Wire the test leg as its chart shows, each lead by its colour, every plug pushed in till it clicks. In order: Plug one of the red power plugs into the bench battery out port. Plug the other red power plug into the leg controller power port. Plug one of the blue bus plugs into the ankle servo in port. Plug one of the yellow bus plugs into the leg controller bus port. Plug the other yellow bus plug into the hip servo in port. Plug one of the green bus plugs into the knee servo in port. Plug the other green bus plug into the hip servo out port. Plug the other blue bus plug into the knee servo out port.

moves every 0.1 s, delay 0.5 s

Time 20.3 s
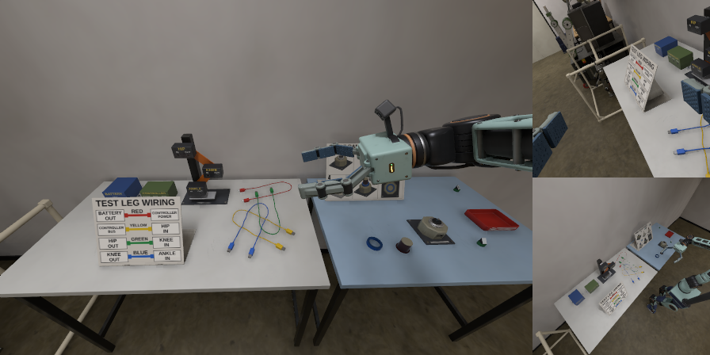C536 R518559333407533514518509598138e563510242

hold
B500501500
B501503501
B502506502
B503510502
B504513503
B505515504
B506518505
B506521505
B507524506
B508527507
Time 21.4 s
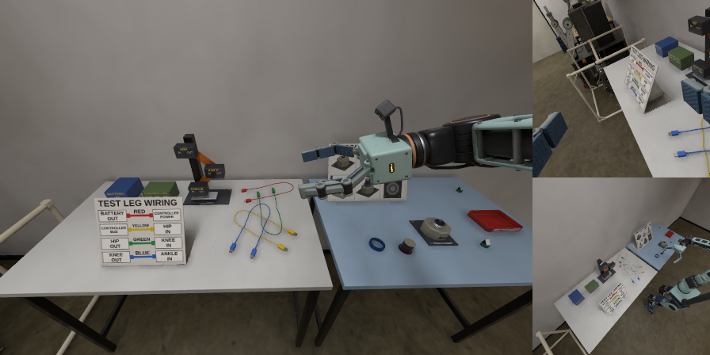C536 R518559333407533514517509598138e562510243

B509528507
B509530508
B510532508
B510534509
B511536509
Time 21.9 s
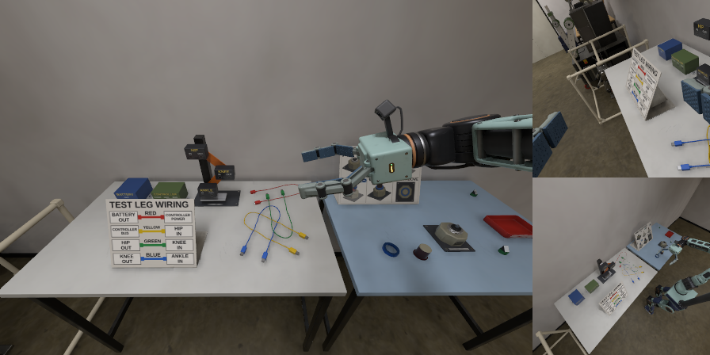C536 R518559333407533514517509598138e561510243

B511537509
B512537509
B512538510
B512539510
B512539510
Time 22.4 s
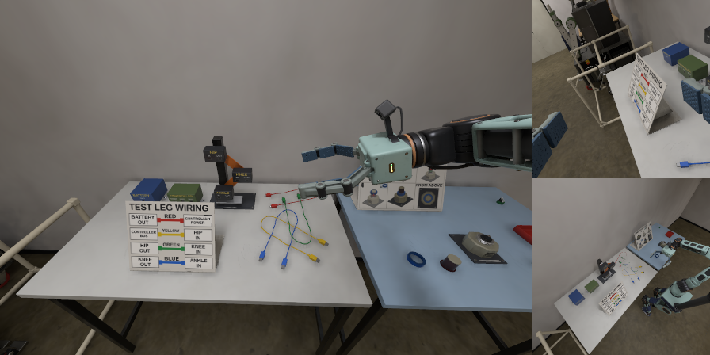C536 R518559333407533514517509598138e560510243

B512538510
B511538510
B511538510
B511537509
B511537509
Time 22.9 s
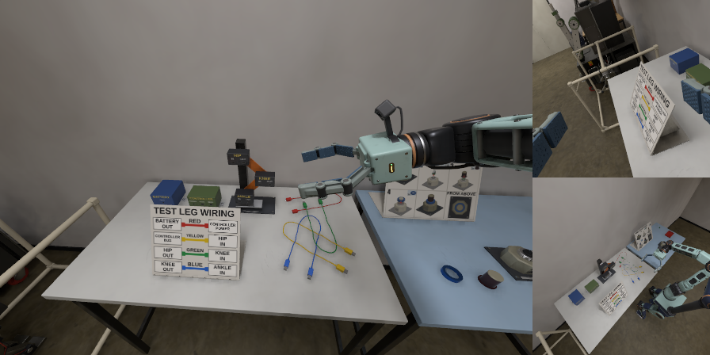C536 R518559333407533514517509598138e561510243

B511535509
B510533509
B510532508
B509530508
B508527507
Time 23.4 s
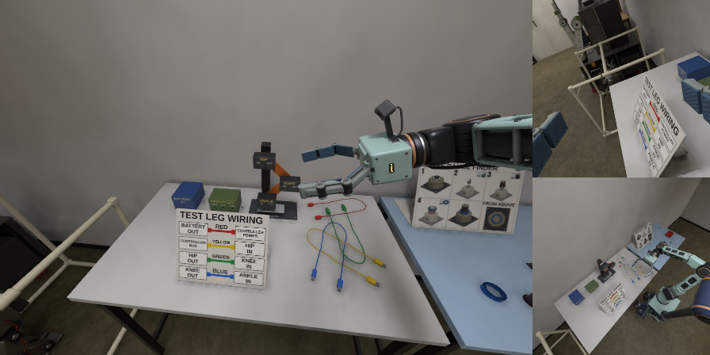C536 R518559333407533514517509598138e563510242

B508525506
B507523506
B506520505
B505517504
B505514504
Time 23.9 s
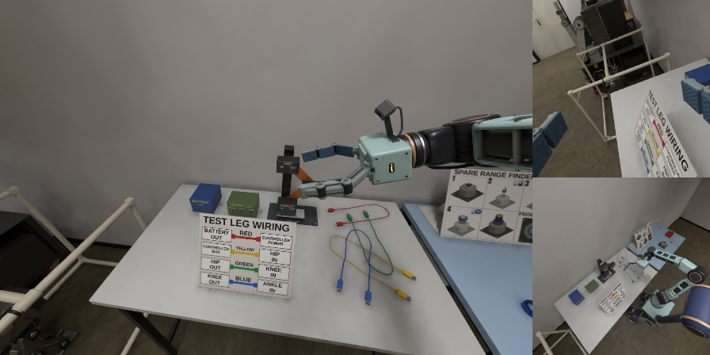C536 R518559333407533514517509598138e561510243

B504512503
B503509502
B502505501
hold
hold
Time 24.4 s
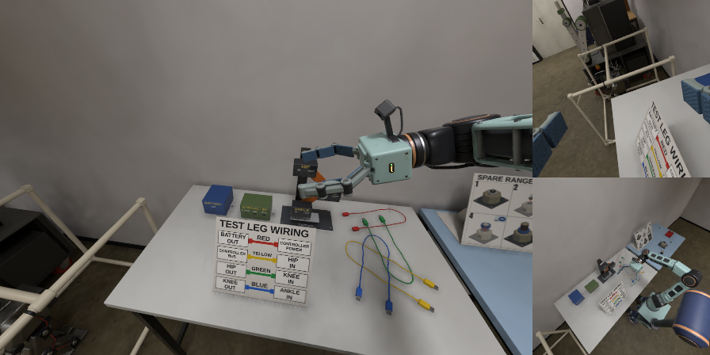C536 R518559333407533514517509598138e562510243

hold
hold
hold
R502506504500500496460
R504512508501500492460
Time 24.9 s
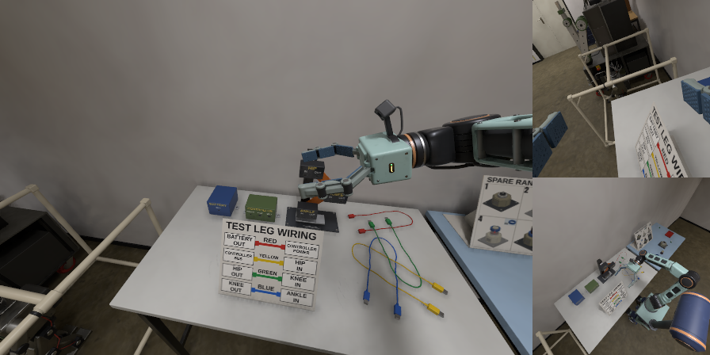C536 R518559333407533514517509598138e563510242

R505519513502500487460
R508524516502500483460
R511527518502500481460
R512527517502499481460
R514526517502499481460
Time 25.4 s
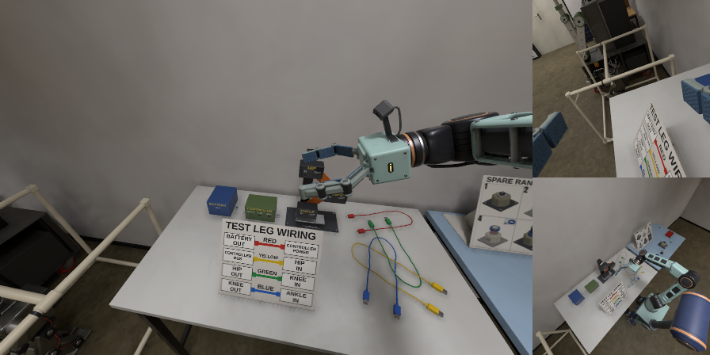C536 R519562335409538514518507598133e560509244

R517526517502498481461
R518527517501497482500
R520527518500496481500
R521526517500495481500
R523526516500494482500
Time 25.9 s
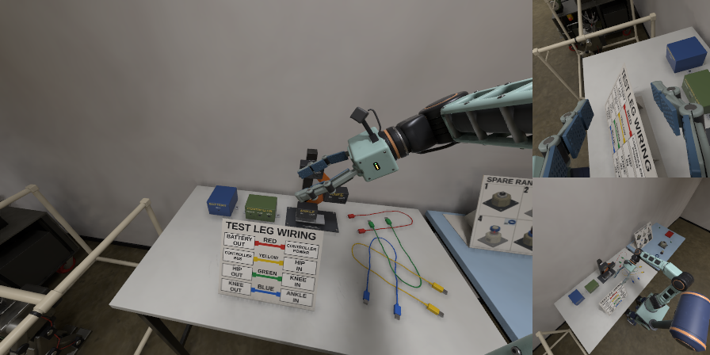C536 R524574343424564515517498598071e551507251

R524525516500494483500
R524525516500493483500
R526525515499491483500e479514530
R527524515499490484500e481516531
R527524515498489484500
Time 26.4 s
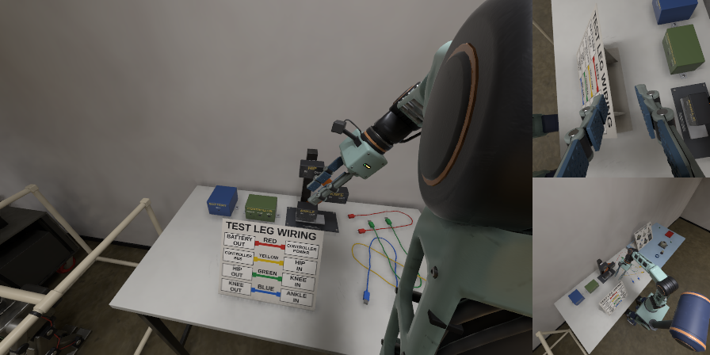C536 R536590354452587510506491599040e528510271

R527523514497489485500
R528523513497488487500
R528524513497486488500
R527523512496485489500
R526522511496485490500
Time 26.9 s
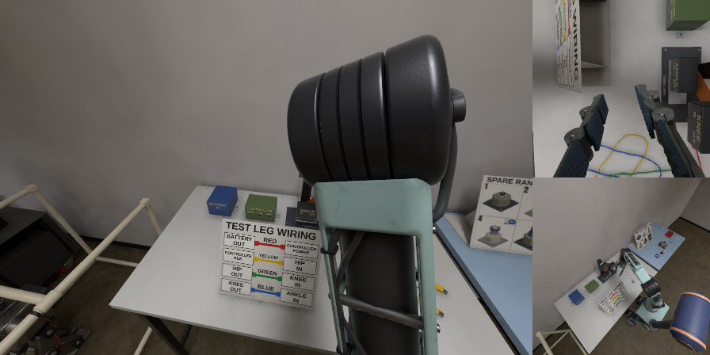C536 R548602361477597504488493599040e519516285

R526522511496485492500
R526522510495484493500
R524520509495483495500
R522519508495482496500
R521518508495482498500e507515517
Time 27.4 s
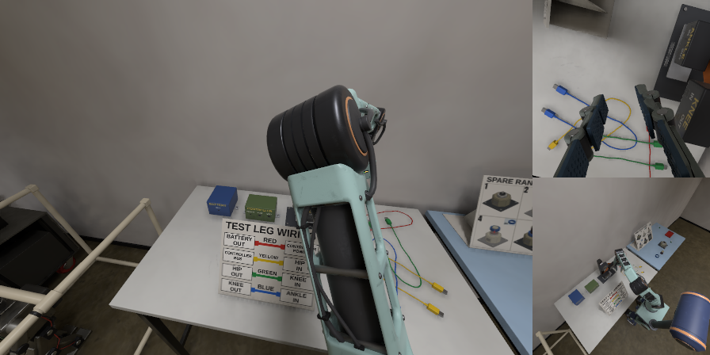C536 R563615369500600494462506592040e515526301

R519516507496482499500e508514515
R516514507496482500500
R515511506497482502500
R513509506497482503500
R512506505498482504500
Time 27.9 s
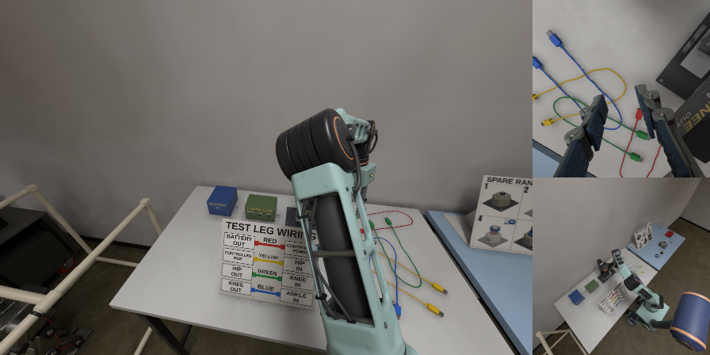C536 R578628375514598485433520572040e519537315

R508502506499483505500
R507499506499483506500
R505497505500483506500
R504496506501482506500
R503495506501482506500
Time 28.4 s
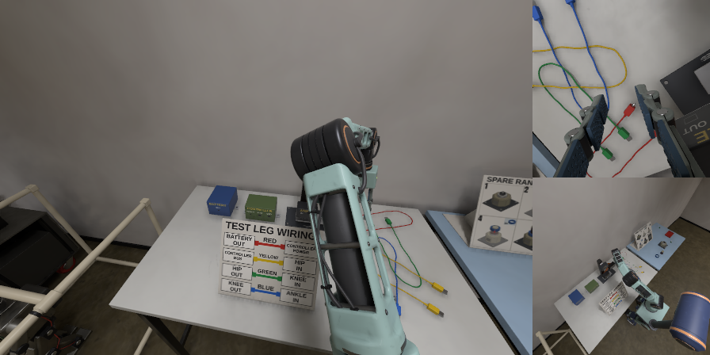C536 R585633378515597484414521547040e525541320

R503495507501483506500
R503496507501483506500
R503497507501482505500
R503499506501482504500
R503500507501482504500e508502502
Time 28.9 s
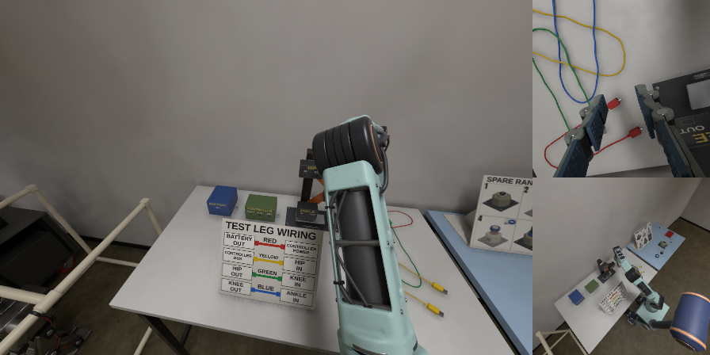C536 R588632381509599488401510511040e535540320

R504501507501482504500
R503502508501482503500
R503503508501482502500
R503504508501482502500
R504506508501482502500
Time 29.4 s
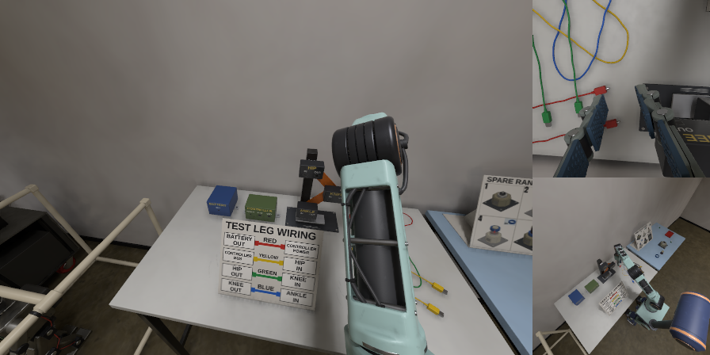C536 R590631385503600491403501477040e542540320

R504507509501481502500
R504507509500481501500
R504508509500482501500
R504510509500482501500
R504511510500482501500
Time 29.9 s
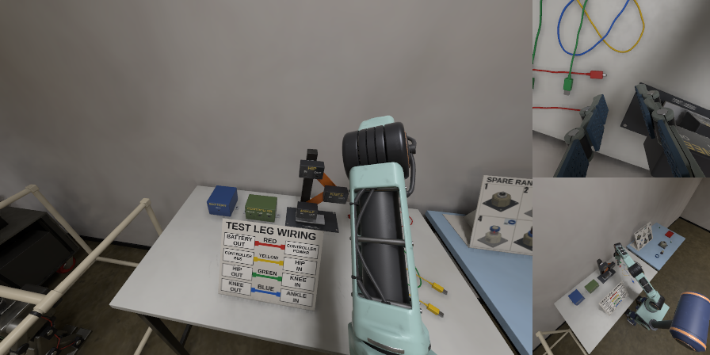C536 R591632389501600492414497448040e546542321

R504512510501481501500
R504512510501481500500
R505513511501481500500
R504514513501482500500
R505516512501482500500
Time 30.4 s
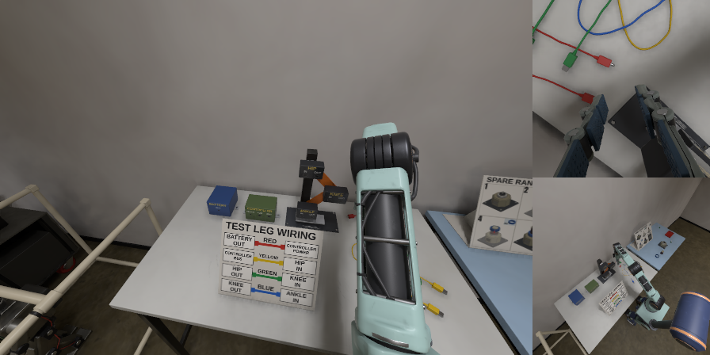C536 R593638395501600492441494419040e552548325

R505516513501481500500e505517508
R506517514501481500500
R506518515502482499500
R508519514503482499500
R508518515503482499500
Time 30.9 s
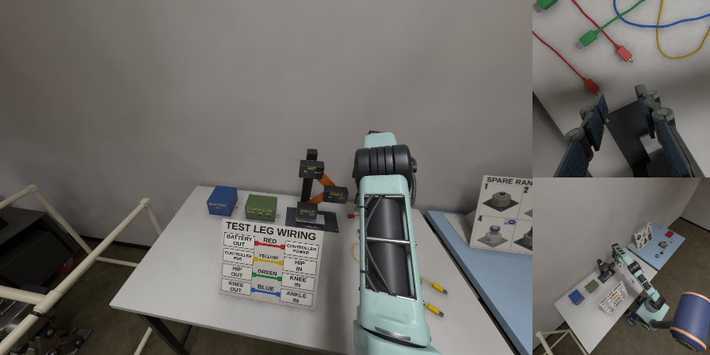C536 R595644400502600494470495405040e556554328

R508516514502485499500
R505511510502490500500
R503506505502495500500
hold
hold
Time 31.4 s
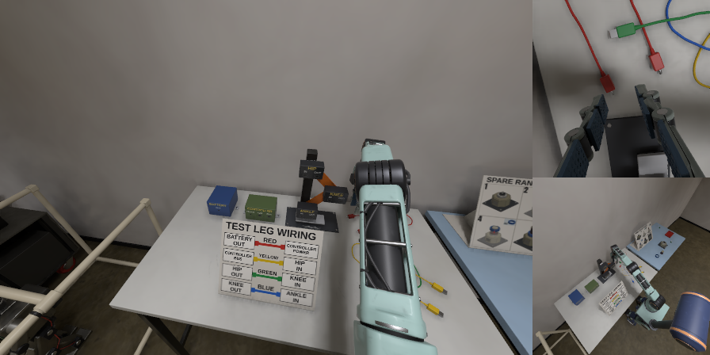C536 R599655409505600499509498400040e561566332

hold
R501509502500500500492
R502519503
R502529502500501500500
R502530502
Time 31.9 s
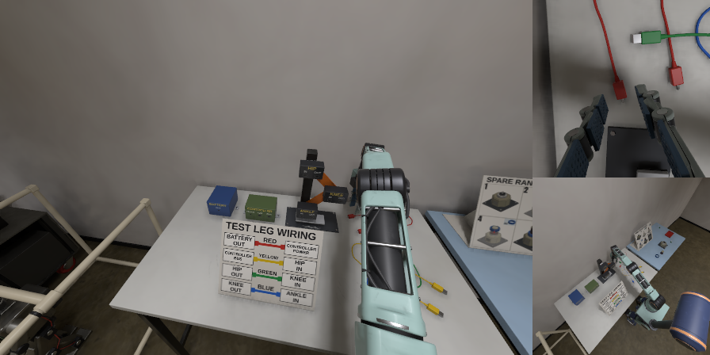C536 R601658412505600501518500402040e562569333

R502522501
R501513500
hold
R500501500
hold
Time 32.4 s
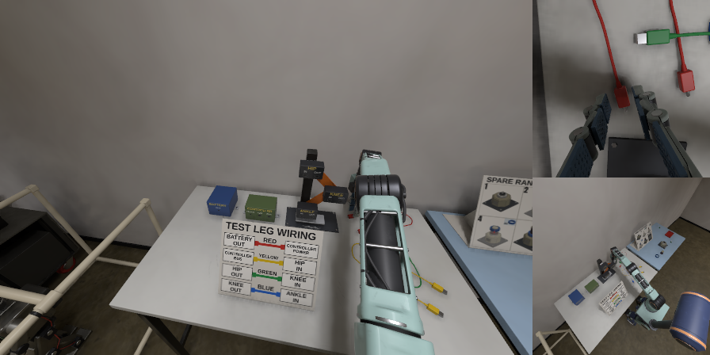C536 R601668413505600501518500402032e564575334

R500500500500500500475
hold
hold
hold
hold
hold
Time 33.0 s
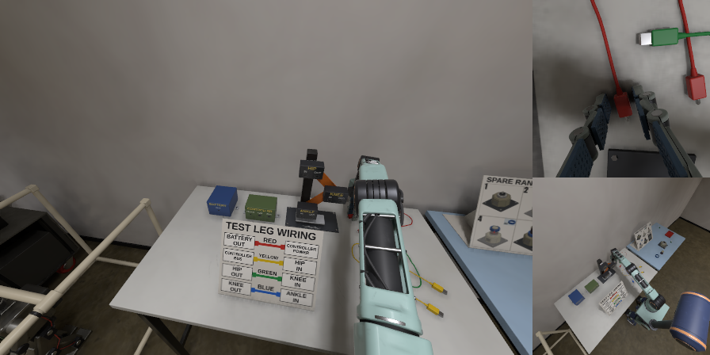C536 R602672413505600501518500402032e564579335

hold
hold
R501491500500503500500
R502481499500506500500
R504467497500511501500
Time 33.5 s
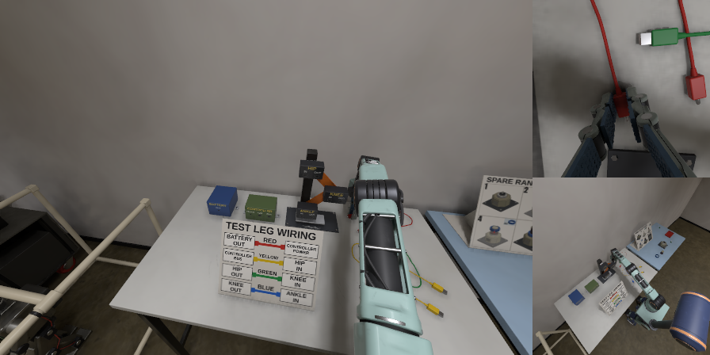C536 R602672413505600501518500402016e564579335

R506458494500516502500
R508456492500518503500
R510460490499518503500
R513463489500519504500
R514465488500519504500
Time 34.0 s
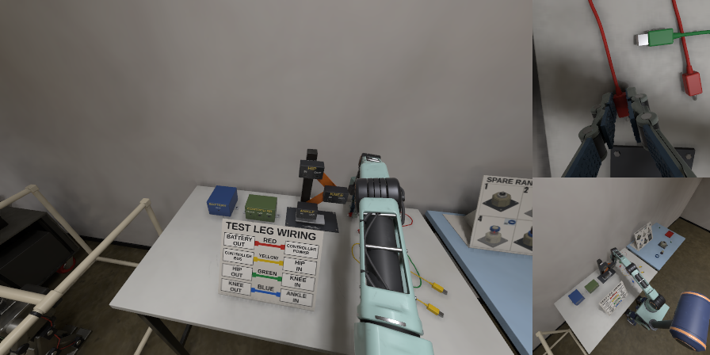C536 R602667413505600501511500401016e564574334

R515468486501518504500
R516470486501518504500
R516471485502518505500
R517473485502518504500e508486489
R517474485502518504500e506486488
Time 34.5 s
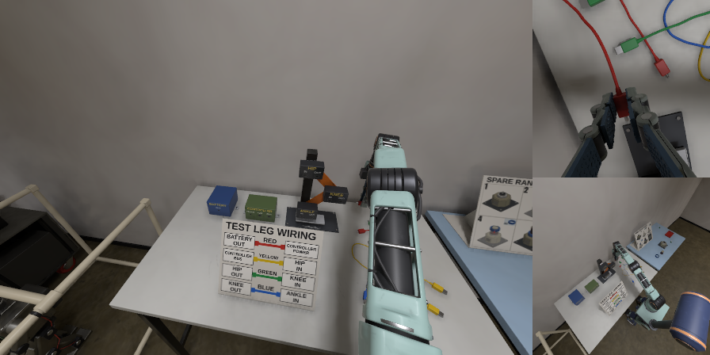C536 R607646408500600500480500402016e568567330

R516473485503518504500e507483488
R516472485503517505500
R516471485504518504500
R515470486504518504500
R513467486505517504500
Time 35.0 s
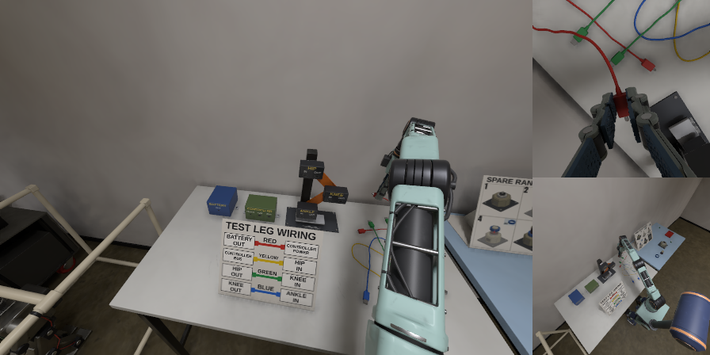C536 R616630401493600505448500415016e573558324

R512466488505517504500
R511463489506517503500
R509460490507517503500
R508457491508517503500
R506453494509516503500
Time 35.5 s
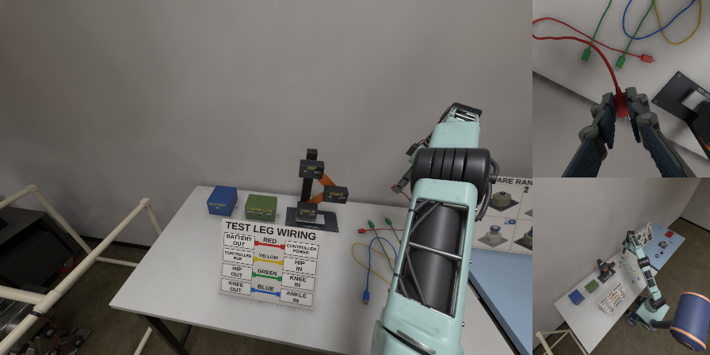C536 R626612392488598516420500440016e577546314

R503451496509516503500
R500450497509515502500
R499449498510515501500
R499447499511516501500e481480483
R499448499511516500500
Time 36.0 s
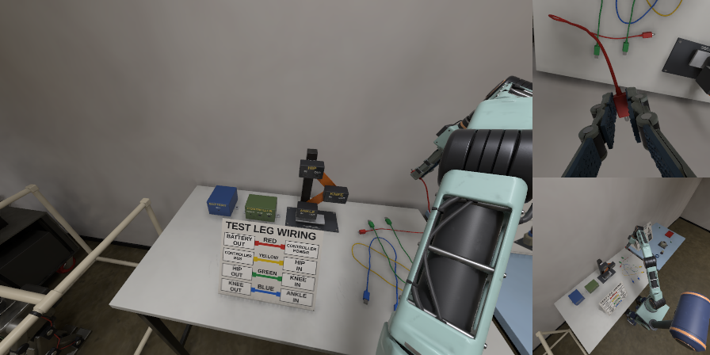C536 R631590387490594533405500469016e575533303

R499450500510515499500
R499450499510516499500
R499452499510516498500
R497452500510516498500
R497451500509516497500
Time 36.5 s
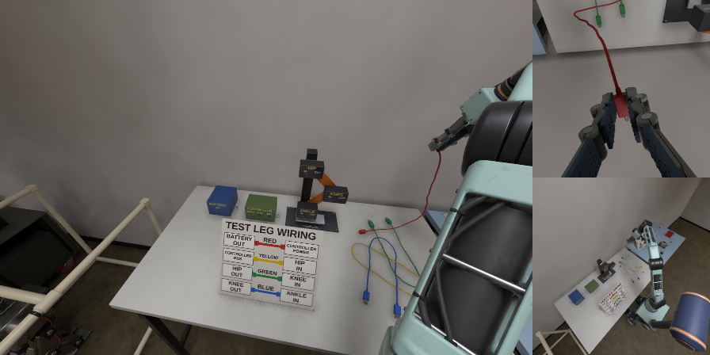C536 R631562386499586552400500499016e566522293

R498453500509516496500
R499453500509516496500
R498455500508515496500
R498464500506512496500
R499474501505509497500
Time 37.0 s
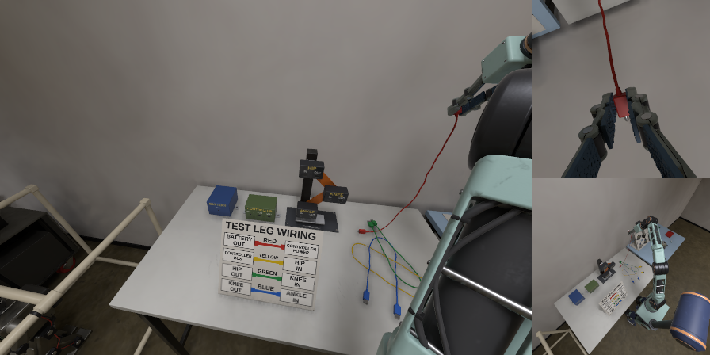C536 R630535385519574564404500529016e557515285

R500486500503505498500
R501496500
hold
hold
hold
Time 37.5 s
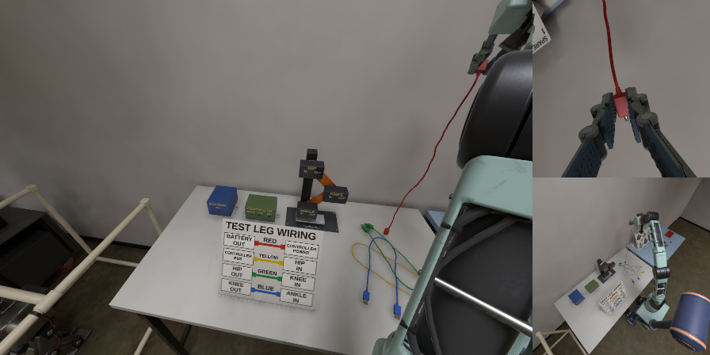C536 R630512385542563566415500553016e551514283

hold
hold
hold
hold
hold
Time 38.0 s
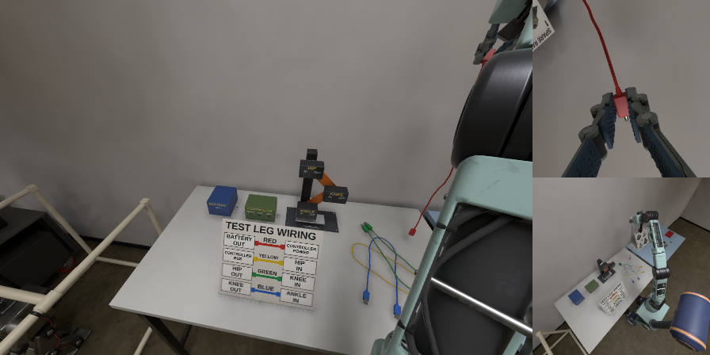C536 R630510385544561565417500556016e550514283

hold
hold
hold
hold
hold
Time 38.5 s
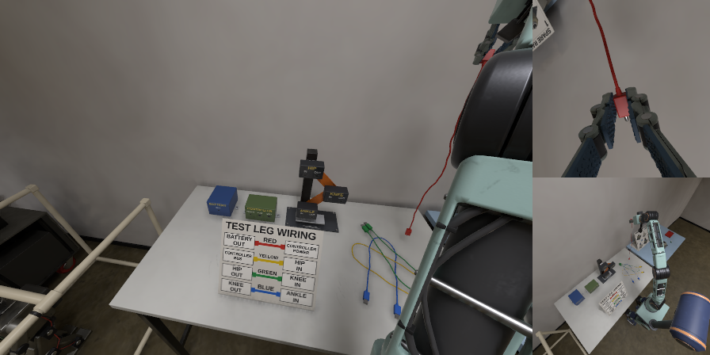C536 R630510385544561566417500555016e551514283

hold
hold
hold
hold
hold
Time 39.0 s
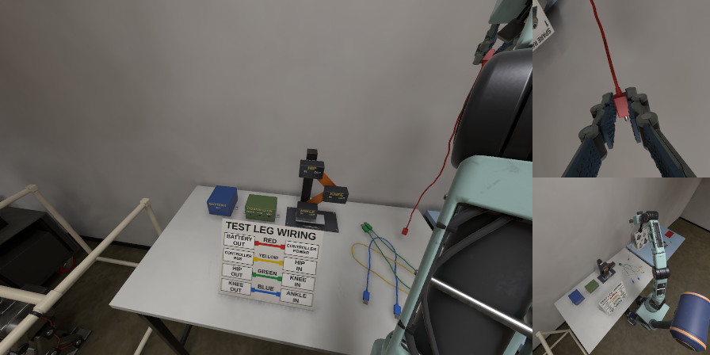C536 R630510385544561566417500555016e551514283

hold
hold
hold
hold
hold
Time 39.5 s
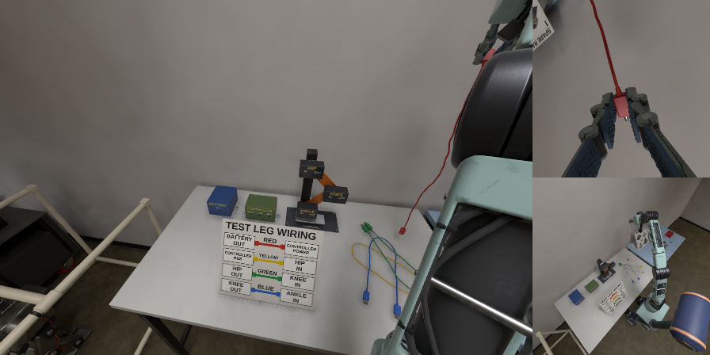C536 R630510385544561566417500555016e551514283

hold
hold
hold
hold
hold
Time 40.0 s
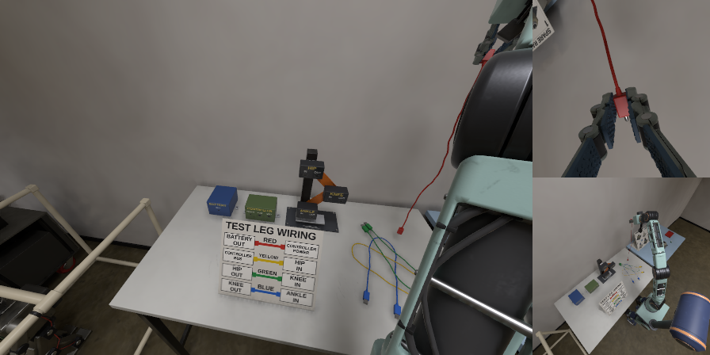C536 R630510385544561566417500555016e551514283

hold
hold
hold
hold
hold
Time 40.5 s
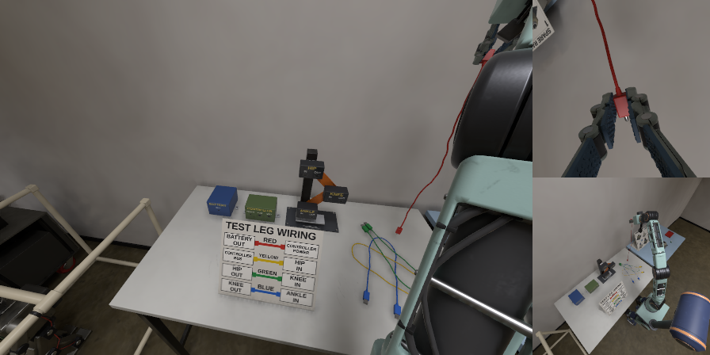C536 R630510385544561566417500555016e551514283

hold
hold
hold
hold
hold
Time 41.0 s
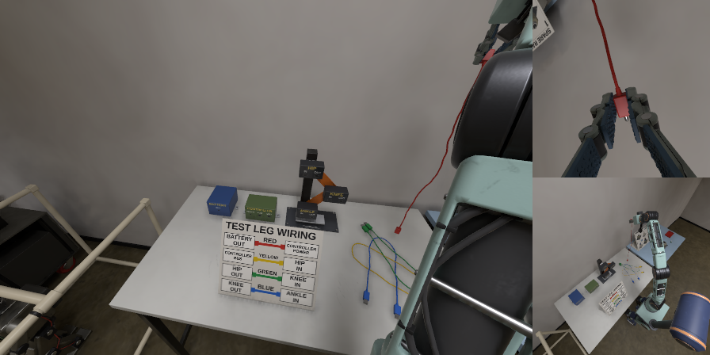C536 R630510385544561566417500555016e551514283

hold
hold
hold
hold
hold
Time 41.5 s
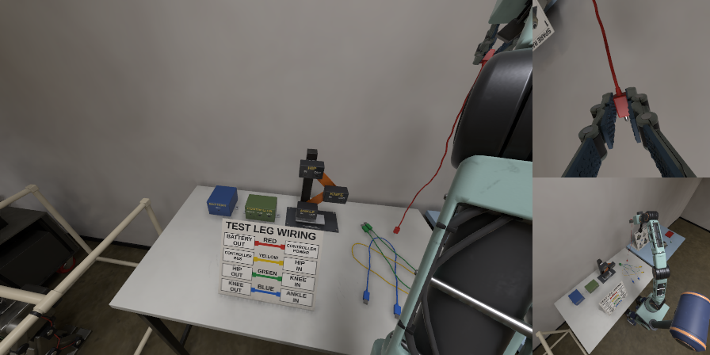C536 R630510385544561566417500555016e551514283

hold
hold
hold
hold
hold
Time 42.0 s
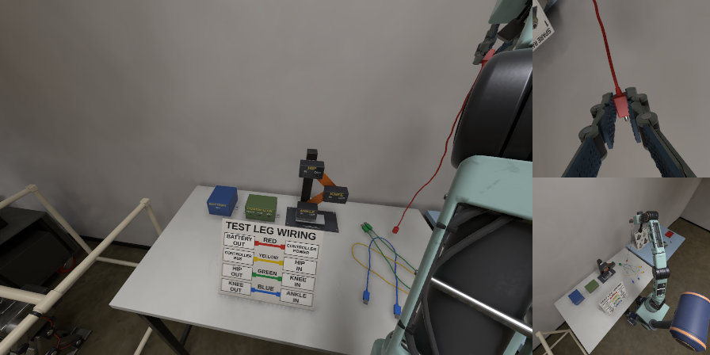C536 R630510385544561566417500555016e551514283

hold
hold
hold
hold
hold
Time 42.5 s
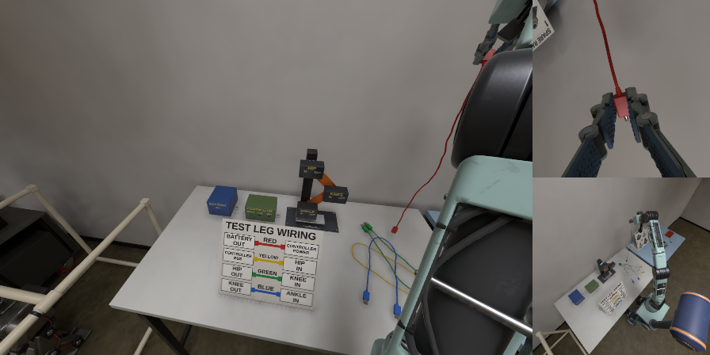C536 R630510385544561566417500555016e551514283

hold
hold
hold
hold
hold
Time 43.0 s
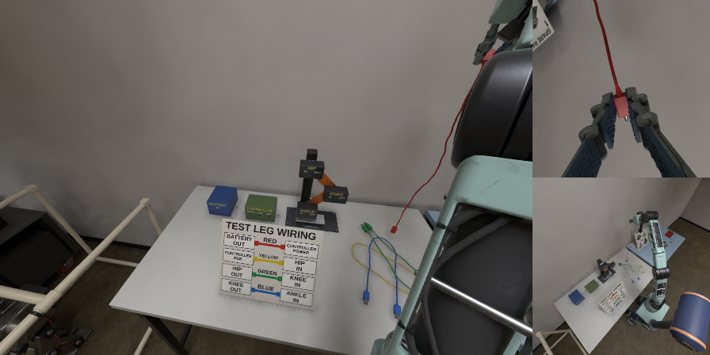C536 R630510385544561566417500555016e551514283

R489500497
R477500494500500501500
R462499489
R453500487499500501500
R447501487498500502500
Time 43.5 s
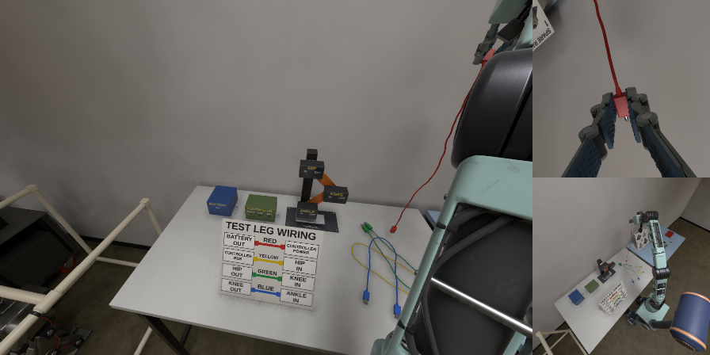C536 R630510385544561566417500555016e551514283

R448502488
R448504489498500502500
R448504489498500503500
R448504490497501503500
R448505492497501503500
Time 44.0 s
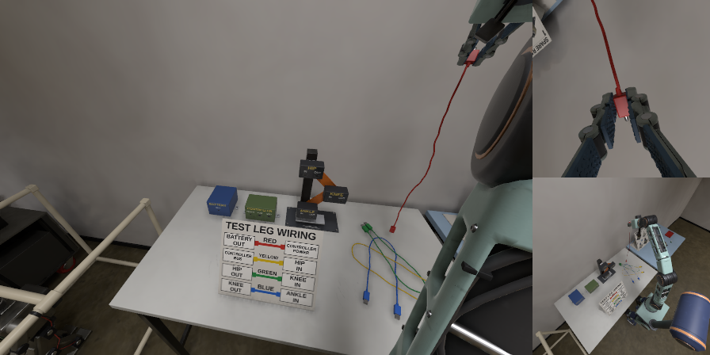C536 R615510381544561566417500555016e543509270

R447507494497502504500
R448507495497502504500
R448509497496503504500
R447511499496503505500
R448513502496504505500
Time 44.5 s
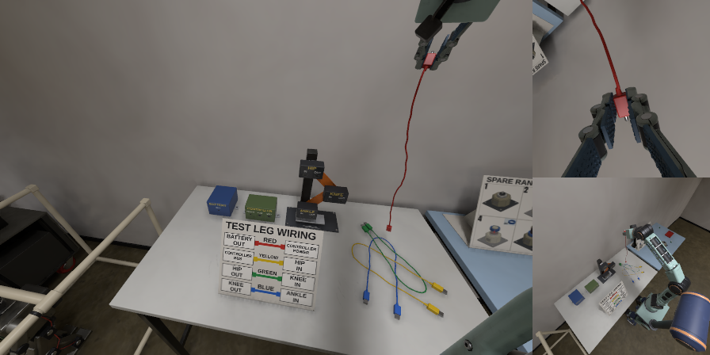C536 R583512374542565563417498556016e542507252

R450515504495505506500
R451518508494506507500
R452520511494507508500
R455524516494509509500
R459527520494510510500e472513542
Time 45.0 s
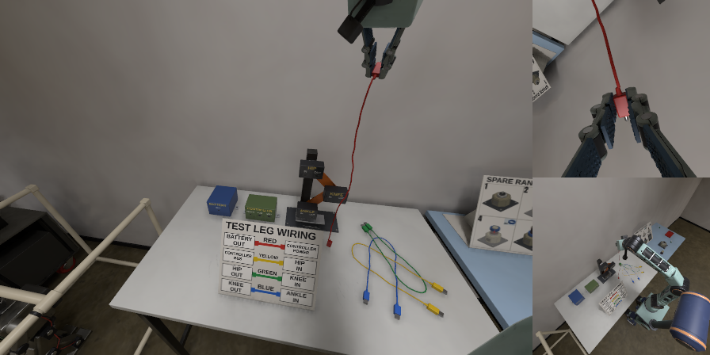C536 R554517372540572557421496561016e539507256

R463529523495509511500e474516543
R464531524495509511500
R467534523495508511500
R467536521496505510500
R468538517498502509500
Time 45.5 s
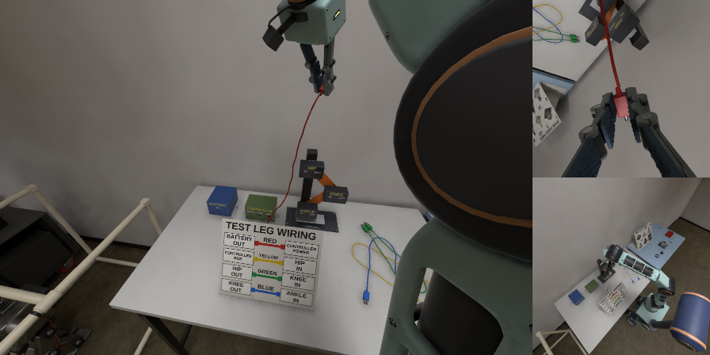C536 R530526376537581545430493571016e529510271

R467539514499499508500
R467541511499496507500
R469541508499494506500
R470542505500491505500
R471542502501488504500
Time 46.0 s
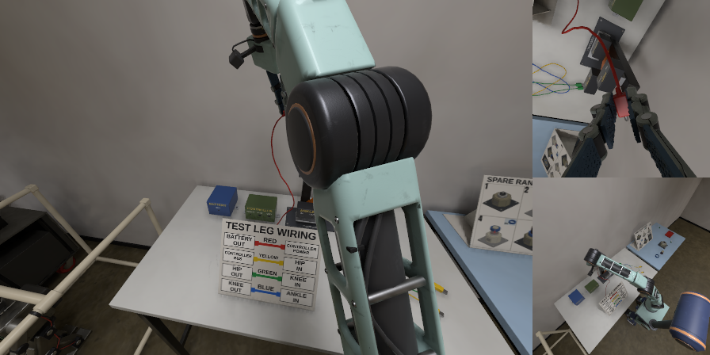C536 R509546388525592530444488582016e517521293

R471544498502485503500
R472544496502483502500
R474543494503482502500
R476542494503482502500
R476542494502481502500
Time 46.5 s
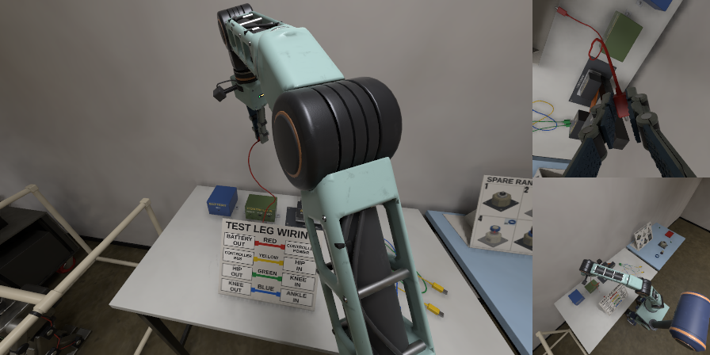C536 R491569393512595530437484576016e515520292

R475544496502482502500
R474545497501483503500
R473544499500483504500
R472544501500484504500
R472545504499486504500
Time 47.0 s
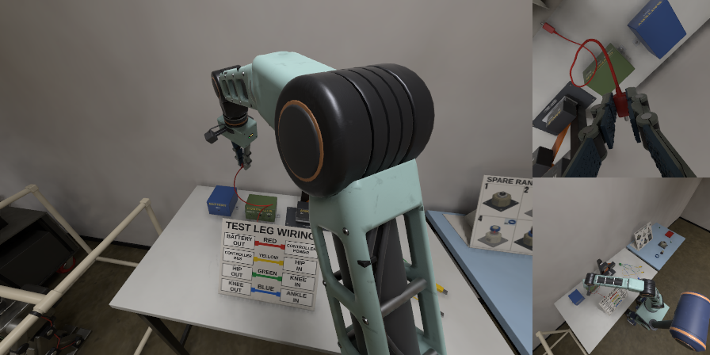C536 R476593390498594535417479552016e516518288

R471544507497489504500
R470542510495491504500
R470542513493493505500
R471541515492496505500
R474543516492497505500
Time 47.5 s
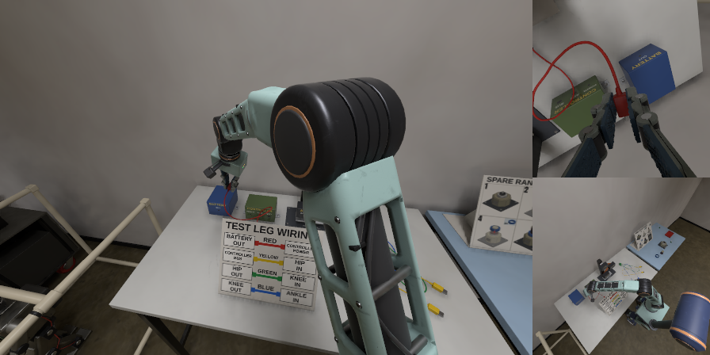C536 R461618390482593532407473523016e514524297

R476545516491497504500
R481546514491497504500
R486546512492497504500
R493537508494497503500
R497524504496498502500
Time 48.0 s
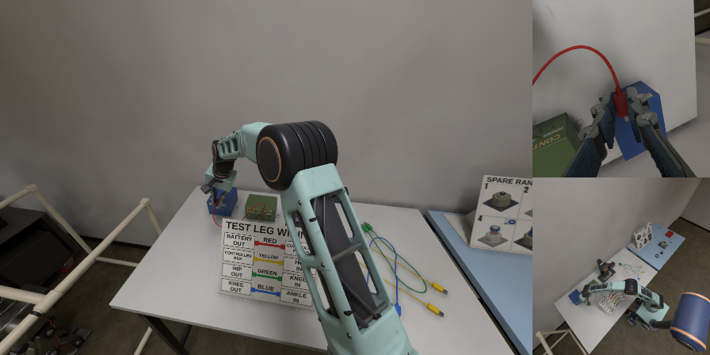C536 R445641396471594517406469515016e508545317

R499510502
hold
R501500500500500500500
hold
hold
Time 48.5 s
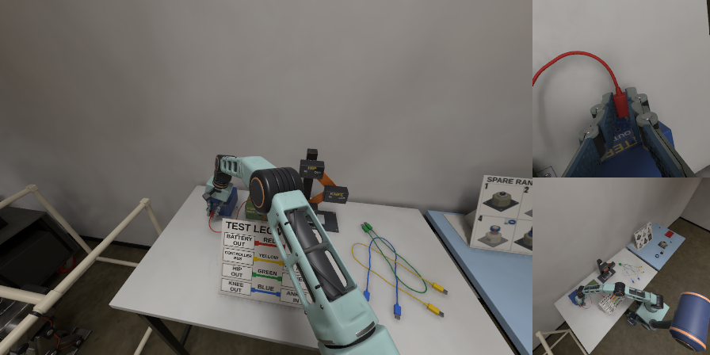C536 R437664401466594501407466514016e505572330

R502499500
R505498501
R509497503
R510496504499500501500
R507497504
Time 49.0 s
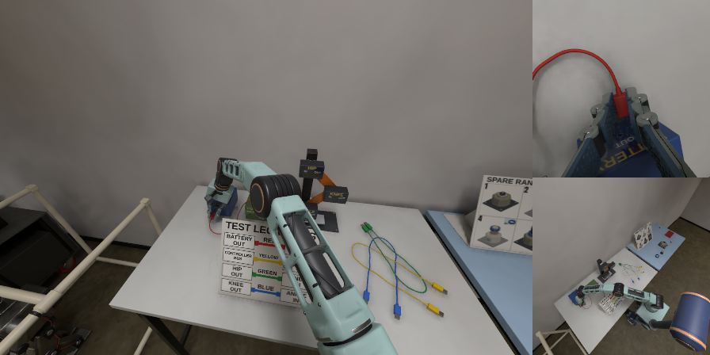C536 R437666402465594500407466514016e505572330

R503499503
R501500505
R502500507
R502501508501500499500
R502499510503501499500
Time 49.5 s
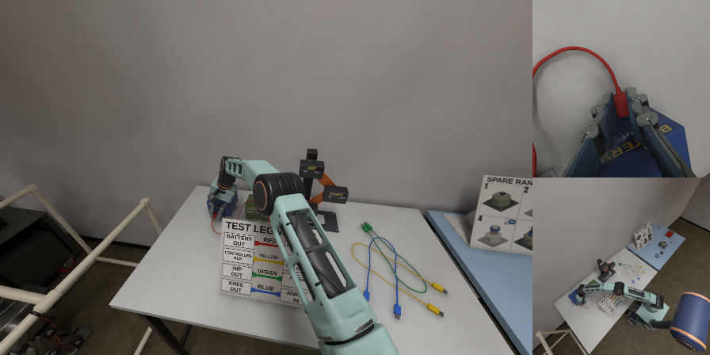C536 R441664403465593499407465514016e507572331

R502499512
R502499513
R502499512
hold
R502499508
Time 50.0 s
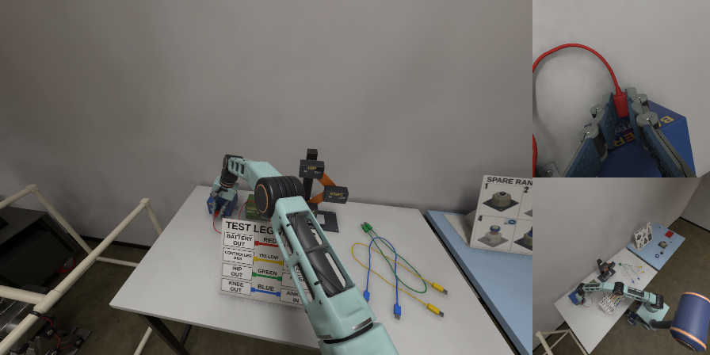C536 R442665405465594499407466514016e507575332

hold
R502499507
R501499503501500500500
R500499499500500500500
hold
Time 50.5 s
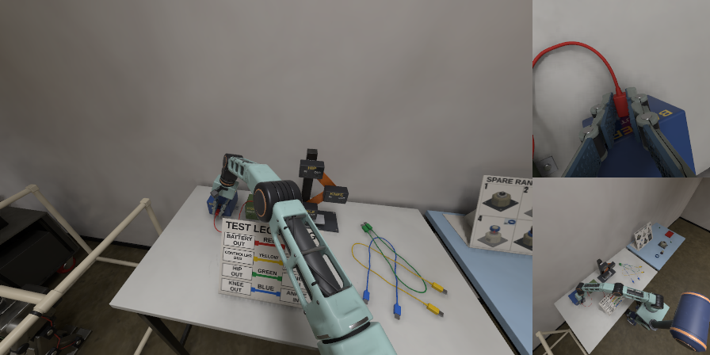C536 R442665407466594499407466514016e506578333

R500499499
hold
hold
R500499499499500500514
hold
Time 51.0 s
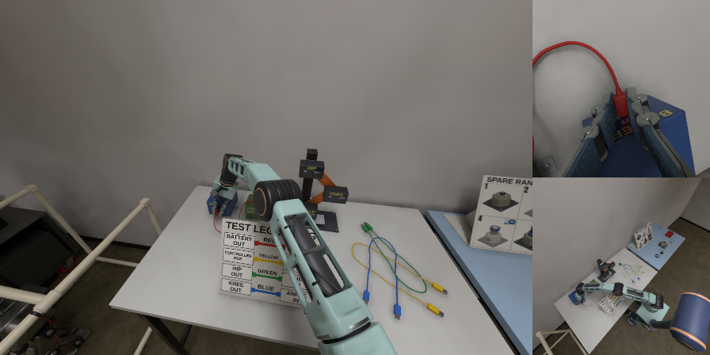C536 R442665407465594499407466514016e506577332

R500500499500500500500
hold
R500500500
hold
hold
hold
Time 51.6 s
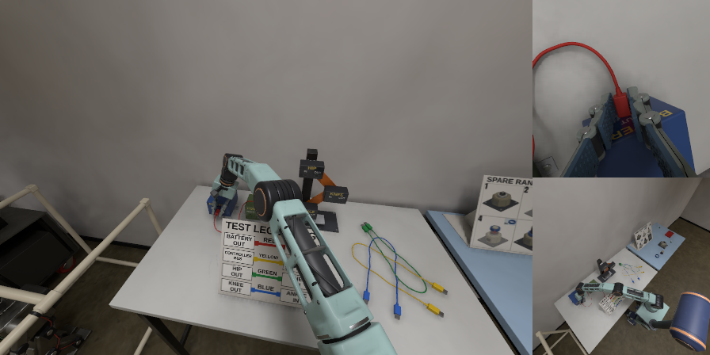C536 R442664407465594499407466514030e506577332

R503492499501498500500
R507483496501494499500
R511473489502489499500
R514469481504485499510
R515471473505484499500
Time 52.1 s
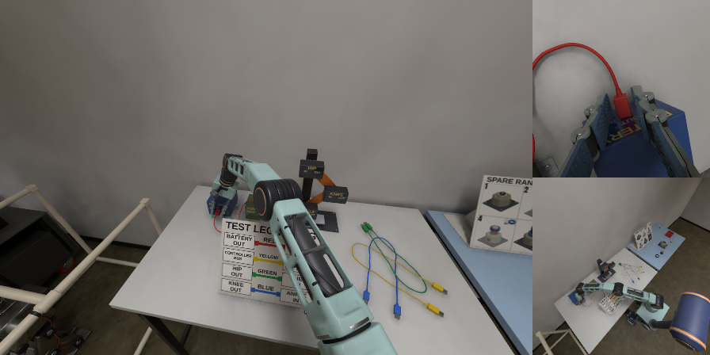C536 R442664406466594499407466514030e506577332

R514477466506483498500
R512484462506482498500
R510488461505482499500
R510492462505482500500
R510494465505482500500
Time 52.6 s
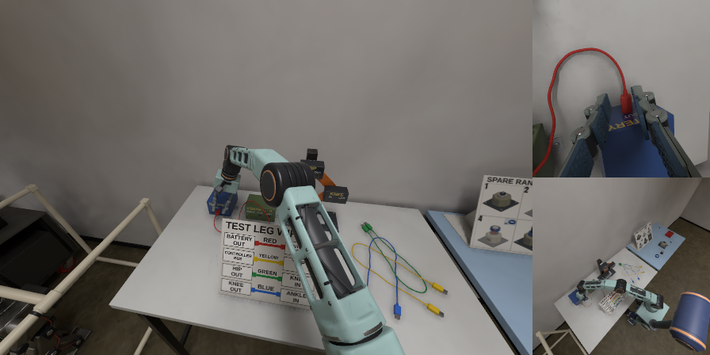C536 R447652400467594498406467495033e511564329

R509495471505482500500
R508497476504482500500
R509498483504482500500
R509498488504482501500
R508499493503482501500
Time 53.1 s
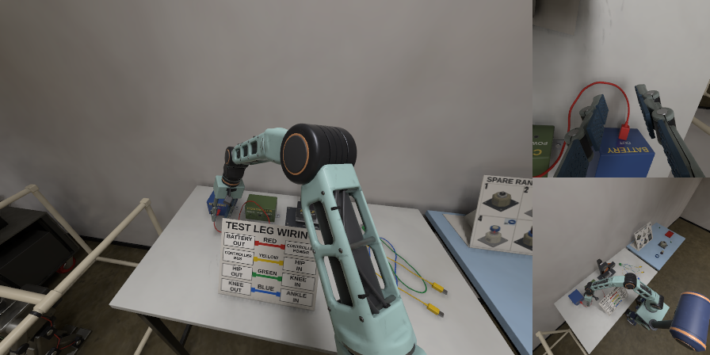C536 R454645378468595499415471457040e522537316

R508500498503482500500
R508501503503482500500
R508501507503482500500
R508502510503482501500
R508502512503482501500
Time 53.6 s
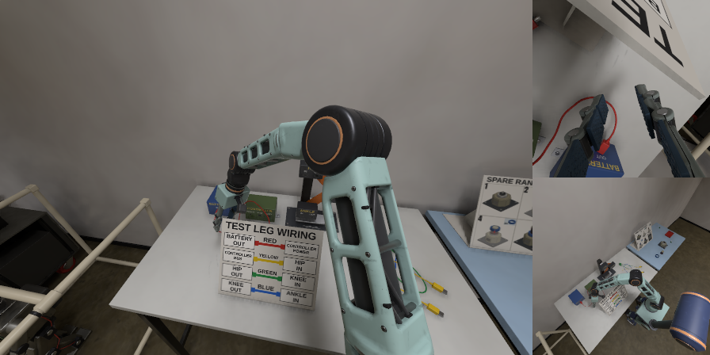C536 R459643370468595496435475428040e529532313

R510503511503482500500
R511503510503481500500
R512502508503481500500
R514502507503482501500
R516501504503482501500
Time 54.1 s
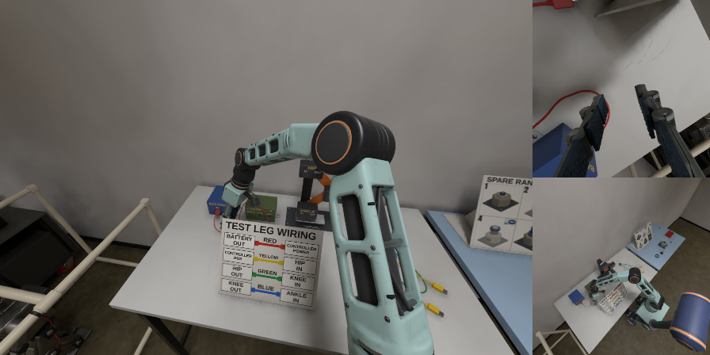C536 R464644373469595491464480409040e533537318

R518502502503482500500
R520501500503482500500
R522501497503482501500
R525502494503482501500
R526503493503482501500
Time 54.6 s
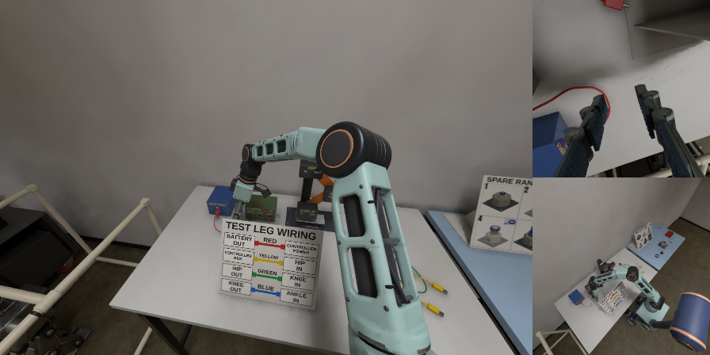C536 R471645378472595486500485401040e538543322

R524504492503482501500
R522506493503482501500
R518509493503482502500
R516513493502481502500
R512517494502482502500
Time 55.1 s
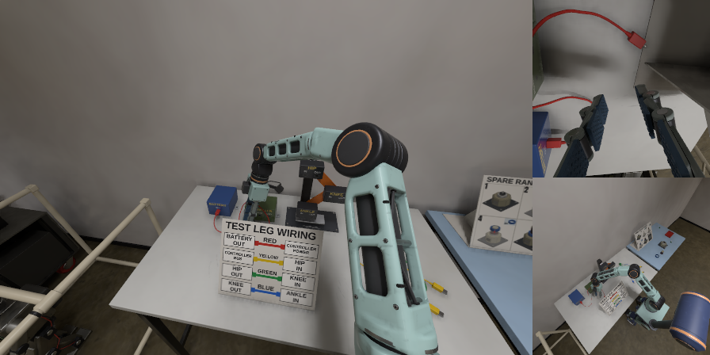C536 R484646376476595482534491406040e546543322

R508520494501483502500
R504519496501486502500
R501514498501490502500
R500508499500494501500
hold
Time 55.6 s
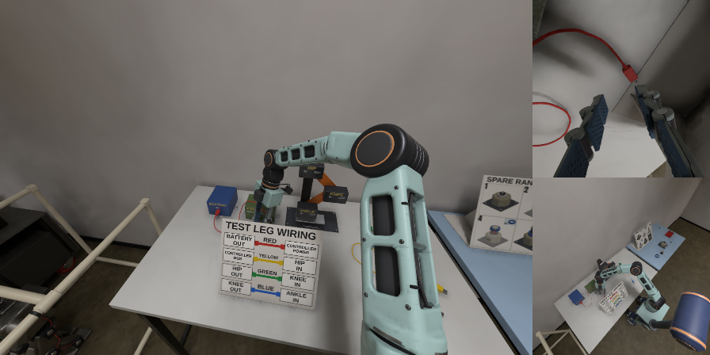C536 R493651373479596480562497421040e552544322

hold
hold
R499503498500498500492
R498507497500496500500
R497515495500494500500
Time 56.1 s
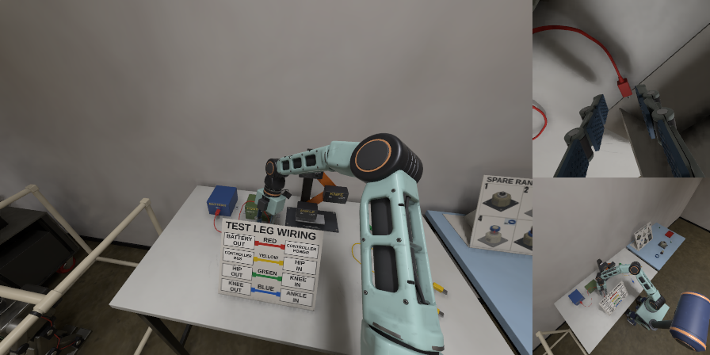C536 R494659371480595476576500435040e554549325

R495523493500493500500
R495525493
R496521494
R497514496
R498507499
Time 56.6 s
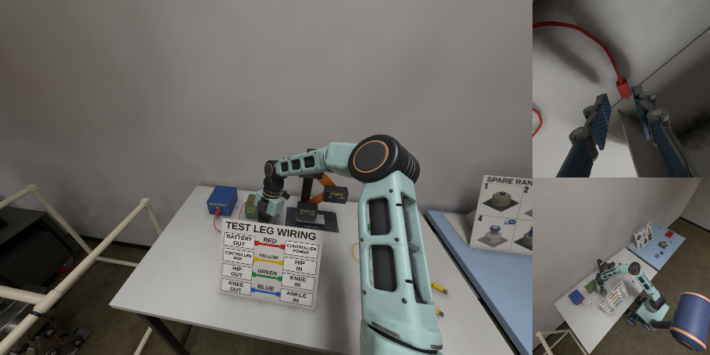C536 R494662370481595476580500440032e554551327

R500503499
hold
hold
R500500500500499500475
hold
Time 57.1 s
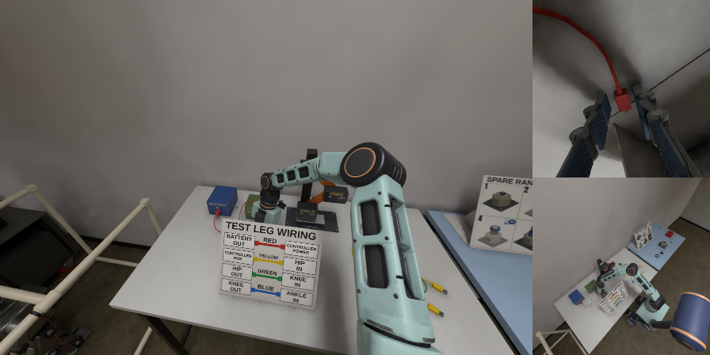C536 R492671367482595475582500443032e552556329

hold
hold
hold
hold
hold
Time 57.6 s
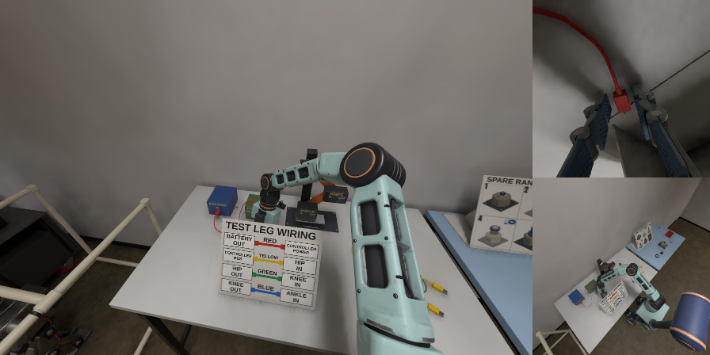C536 R492672367482595475582500443027e552556329

hold
R500492501500503500500
R499482502500506500500
R497471504500510500500
R496466507500514500500
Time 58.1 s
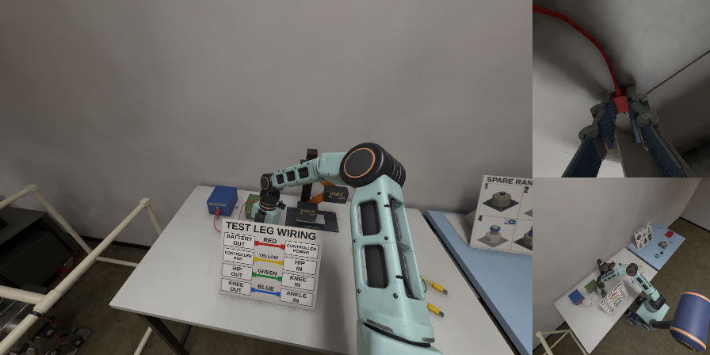C536 R492672367482595475582500443016e552556329

R494472510499517500500
R492482512499519501500
R490490514500519501500
R490495514500518500500
R490501515500519500500
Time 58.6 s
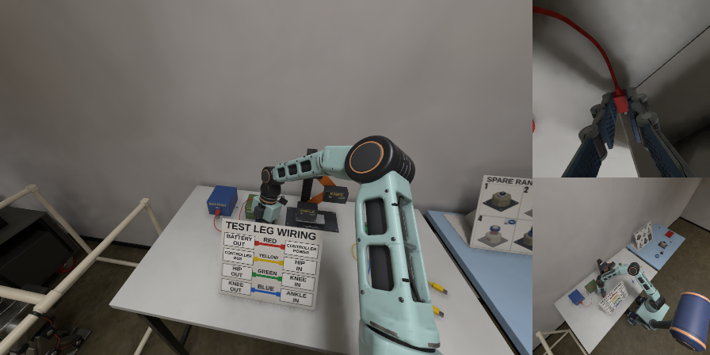C536 R491660369479595478573500431016e553548325

R489504516500519500500
R490505516500519500500
R490505515501519500500
R491505514501518501500
R491505513500518501500
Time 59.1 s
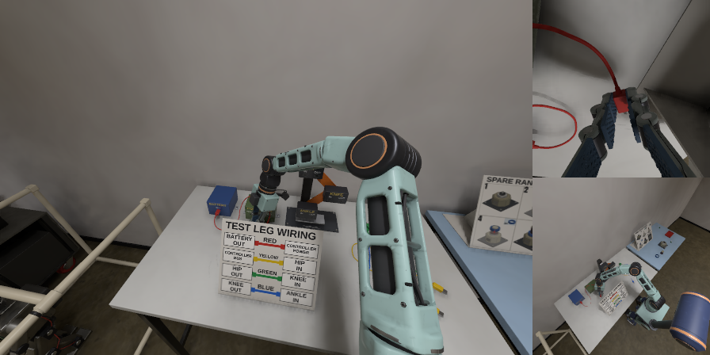C536 R486655375473595485548500412016e551545323

R493505512500519500500
R494504510501519500500
R494504509501519500500
R495504508500518500500
R497504507500518499500
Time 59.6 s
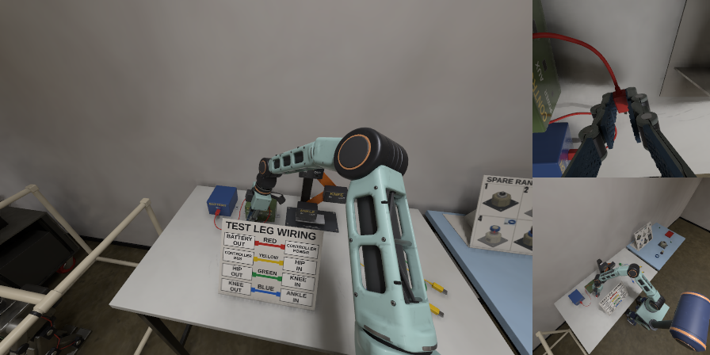C536 R480658384468595496510500400016e545546325

R498503505500519499500
R498502504500519500500
R499502504500518500500
R499502503500518500500
R499502502500518500500
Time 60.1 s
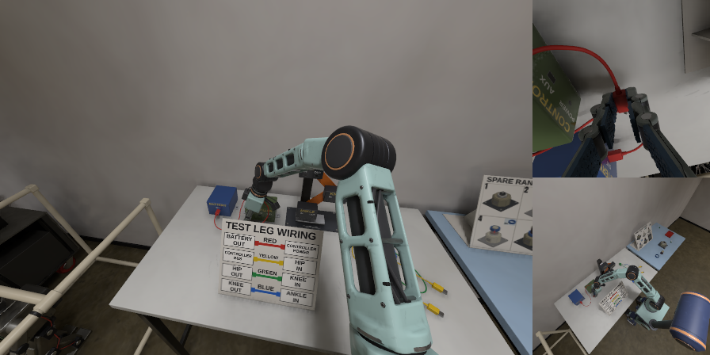C536 R477661389470595508474500403016e538544323

R500501502500518499500
R500500502500519499500
R500500501500519500500
R500500501500519500500
R500500501499519500500
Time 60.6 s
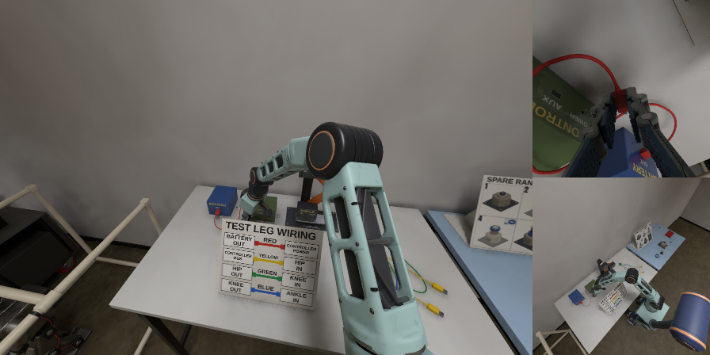C536 R476662391474595518442500418016e530540320

R500500501499518499500
R500500501500518499500
R499500501500519500500
R499501501500519500500
R500502501500518499500
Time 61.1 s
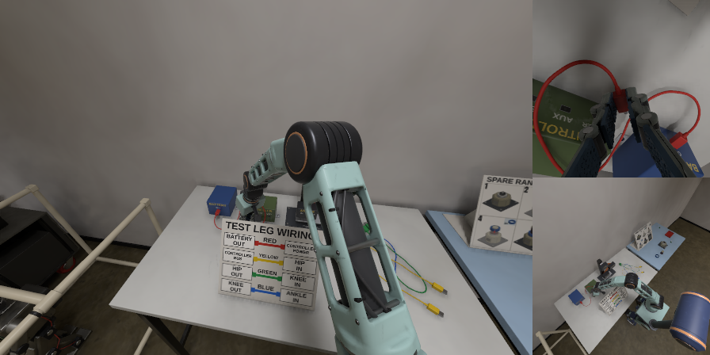C536 R477662392483595525417499445016e519538315

R499503501501518499500
R498504501501519500500
R498505501500519500500
R498505502500518500500
R498504502501514500500
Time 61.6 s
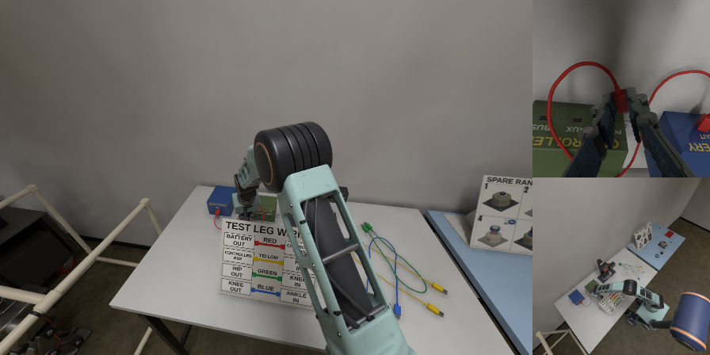C536 R476662392493595529403500477016e507538311

R499503501501510500500
R499502500501505500500
hold
hold
R500499500499500500500
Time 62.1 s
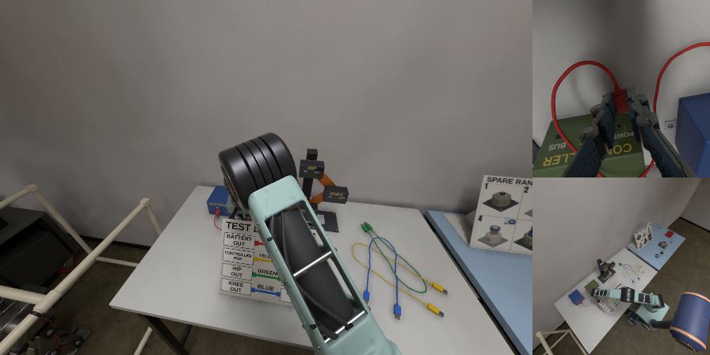C536 R476665393503595530401500510016e495542308

hold
hold
hold
hold
R503500502
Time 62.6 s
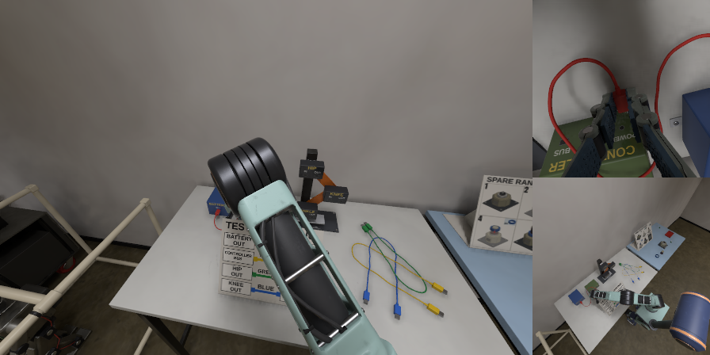C536 R475665393504595531401500515016e494543307

R506499504501500500500
R508498507
R509497508
R507498507
R503500506
R501500506
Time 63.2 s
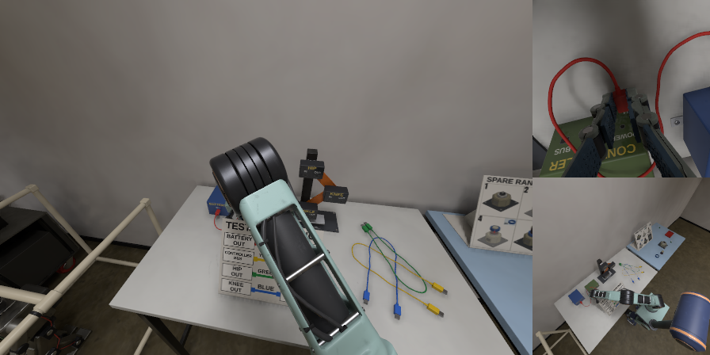C536 R476665394504595531401500515016e494543308

R501500508
R502500508501500500500
R502501509502500499500
R502501510
R503501512502500500500
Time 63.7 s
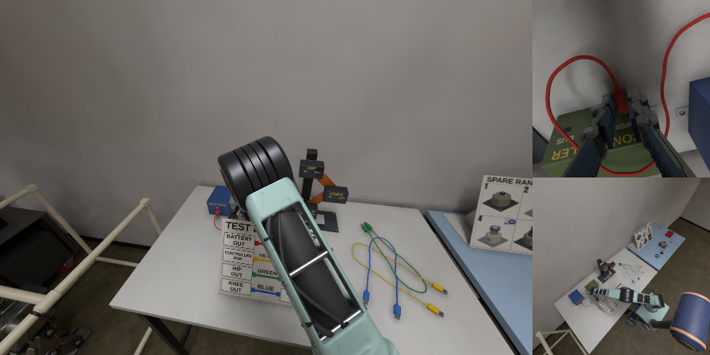C536 R479664398504595531401500515016e496544310

hold
hold
hold
R501500502
R500500498500500500500
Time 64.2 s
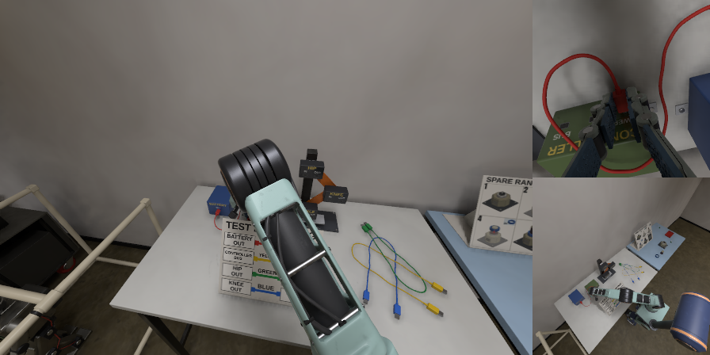C536 R479664400505595531401500515016e496546312

hold
R500500498
hold
hold
R500500498500500500514
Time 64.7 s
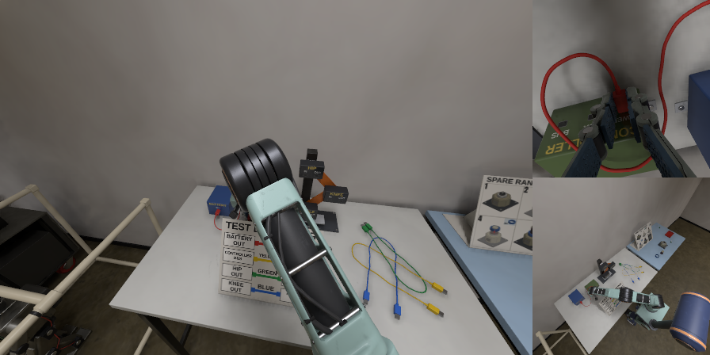C536 R479664400504595532401500515016e497545311

hold
hold
hold
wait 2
R500492498500498500500
R499483495500494500500
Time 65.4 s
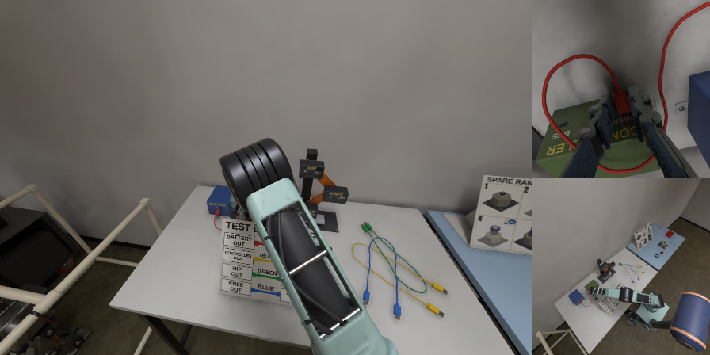C536 R479664400504595532401499515030e496545311

R499471494499489500500
R499465495499485500510
R499467499499482500500
R499473502498481500500
R499479507498482500500
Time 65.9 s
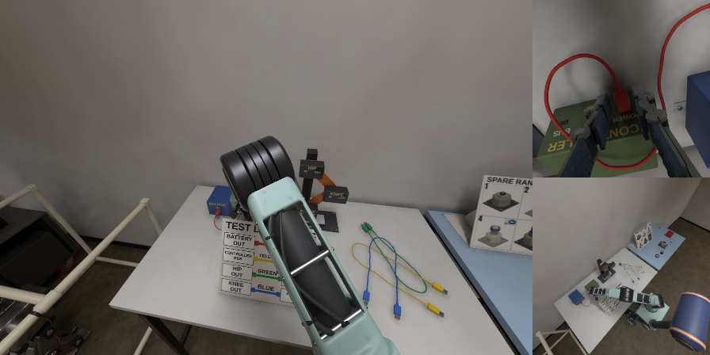C536 R479660399503595532401499511030e498542309

R500483508499482500500
R503488506499482500500
R507491504499481500500
R513495499499481500500
R517497495500482500500
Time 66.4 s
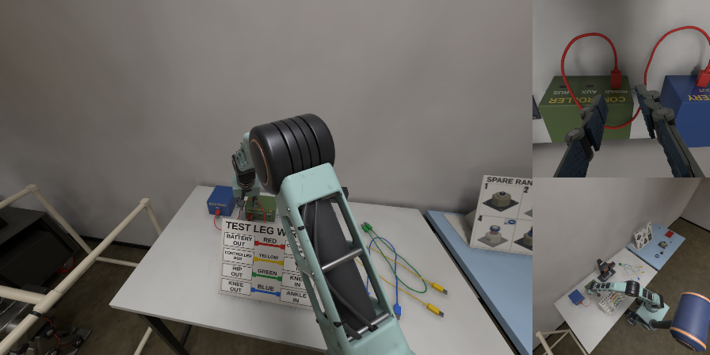C536 R478644399493595529402500478040e510533308

R521499490500482500500
R524501487500482500500
R528503484500482500500
R530505482500481501500
R532505480500481501500
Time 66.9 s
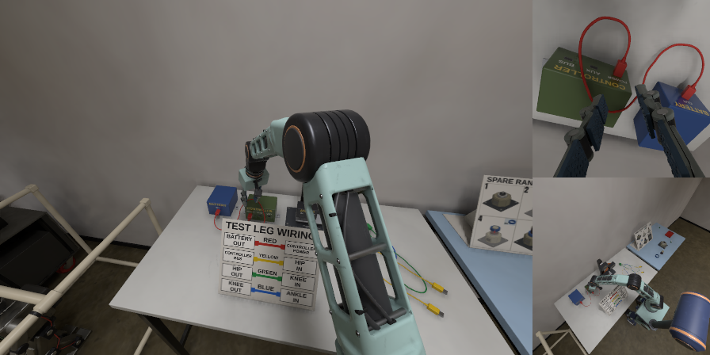C536 R484640400484596524416500445040e522532310

R534506478500482501500
R536508476500481501500
R538509475500481501500
R538509474500482501500
R540509472500481501500
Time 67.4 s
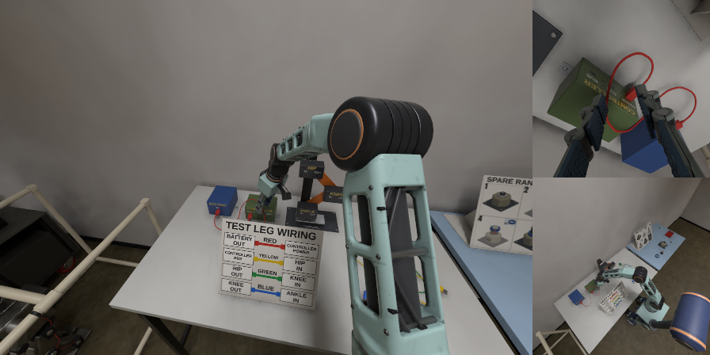C536 R499642391476595518440500420040e539527308

R540508472500481501500
R539507473499481500500
R538507473499482500500
R539506472499482501500
R540505472500481501500
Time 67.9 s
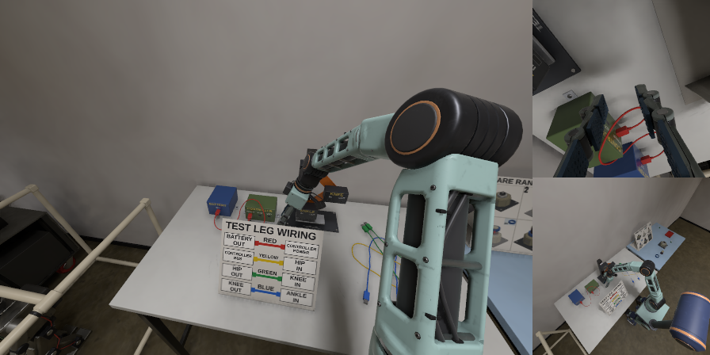C536 R520646377469595509472500404040e557526303

R539504472500481500500
R538502472499482499500
R539501472499481499500
R539499472500481500500
R539498472500481499500
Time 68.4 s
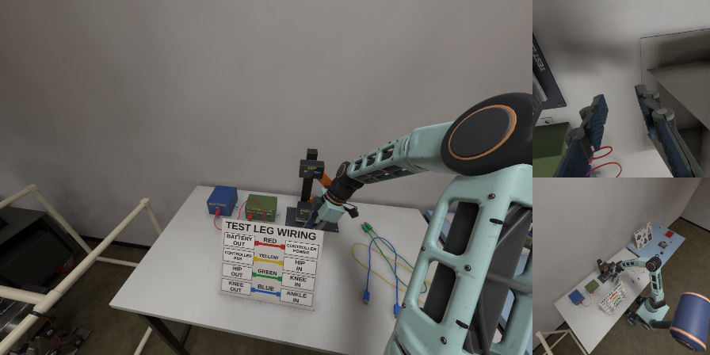C536 R542650362466594498507500400040e571527297

R537497472500482499500
R535497473500482499500
R533499474500481498500
R528502477499481498500
R523506480499481499500
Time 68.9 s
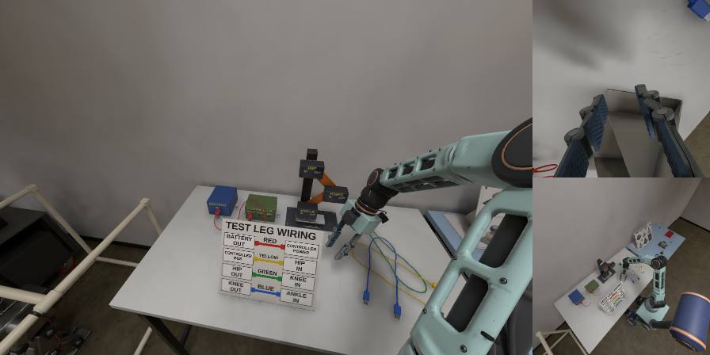C536 R564650347470594487542501409040e579527289

R519510483500482499500
R515514486500481499500
R509516489500482499500
R504516493500486500500
R502512496500490500500
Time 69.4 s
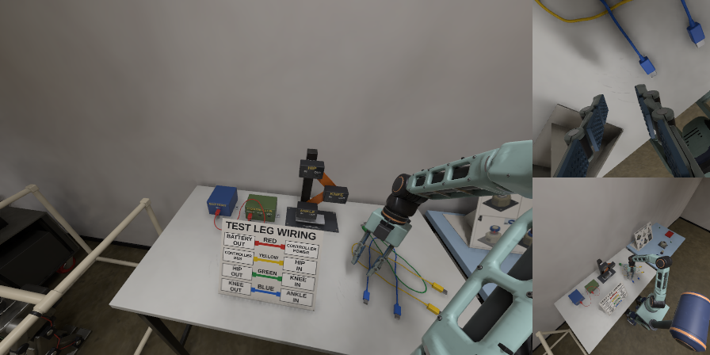C536 R580650335477595478568500427040e583526284

R500506499500494499500
R500502500
hold
hold
R499509497500501500492
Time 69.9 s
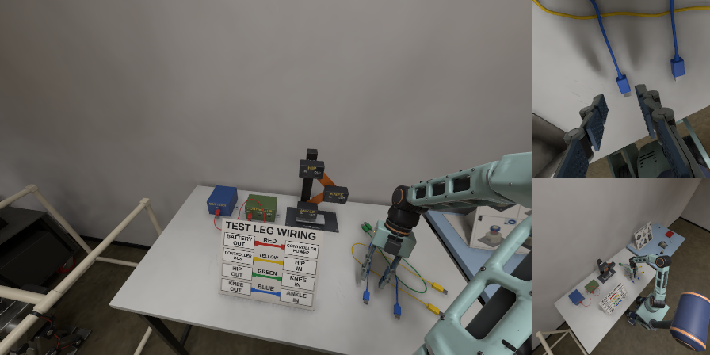C536 R585657329484595473587500451040e587529285

R497518495
R496526493e505509510
R496528492e506511511
R496521494e505508507
R498511497e503505504
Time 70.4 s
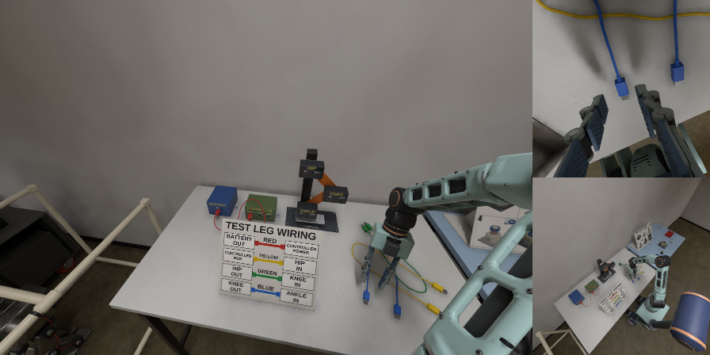C536 R585660328486595472589500454039e588530287

R500504499e501501501
R500501500
hold
R500500500500500500475
hold
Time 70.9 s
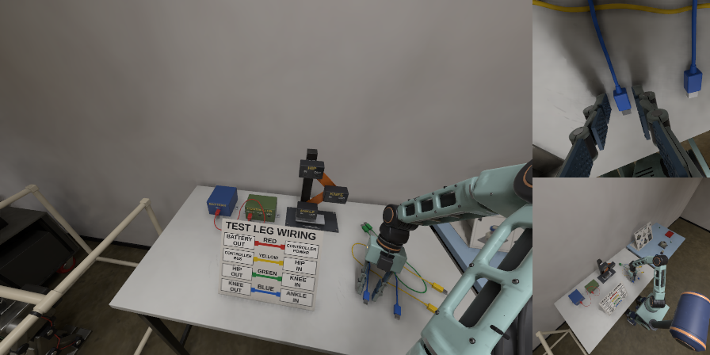C536 R584671325486595472589500454032e591535291

hold
hold
hold
hold
hold
hold
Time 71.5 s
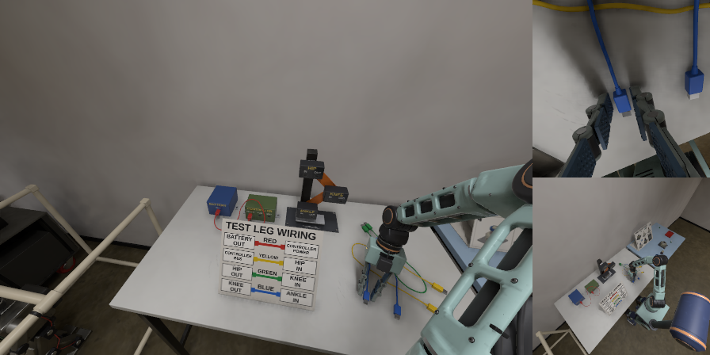C536 R584672325486595472589500454017e591535291

R499492501500502500500
R499482502500505500500
R497472504500510500500
R495467507500514501500
R492470510500517501500
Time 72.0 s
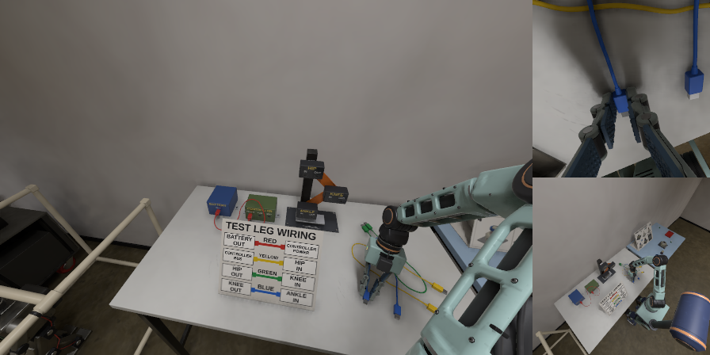C536 R584672325486595472589500454016e591535291

R490478513500518500500
R489487516500518500500
R488492517500518500500
R487497517500518500500
R486500518501518500500
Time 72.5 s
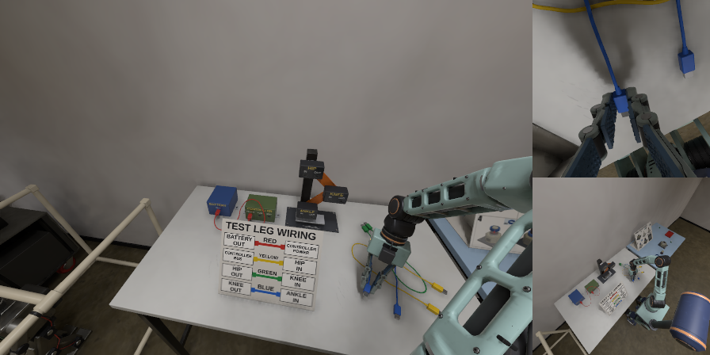C536 R582659327481595476579500439016e585527284

R487501518501519500500
R487501518501519500500
R487501518500518500500
R488501518500518501500
R489500517500518501500
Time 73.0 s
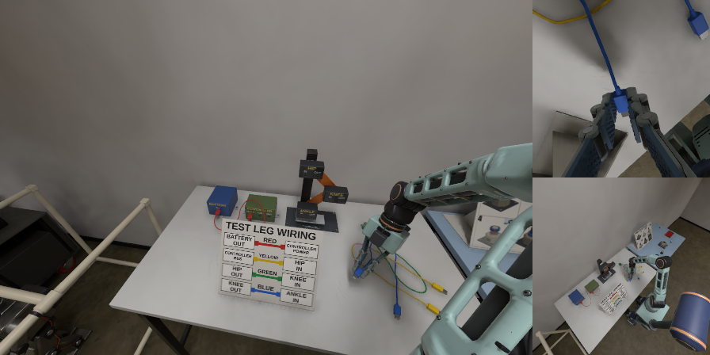C536 R575654336475595483554499416016e582526285

R490499517501518501500
R491498517501518501500
R492498516500518501500
R492497516500518501500
R492495516500518501500
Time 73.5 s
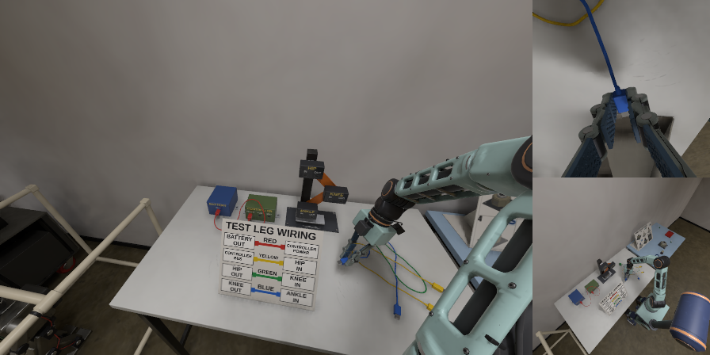C536 R568654346470595493521499402016e580526288

R493495515501518501500
R493496515501518501500
R492496514500518500500
R490497514499518499500
R488497514499518497500
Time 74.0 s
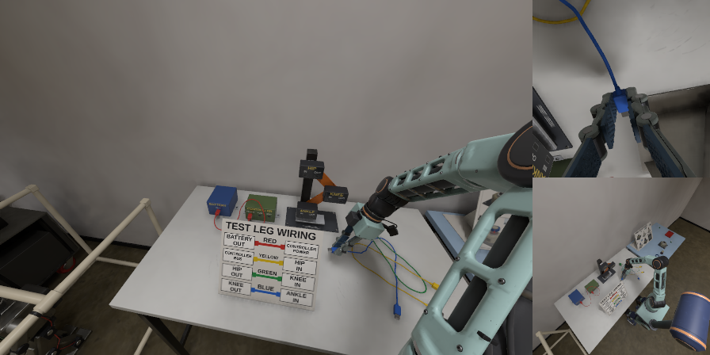C536 R563653354468595503490500400016e577525289

R488498514499518497500
R487499515498518497500
R487499515497517496500
R485499515496517496500
R485500514496517496500
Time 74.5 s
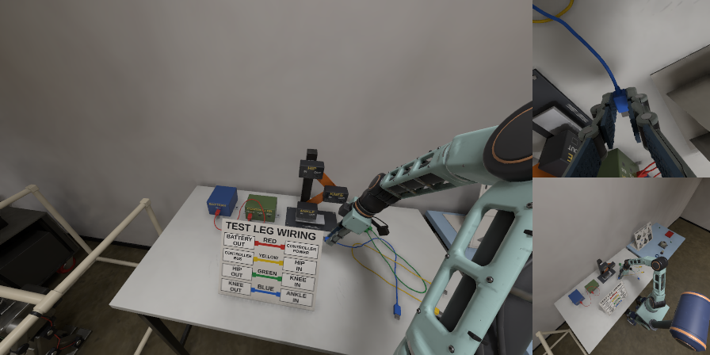C536 R559651362471595513457499410016e572523290

R485501513496517496500
R484501514495517496500
R484502514495518497500
R485503513496518498500
R486504512498518499500
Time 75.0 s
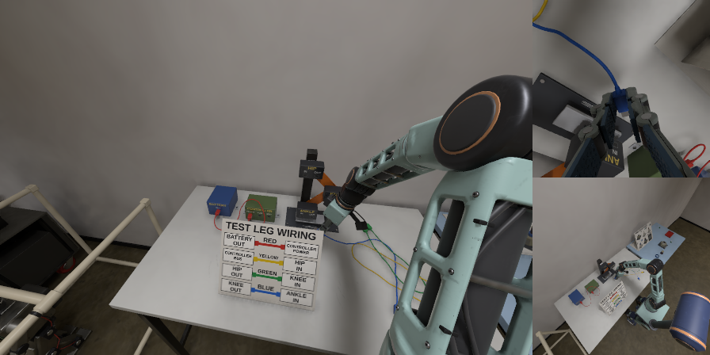C536 R551650371484597516427499432016e556521297

R487504513499518499500
R488505513501518500500
R489507511503518500500
R491507510505517501500
R492508508507517501500
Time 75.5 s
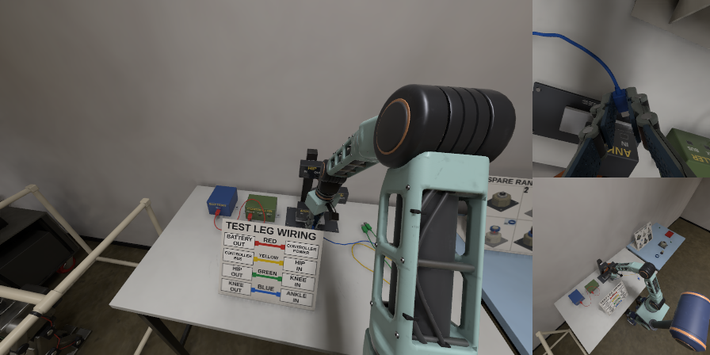C536 R542651378494599512409499460016e544525304

R493509507508516500500
R493509507509515499500
R496508505508511499500
R498506503506508500500
R499502501503504500500
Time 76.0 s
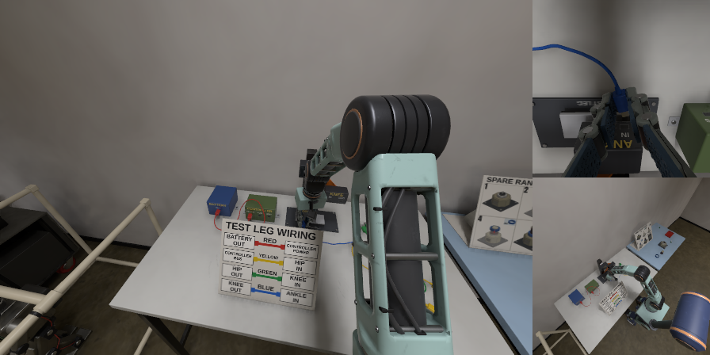C536 R536654384498599516401500489016e537527307

hold
hold
R500500500
hold
hold
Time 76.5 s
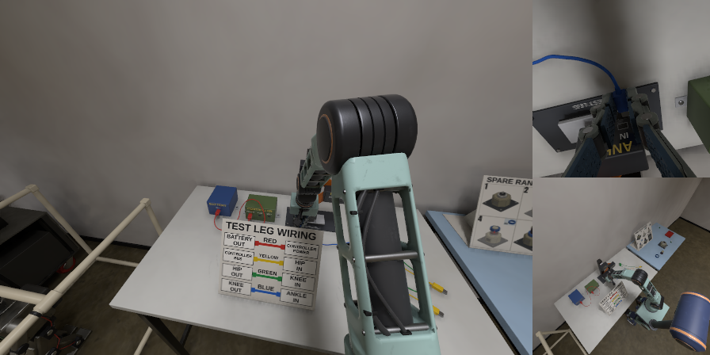C536 R534659387504595530401500514016e529527307

R501499500
R503497501
R505495501501500500500
R506495502
R504496502
R502498502
R502500504
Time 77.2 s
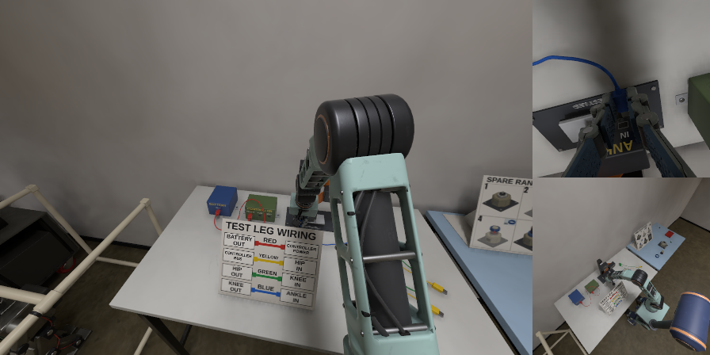C536 R534658387504595530401500515016e529527306

R502500507
R502500509
R502499510502500500500
R502500511
R502499512
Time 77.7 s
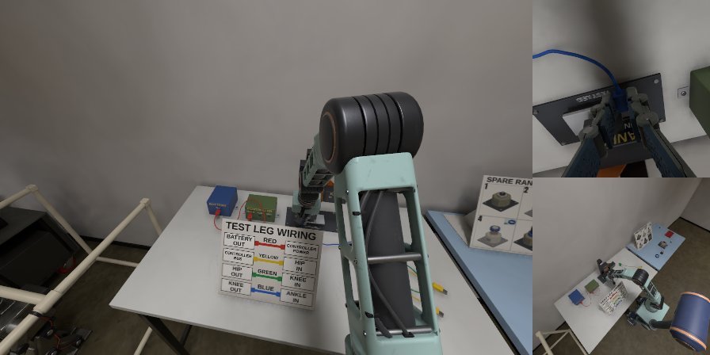C536 R536657388504595531401500515016e530527306

R502499511502501499500
R502500510
R502499507503500500500
hold
hold
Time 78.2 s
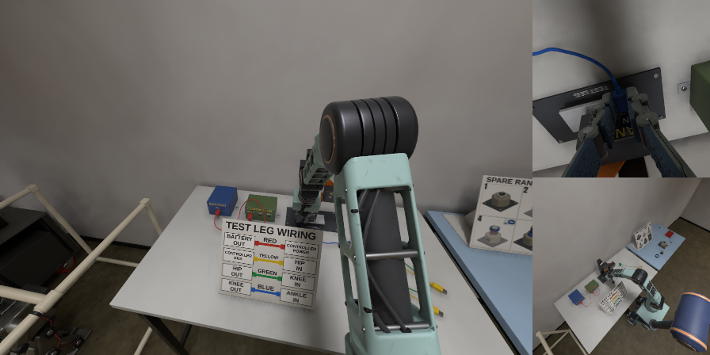C536 R537657392504595531401499515016e531528309

R501500502501500500500
R500500498500500500500
hold
hold
R500500498500500500514
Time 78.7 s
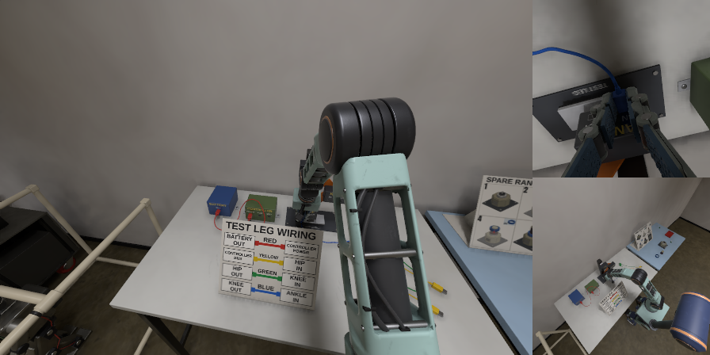C536 R537657392504595531401499515016e531528309

hold
hold
R500500500
hold
hold
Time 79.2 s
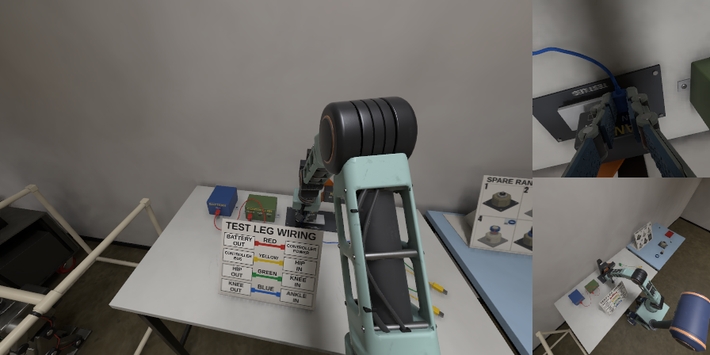C536 R537657392504595531401499515019e531528308

R501492497500502500500
R503483493500505500500
R508473486500510500500
R515467481500514500510
R522468479499517500500
R528474478499518500500
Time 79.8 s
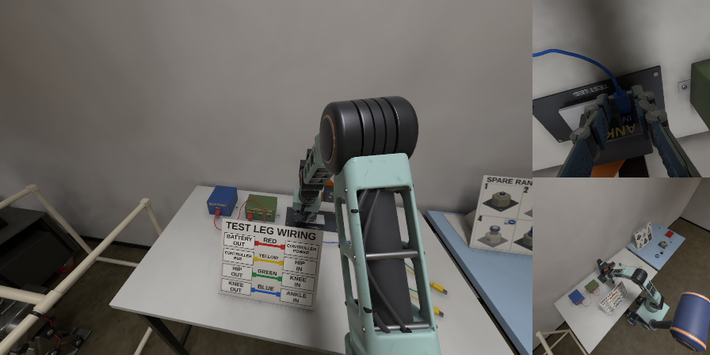C536 R537656391504595531401499516030e530527307

R532482479499518500500
R535485479499519500500
R535488481499518500500
R535491481499518499500
R534494481499518499500
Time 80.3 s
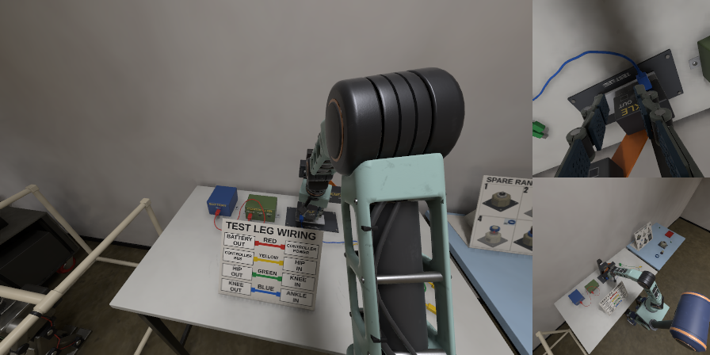C536 R546640381512595529409499541040e528518294

R532495482500519499500
R529497483500518499500
R527499483500518498500
R525501484501518498500
R522503486501518497500
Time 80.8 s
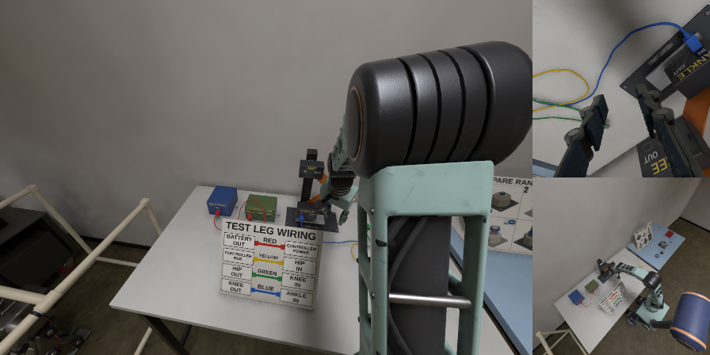C536 R564634372520595523426499568040e530515288

R520505487501518496500
R519507487501518496500
R521508486501518496500e487510514
R523508486500517497500e489511517
R526508486500518497500e494512519
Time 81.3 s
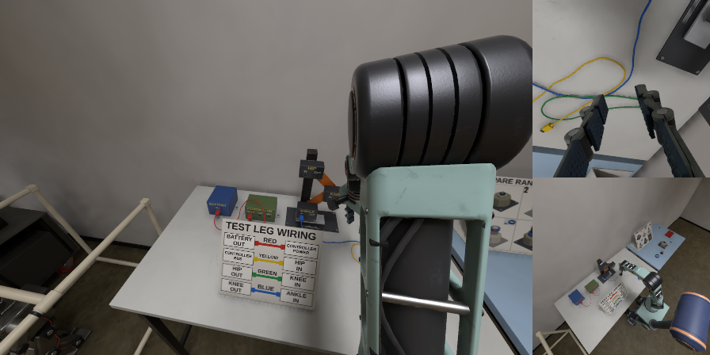C536 R580634362530594515457499590040e528516288

R530509486500518497500
R534509485500518498500
R539509484500518499500
R543509483500518500500
R546509482500518500500
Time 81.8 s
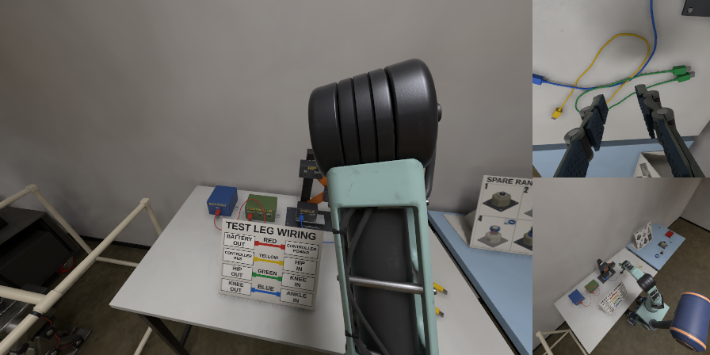C536 R593638355540592504490500600040e523521296

R545510483500517499500
R544512483500518499500
R539515486500518500500
R535518487500518500500
R529521489500517499500
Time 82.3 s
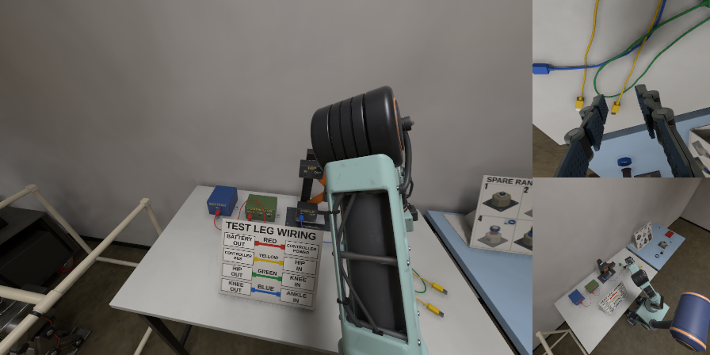C536 R615643346540591490525500597040e531528308

R523523490500517499500
R515521493500514499500
R508516496500509499500
R503508498500504499500
hold
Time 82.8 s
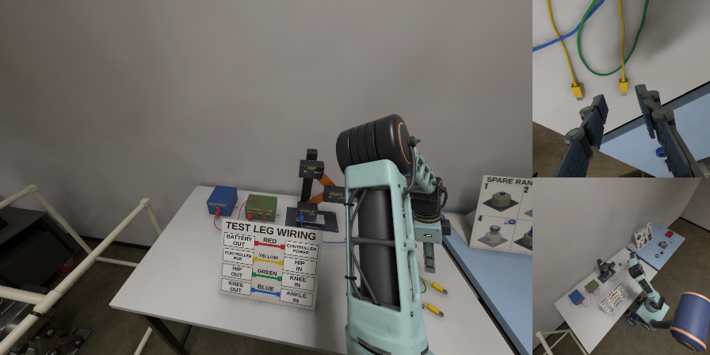C536 R636652339534591476556501583040e546542321

hold
hold
R502508499499500499492
R505518497498500498500
R508526494498500497500
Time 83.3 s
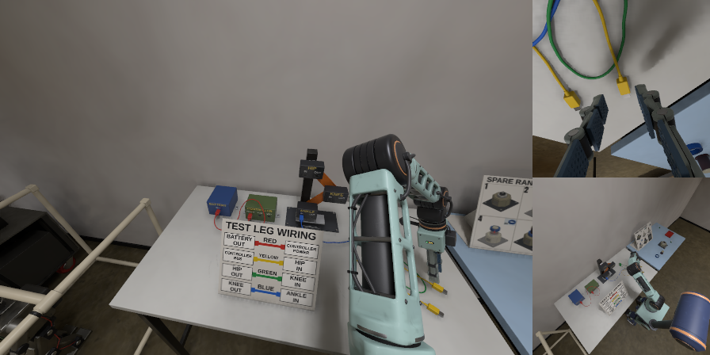C536 R640659336531591471569500573040e551550326

R509527492498500498500
R507520494
R504511497
hold
hold
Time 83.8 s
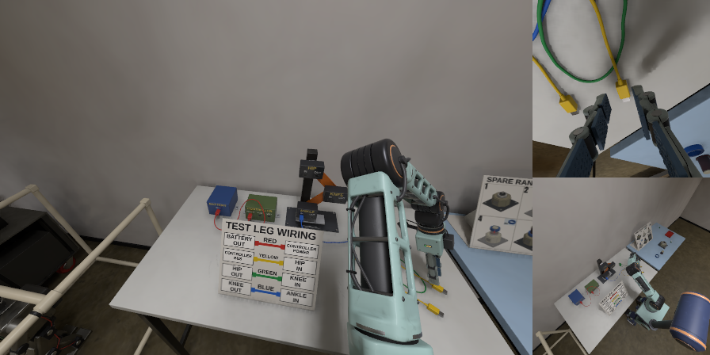C536 R642666335533589469569500573032e552555329

hold
R501500500500500500475
hold
hold
hold
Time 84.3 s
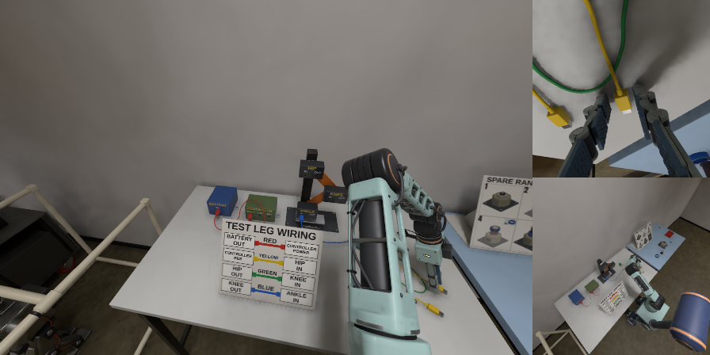C536 R644671333534588468569500573032e554559331

hold
hold
hold
hold
R499492501500498500500
R498481502500497500500
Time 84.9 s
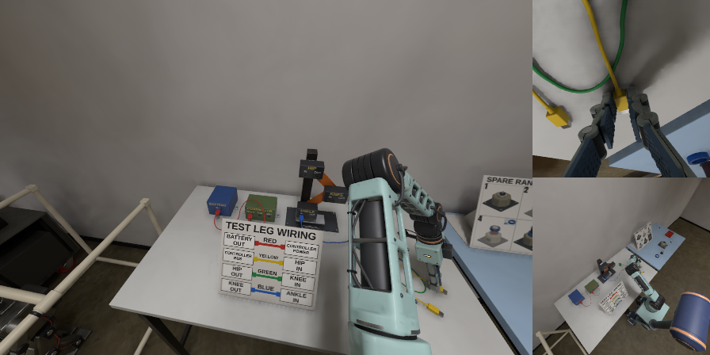C536 R645672333534588468569500573016e554559331

R496466503500495500500
R493456505500493500500
R489451510500492500500
R486452513499492500500
R484454516499492500500
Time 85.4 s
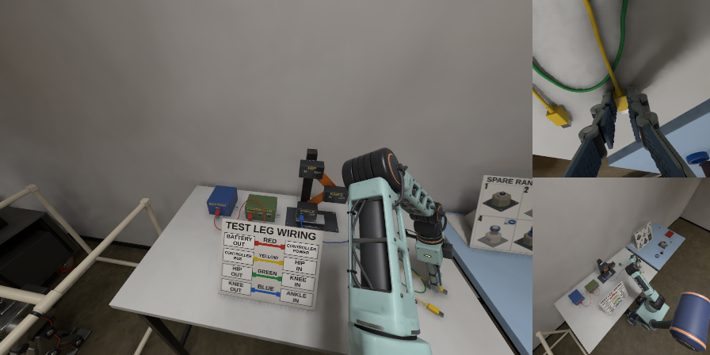C536 R644669334534588469567500574016e553556329

R481456519499491500500
R478457521499491500500
R477460523499492500500
R477460524500491500500
R477459523500490500500
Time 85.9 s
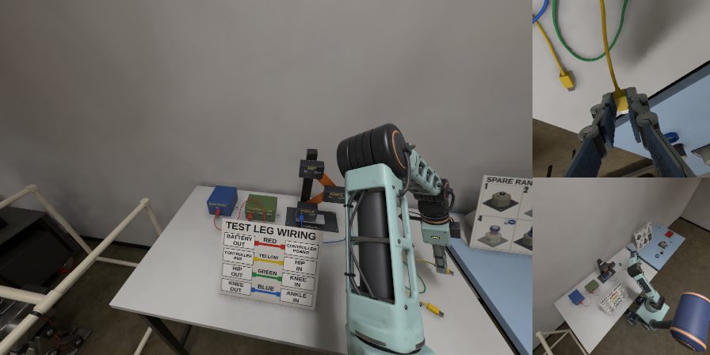C536 R640647338538589474557500582016e545542322

R479457520499490499500
R481456519499490499500
R484454516499490499500
R487451513499489499500
R490449509499488498500
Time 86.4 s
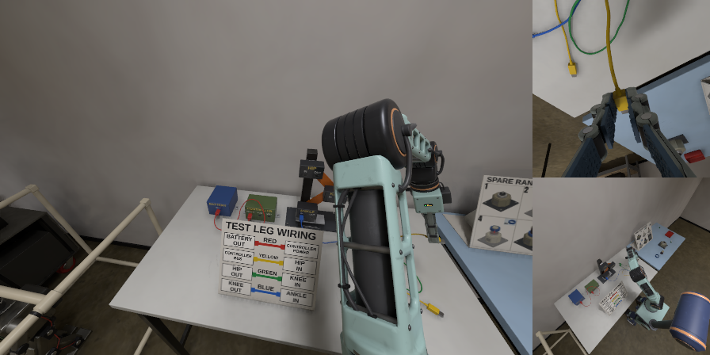C536 R626621350543588482540500592016e532529309

R493449506499488497500
R496449503499489497500
R499448501500489497500
R500449499500489497500
R500448498500489497500
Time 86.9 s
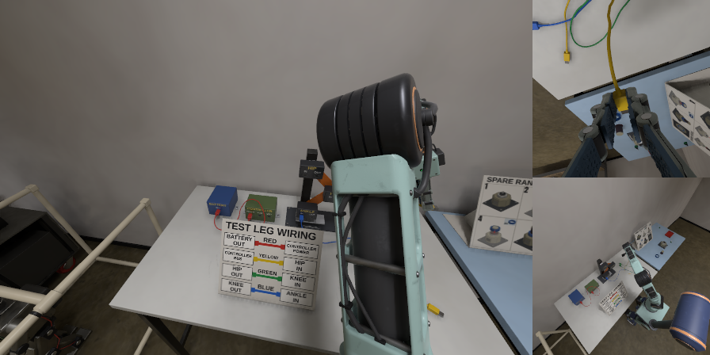C536 R617595359548587490520500598016e529520297

R500448499500489496500
R500449500500490496500
R499447500500491496500
R500447499500491496500
R501449499500491497500
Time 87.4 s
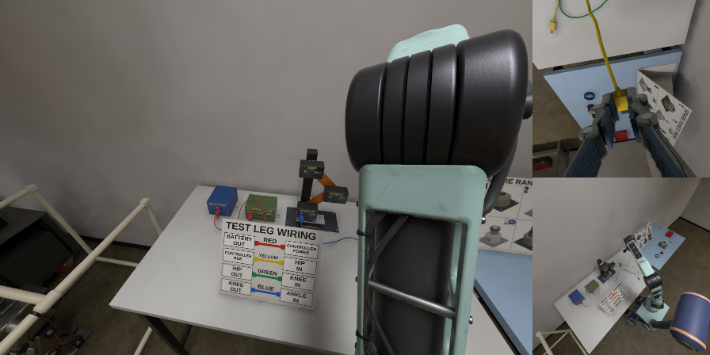C536 R615570360553585500500500600016e530515286

R500449500500491497500
R500448500501491496500
R500450499501491496500
R500459500501493497500
R501472501500495498500
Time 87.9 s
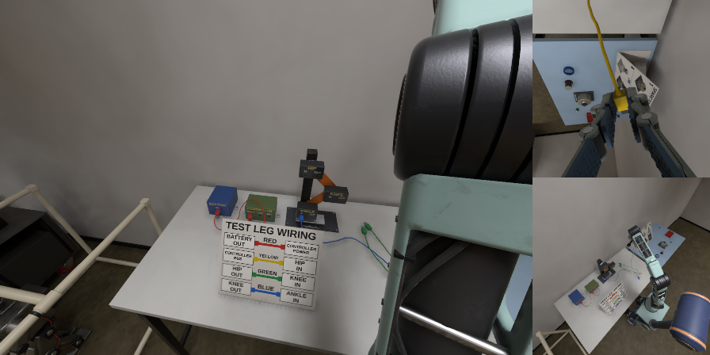C536 R615538359558580513479500598016e535511278

R500486501500497499500
hold
hold
hold
hold
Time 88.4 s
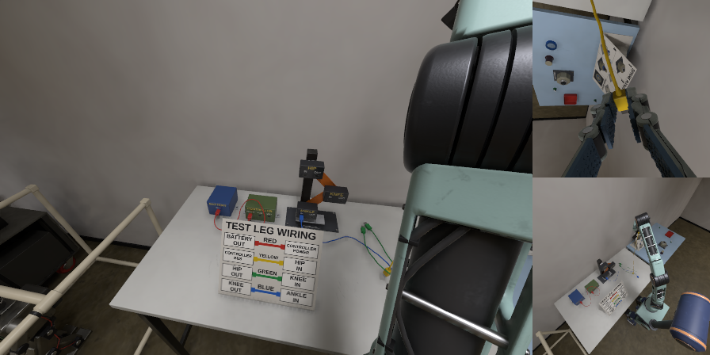C536 R615514359560577522465500594016e538512282

hold
R501500500
hold
R501500500
hold
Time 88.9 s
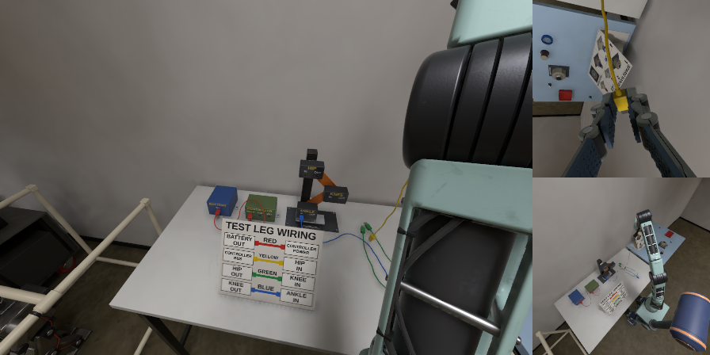C536 R615510359560576524463500593016e540513284

hold
hold
hold
hold
hold
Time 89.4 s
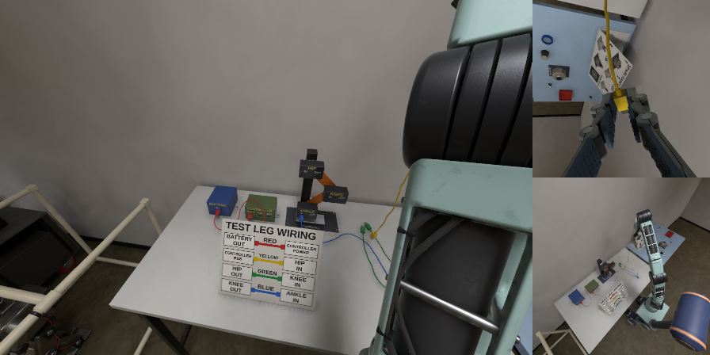C536 R615510359560577524463500593016e540513284

hold
hold
hold
hold
hold
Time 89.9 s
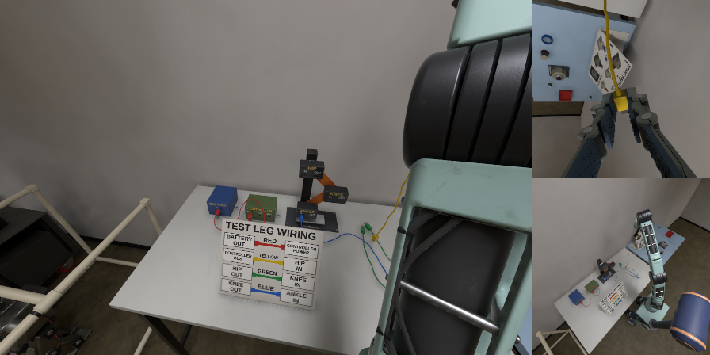C536 R615510359560576524463500593016e540513284

hold
hold
hold
hold
hold
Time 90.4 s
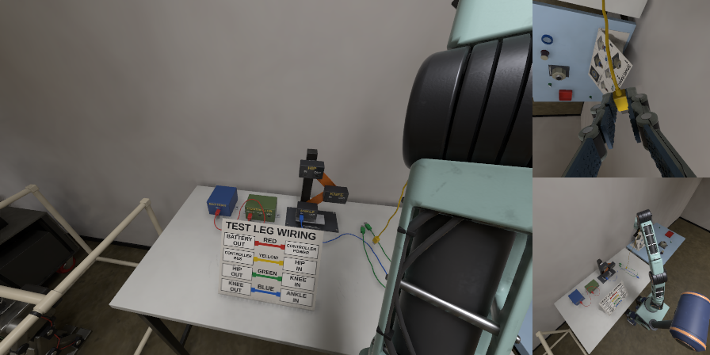C536 R615510359560576524463500593016e540513284

hold
hold
hold
hold
hold
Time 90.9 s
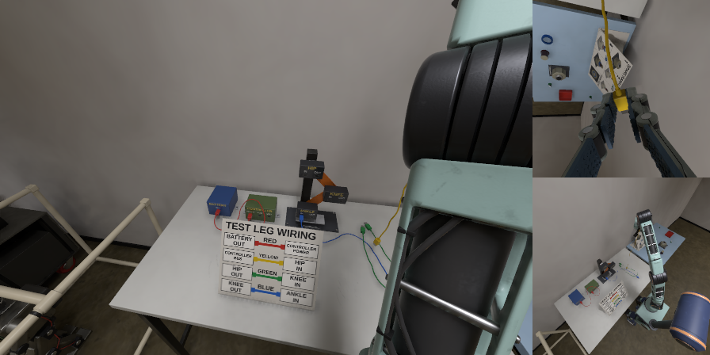C536 R615510359560576524463500593016e540513284

hold
hold
hold
hold
hold
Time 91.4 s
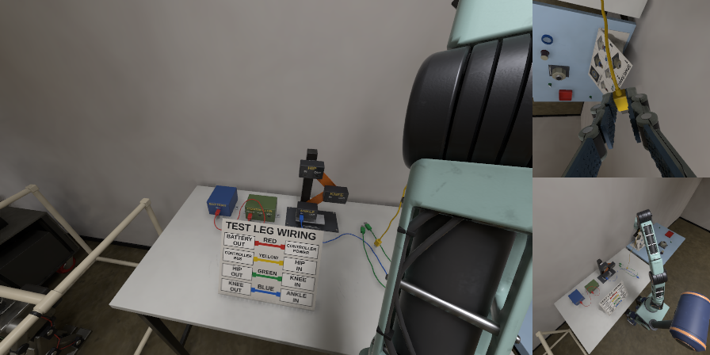C536 R615510359560576524463500593016e540513284

hold
hold
hold
hold
hold
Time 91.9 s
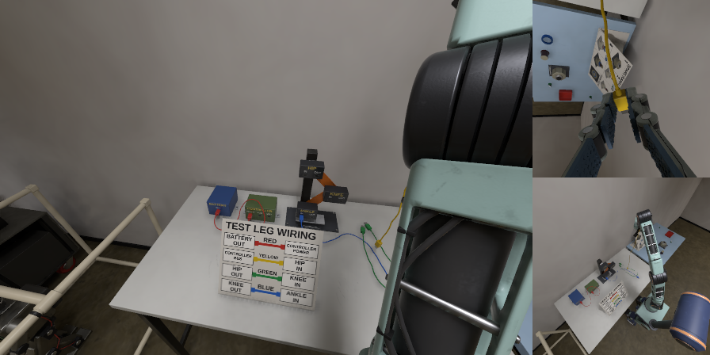C536 R615510359560576524463500593016e540513284

hold
hold
hold
hold
hold
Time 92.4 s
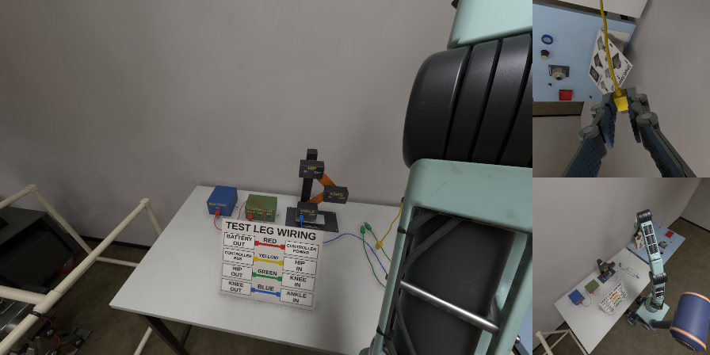C536 R615510359560576524463500593016e540513284

hold
hold
hold
hold
hold
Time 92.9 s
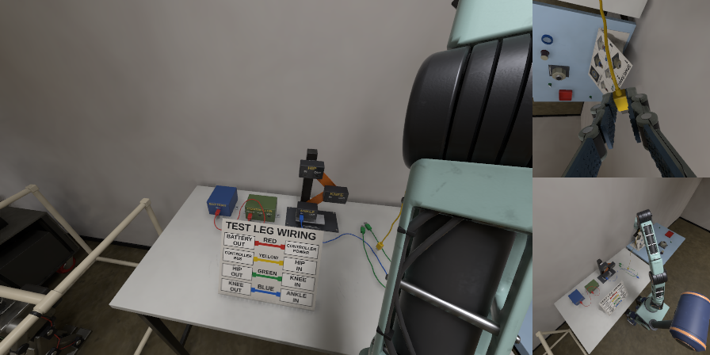C536 R615510359560576524463500593016e540513284

hold
hold
hold
hold
hold
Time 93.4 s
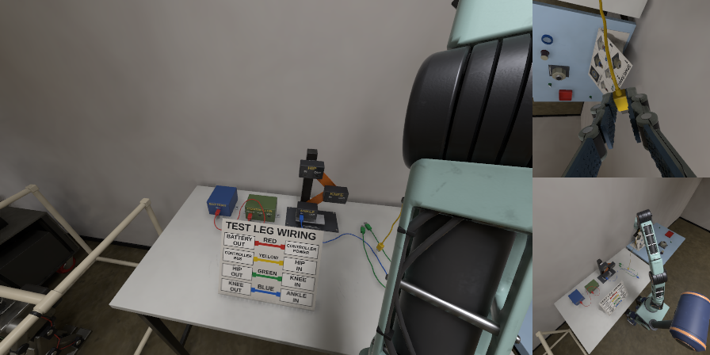C536 R615510359560576524463500593016e540513284

hold
hold
hold
hold
hold
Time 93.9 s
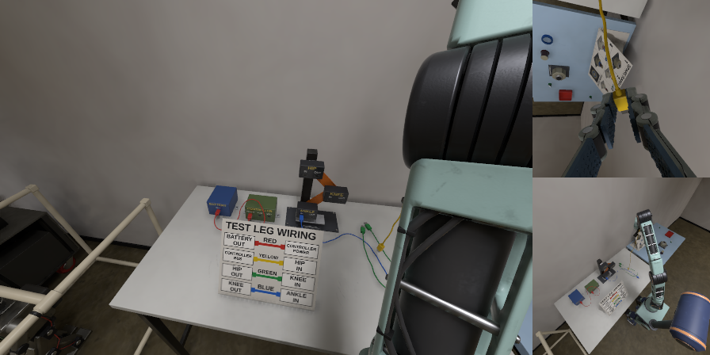C536 R615510359560576524463500593016e540513284

hold
R490500500500501501500
R478502500499501503500
R464505501498502504500
R455509503498503506500
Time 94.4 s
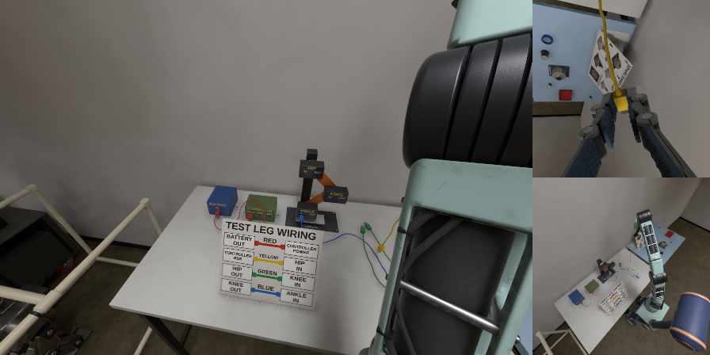C536 R615510359560576524463500593016e540513284

R451514505497503507500e484502504
R451519506497503508500e484503506
R454525509497504509500
R459530511497504509500
R465535514497504509500
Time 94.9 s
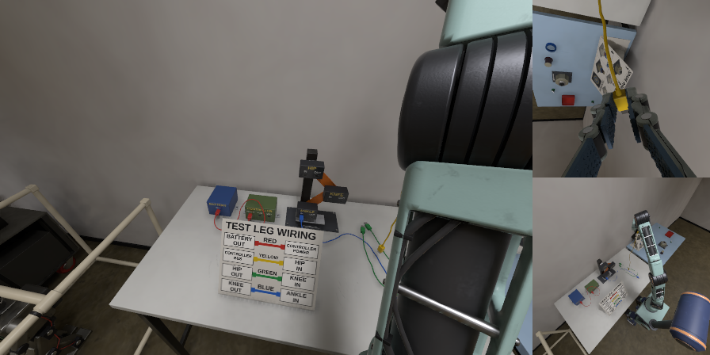C536 R604512359557579521465500594016e536513283

R469540516498503509500
R473543517498503508500
R476543516498502508500
R476544515499500507500
R477544513499499506500
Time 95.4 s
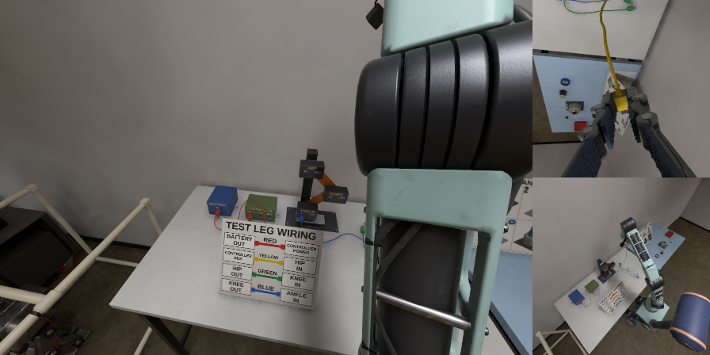C536 R579524363546588514471500596016e528514285

R476544512499499506500
R476543512500498505500
R475544511500496504500
R474544509499495504500
R475545509499495504500
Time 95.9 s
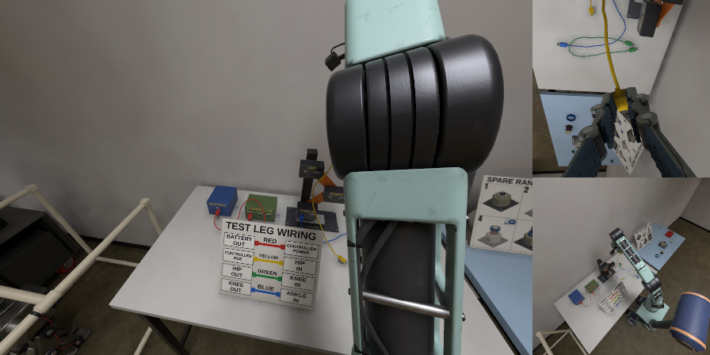C536 R565548372534594508475501597016e524515286

R476544508500494503500e490502500
R475545507500492503500
R475544507500491503500
R476545508499490502500
R475545507499489502500
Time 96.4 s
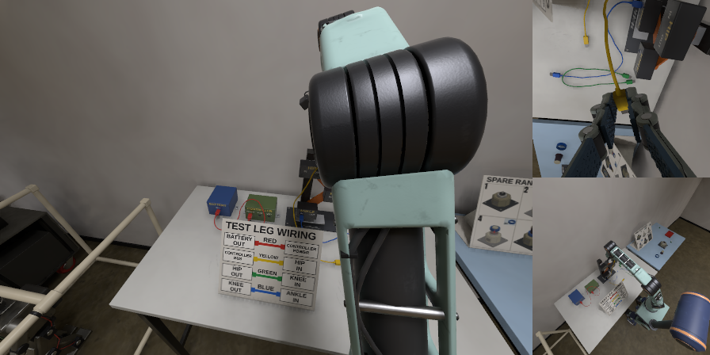C536 R551573377526596508469501595016e520516286

R475545506500488502500
R476544506500487502500
R476545506500485501500
R477546507500484501500
R478546506501484500500
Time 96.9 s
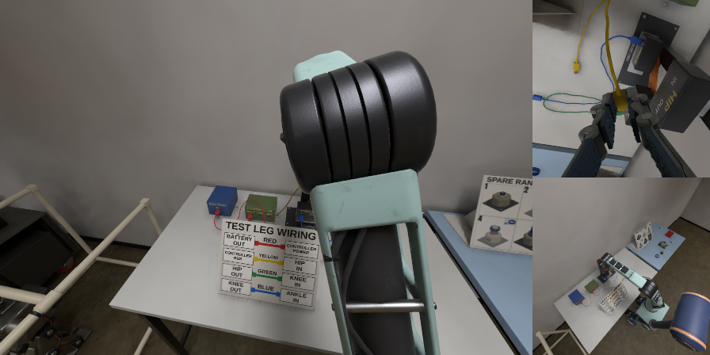C536 R539596381521597509456501590016e516518288

R479545505501484500500
R479546505502483499500
R481546506503483499500
R483546506504482498500
R485542505505482498500
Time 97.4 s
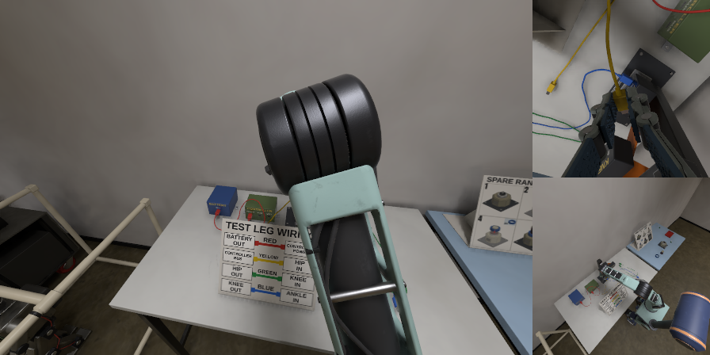C536 R524624385516598513432501573016e510523294

R484538505507483498500
R482534506507484498500
R476529507508484497500
R472522507508485498500
R474513506506489499500
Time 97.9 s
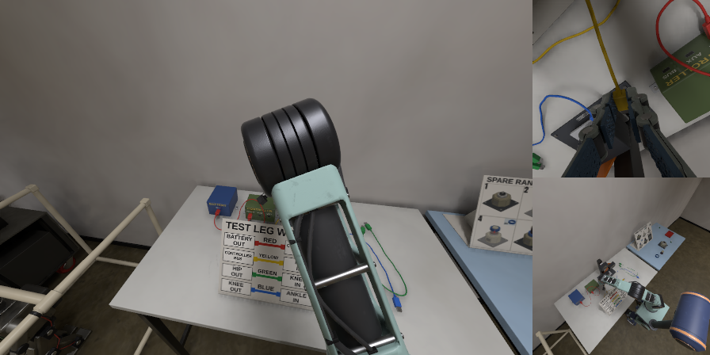C536 R514649388513597523412501547016e506530301

R482506504504493499500
R490502502503496500500
hold
hold
R500500501
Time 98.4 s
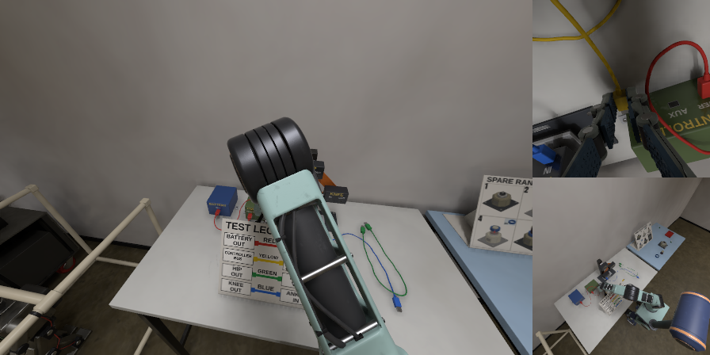C536 R502665391508592539402500520016e500536305

R500500501
R503498501501500499500
R506495501502499499500
R505494501503499499500
R505496502502500499500
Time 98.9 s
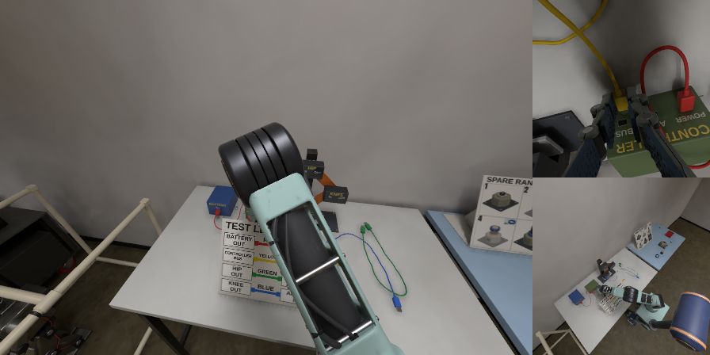C536 R498666391506591542401500515016e499537304

R503498504
R502499507
R502500509501500500500
R502500510502500500500
R502500512502500499500
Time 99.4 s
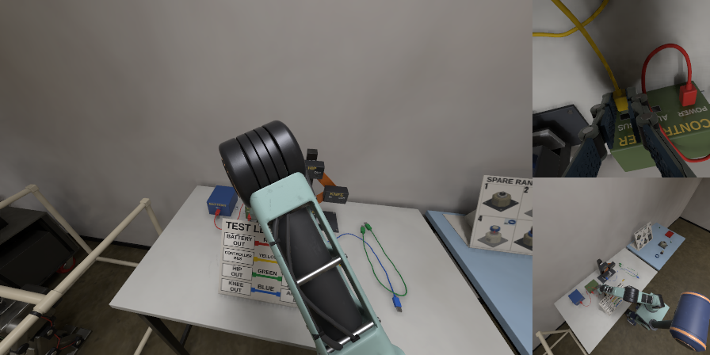C536 R500664392507589545401500514016e499536303

R502500512502500499500
R502500511
R502500509
hold
hold
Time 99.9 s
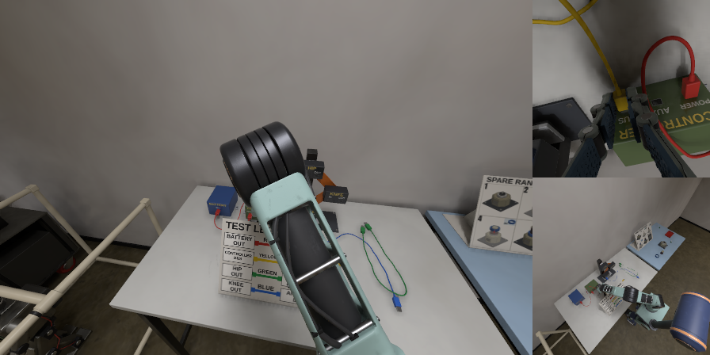C536 R501664396507589545401501514016e499537305

R501500503501500500500
R500500499500500500500
R500500498
hold
hold
R500500498500500500514
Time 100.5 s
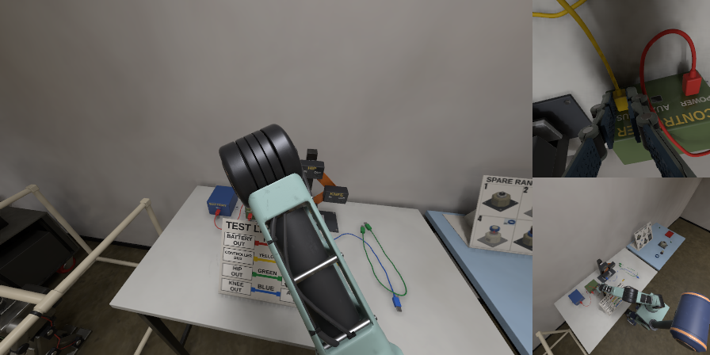C536 R501664397508589546401502514016e499538306

hold
hold
R500500500
hold
hold
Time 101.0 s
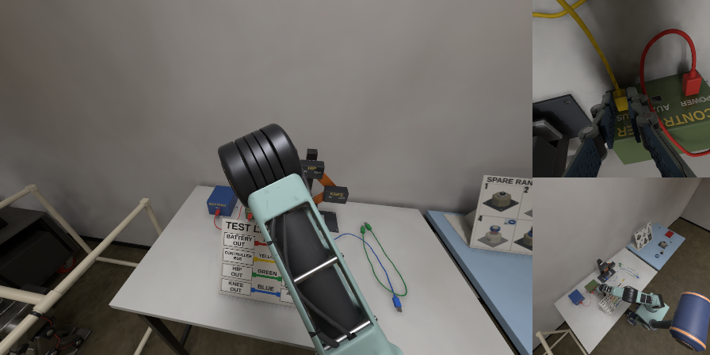C536 R501664396508588546401501514016e498537305

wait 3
R500493497499502500500
R499484495499504500500
R498475496498509500500
R500472500497514500510
R501476508497517501500
R503484514497518501500
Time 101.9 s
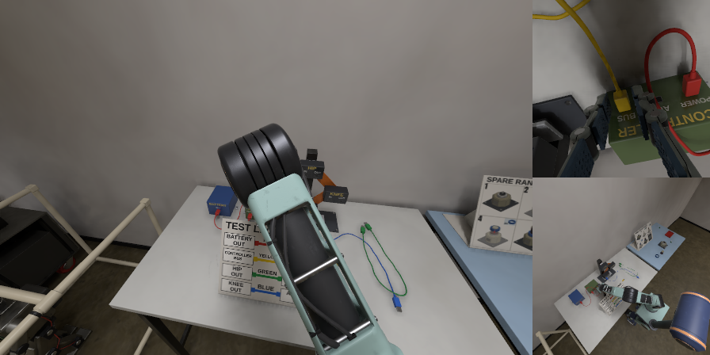C536 R501664396508588546401501514030e498537305

R505491519497518501500e487519511
R505494522498517501500
R506497522498517502500
R509498521498518502500
R512498515498517502500
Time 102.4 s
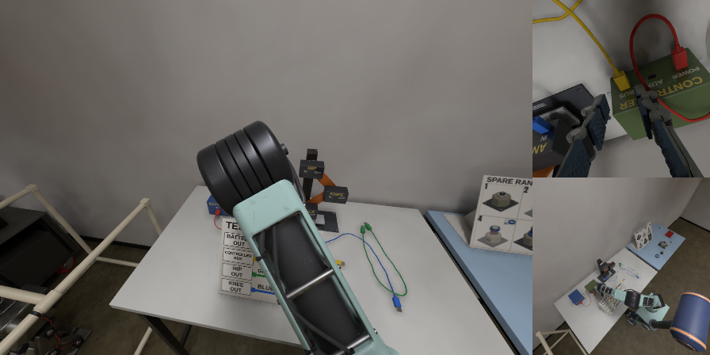C536 R501651397517591539407501537040e493537300

R513497507498517502500
R517496498499517502500
R522495489499517502500
R526493476499516503500
R529492467499515503500
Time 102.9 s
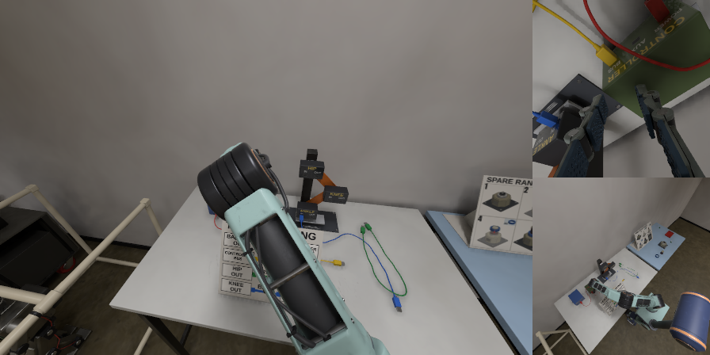C536 R504648408525593526425502566040e491549310

R529492461499513502500
R528493459499511501500
R530494457499511501500
R531495458498511502500
R533497459498511502500e510482484
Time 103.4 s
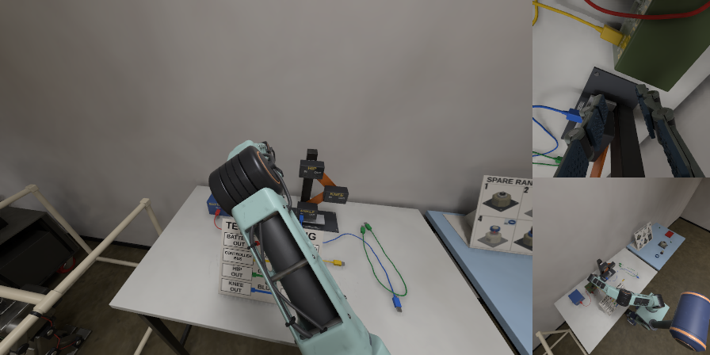C536 R515646403528595516447501585040e493548310

R533499461499511502500e510484486
R535501462499511503500e514485491
R538504465498512504500e518487495
R538509467498513504500
R536514470499514504500
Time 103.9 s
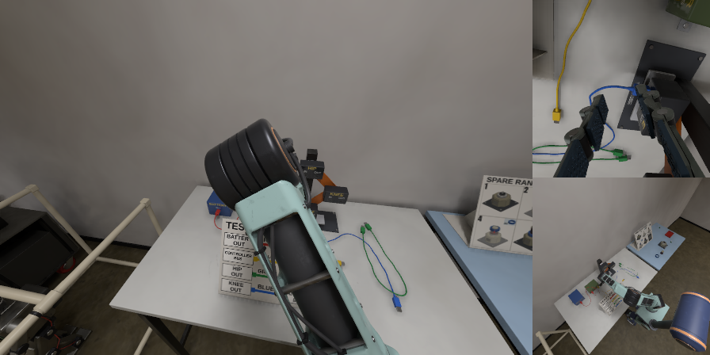C536 R533642379526596508470500595040e499532298

R532523474500515504500
R525529481500516504500
R516527489500513503500
R508520495500509502500
R503510498
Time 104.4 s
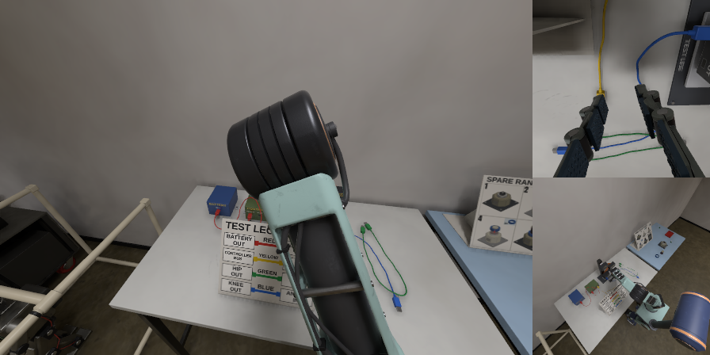C536 R553645360520598501492500600040e508525296

hold
R500500500500500500500
hold
R500501500500500501492
R501508500501500502500
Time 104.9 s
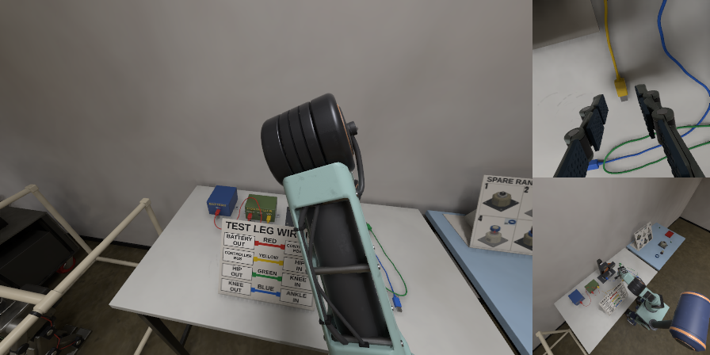C536 R563658353514599497515501599040e513529304

R503517500501501503500
R505525499
R504528499500500502500
R502521499501500501500
R502511500
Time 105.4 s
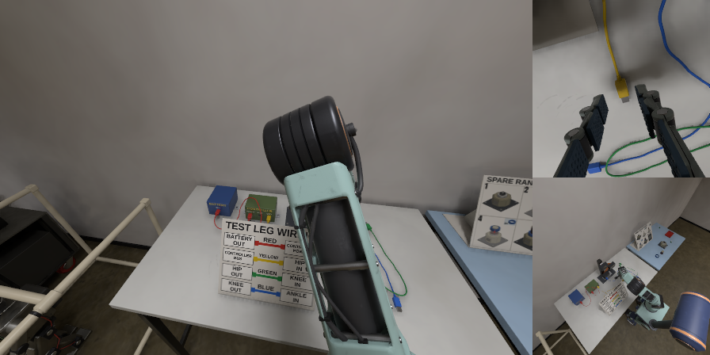C536 R564658353513599498515500599037e515529305

R500504500
hold
hold
R500500500500500500475
hold
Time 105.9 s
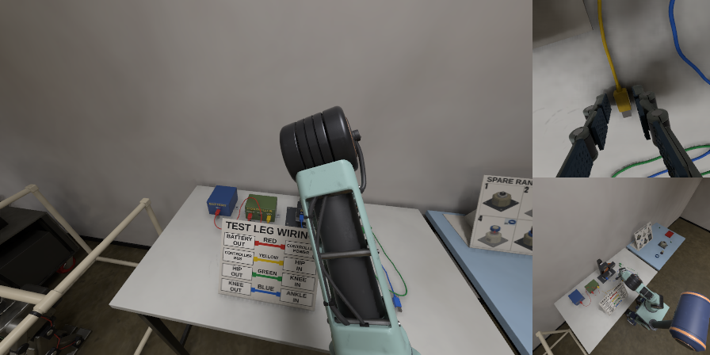C536 R565670352510599498516500599032e519534312

hold
hold
hold
hold
hold
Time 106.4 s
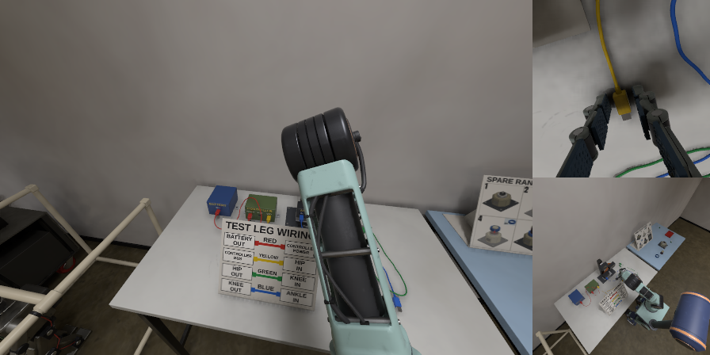C536 R565671352510599499516500599026e520535313

hold
R500491500500499500500
R500481500500497500500
R498468502500493500500
R496460503499488500500
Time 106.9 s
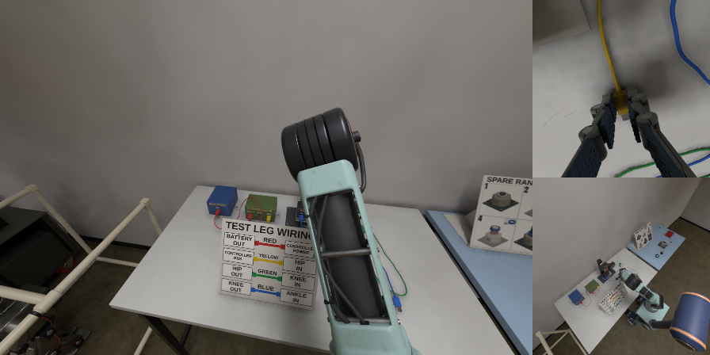C536 R565671352510599498516500599016e520534313

R493463505499485499500
R492472507499483499500
R491481509500482499500
R490489510500482499500
R489491510500482499500
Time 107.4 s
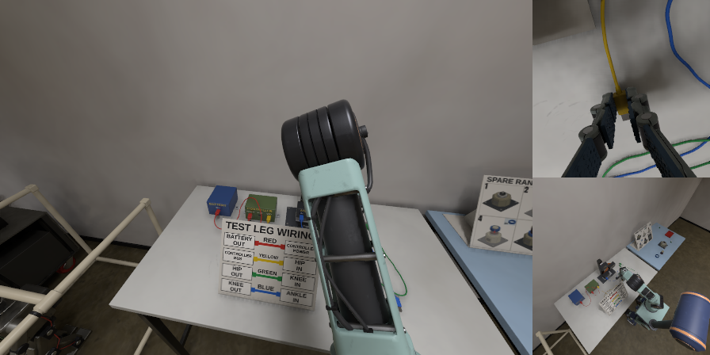C536 R565661353510599500508499600016e519527304

R488489511500481499500
R487485512500481500500e499495492
R486481514500482500500
R485475516500482500500
R483469518500482501500
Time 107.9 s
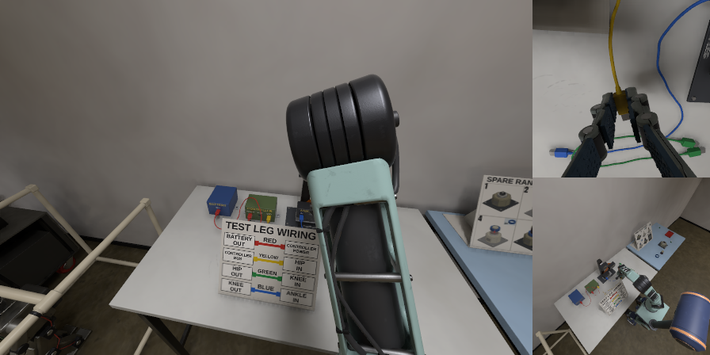C536 R560649357512599503475500597016e519522297

R482464519499482501500
R481460519499482501500
R479457519500482500500
R479456519500482500500
R479457518500482500500
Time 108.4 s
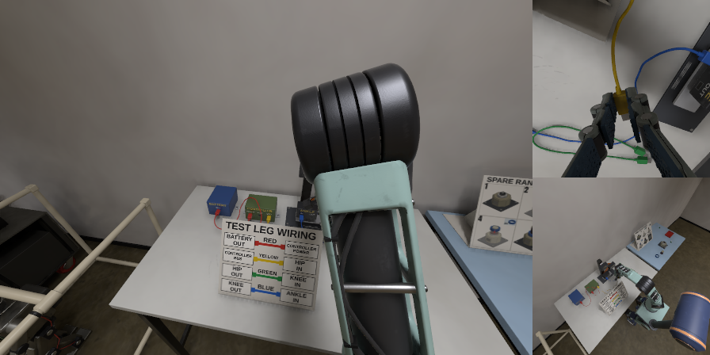C536 R552638365510599507443500582016e520519291

R479458518501482500500
R481465517501482500500
R483473517501482500500
R487489516501482500500
R490502515501482500500
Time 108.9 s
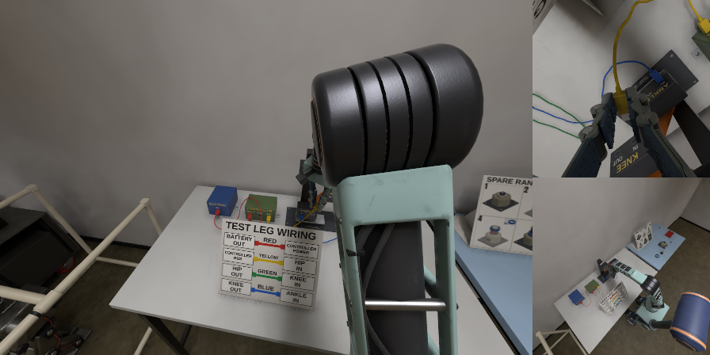C536 R541615375507599509418500558016e522516287

R495510511501487500500
R498512508501491500500
R500507503
hold
R500500500500500500500
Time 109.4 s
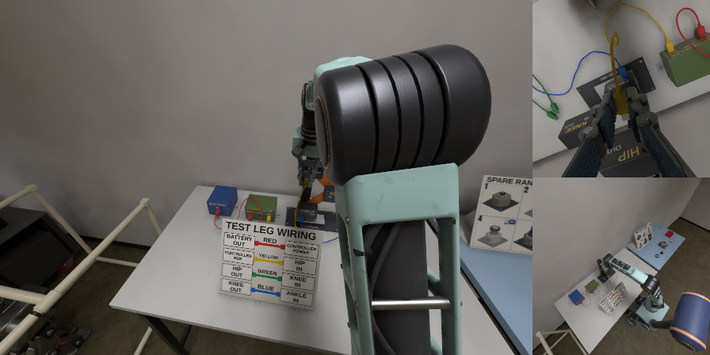C536 R532601384504599513404500526016e523517289

hold
hold
R502498501499500500500
R504495502
R506493504498499501500
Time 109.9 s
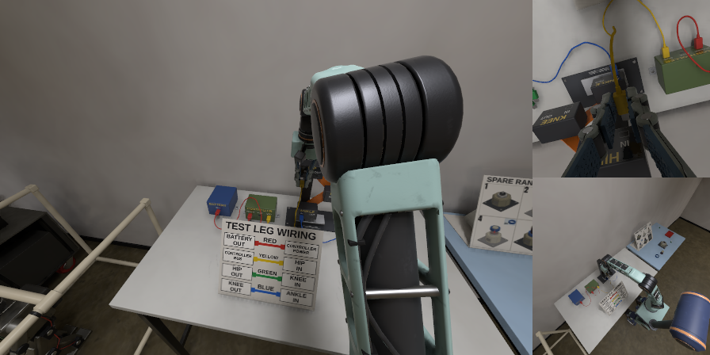C536 R531605386502599514401500515016e523518291

R507493504
R505495505
R503498504499500500500
R502499505
R501500508500500500500
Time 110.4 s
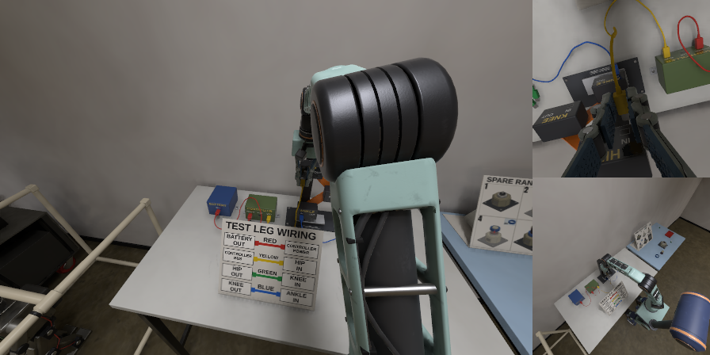C536 R532603387502599513401500515016e523519293

R501500509501500500500
R502500510502500500500
R503500512
R503500512503500499500
R502500512503500499500
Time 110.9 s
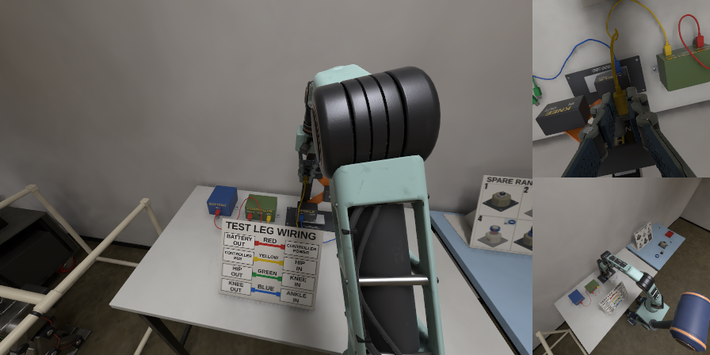C536 R534601390501599510401500514016e524521296

R502500508
hold
hold
R501500503501500500500
R501500499500500500500
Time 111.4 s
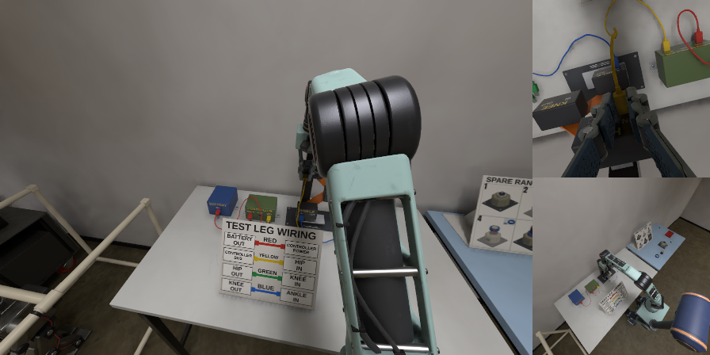C536 R534601393501599511401500514016e524523300

hold
R501500499
hold
hold
R500500499500500500514
hold
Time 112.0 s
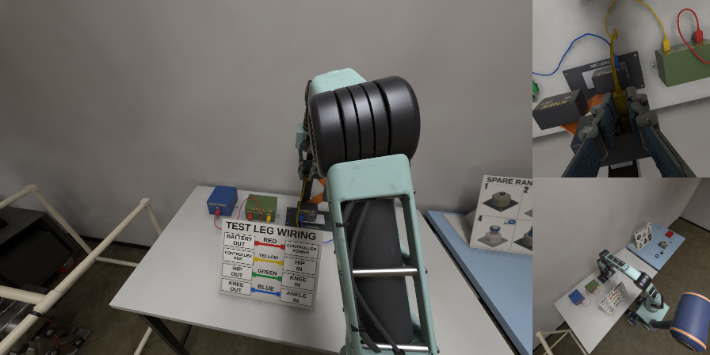C536 R534601393501599510401499514016e524522299

hold
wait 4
R500500500
hold
hold
R502492498
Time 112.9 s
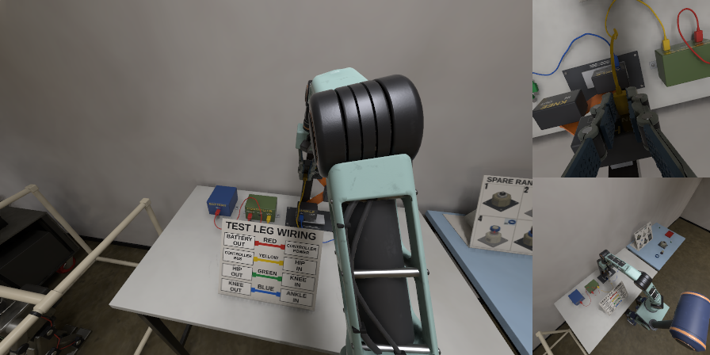C536 R534602393501599510401499514020e524522299

R507486496501499499500
R520489493503498499500e504491487
R532497490505498500510e508489484
R539512490505498500500
R540526491504498499500
R539534493504498499500
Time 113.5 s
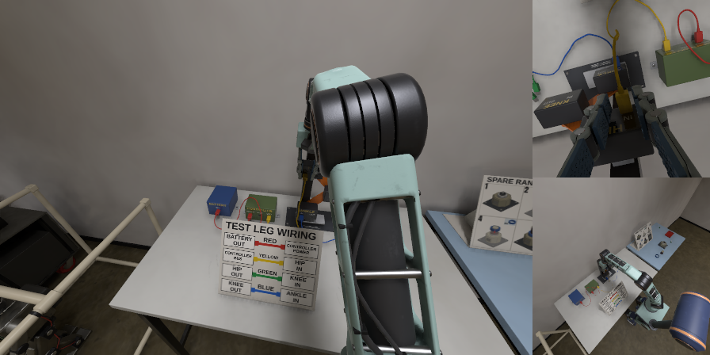C536 R536598392501599511401500513030e525521297

R539536492504498499500
R538535492504498499500
R538536494505498499500
R539535495505497499500
R540534495506496499500
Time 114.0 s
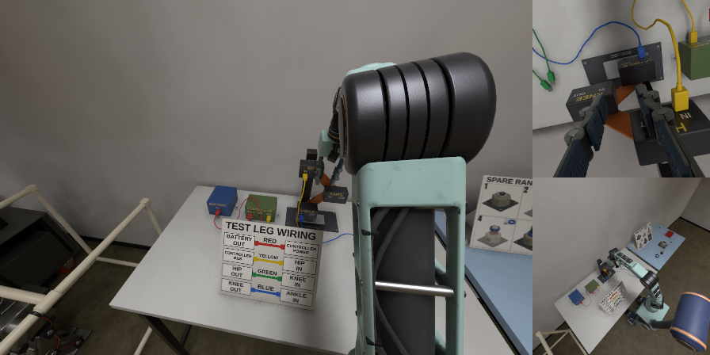C536 R556607387501598520400499509040e531517292

R542531496507494500500
R544528498509493500500
R546525498509493500500
R547524496508494500500
R546525496508495500500e540514506
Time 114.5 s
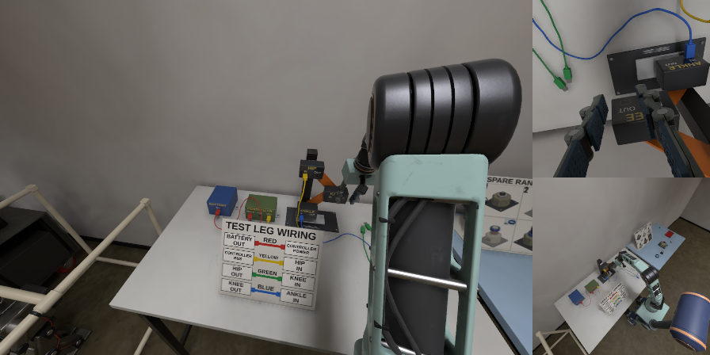C536 R577627384501596529400500503040e540519296

R544527497508496500500
R538533500507496500500
R530537503507496500500
R518534504506497500500
R508524505504498500500
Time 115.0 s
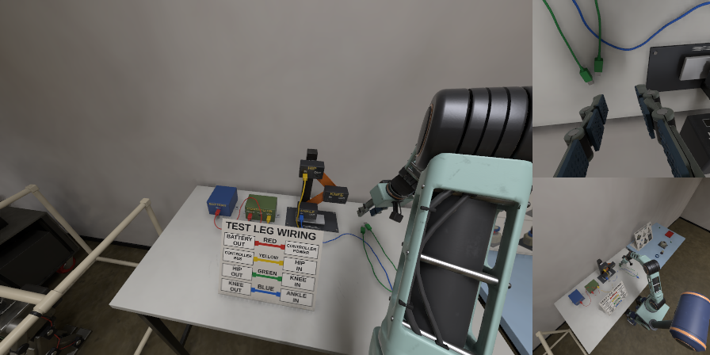C536 R600640383496591541400499492040e556523299

R501511504502499500500
R500504502
hold
hold
hold
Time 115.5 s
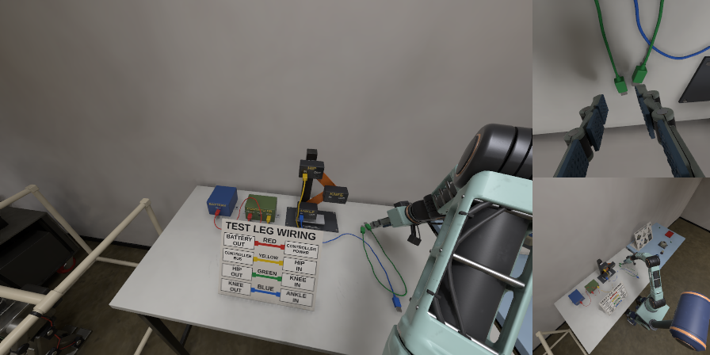C536 R616659384492585551401500485040e580536303

hold
hold
R499500501
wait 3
R497502499500504500476
R492504498500508500500
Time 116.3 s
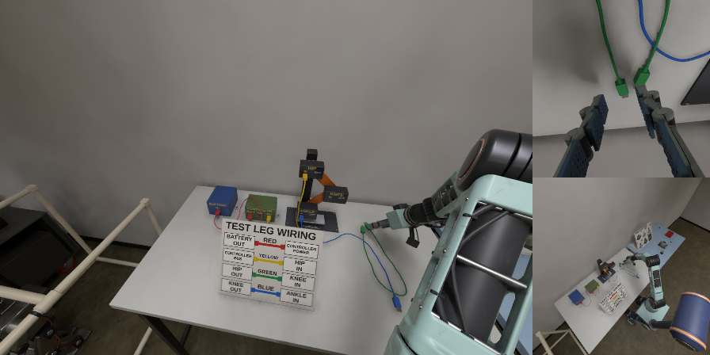C536 R616660385492585552401500485040e581537303

R487506497501513500500
R485508497501516500500
R487508497500514500500
R490507498500510500500e499498498
R492506498500509500500
R491507498499509501500
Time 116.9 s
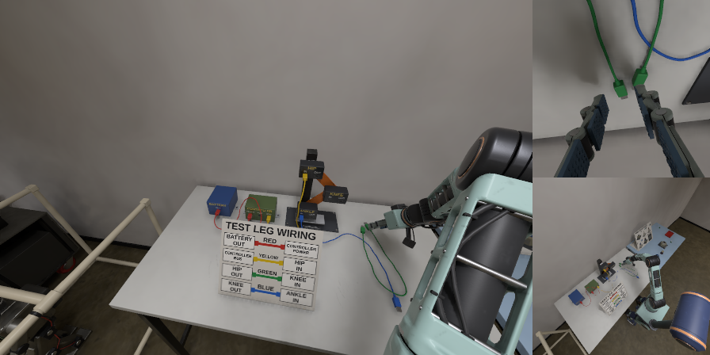C536 R614661385497585553400500493029e580535302

R488512496499510501500e477500518
R486516497500511500500
R490513500501511499500
R496508501500507499500
R500505499500504500500
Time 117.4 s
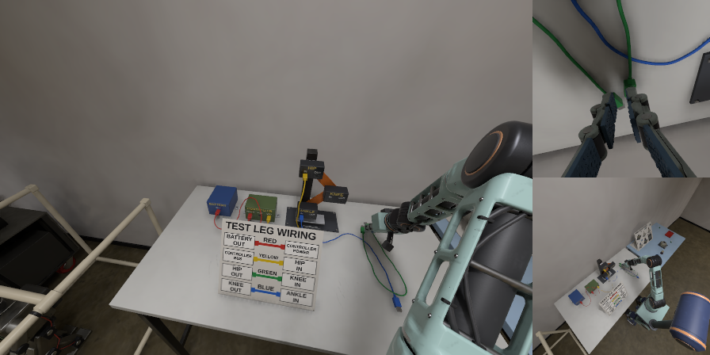C536 R608664383508584553401500515016e580534300

hold
R499501500
hold
R500500500500500500484
hold
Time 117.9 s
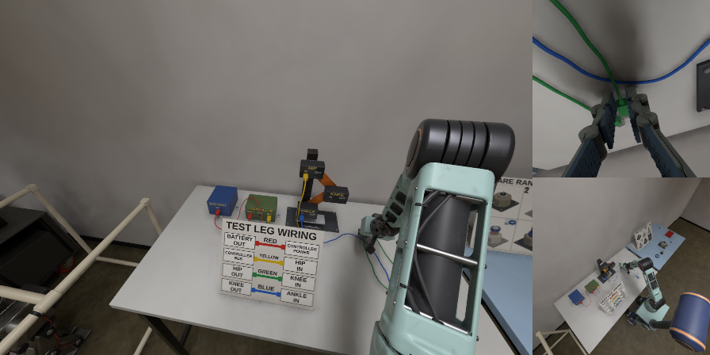C536 R603671382517585550405500532016e564536312

R500500500
hold
R499500500
R496499500
R491498501
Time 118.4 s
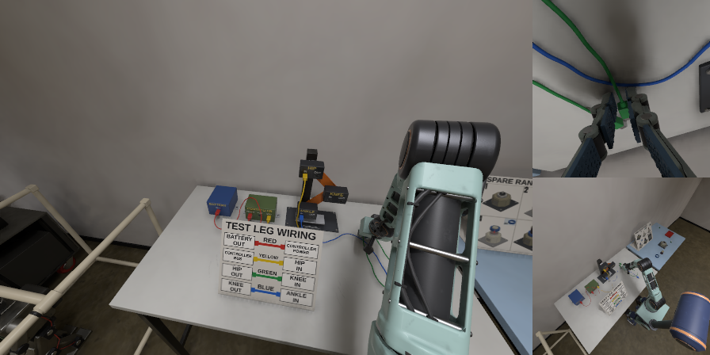C536 R603671382517585550406500533010e563536312

R487499502
R486500502
R490501501
R494501501500500500514
hold
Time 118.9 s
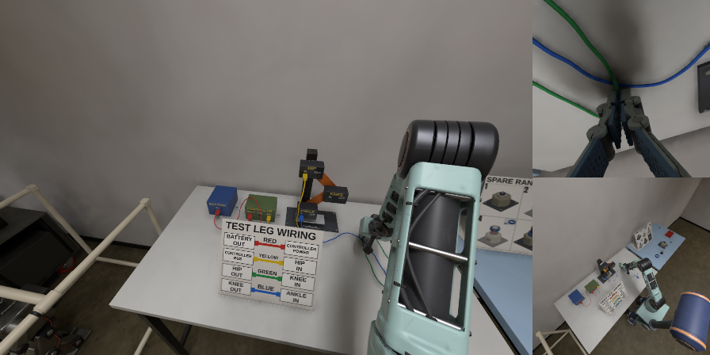C536 R602671382517585550406500533002e563536312

R500501500
hold
R502499500499499500500
R504494500499497500500
R508489501500494500524
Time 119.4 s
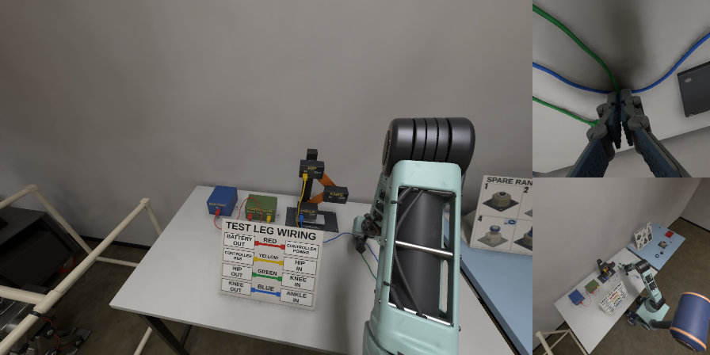C536 R596671383517585550406500533007e557536314

R511487502500491500500
R514488502500490501500
R518487504502489500500e544499472
R518488504502489500500e520501487
R513493503500489500500e503502500
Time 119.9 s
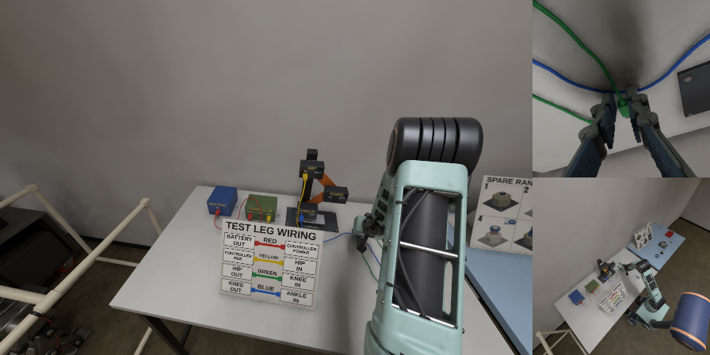C536 R597670383516585550405500531016e559535312

R515494502499488500500e500504504
R520493503500485500500e504507505
R522493502500484500500e508509505
R518495502500487500500e509509504
R512497501500492500500e507507502
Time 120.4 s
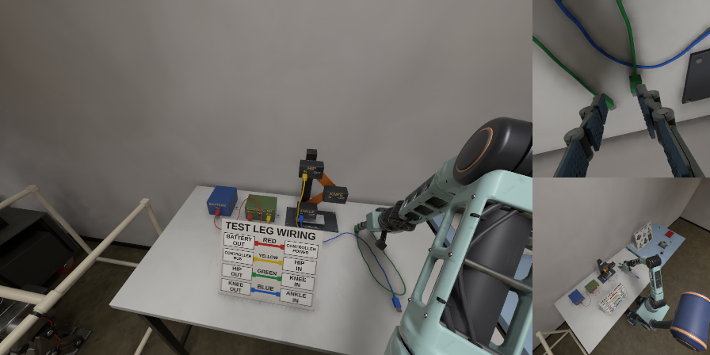C536 R605663385506584553401500511040e577533302

R505499501500496500500e504503501
Re501500500
hold
R500500500
R500502502500500500492
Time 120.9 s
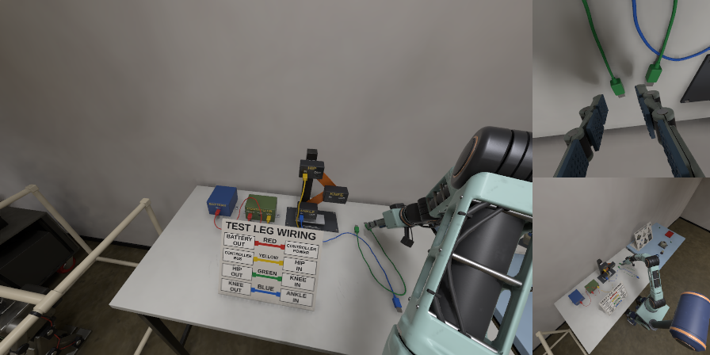C536 R615660386493585553401500487040e580537304

R499510506
R498518510
R498524514
R498524515
R498518512
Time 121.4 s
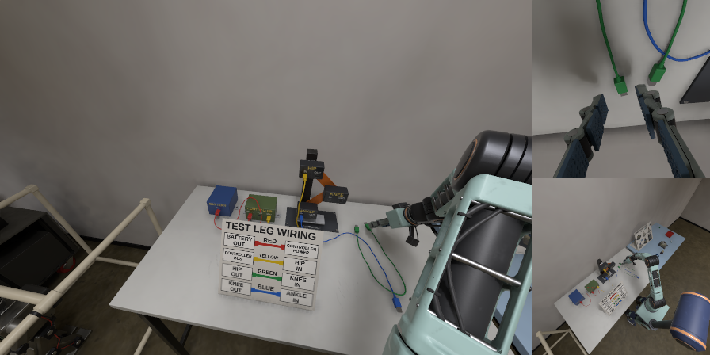C536 R616660386491585552401500484040e581538304

R499509506
hold
hold
hold
R500500500500500500475
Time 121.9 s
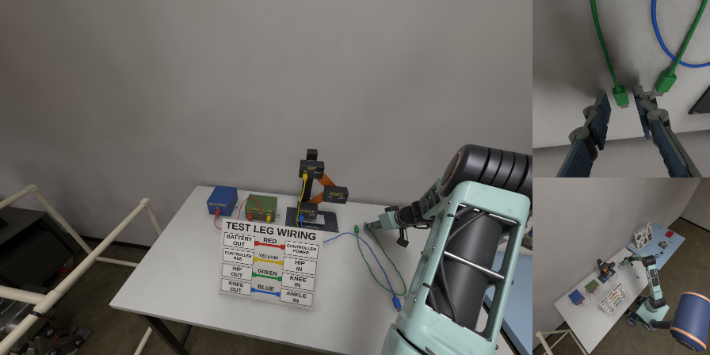C536 R615671393491585552401499483032e584547310

hold
hold
hold
hold
hold
hold
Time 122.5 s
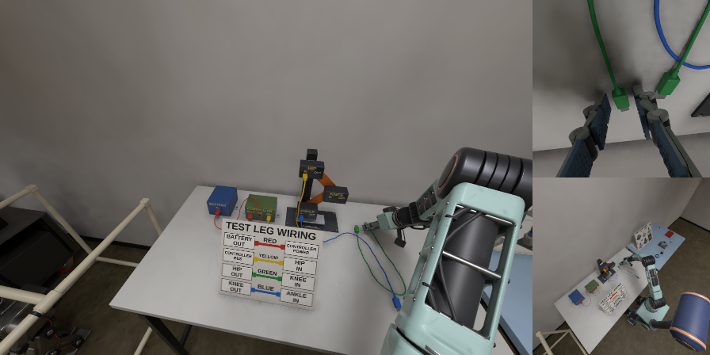C536 R615672393491585552401500484025e584547310

hold
R500492499
R499482499500501500500
R495468497500502499500
R490460493500503500500
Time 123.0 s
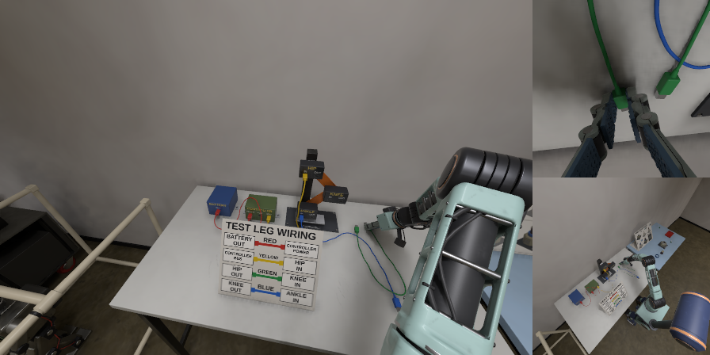C536 R615672393491585552401500483016e584547310

R479465486500504500500
R470476480500506500500
R463484478499506500500
R459487478498506501500
R457484482498505501500
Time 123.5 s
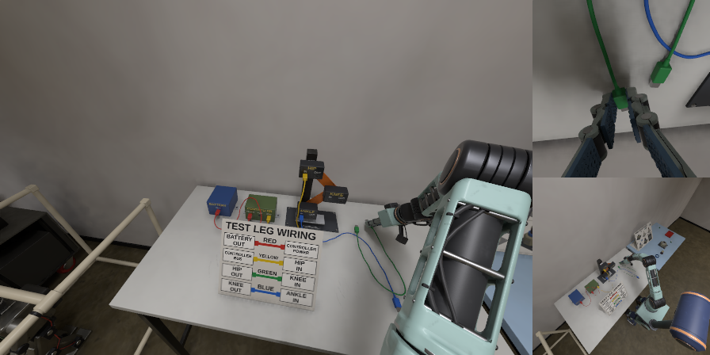C536 R613662392493585553401500486016e578538306

R457479485499504500500
R456476487500504500500
R456475488500505501500
R457476489500505501500
R456477491500505500500
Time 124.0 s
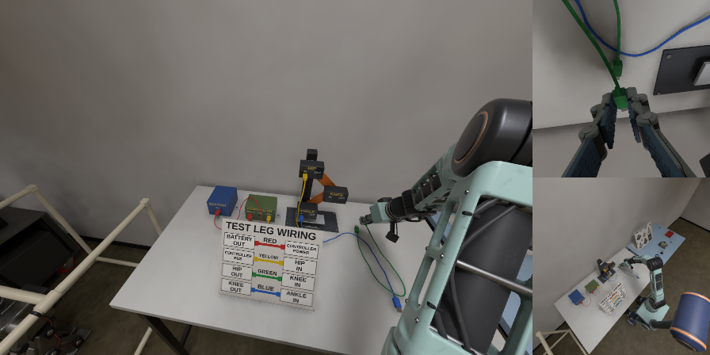C536 R595650381499585553400500497016e565522294

R458480499500505500500
R462483507500506500500e471496489
R474490513500505500500
R487496514500504501500
R494500510
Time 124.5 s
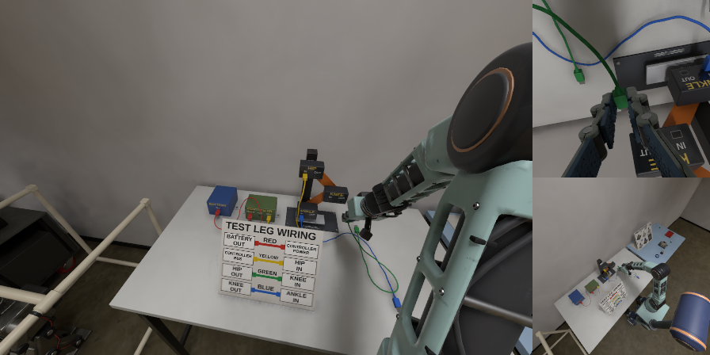C536 R574637374503585553400500505016e550513282

hold
R499499500
hold
hold
R503500503
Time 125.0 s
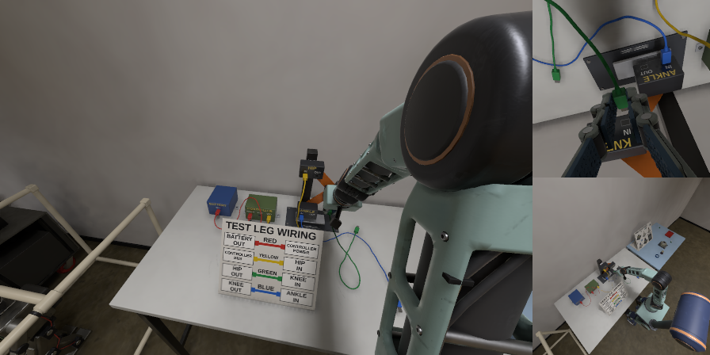C536 R557630377508585552401500515016e536511278

R506499505
R508498509499501500500
R508498511
R505499510
R502499507
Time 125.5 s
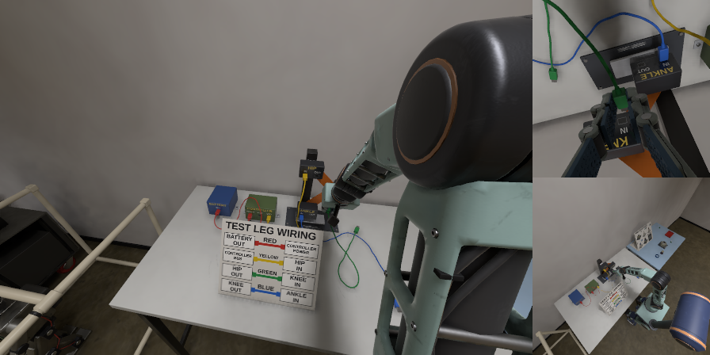C536 R557630378508585552401500515016e535511278

R501499506
R501500507
R502500509501500500500
R502500509
R502500511502500500500
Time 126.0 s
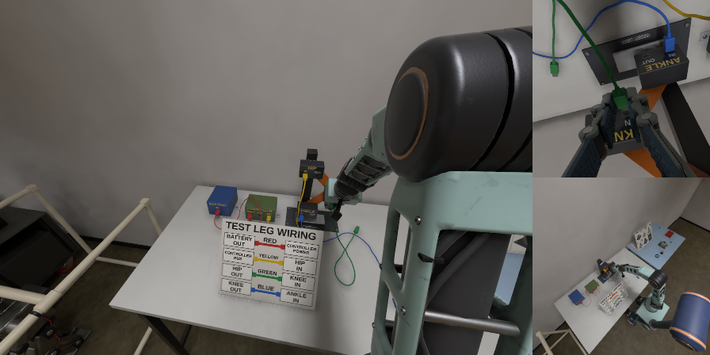C536 R560629383508585551401500516016e535513283

R502500511
R501500511
hold
R501500506
hold
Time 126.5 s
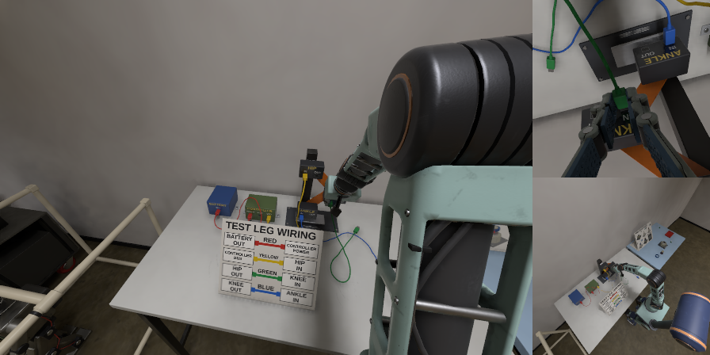C536 R561629387508585552401500516016e536514286

R501500505
R500500502
R500500499500500500500
R499500498
hold
hold
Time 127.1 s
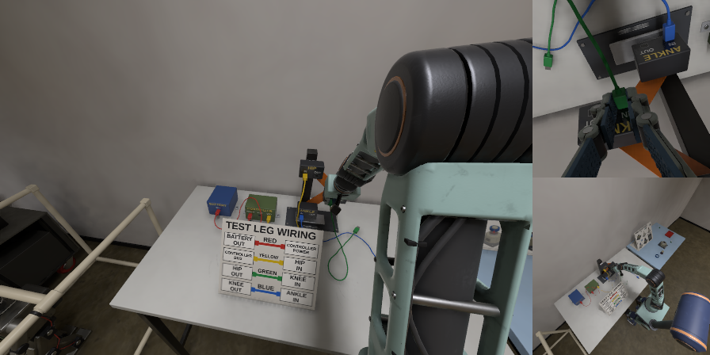C536 R561629388508585552401499516016e536514287

R500500500
hold
hold
hold
R500500499500500500514
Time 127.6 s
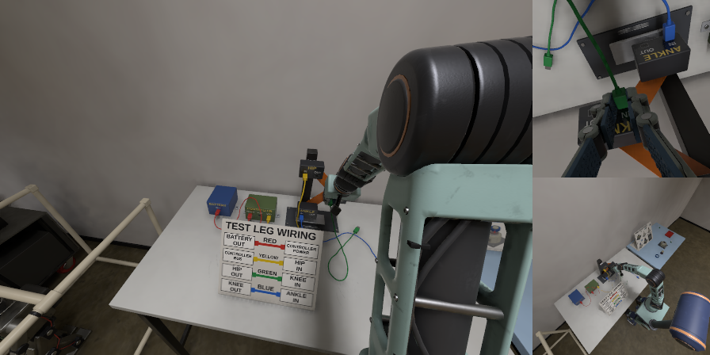C536 R561629387508585552401500516016e536514286

hold
hold
hold
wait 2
R500494496499501500500
R502489490498502500500
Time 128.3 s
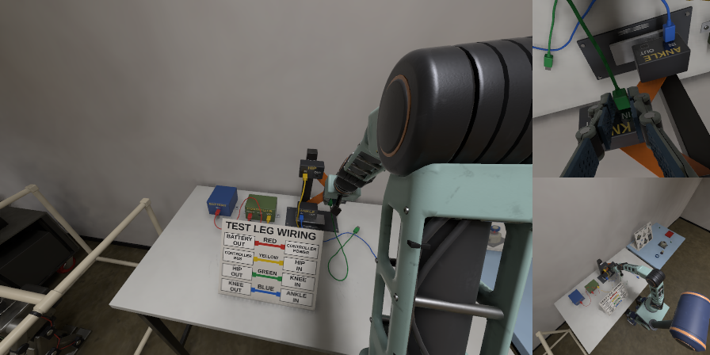C536 R561629387508585552401499516030e536514286

R510487485497506501500
R520490484495510501510
R528502489493512502500
R534516495492513502500
R539527500492514503500
R538530502492513503500
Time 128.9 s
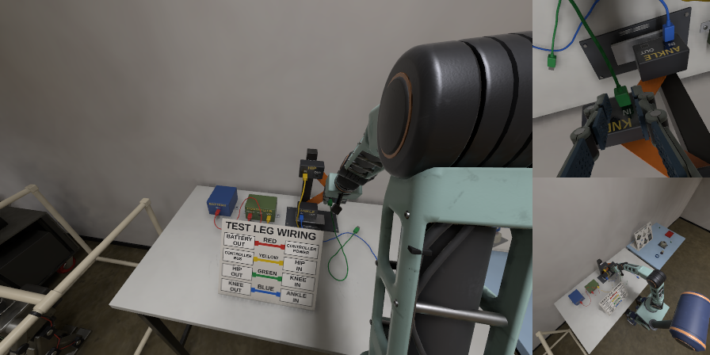C536 R561627385508586551401500517030e535513283

R538531503493513503500
R537531504494513503500
R535528505493512504500
R531525508492511506500
R520528511491510507500
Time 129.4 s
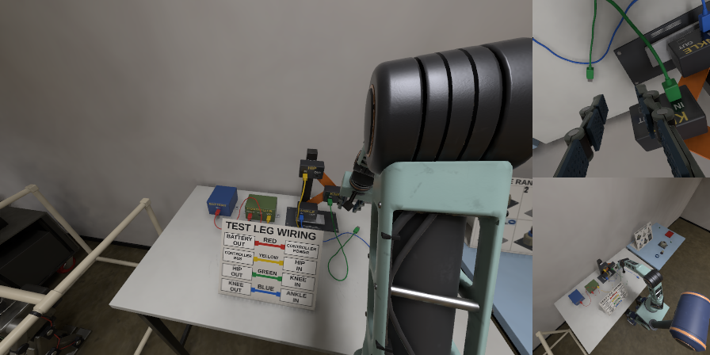C536 R577630381515592537408499539040e534516291

R508532512492510506500
R498527510495508504500
R495518505498505502500
R497510502
R499503501
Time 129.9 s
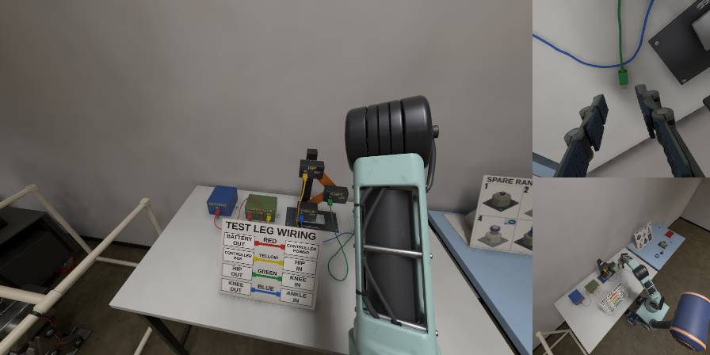C536 R596646384514597519419500559040e541531312

R500500500500500500500
hold
R500500500
R500501500500500500492
R501509502e499507505
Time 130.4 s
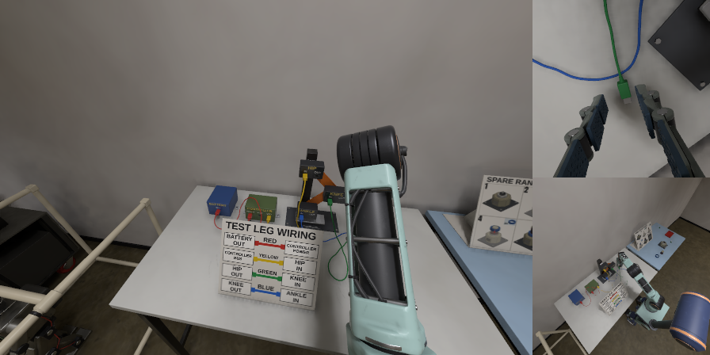C536 R597658388508599509427500568040e544544323

R502519504e501512508
R502527504501501500500e504516510
R503529503
R502521503
R501511502
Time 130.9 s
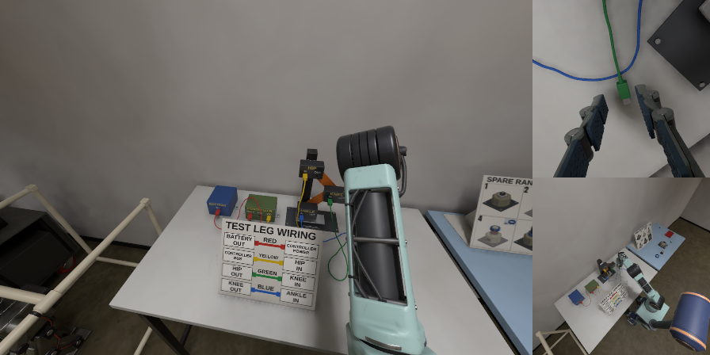C536 R597659388508599509427500568033e544545324

hold
R500501500500500500500
hold
R500500500500500500475
hold
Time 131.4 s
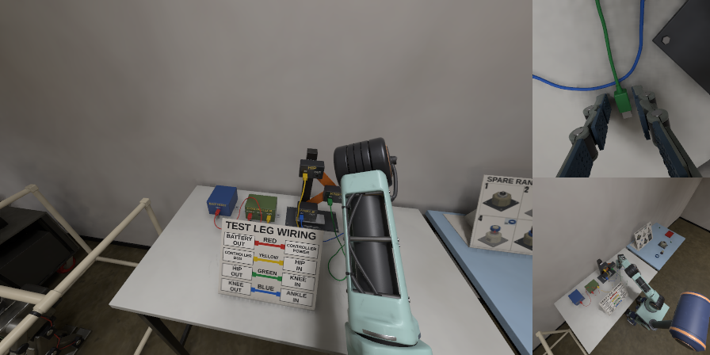C536 R598671390508599509428500569032e546552328

hold
R500500500
hold
hold
hold
hold
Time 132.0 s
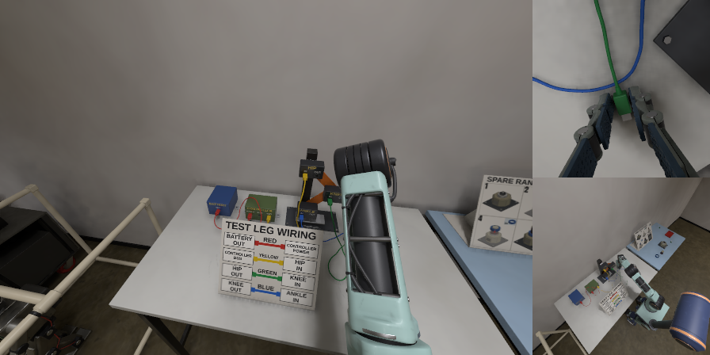C536 R598672390509599509428500569016e546552328

R500492500
R501481499500499500500
R502467496499497501500
R502457492498496501500
R500457484498494502500
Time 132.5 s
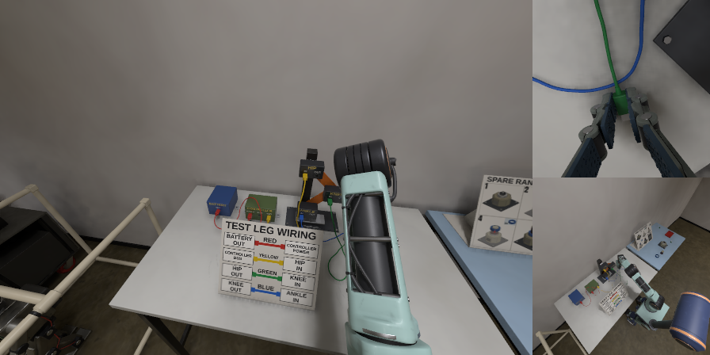C536 R598672390509599509428500569016e546552328

R495463477497492502500
R482467479498490501500
R467468485499489500500
R459468489500490499500
R458468492501490499500
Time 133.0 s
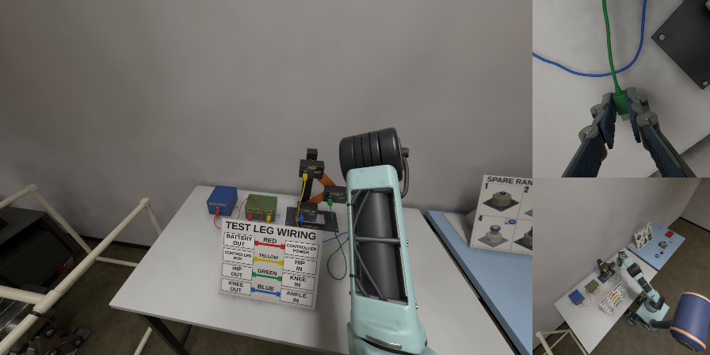C536 R599654386506599508423500564016e546542321

R457467495501490499500e478477471
R458467497501490500500e481481473
R459467500501490500500
R460466501500490500500
R460465504500490500500
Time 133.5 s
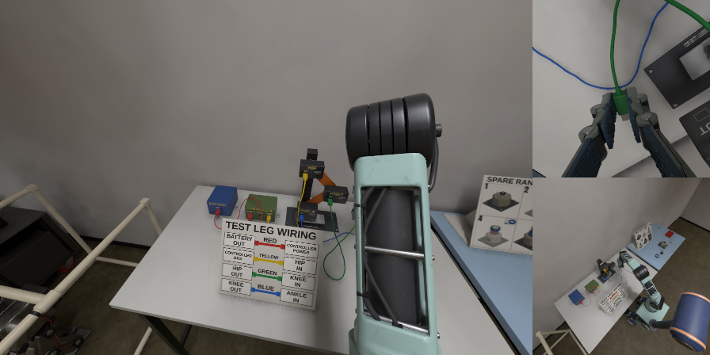C536 R582636378505599510413500549016e537525305

R460465507500490500500
R461467510499489500500
R462472513499489501500
R470483513499492501500
R481494510499496501500
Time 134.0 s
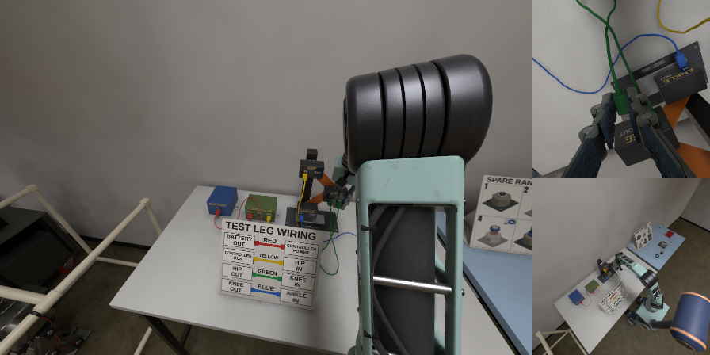C536 R560617377504599513405500531016e530517291

R490499506500498501500
hold
hold
hold
hold
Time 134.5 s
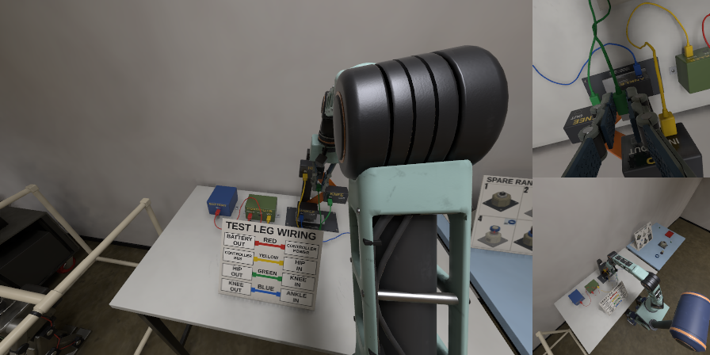C536 R543605383502599512401500516016e527517290

hold
hold
hold
hold
R502497501
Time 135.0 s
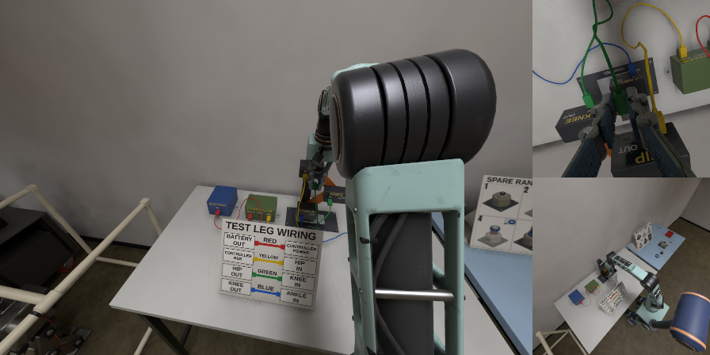C536 R542605383501599512401500515016e527517290

R504495504501500499500
R506494507
R506493509501499499500
R504495508501499500500
R501498506501500500500
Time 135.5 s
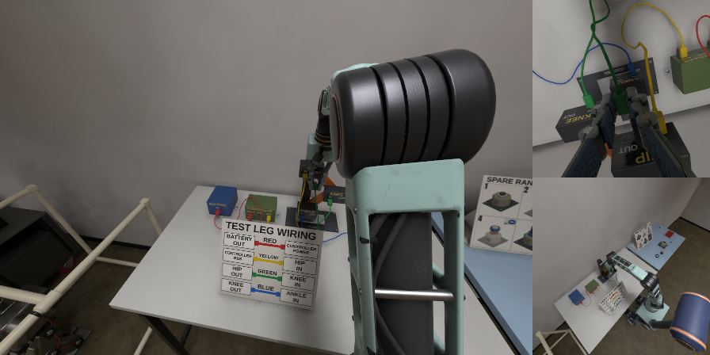C536 R542605383501599512401500515016e527517290

R501500506
R501500507
R502500509
R502500510501500500500
R502499512503500500500
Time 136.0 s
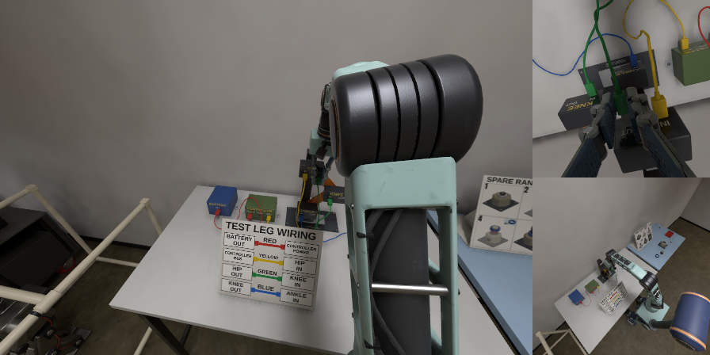C536 R544602387502599514401500514016e527518292

R502499512
R502499511
hold
R502500507503500499500
hold
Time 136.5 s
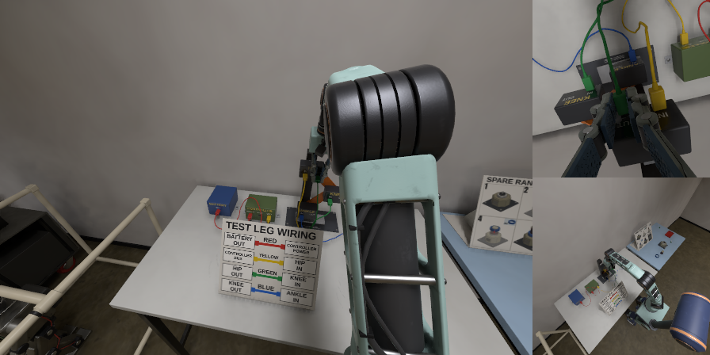C536 R545602391502599514401500514016e527520297

hold
R501500503501500500500
R500500499500500500500
R500500498
hold
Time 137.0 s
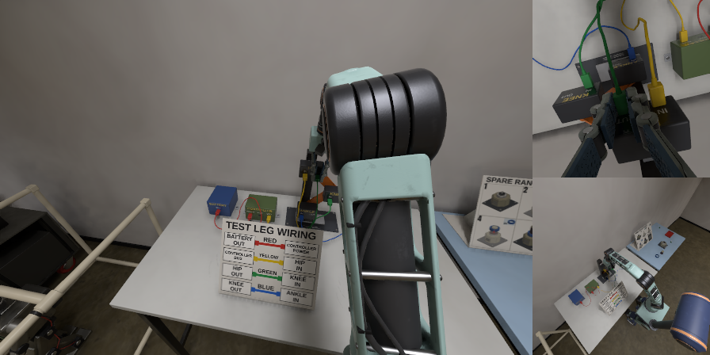C536 R545602392502599514401500514016e527521298

hold
R500500498500500500514
hold
hold
hold
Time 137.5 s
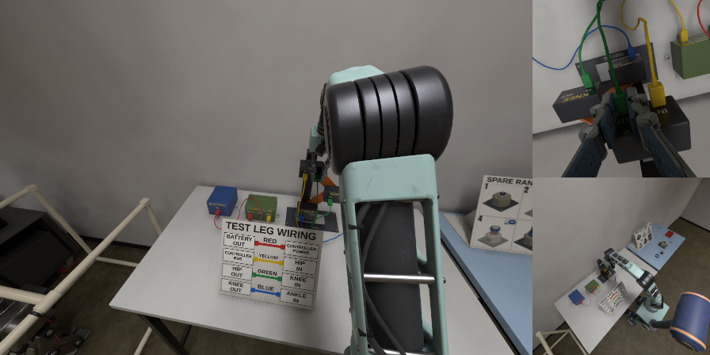C536 R545602391502599514401500514016e527520296

hold
hold
R500493499500503500500
R500485497501507500500
R501479494502512499500
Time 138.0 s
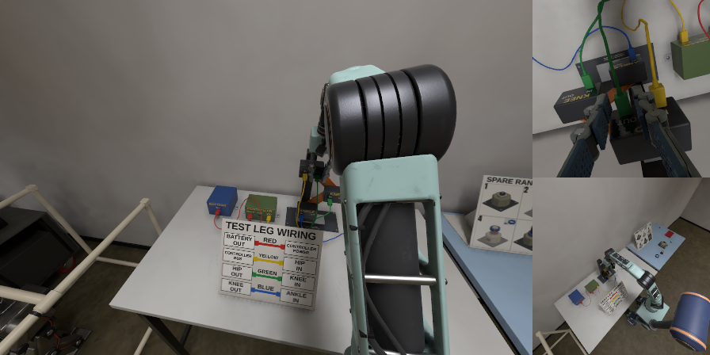C536 R545602391502599514401500514030e527520296

R503478493502516499510
R504482493502518499500
R504488493502518499500
R504493493502519499500
R506497493502519499500e492499494
R506500493502518498500
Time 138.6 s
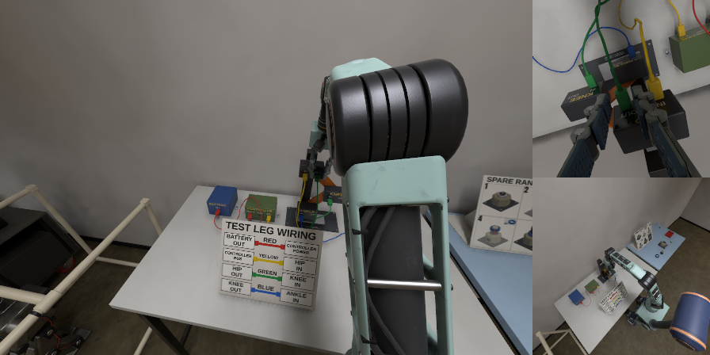C536 R545595389505599516404501528030e527518291

R505501493501518498500
R506503494501519498500
R507505494502519498500
R506506494502518498500
R507507493501519498500
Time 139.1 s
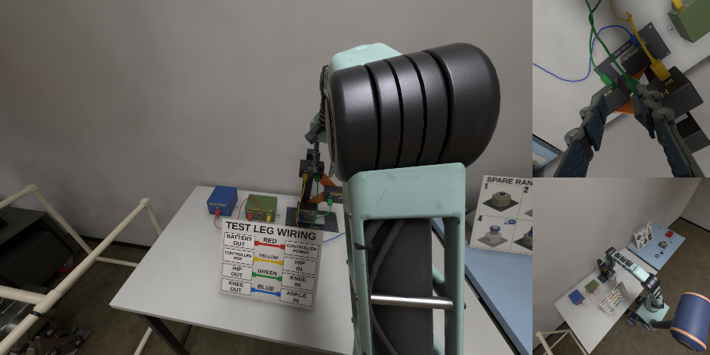C536 R548590385513598517420500560040e523516287

R507508492501519498500
R508509492501518497500
R509509490501518497500
R510511489500519497500
R511512488500519497500
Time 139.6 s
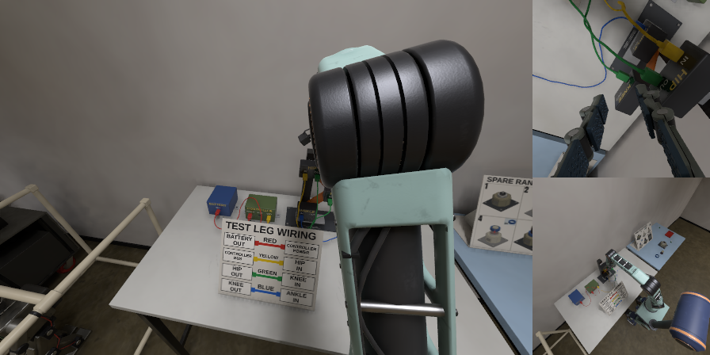C536 R551593382522597514446500584040e520516287

R513514487500518497500
R514515485500518497500
R516517483500519497500
R518520480500518496500
R520523477500518496500e489508508
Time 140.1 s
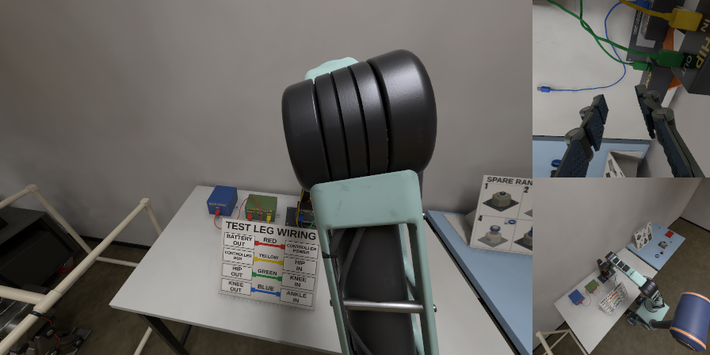C536 R557598376530595506480501598040e516518288

R522526475499518496500e490509511
R523528474498518496500e493510513
R524527475498518496500
R523525476499519496500
R523524479499518496500
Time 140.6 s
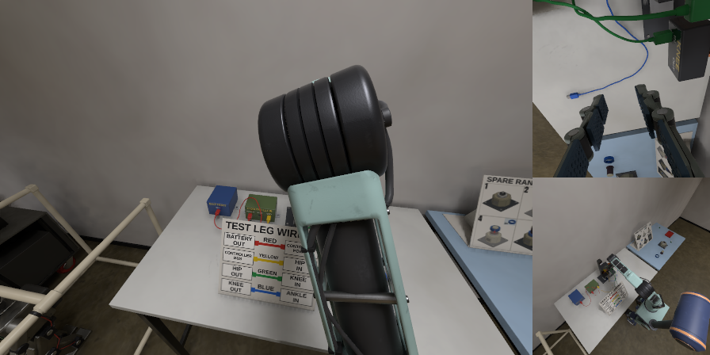C536 R566608367536593494515501599040e511522292

R522523480498518497500
R521522482498519497500
R520521483498519498500
R520520484498518498500
R520519486498518498500
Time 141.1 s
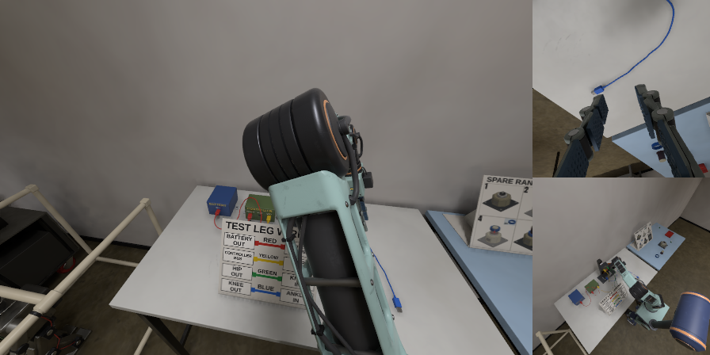C536 R579622353538590478549500587040e509529301

R519518487497518498500
R519518487498518498500
R518518487498518498500
R516519487498519499500
R514519489498518499500
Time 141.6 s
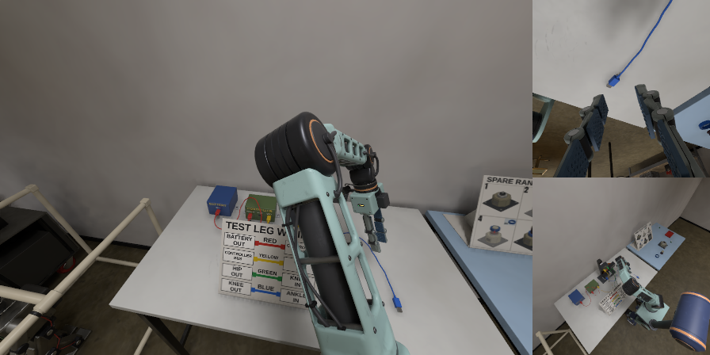C536 R589633345533587463574500567040e512537312

R514520489497518499500
R512520489497518499500
R511521489497519499500
R508521490498519500500
R506521491498518500500
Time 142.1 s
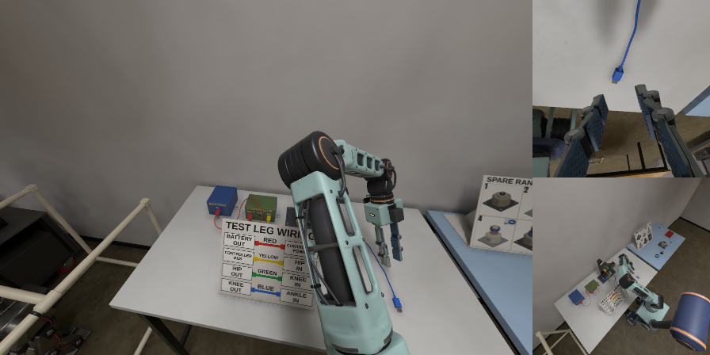C536 R600645337518584448594500534040e524552327

R504517493498515500500
R502512495499510500500
R500507497500505500500
hold
R500500500500500500500
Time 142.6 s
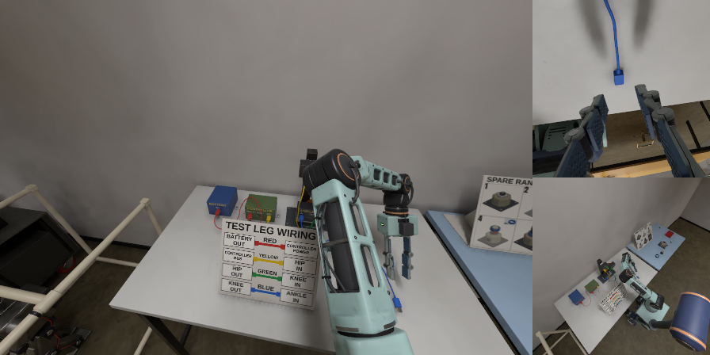C536 R606656332499580441600500499040e539565335

hold
R500501499500500500492
R499507495
R499514490
R498520485500501500500
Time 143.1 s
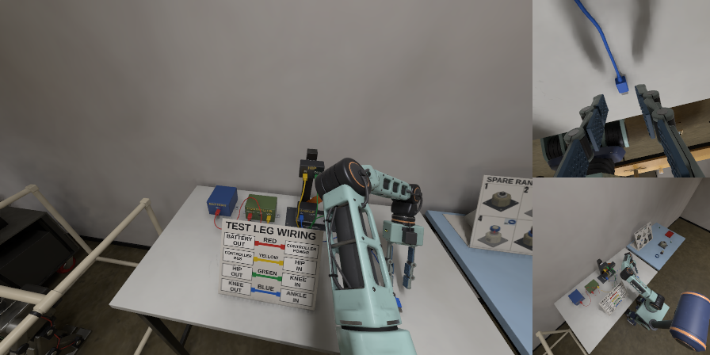C536 R607661330491579440599500486040e543568336

R498523484
R498517488
R499509493
hold
R500501499
R500500500500500500475
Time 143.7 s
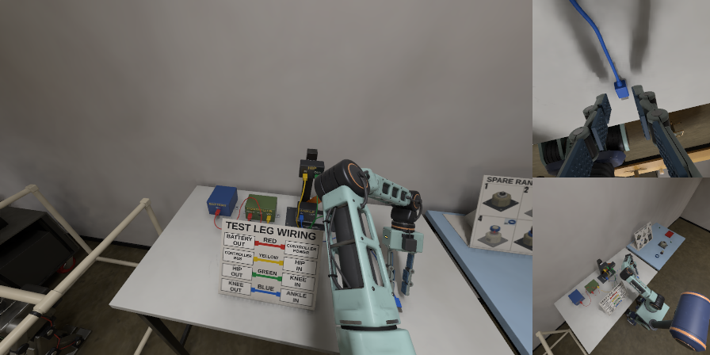C536 R606667325490579440599500484032e543571337

hold
hold
hold
hold
hold
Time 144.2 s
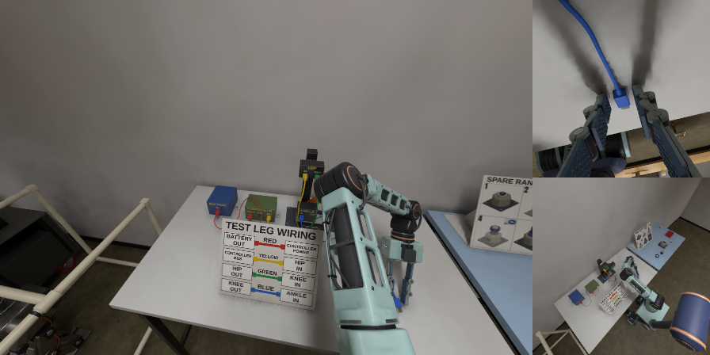C536 R606671322491579440599500485032e542571337

hold
hold
R499491500500497500500
R499481502500494500500
R500472504500489500500
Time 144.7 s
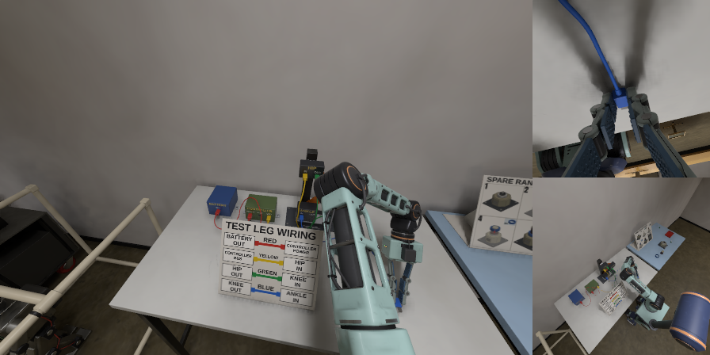C536 R606671322491579440599500485016e542571337

R500467507499485500500e477481493
R500471510499482500500e475484493
R500478512499481500500
R501485513499481500500
R501489513499482500500
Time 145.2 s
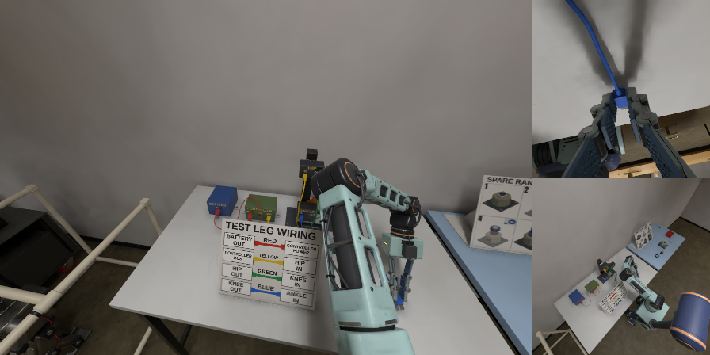C536 R606664323496580440600500494016e538566335

R501493514500482500500
R501497515500481500500
R500499515500481499500
R501500516500481499500
R501501517500481500500
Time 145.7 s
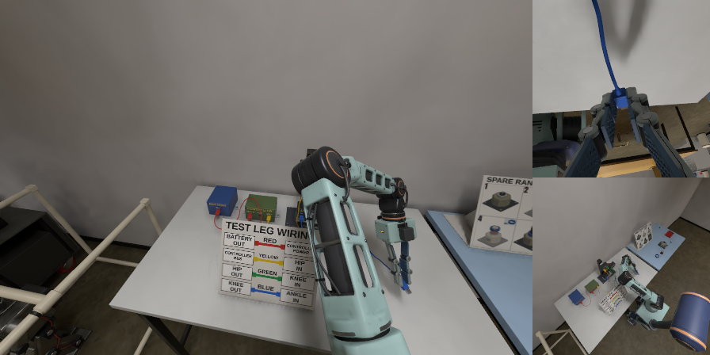C536 R606653329515579441597500526016e528559332

R502501517500481500500
R502500518500481500500
R502500518500482500500
R503500519501481500500
R504500519501481501500
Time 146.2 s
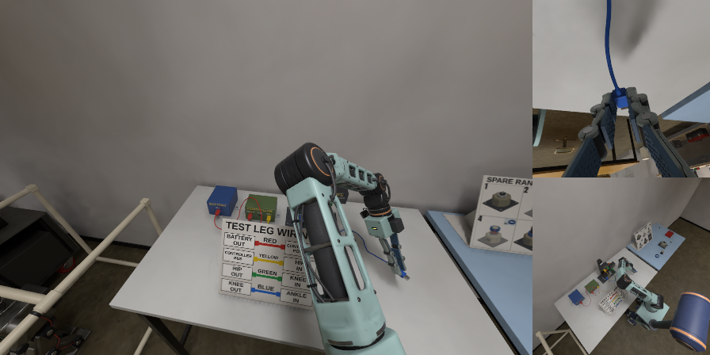C536 R606652337536579450581500558016e519556328

R503500519501481501500
R504501521501481501500
R504500521500481501500
R505500521500481501500
R505500522501481501500
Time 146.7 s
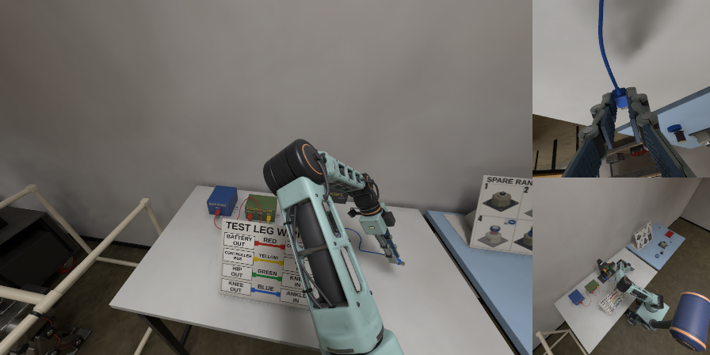C536 R608652348552579468553500585016e513551324

R506500522501481501500
R505500522501481501500
R504499521501482501500
R501498519500482501500
R498497518500481501500
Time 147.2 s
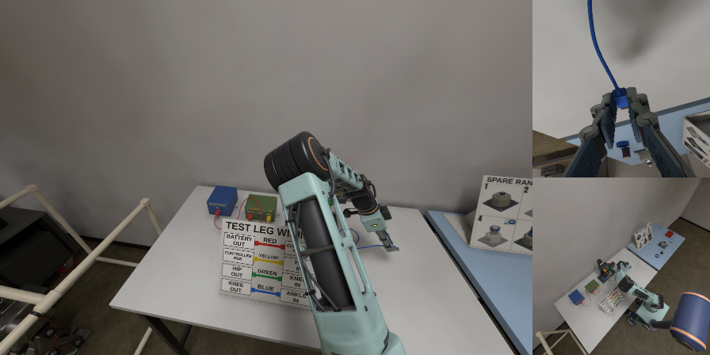C536 R610652360558580488519501598016e515546321

R495495515500481501500
R492494513500481501500
R488492510500481501500
R484490507500482501500
R479488503500482500500
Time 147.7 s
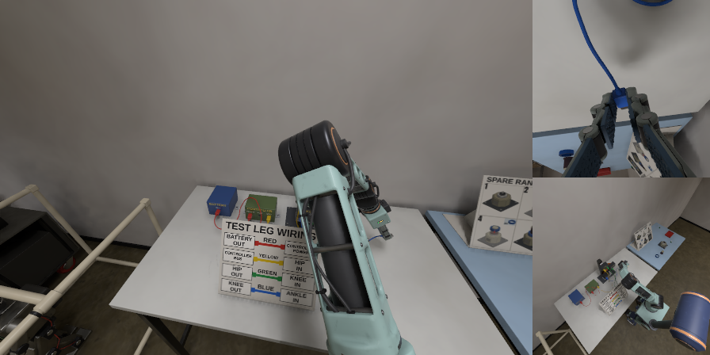C536 R611652371557581509483501599016e521540318

R474486500500481500500
R466483496501481500500
R462481492501482500500
R459480489501482499500
R458480489500481499500
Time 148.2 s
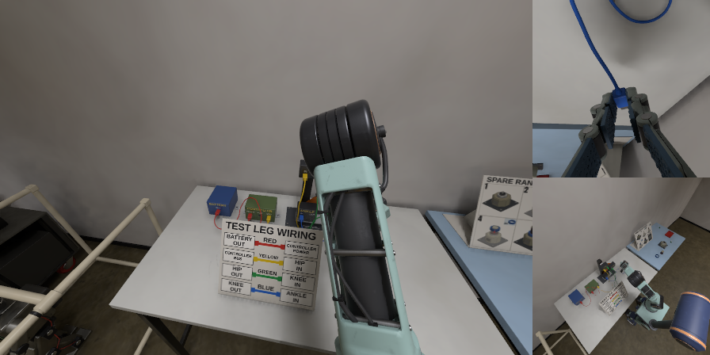C536 R605647376551582527453501588016e526531311

R462482492500481499500
R468485495501482500500
R473488500501482500500
R479491503500482500500
R487494505500486500500
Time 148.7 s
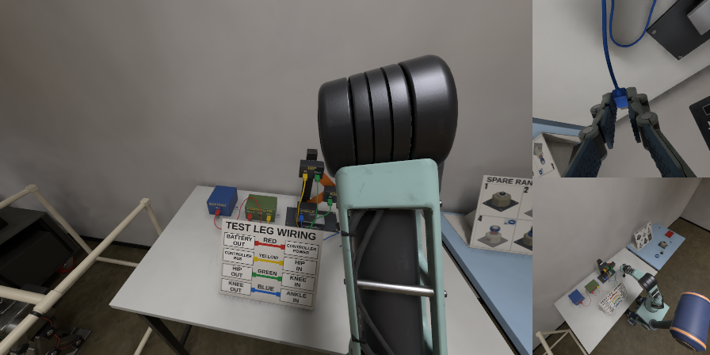C536 R582636371537581546422500562016e525516288

R494497505500490501500
R496499505500492501500
R497499505500493500500
R496499505501493500500
R497500506501492500500
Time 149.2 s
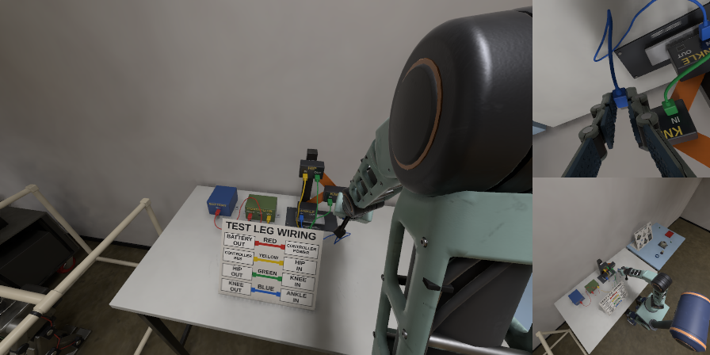C536 R569630371521580556406501534016e535510275

R499501507500492501500
R500501507500494501500
hold
hold
hold
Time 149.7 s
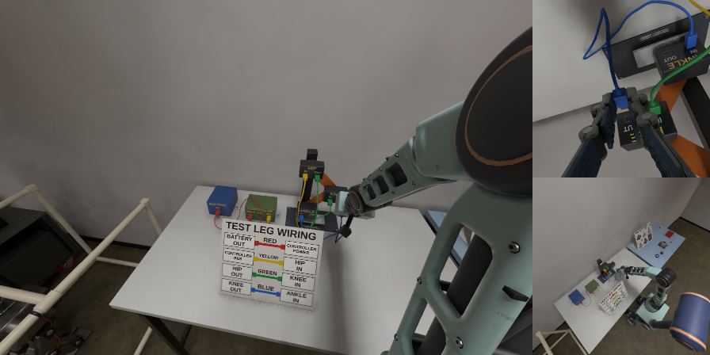C536 R568630373514580559402500522016e544510273

hold
R503499503500499500500
R506498506
R508498509
R508499511499500499500
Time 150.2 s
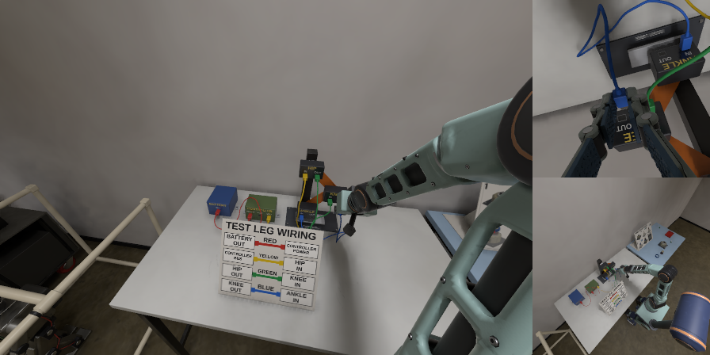C536 R568630375509580560401500515016e552511273

R506499510
R503499507
R502499506501500500500
R501500508
R501500509
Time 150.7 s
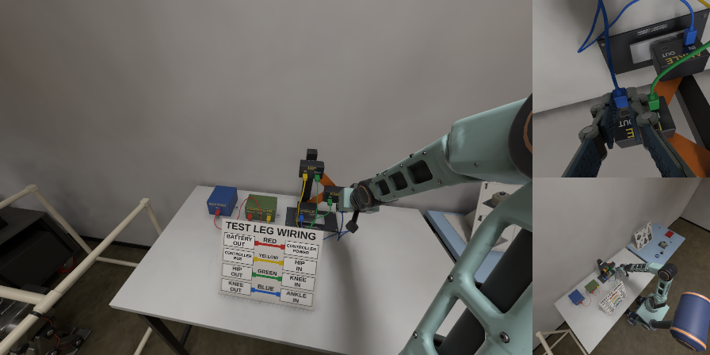C536 R570629379509580559401500514016e556512275

R502500509501500500500
R502500511502500500500
R502500512
hold
hold
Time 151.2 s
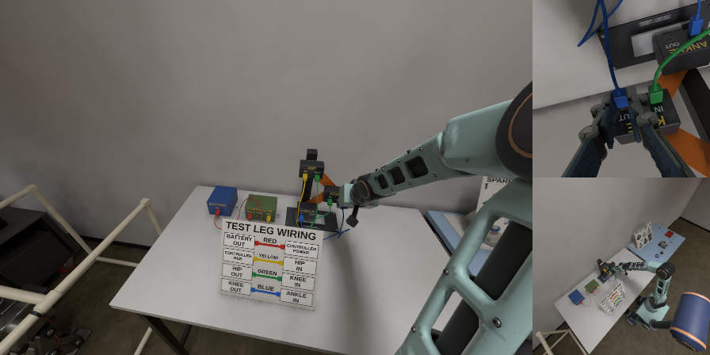C536 R571629383509580559401501514016e557513278

hold
hold
R501500502
R500500499500500500500
R500500498
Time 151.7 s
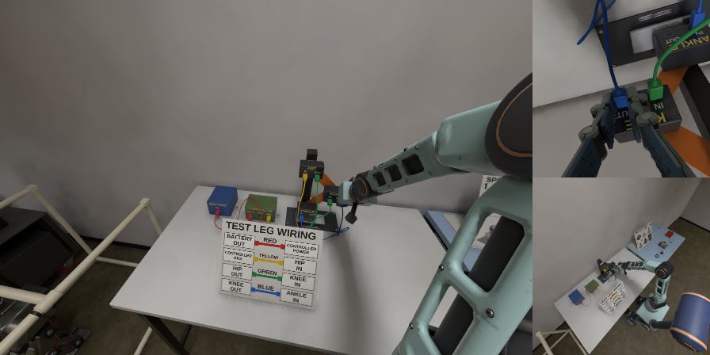C536 R572629386509580560401501514016e558514280

hold
hold
R500500498499500500514
hold
R500500498500500500500
hold
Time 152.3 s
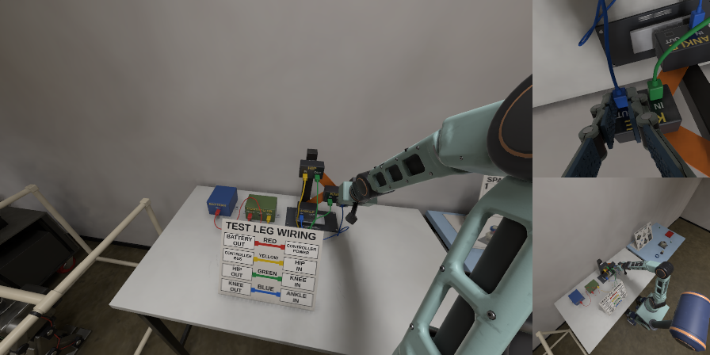C536 R572629385509580560401501514016e557514279

hold
hold
R499495496
R498489490
R498481481
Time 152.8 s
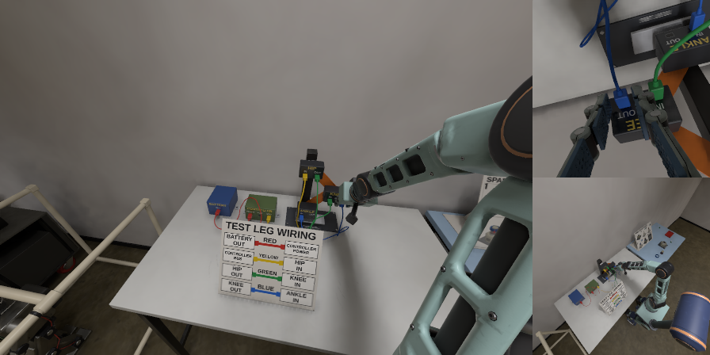C536 R572629385509580560401501514030e558513279

R496476475e487489466
R497483480e484492476
Re489497492
hold
Re495500502
hold
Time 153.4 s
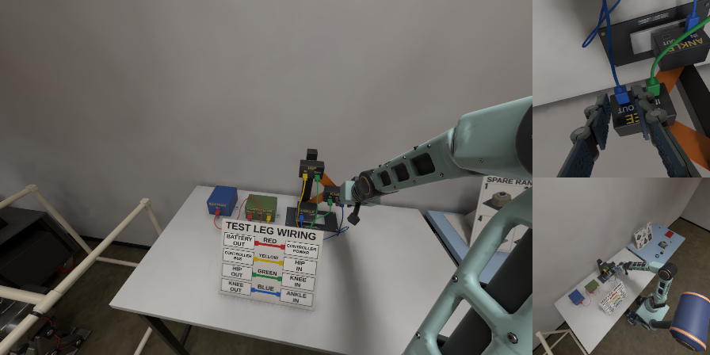C536 R571624380509580560401501514030e557511272

Re493499502
hold
Re493499502
hold
Re494500501
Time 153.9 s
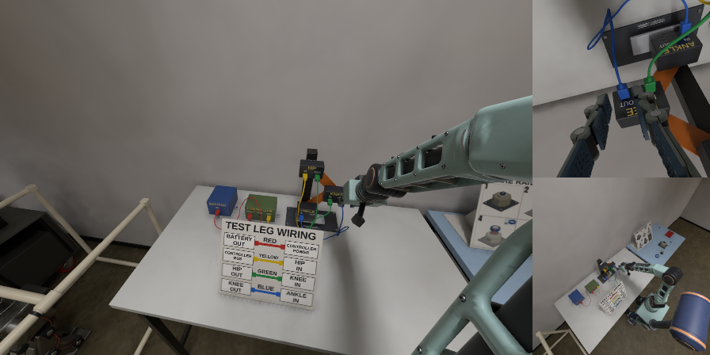C536 R570620375509580560401501514030e551509266

hold
Re493500502
hold
R499500500e494500502
Re494500502
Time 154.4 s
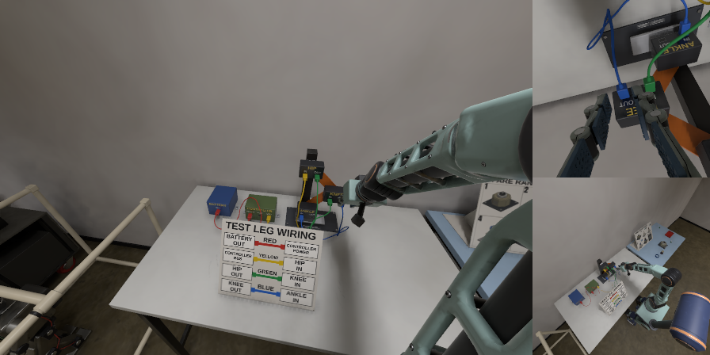C536 R570620375509580560401501514030e548509267

hold
R500500499500500500530e494500501
R498492486
R494482469
R495479458
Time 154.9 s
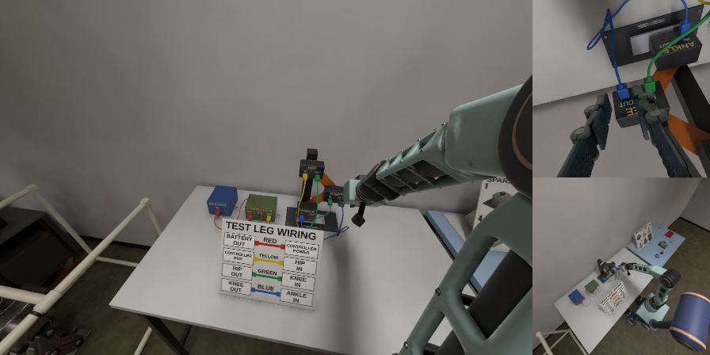C536 R570620375509580560401500514030e544509268

R494482457
R494489466
R495493475
R498497486
hold
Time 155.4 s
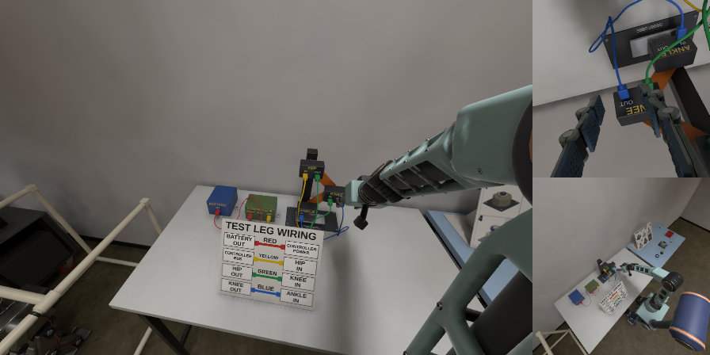C536 R569615366509579560401500514060e541507254

hold
hold
hold
hold
hold
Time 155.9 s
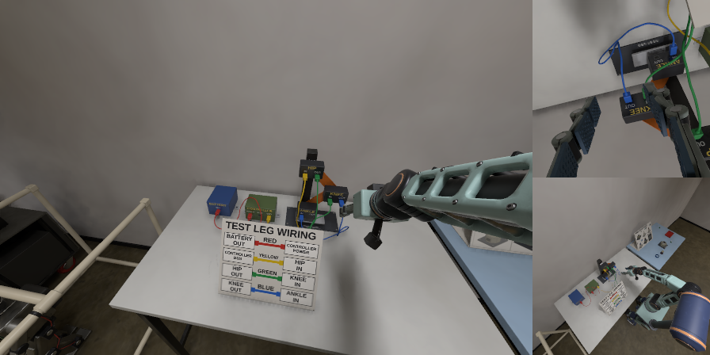C536 R567610352509579560401500514060e539507239

hold
hold
hold
hold
hold
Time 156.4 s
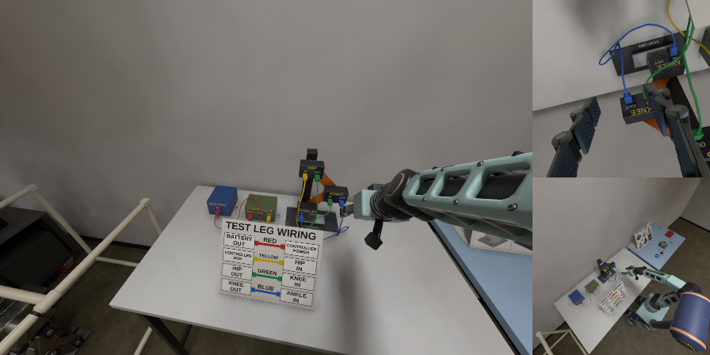C536 R567610352509580560401500514060e539507239

hold
hold
hold
hold
hold
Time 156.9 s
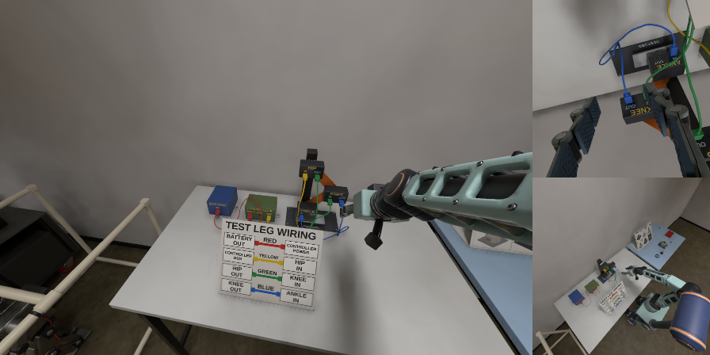C536 R567610352509580560401500514060e539507239

done
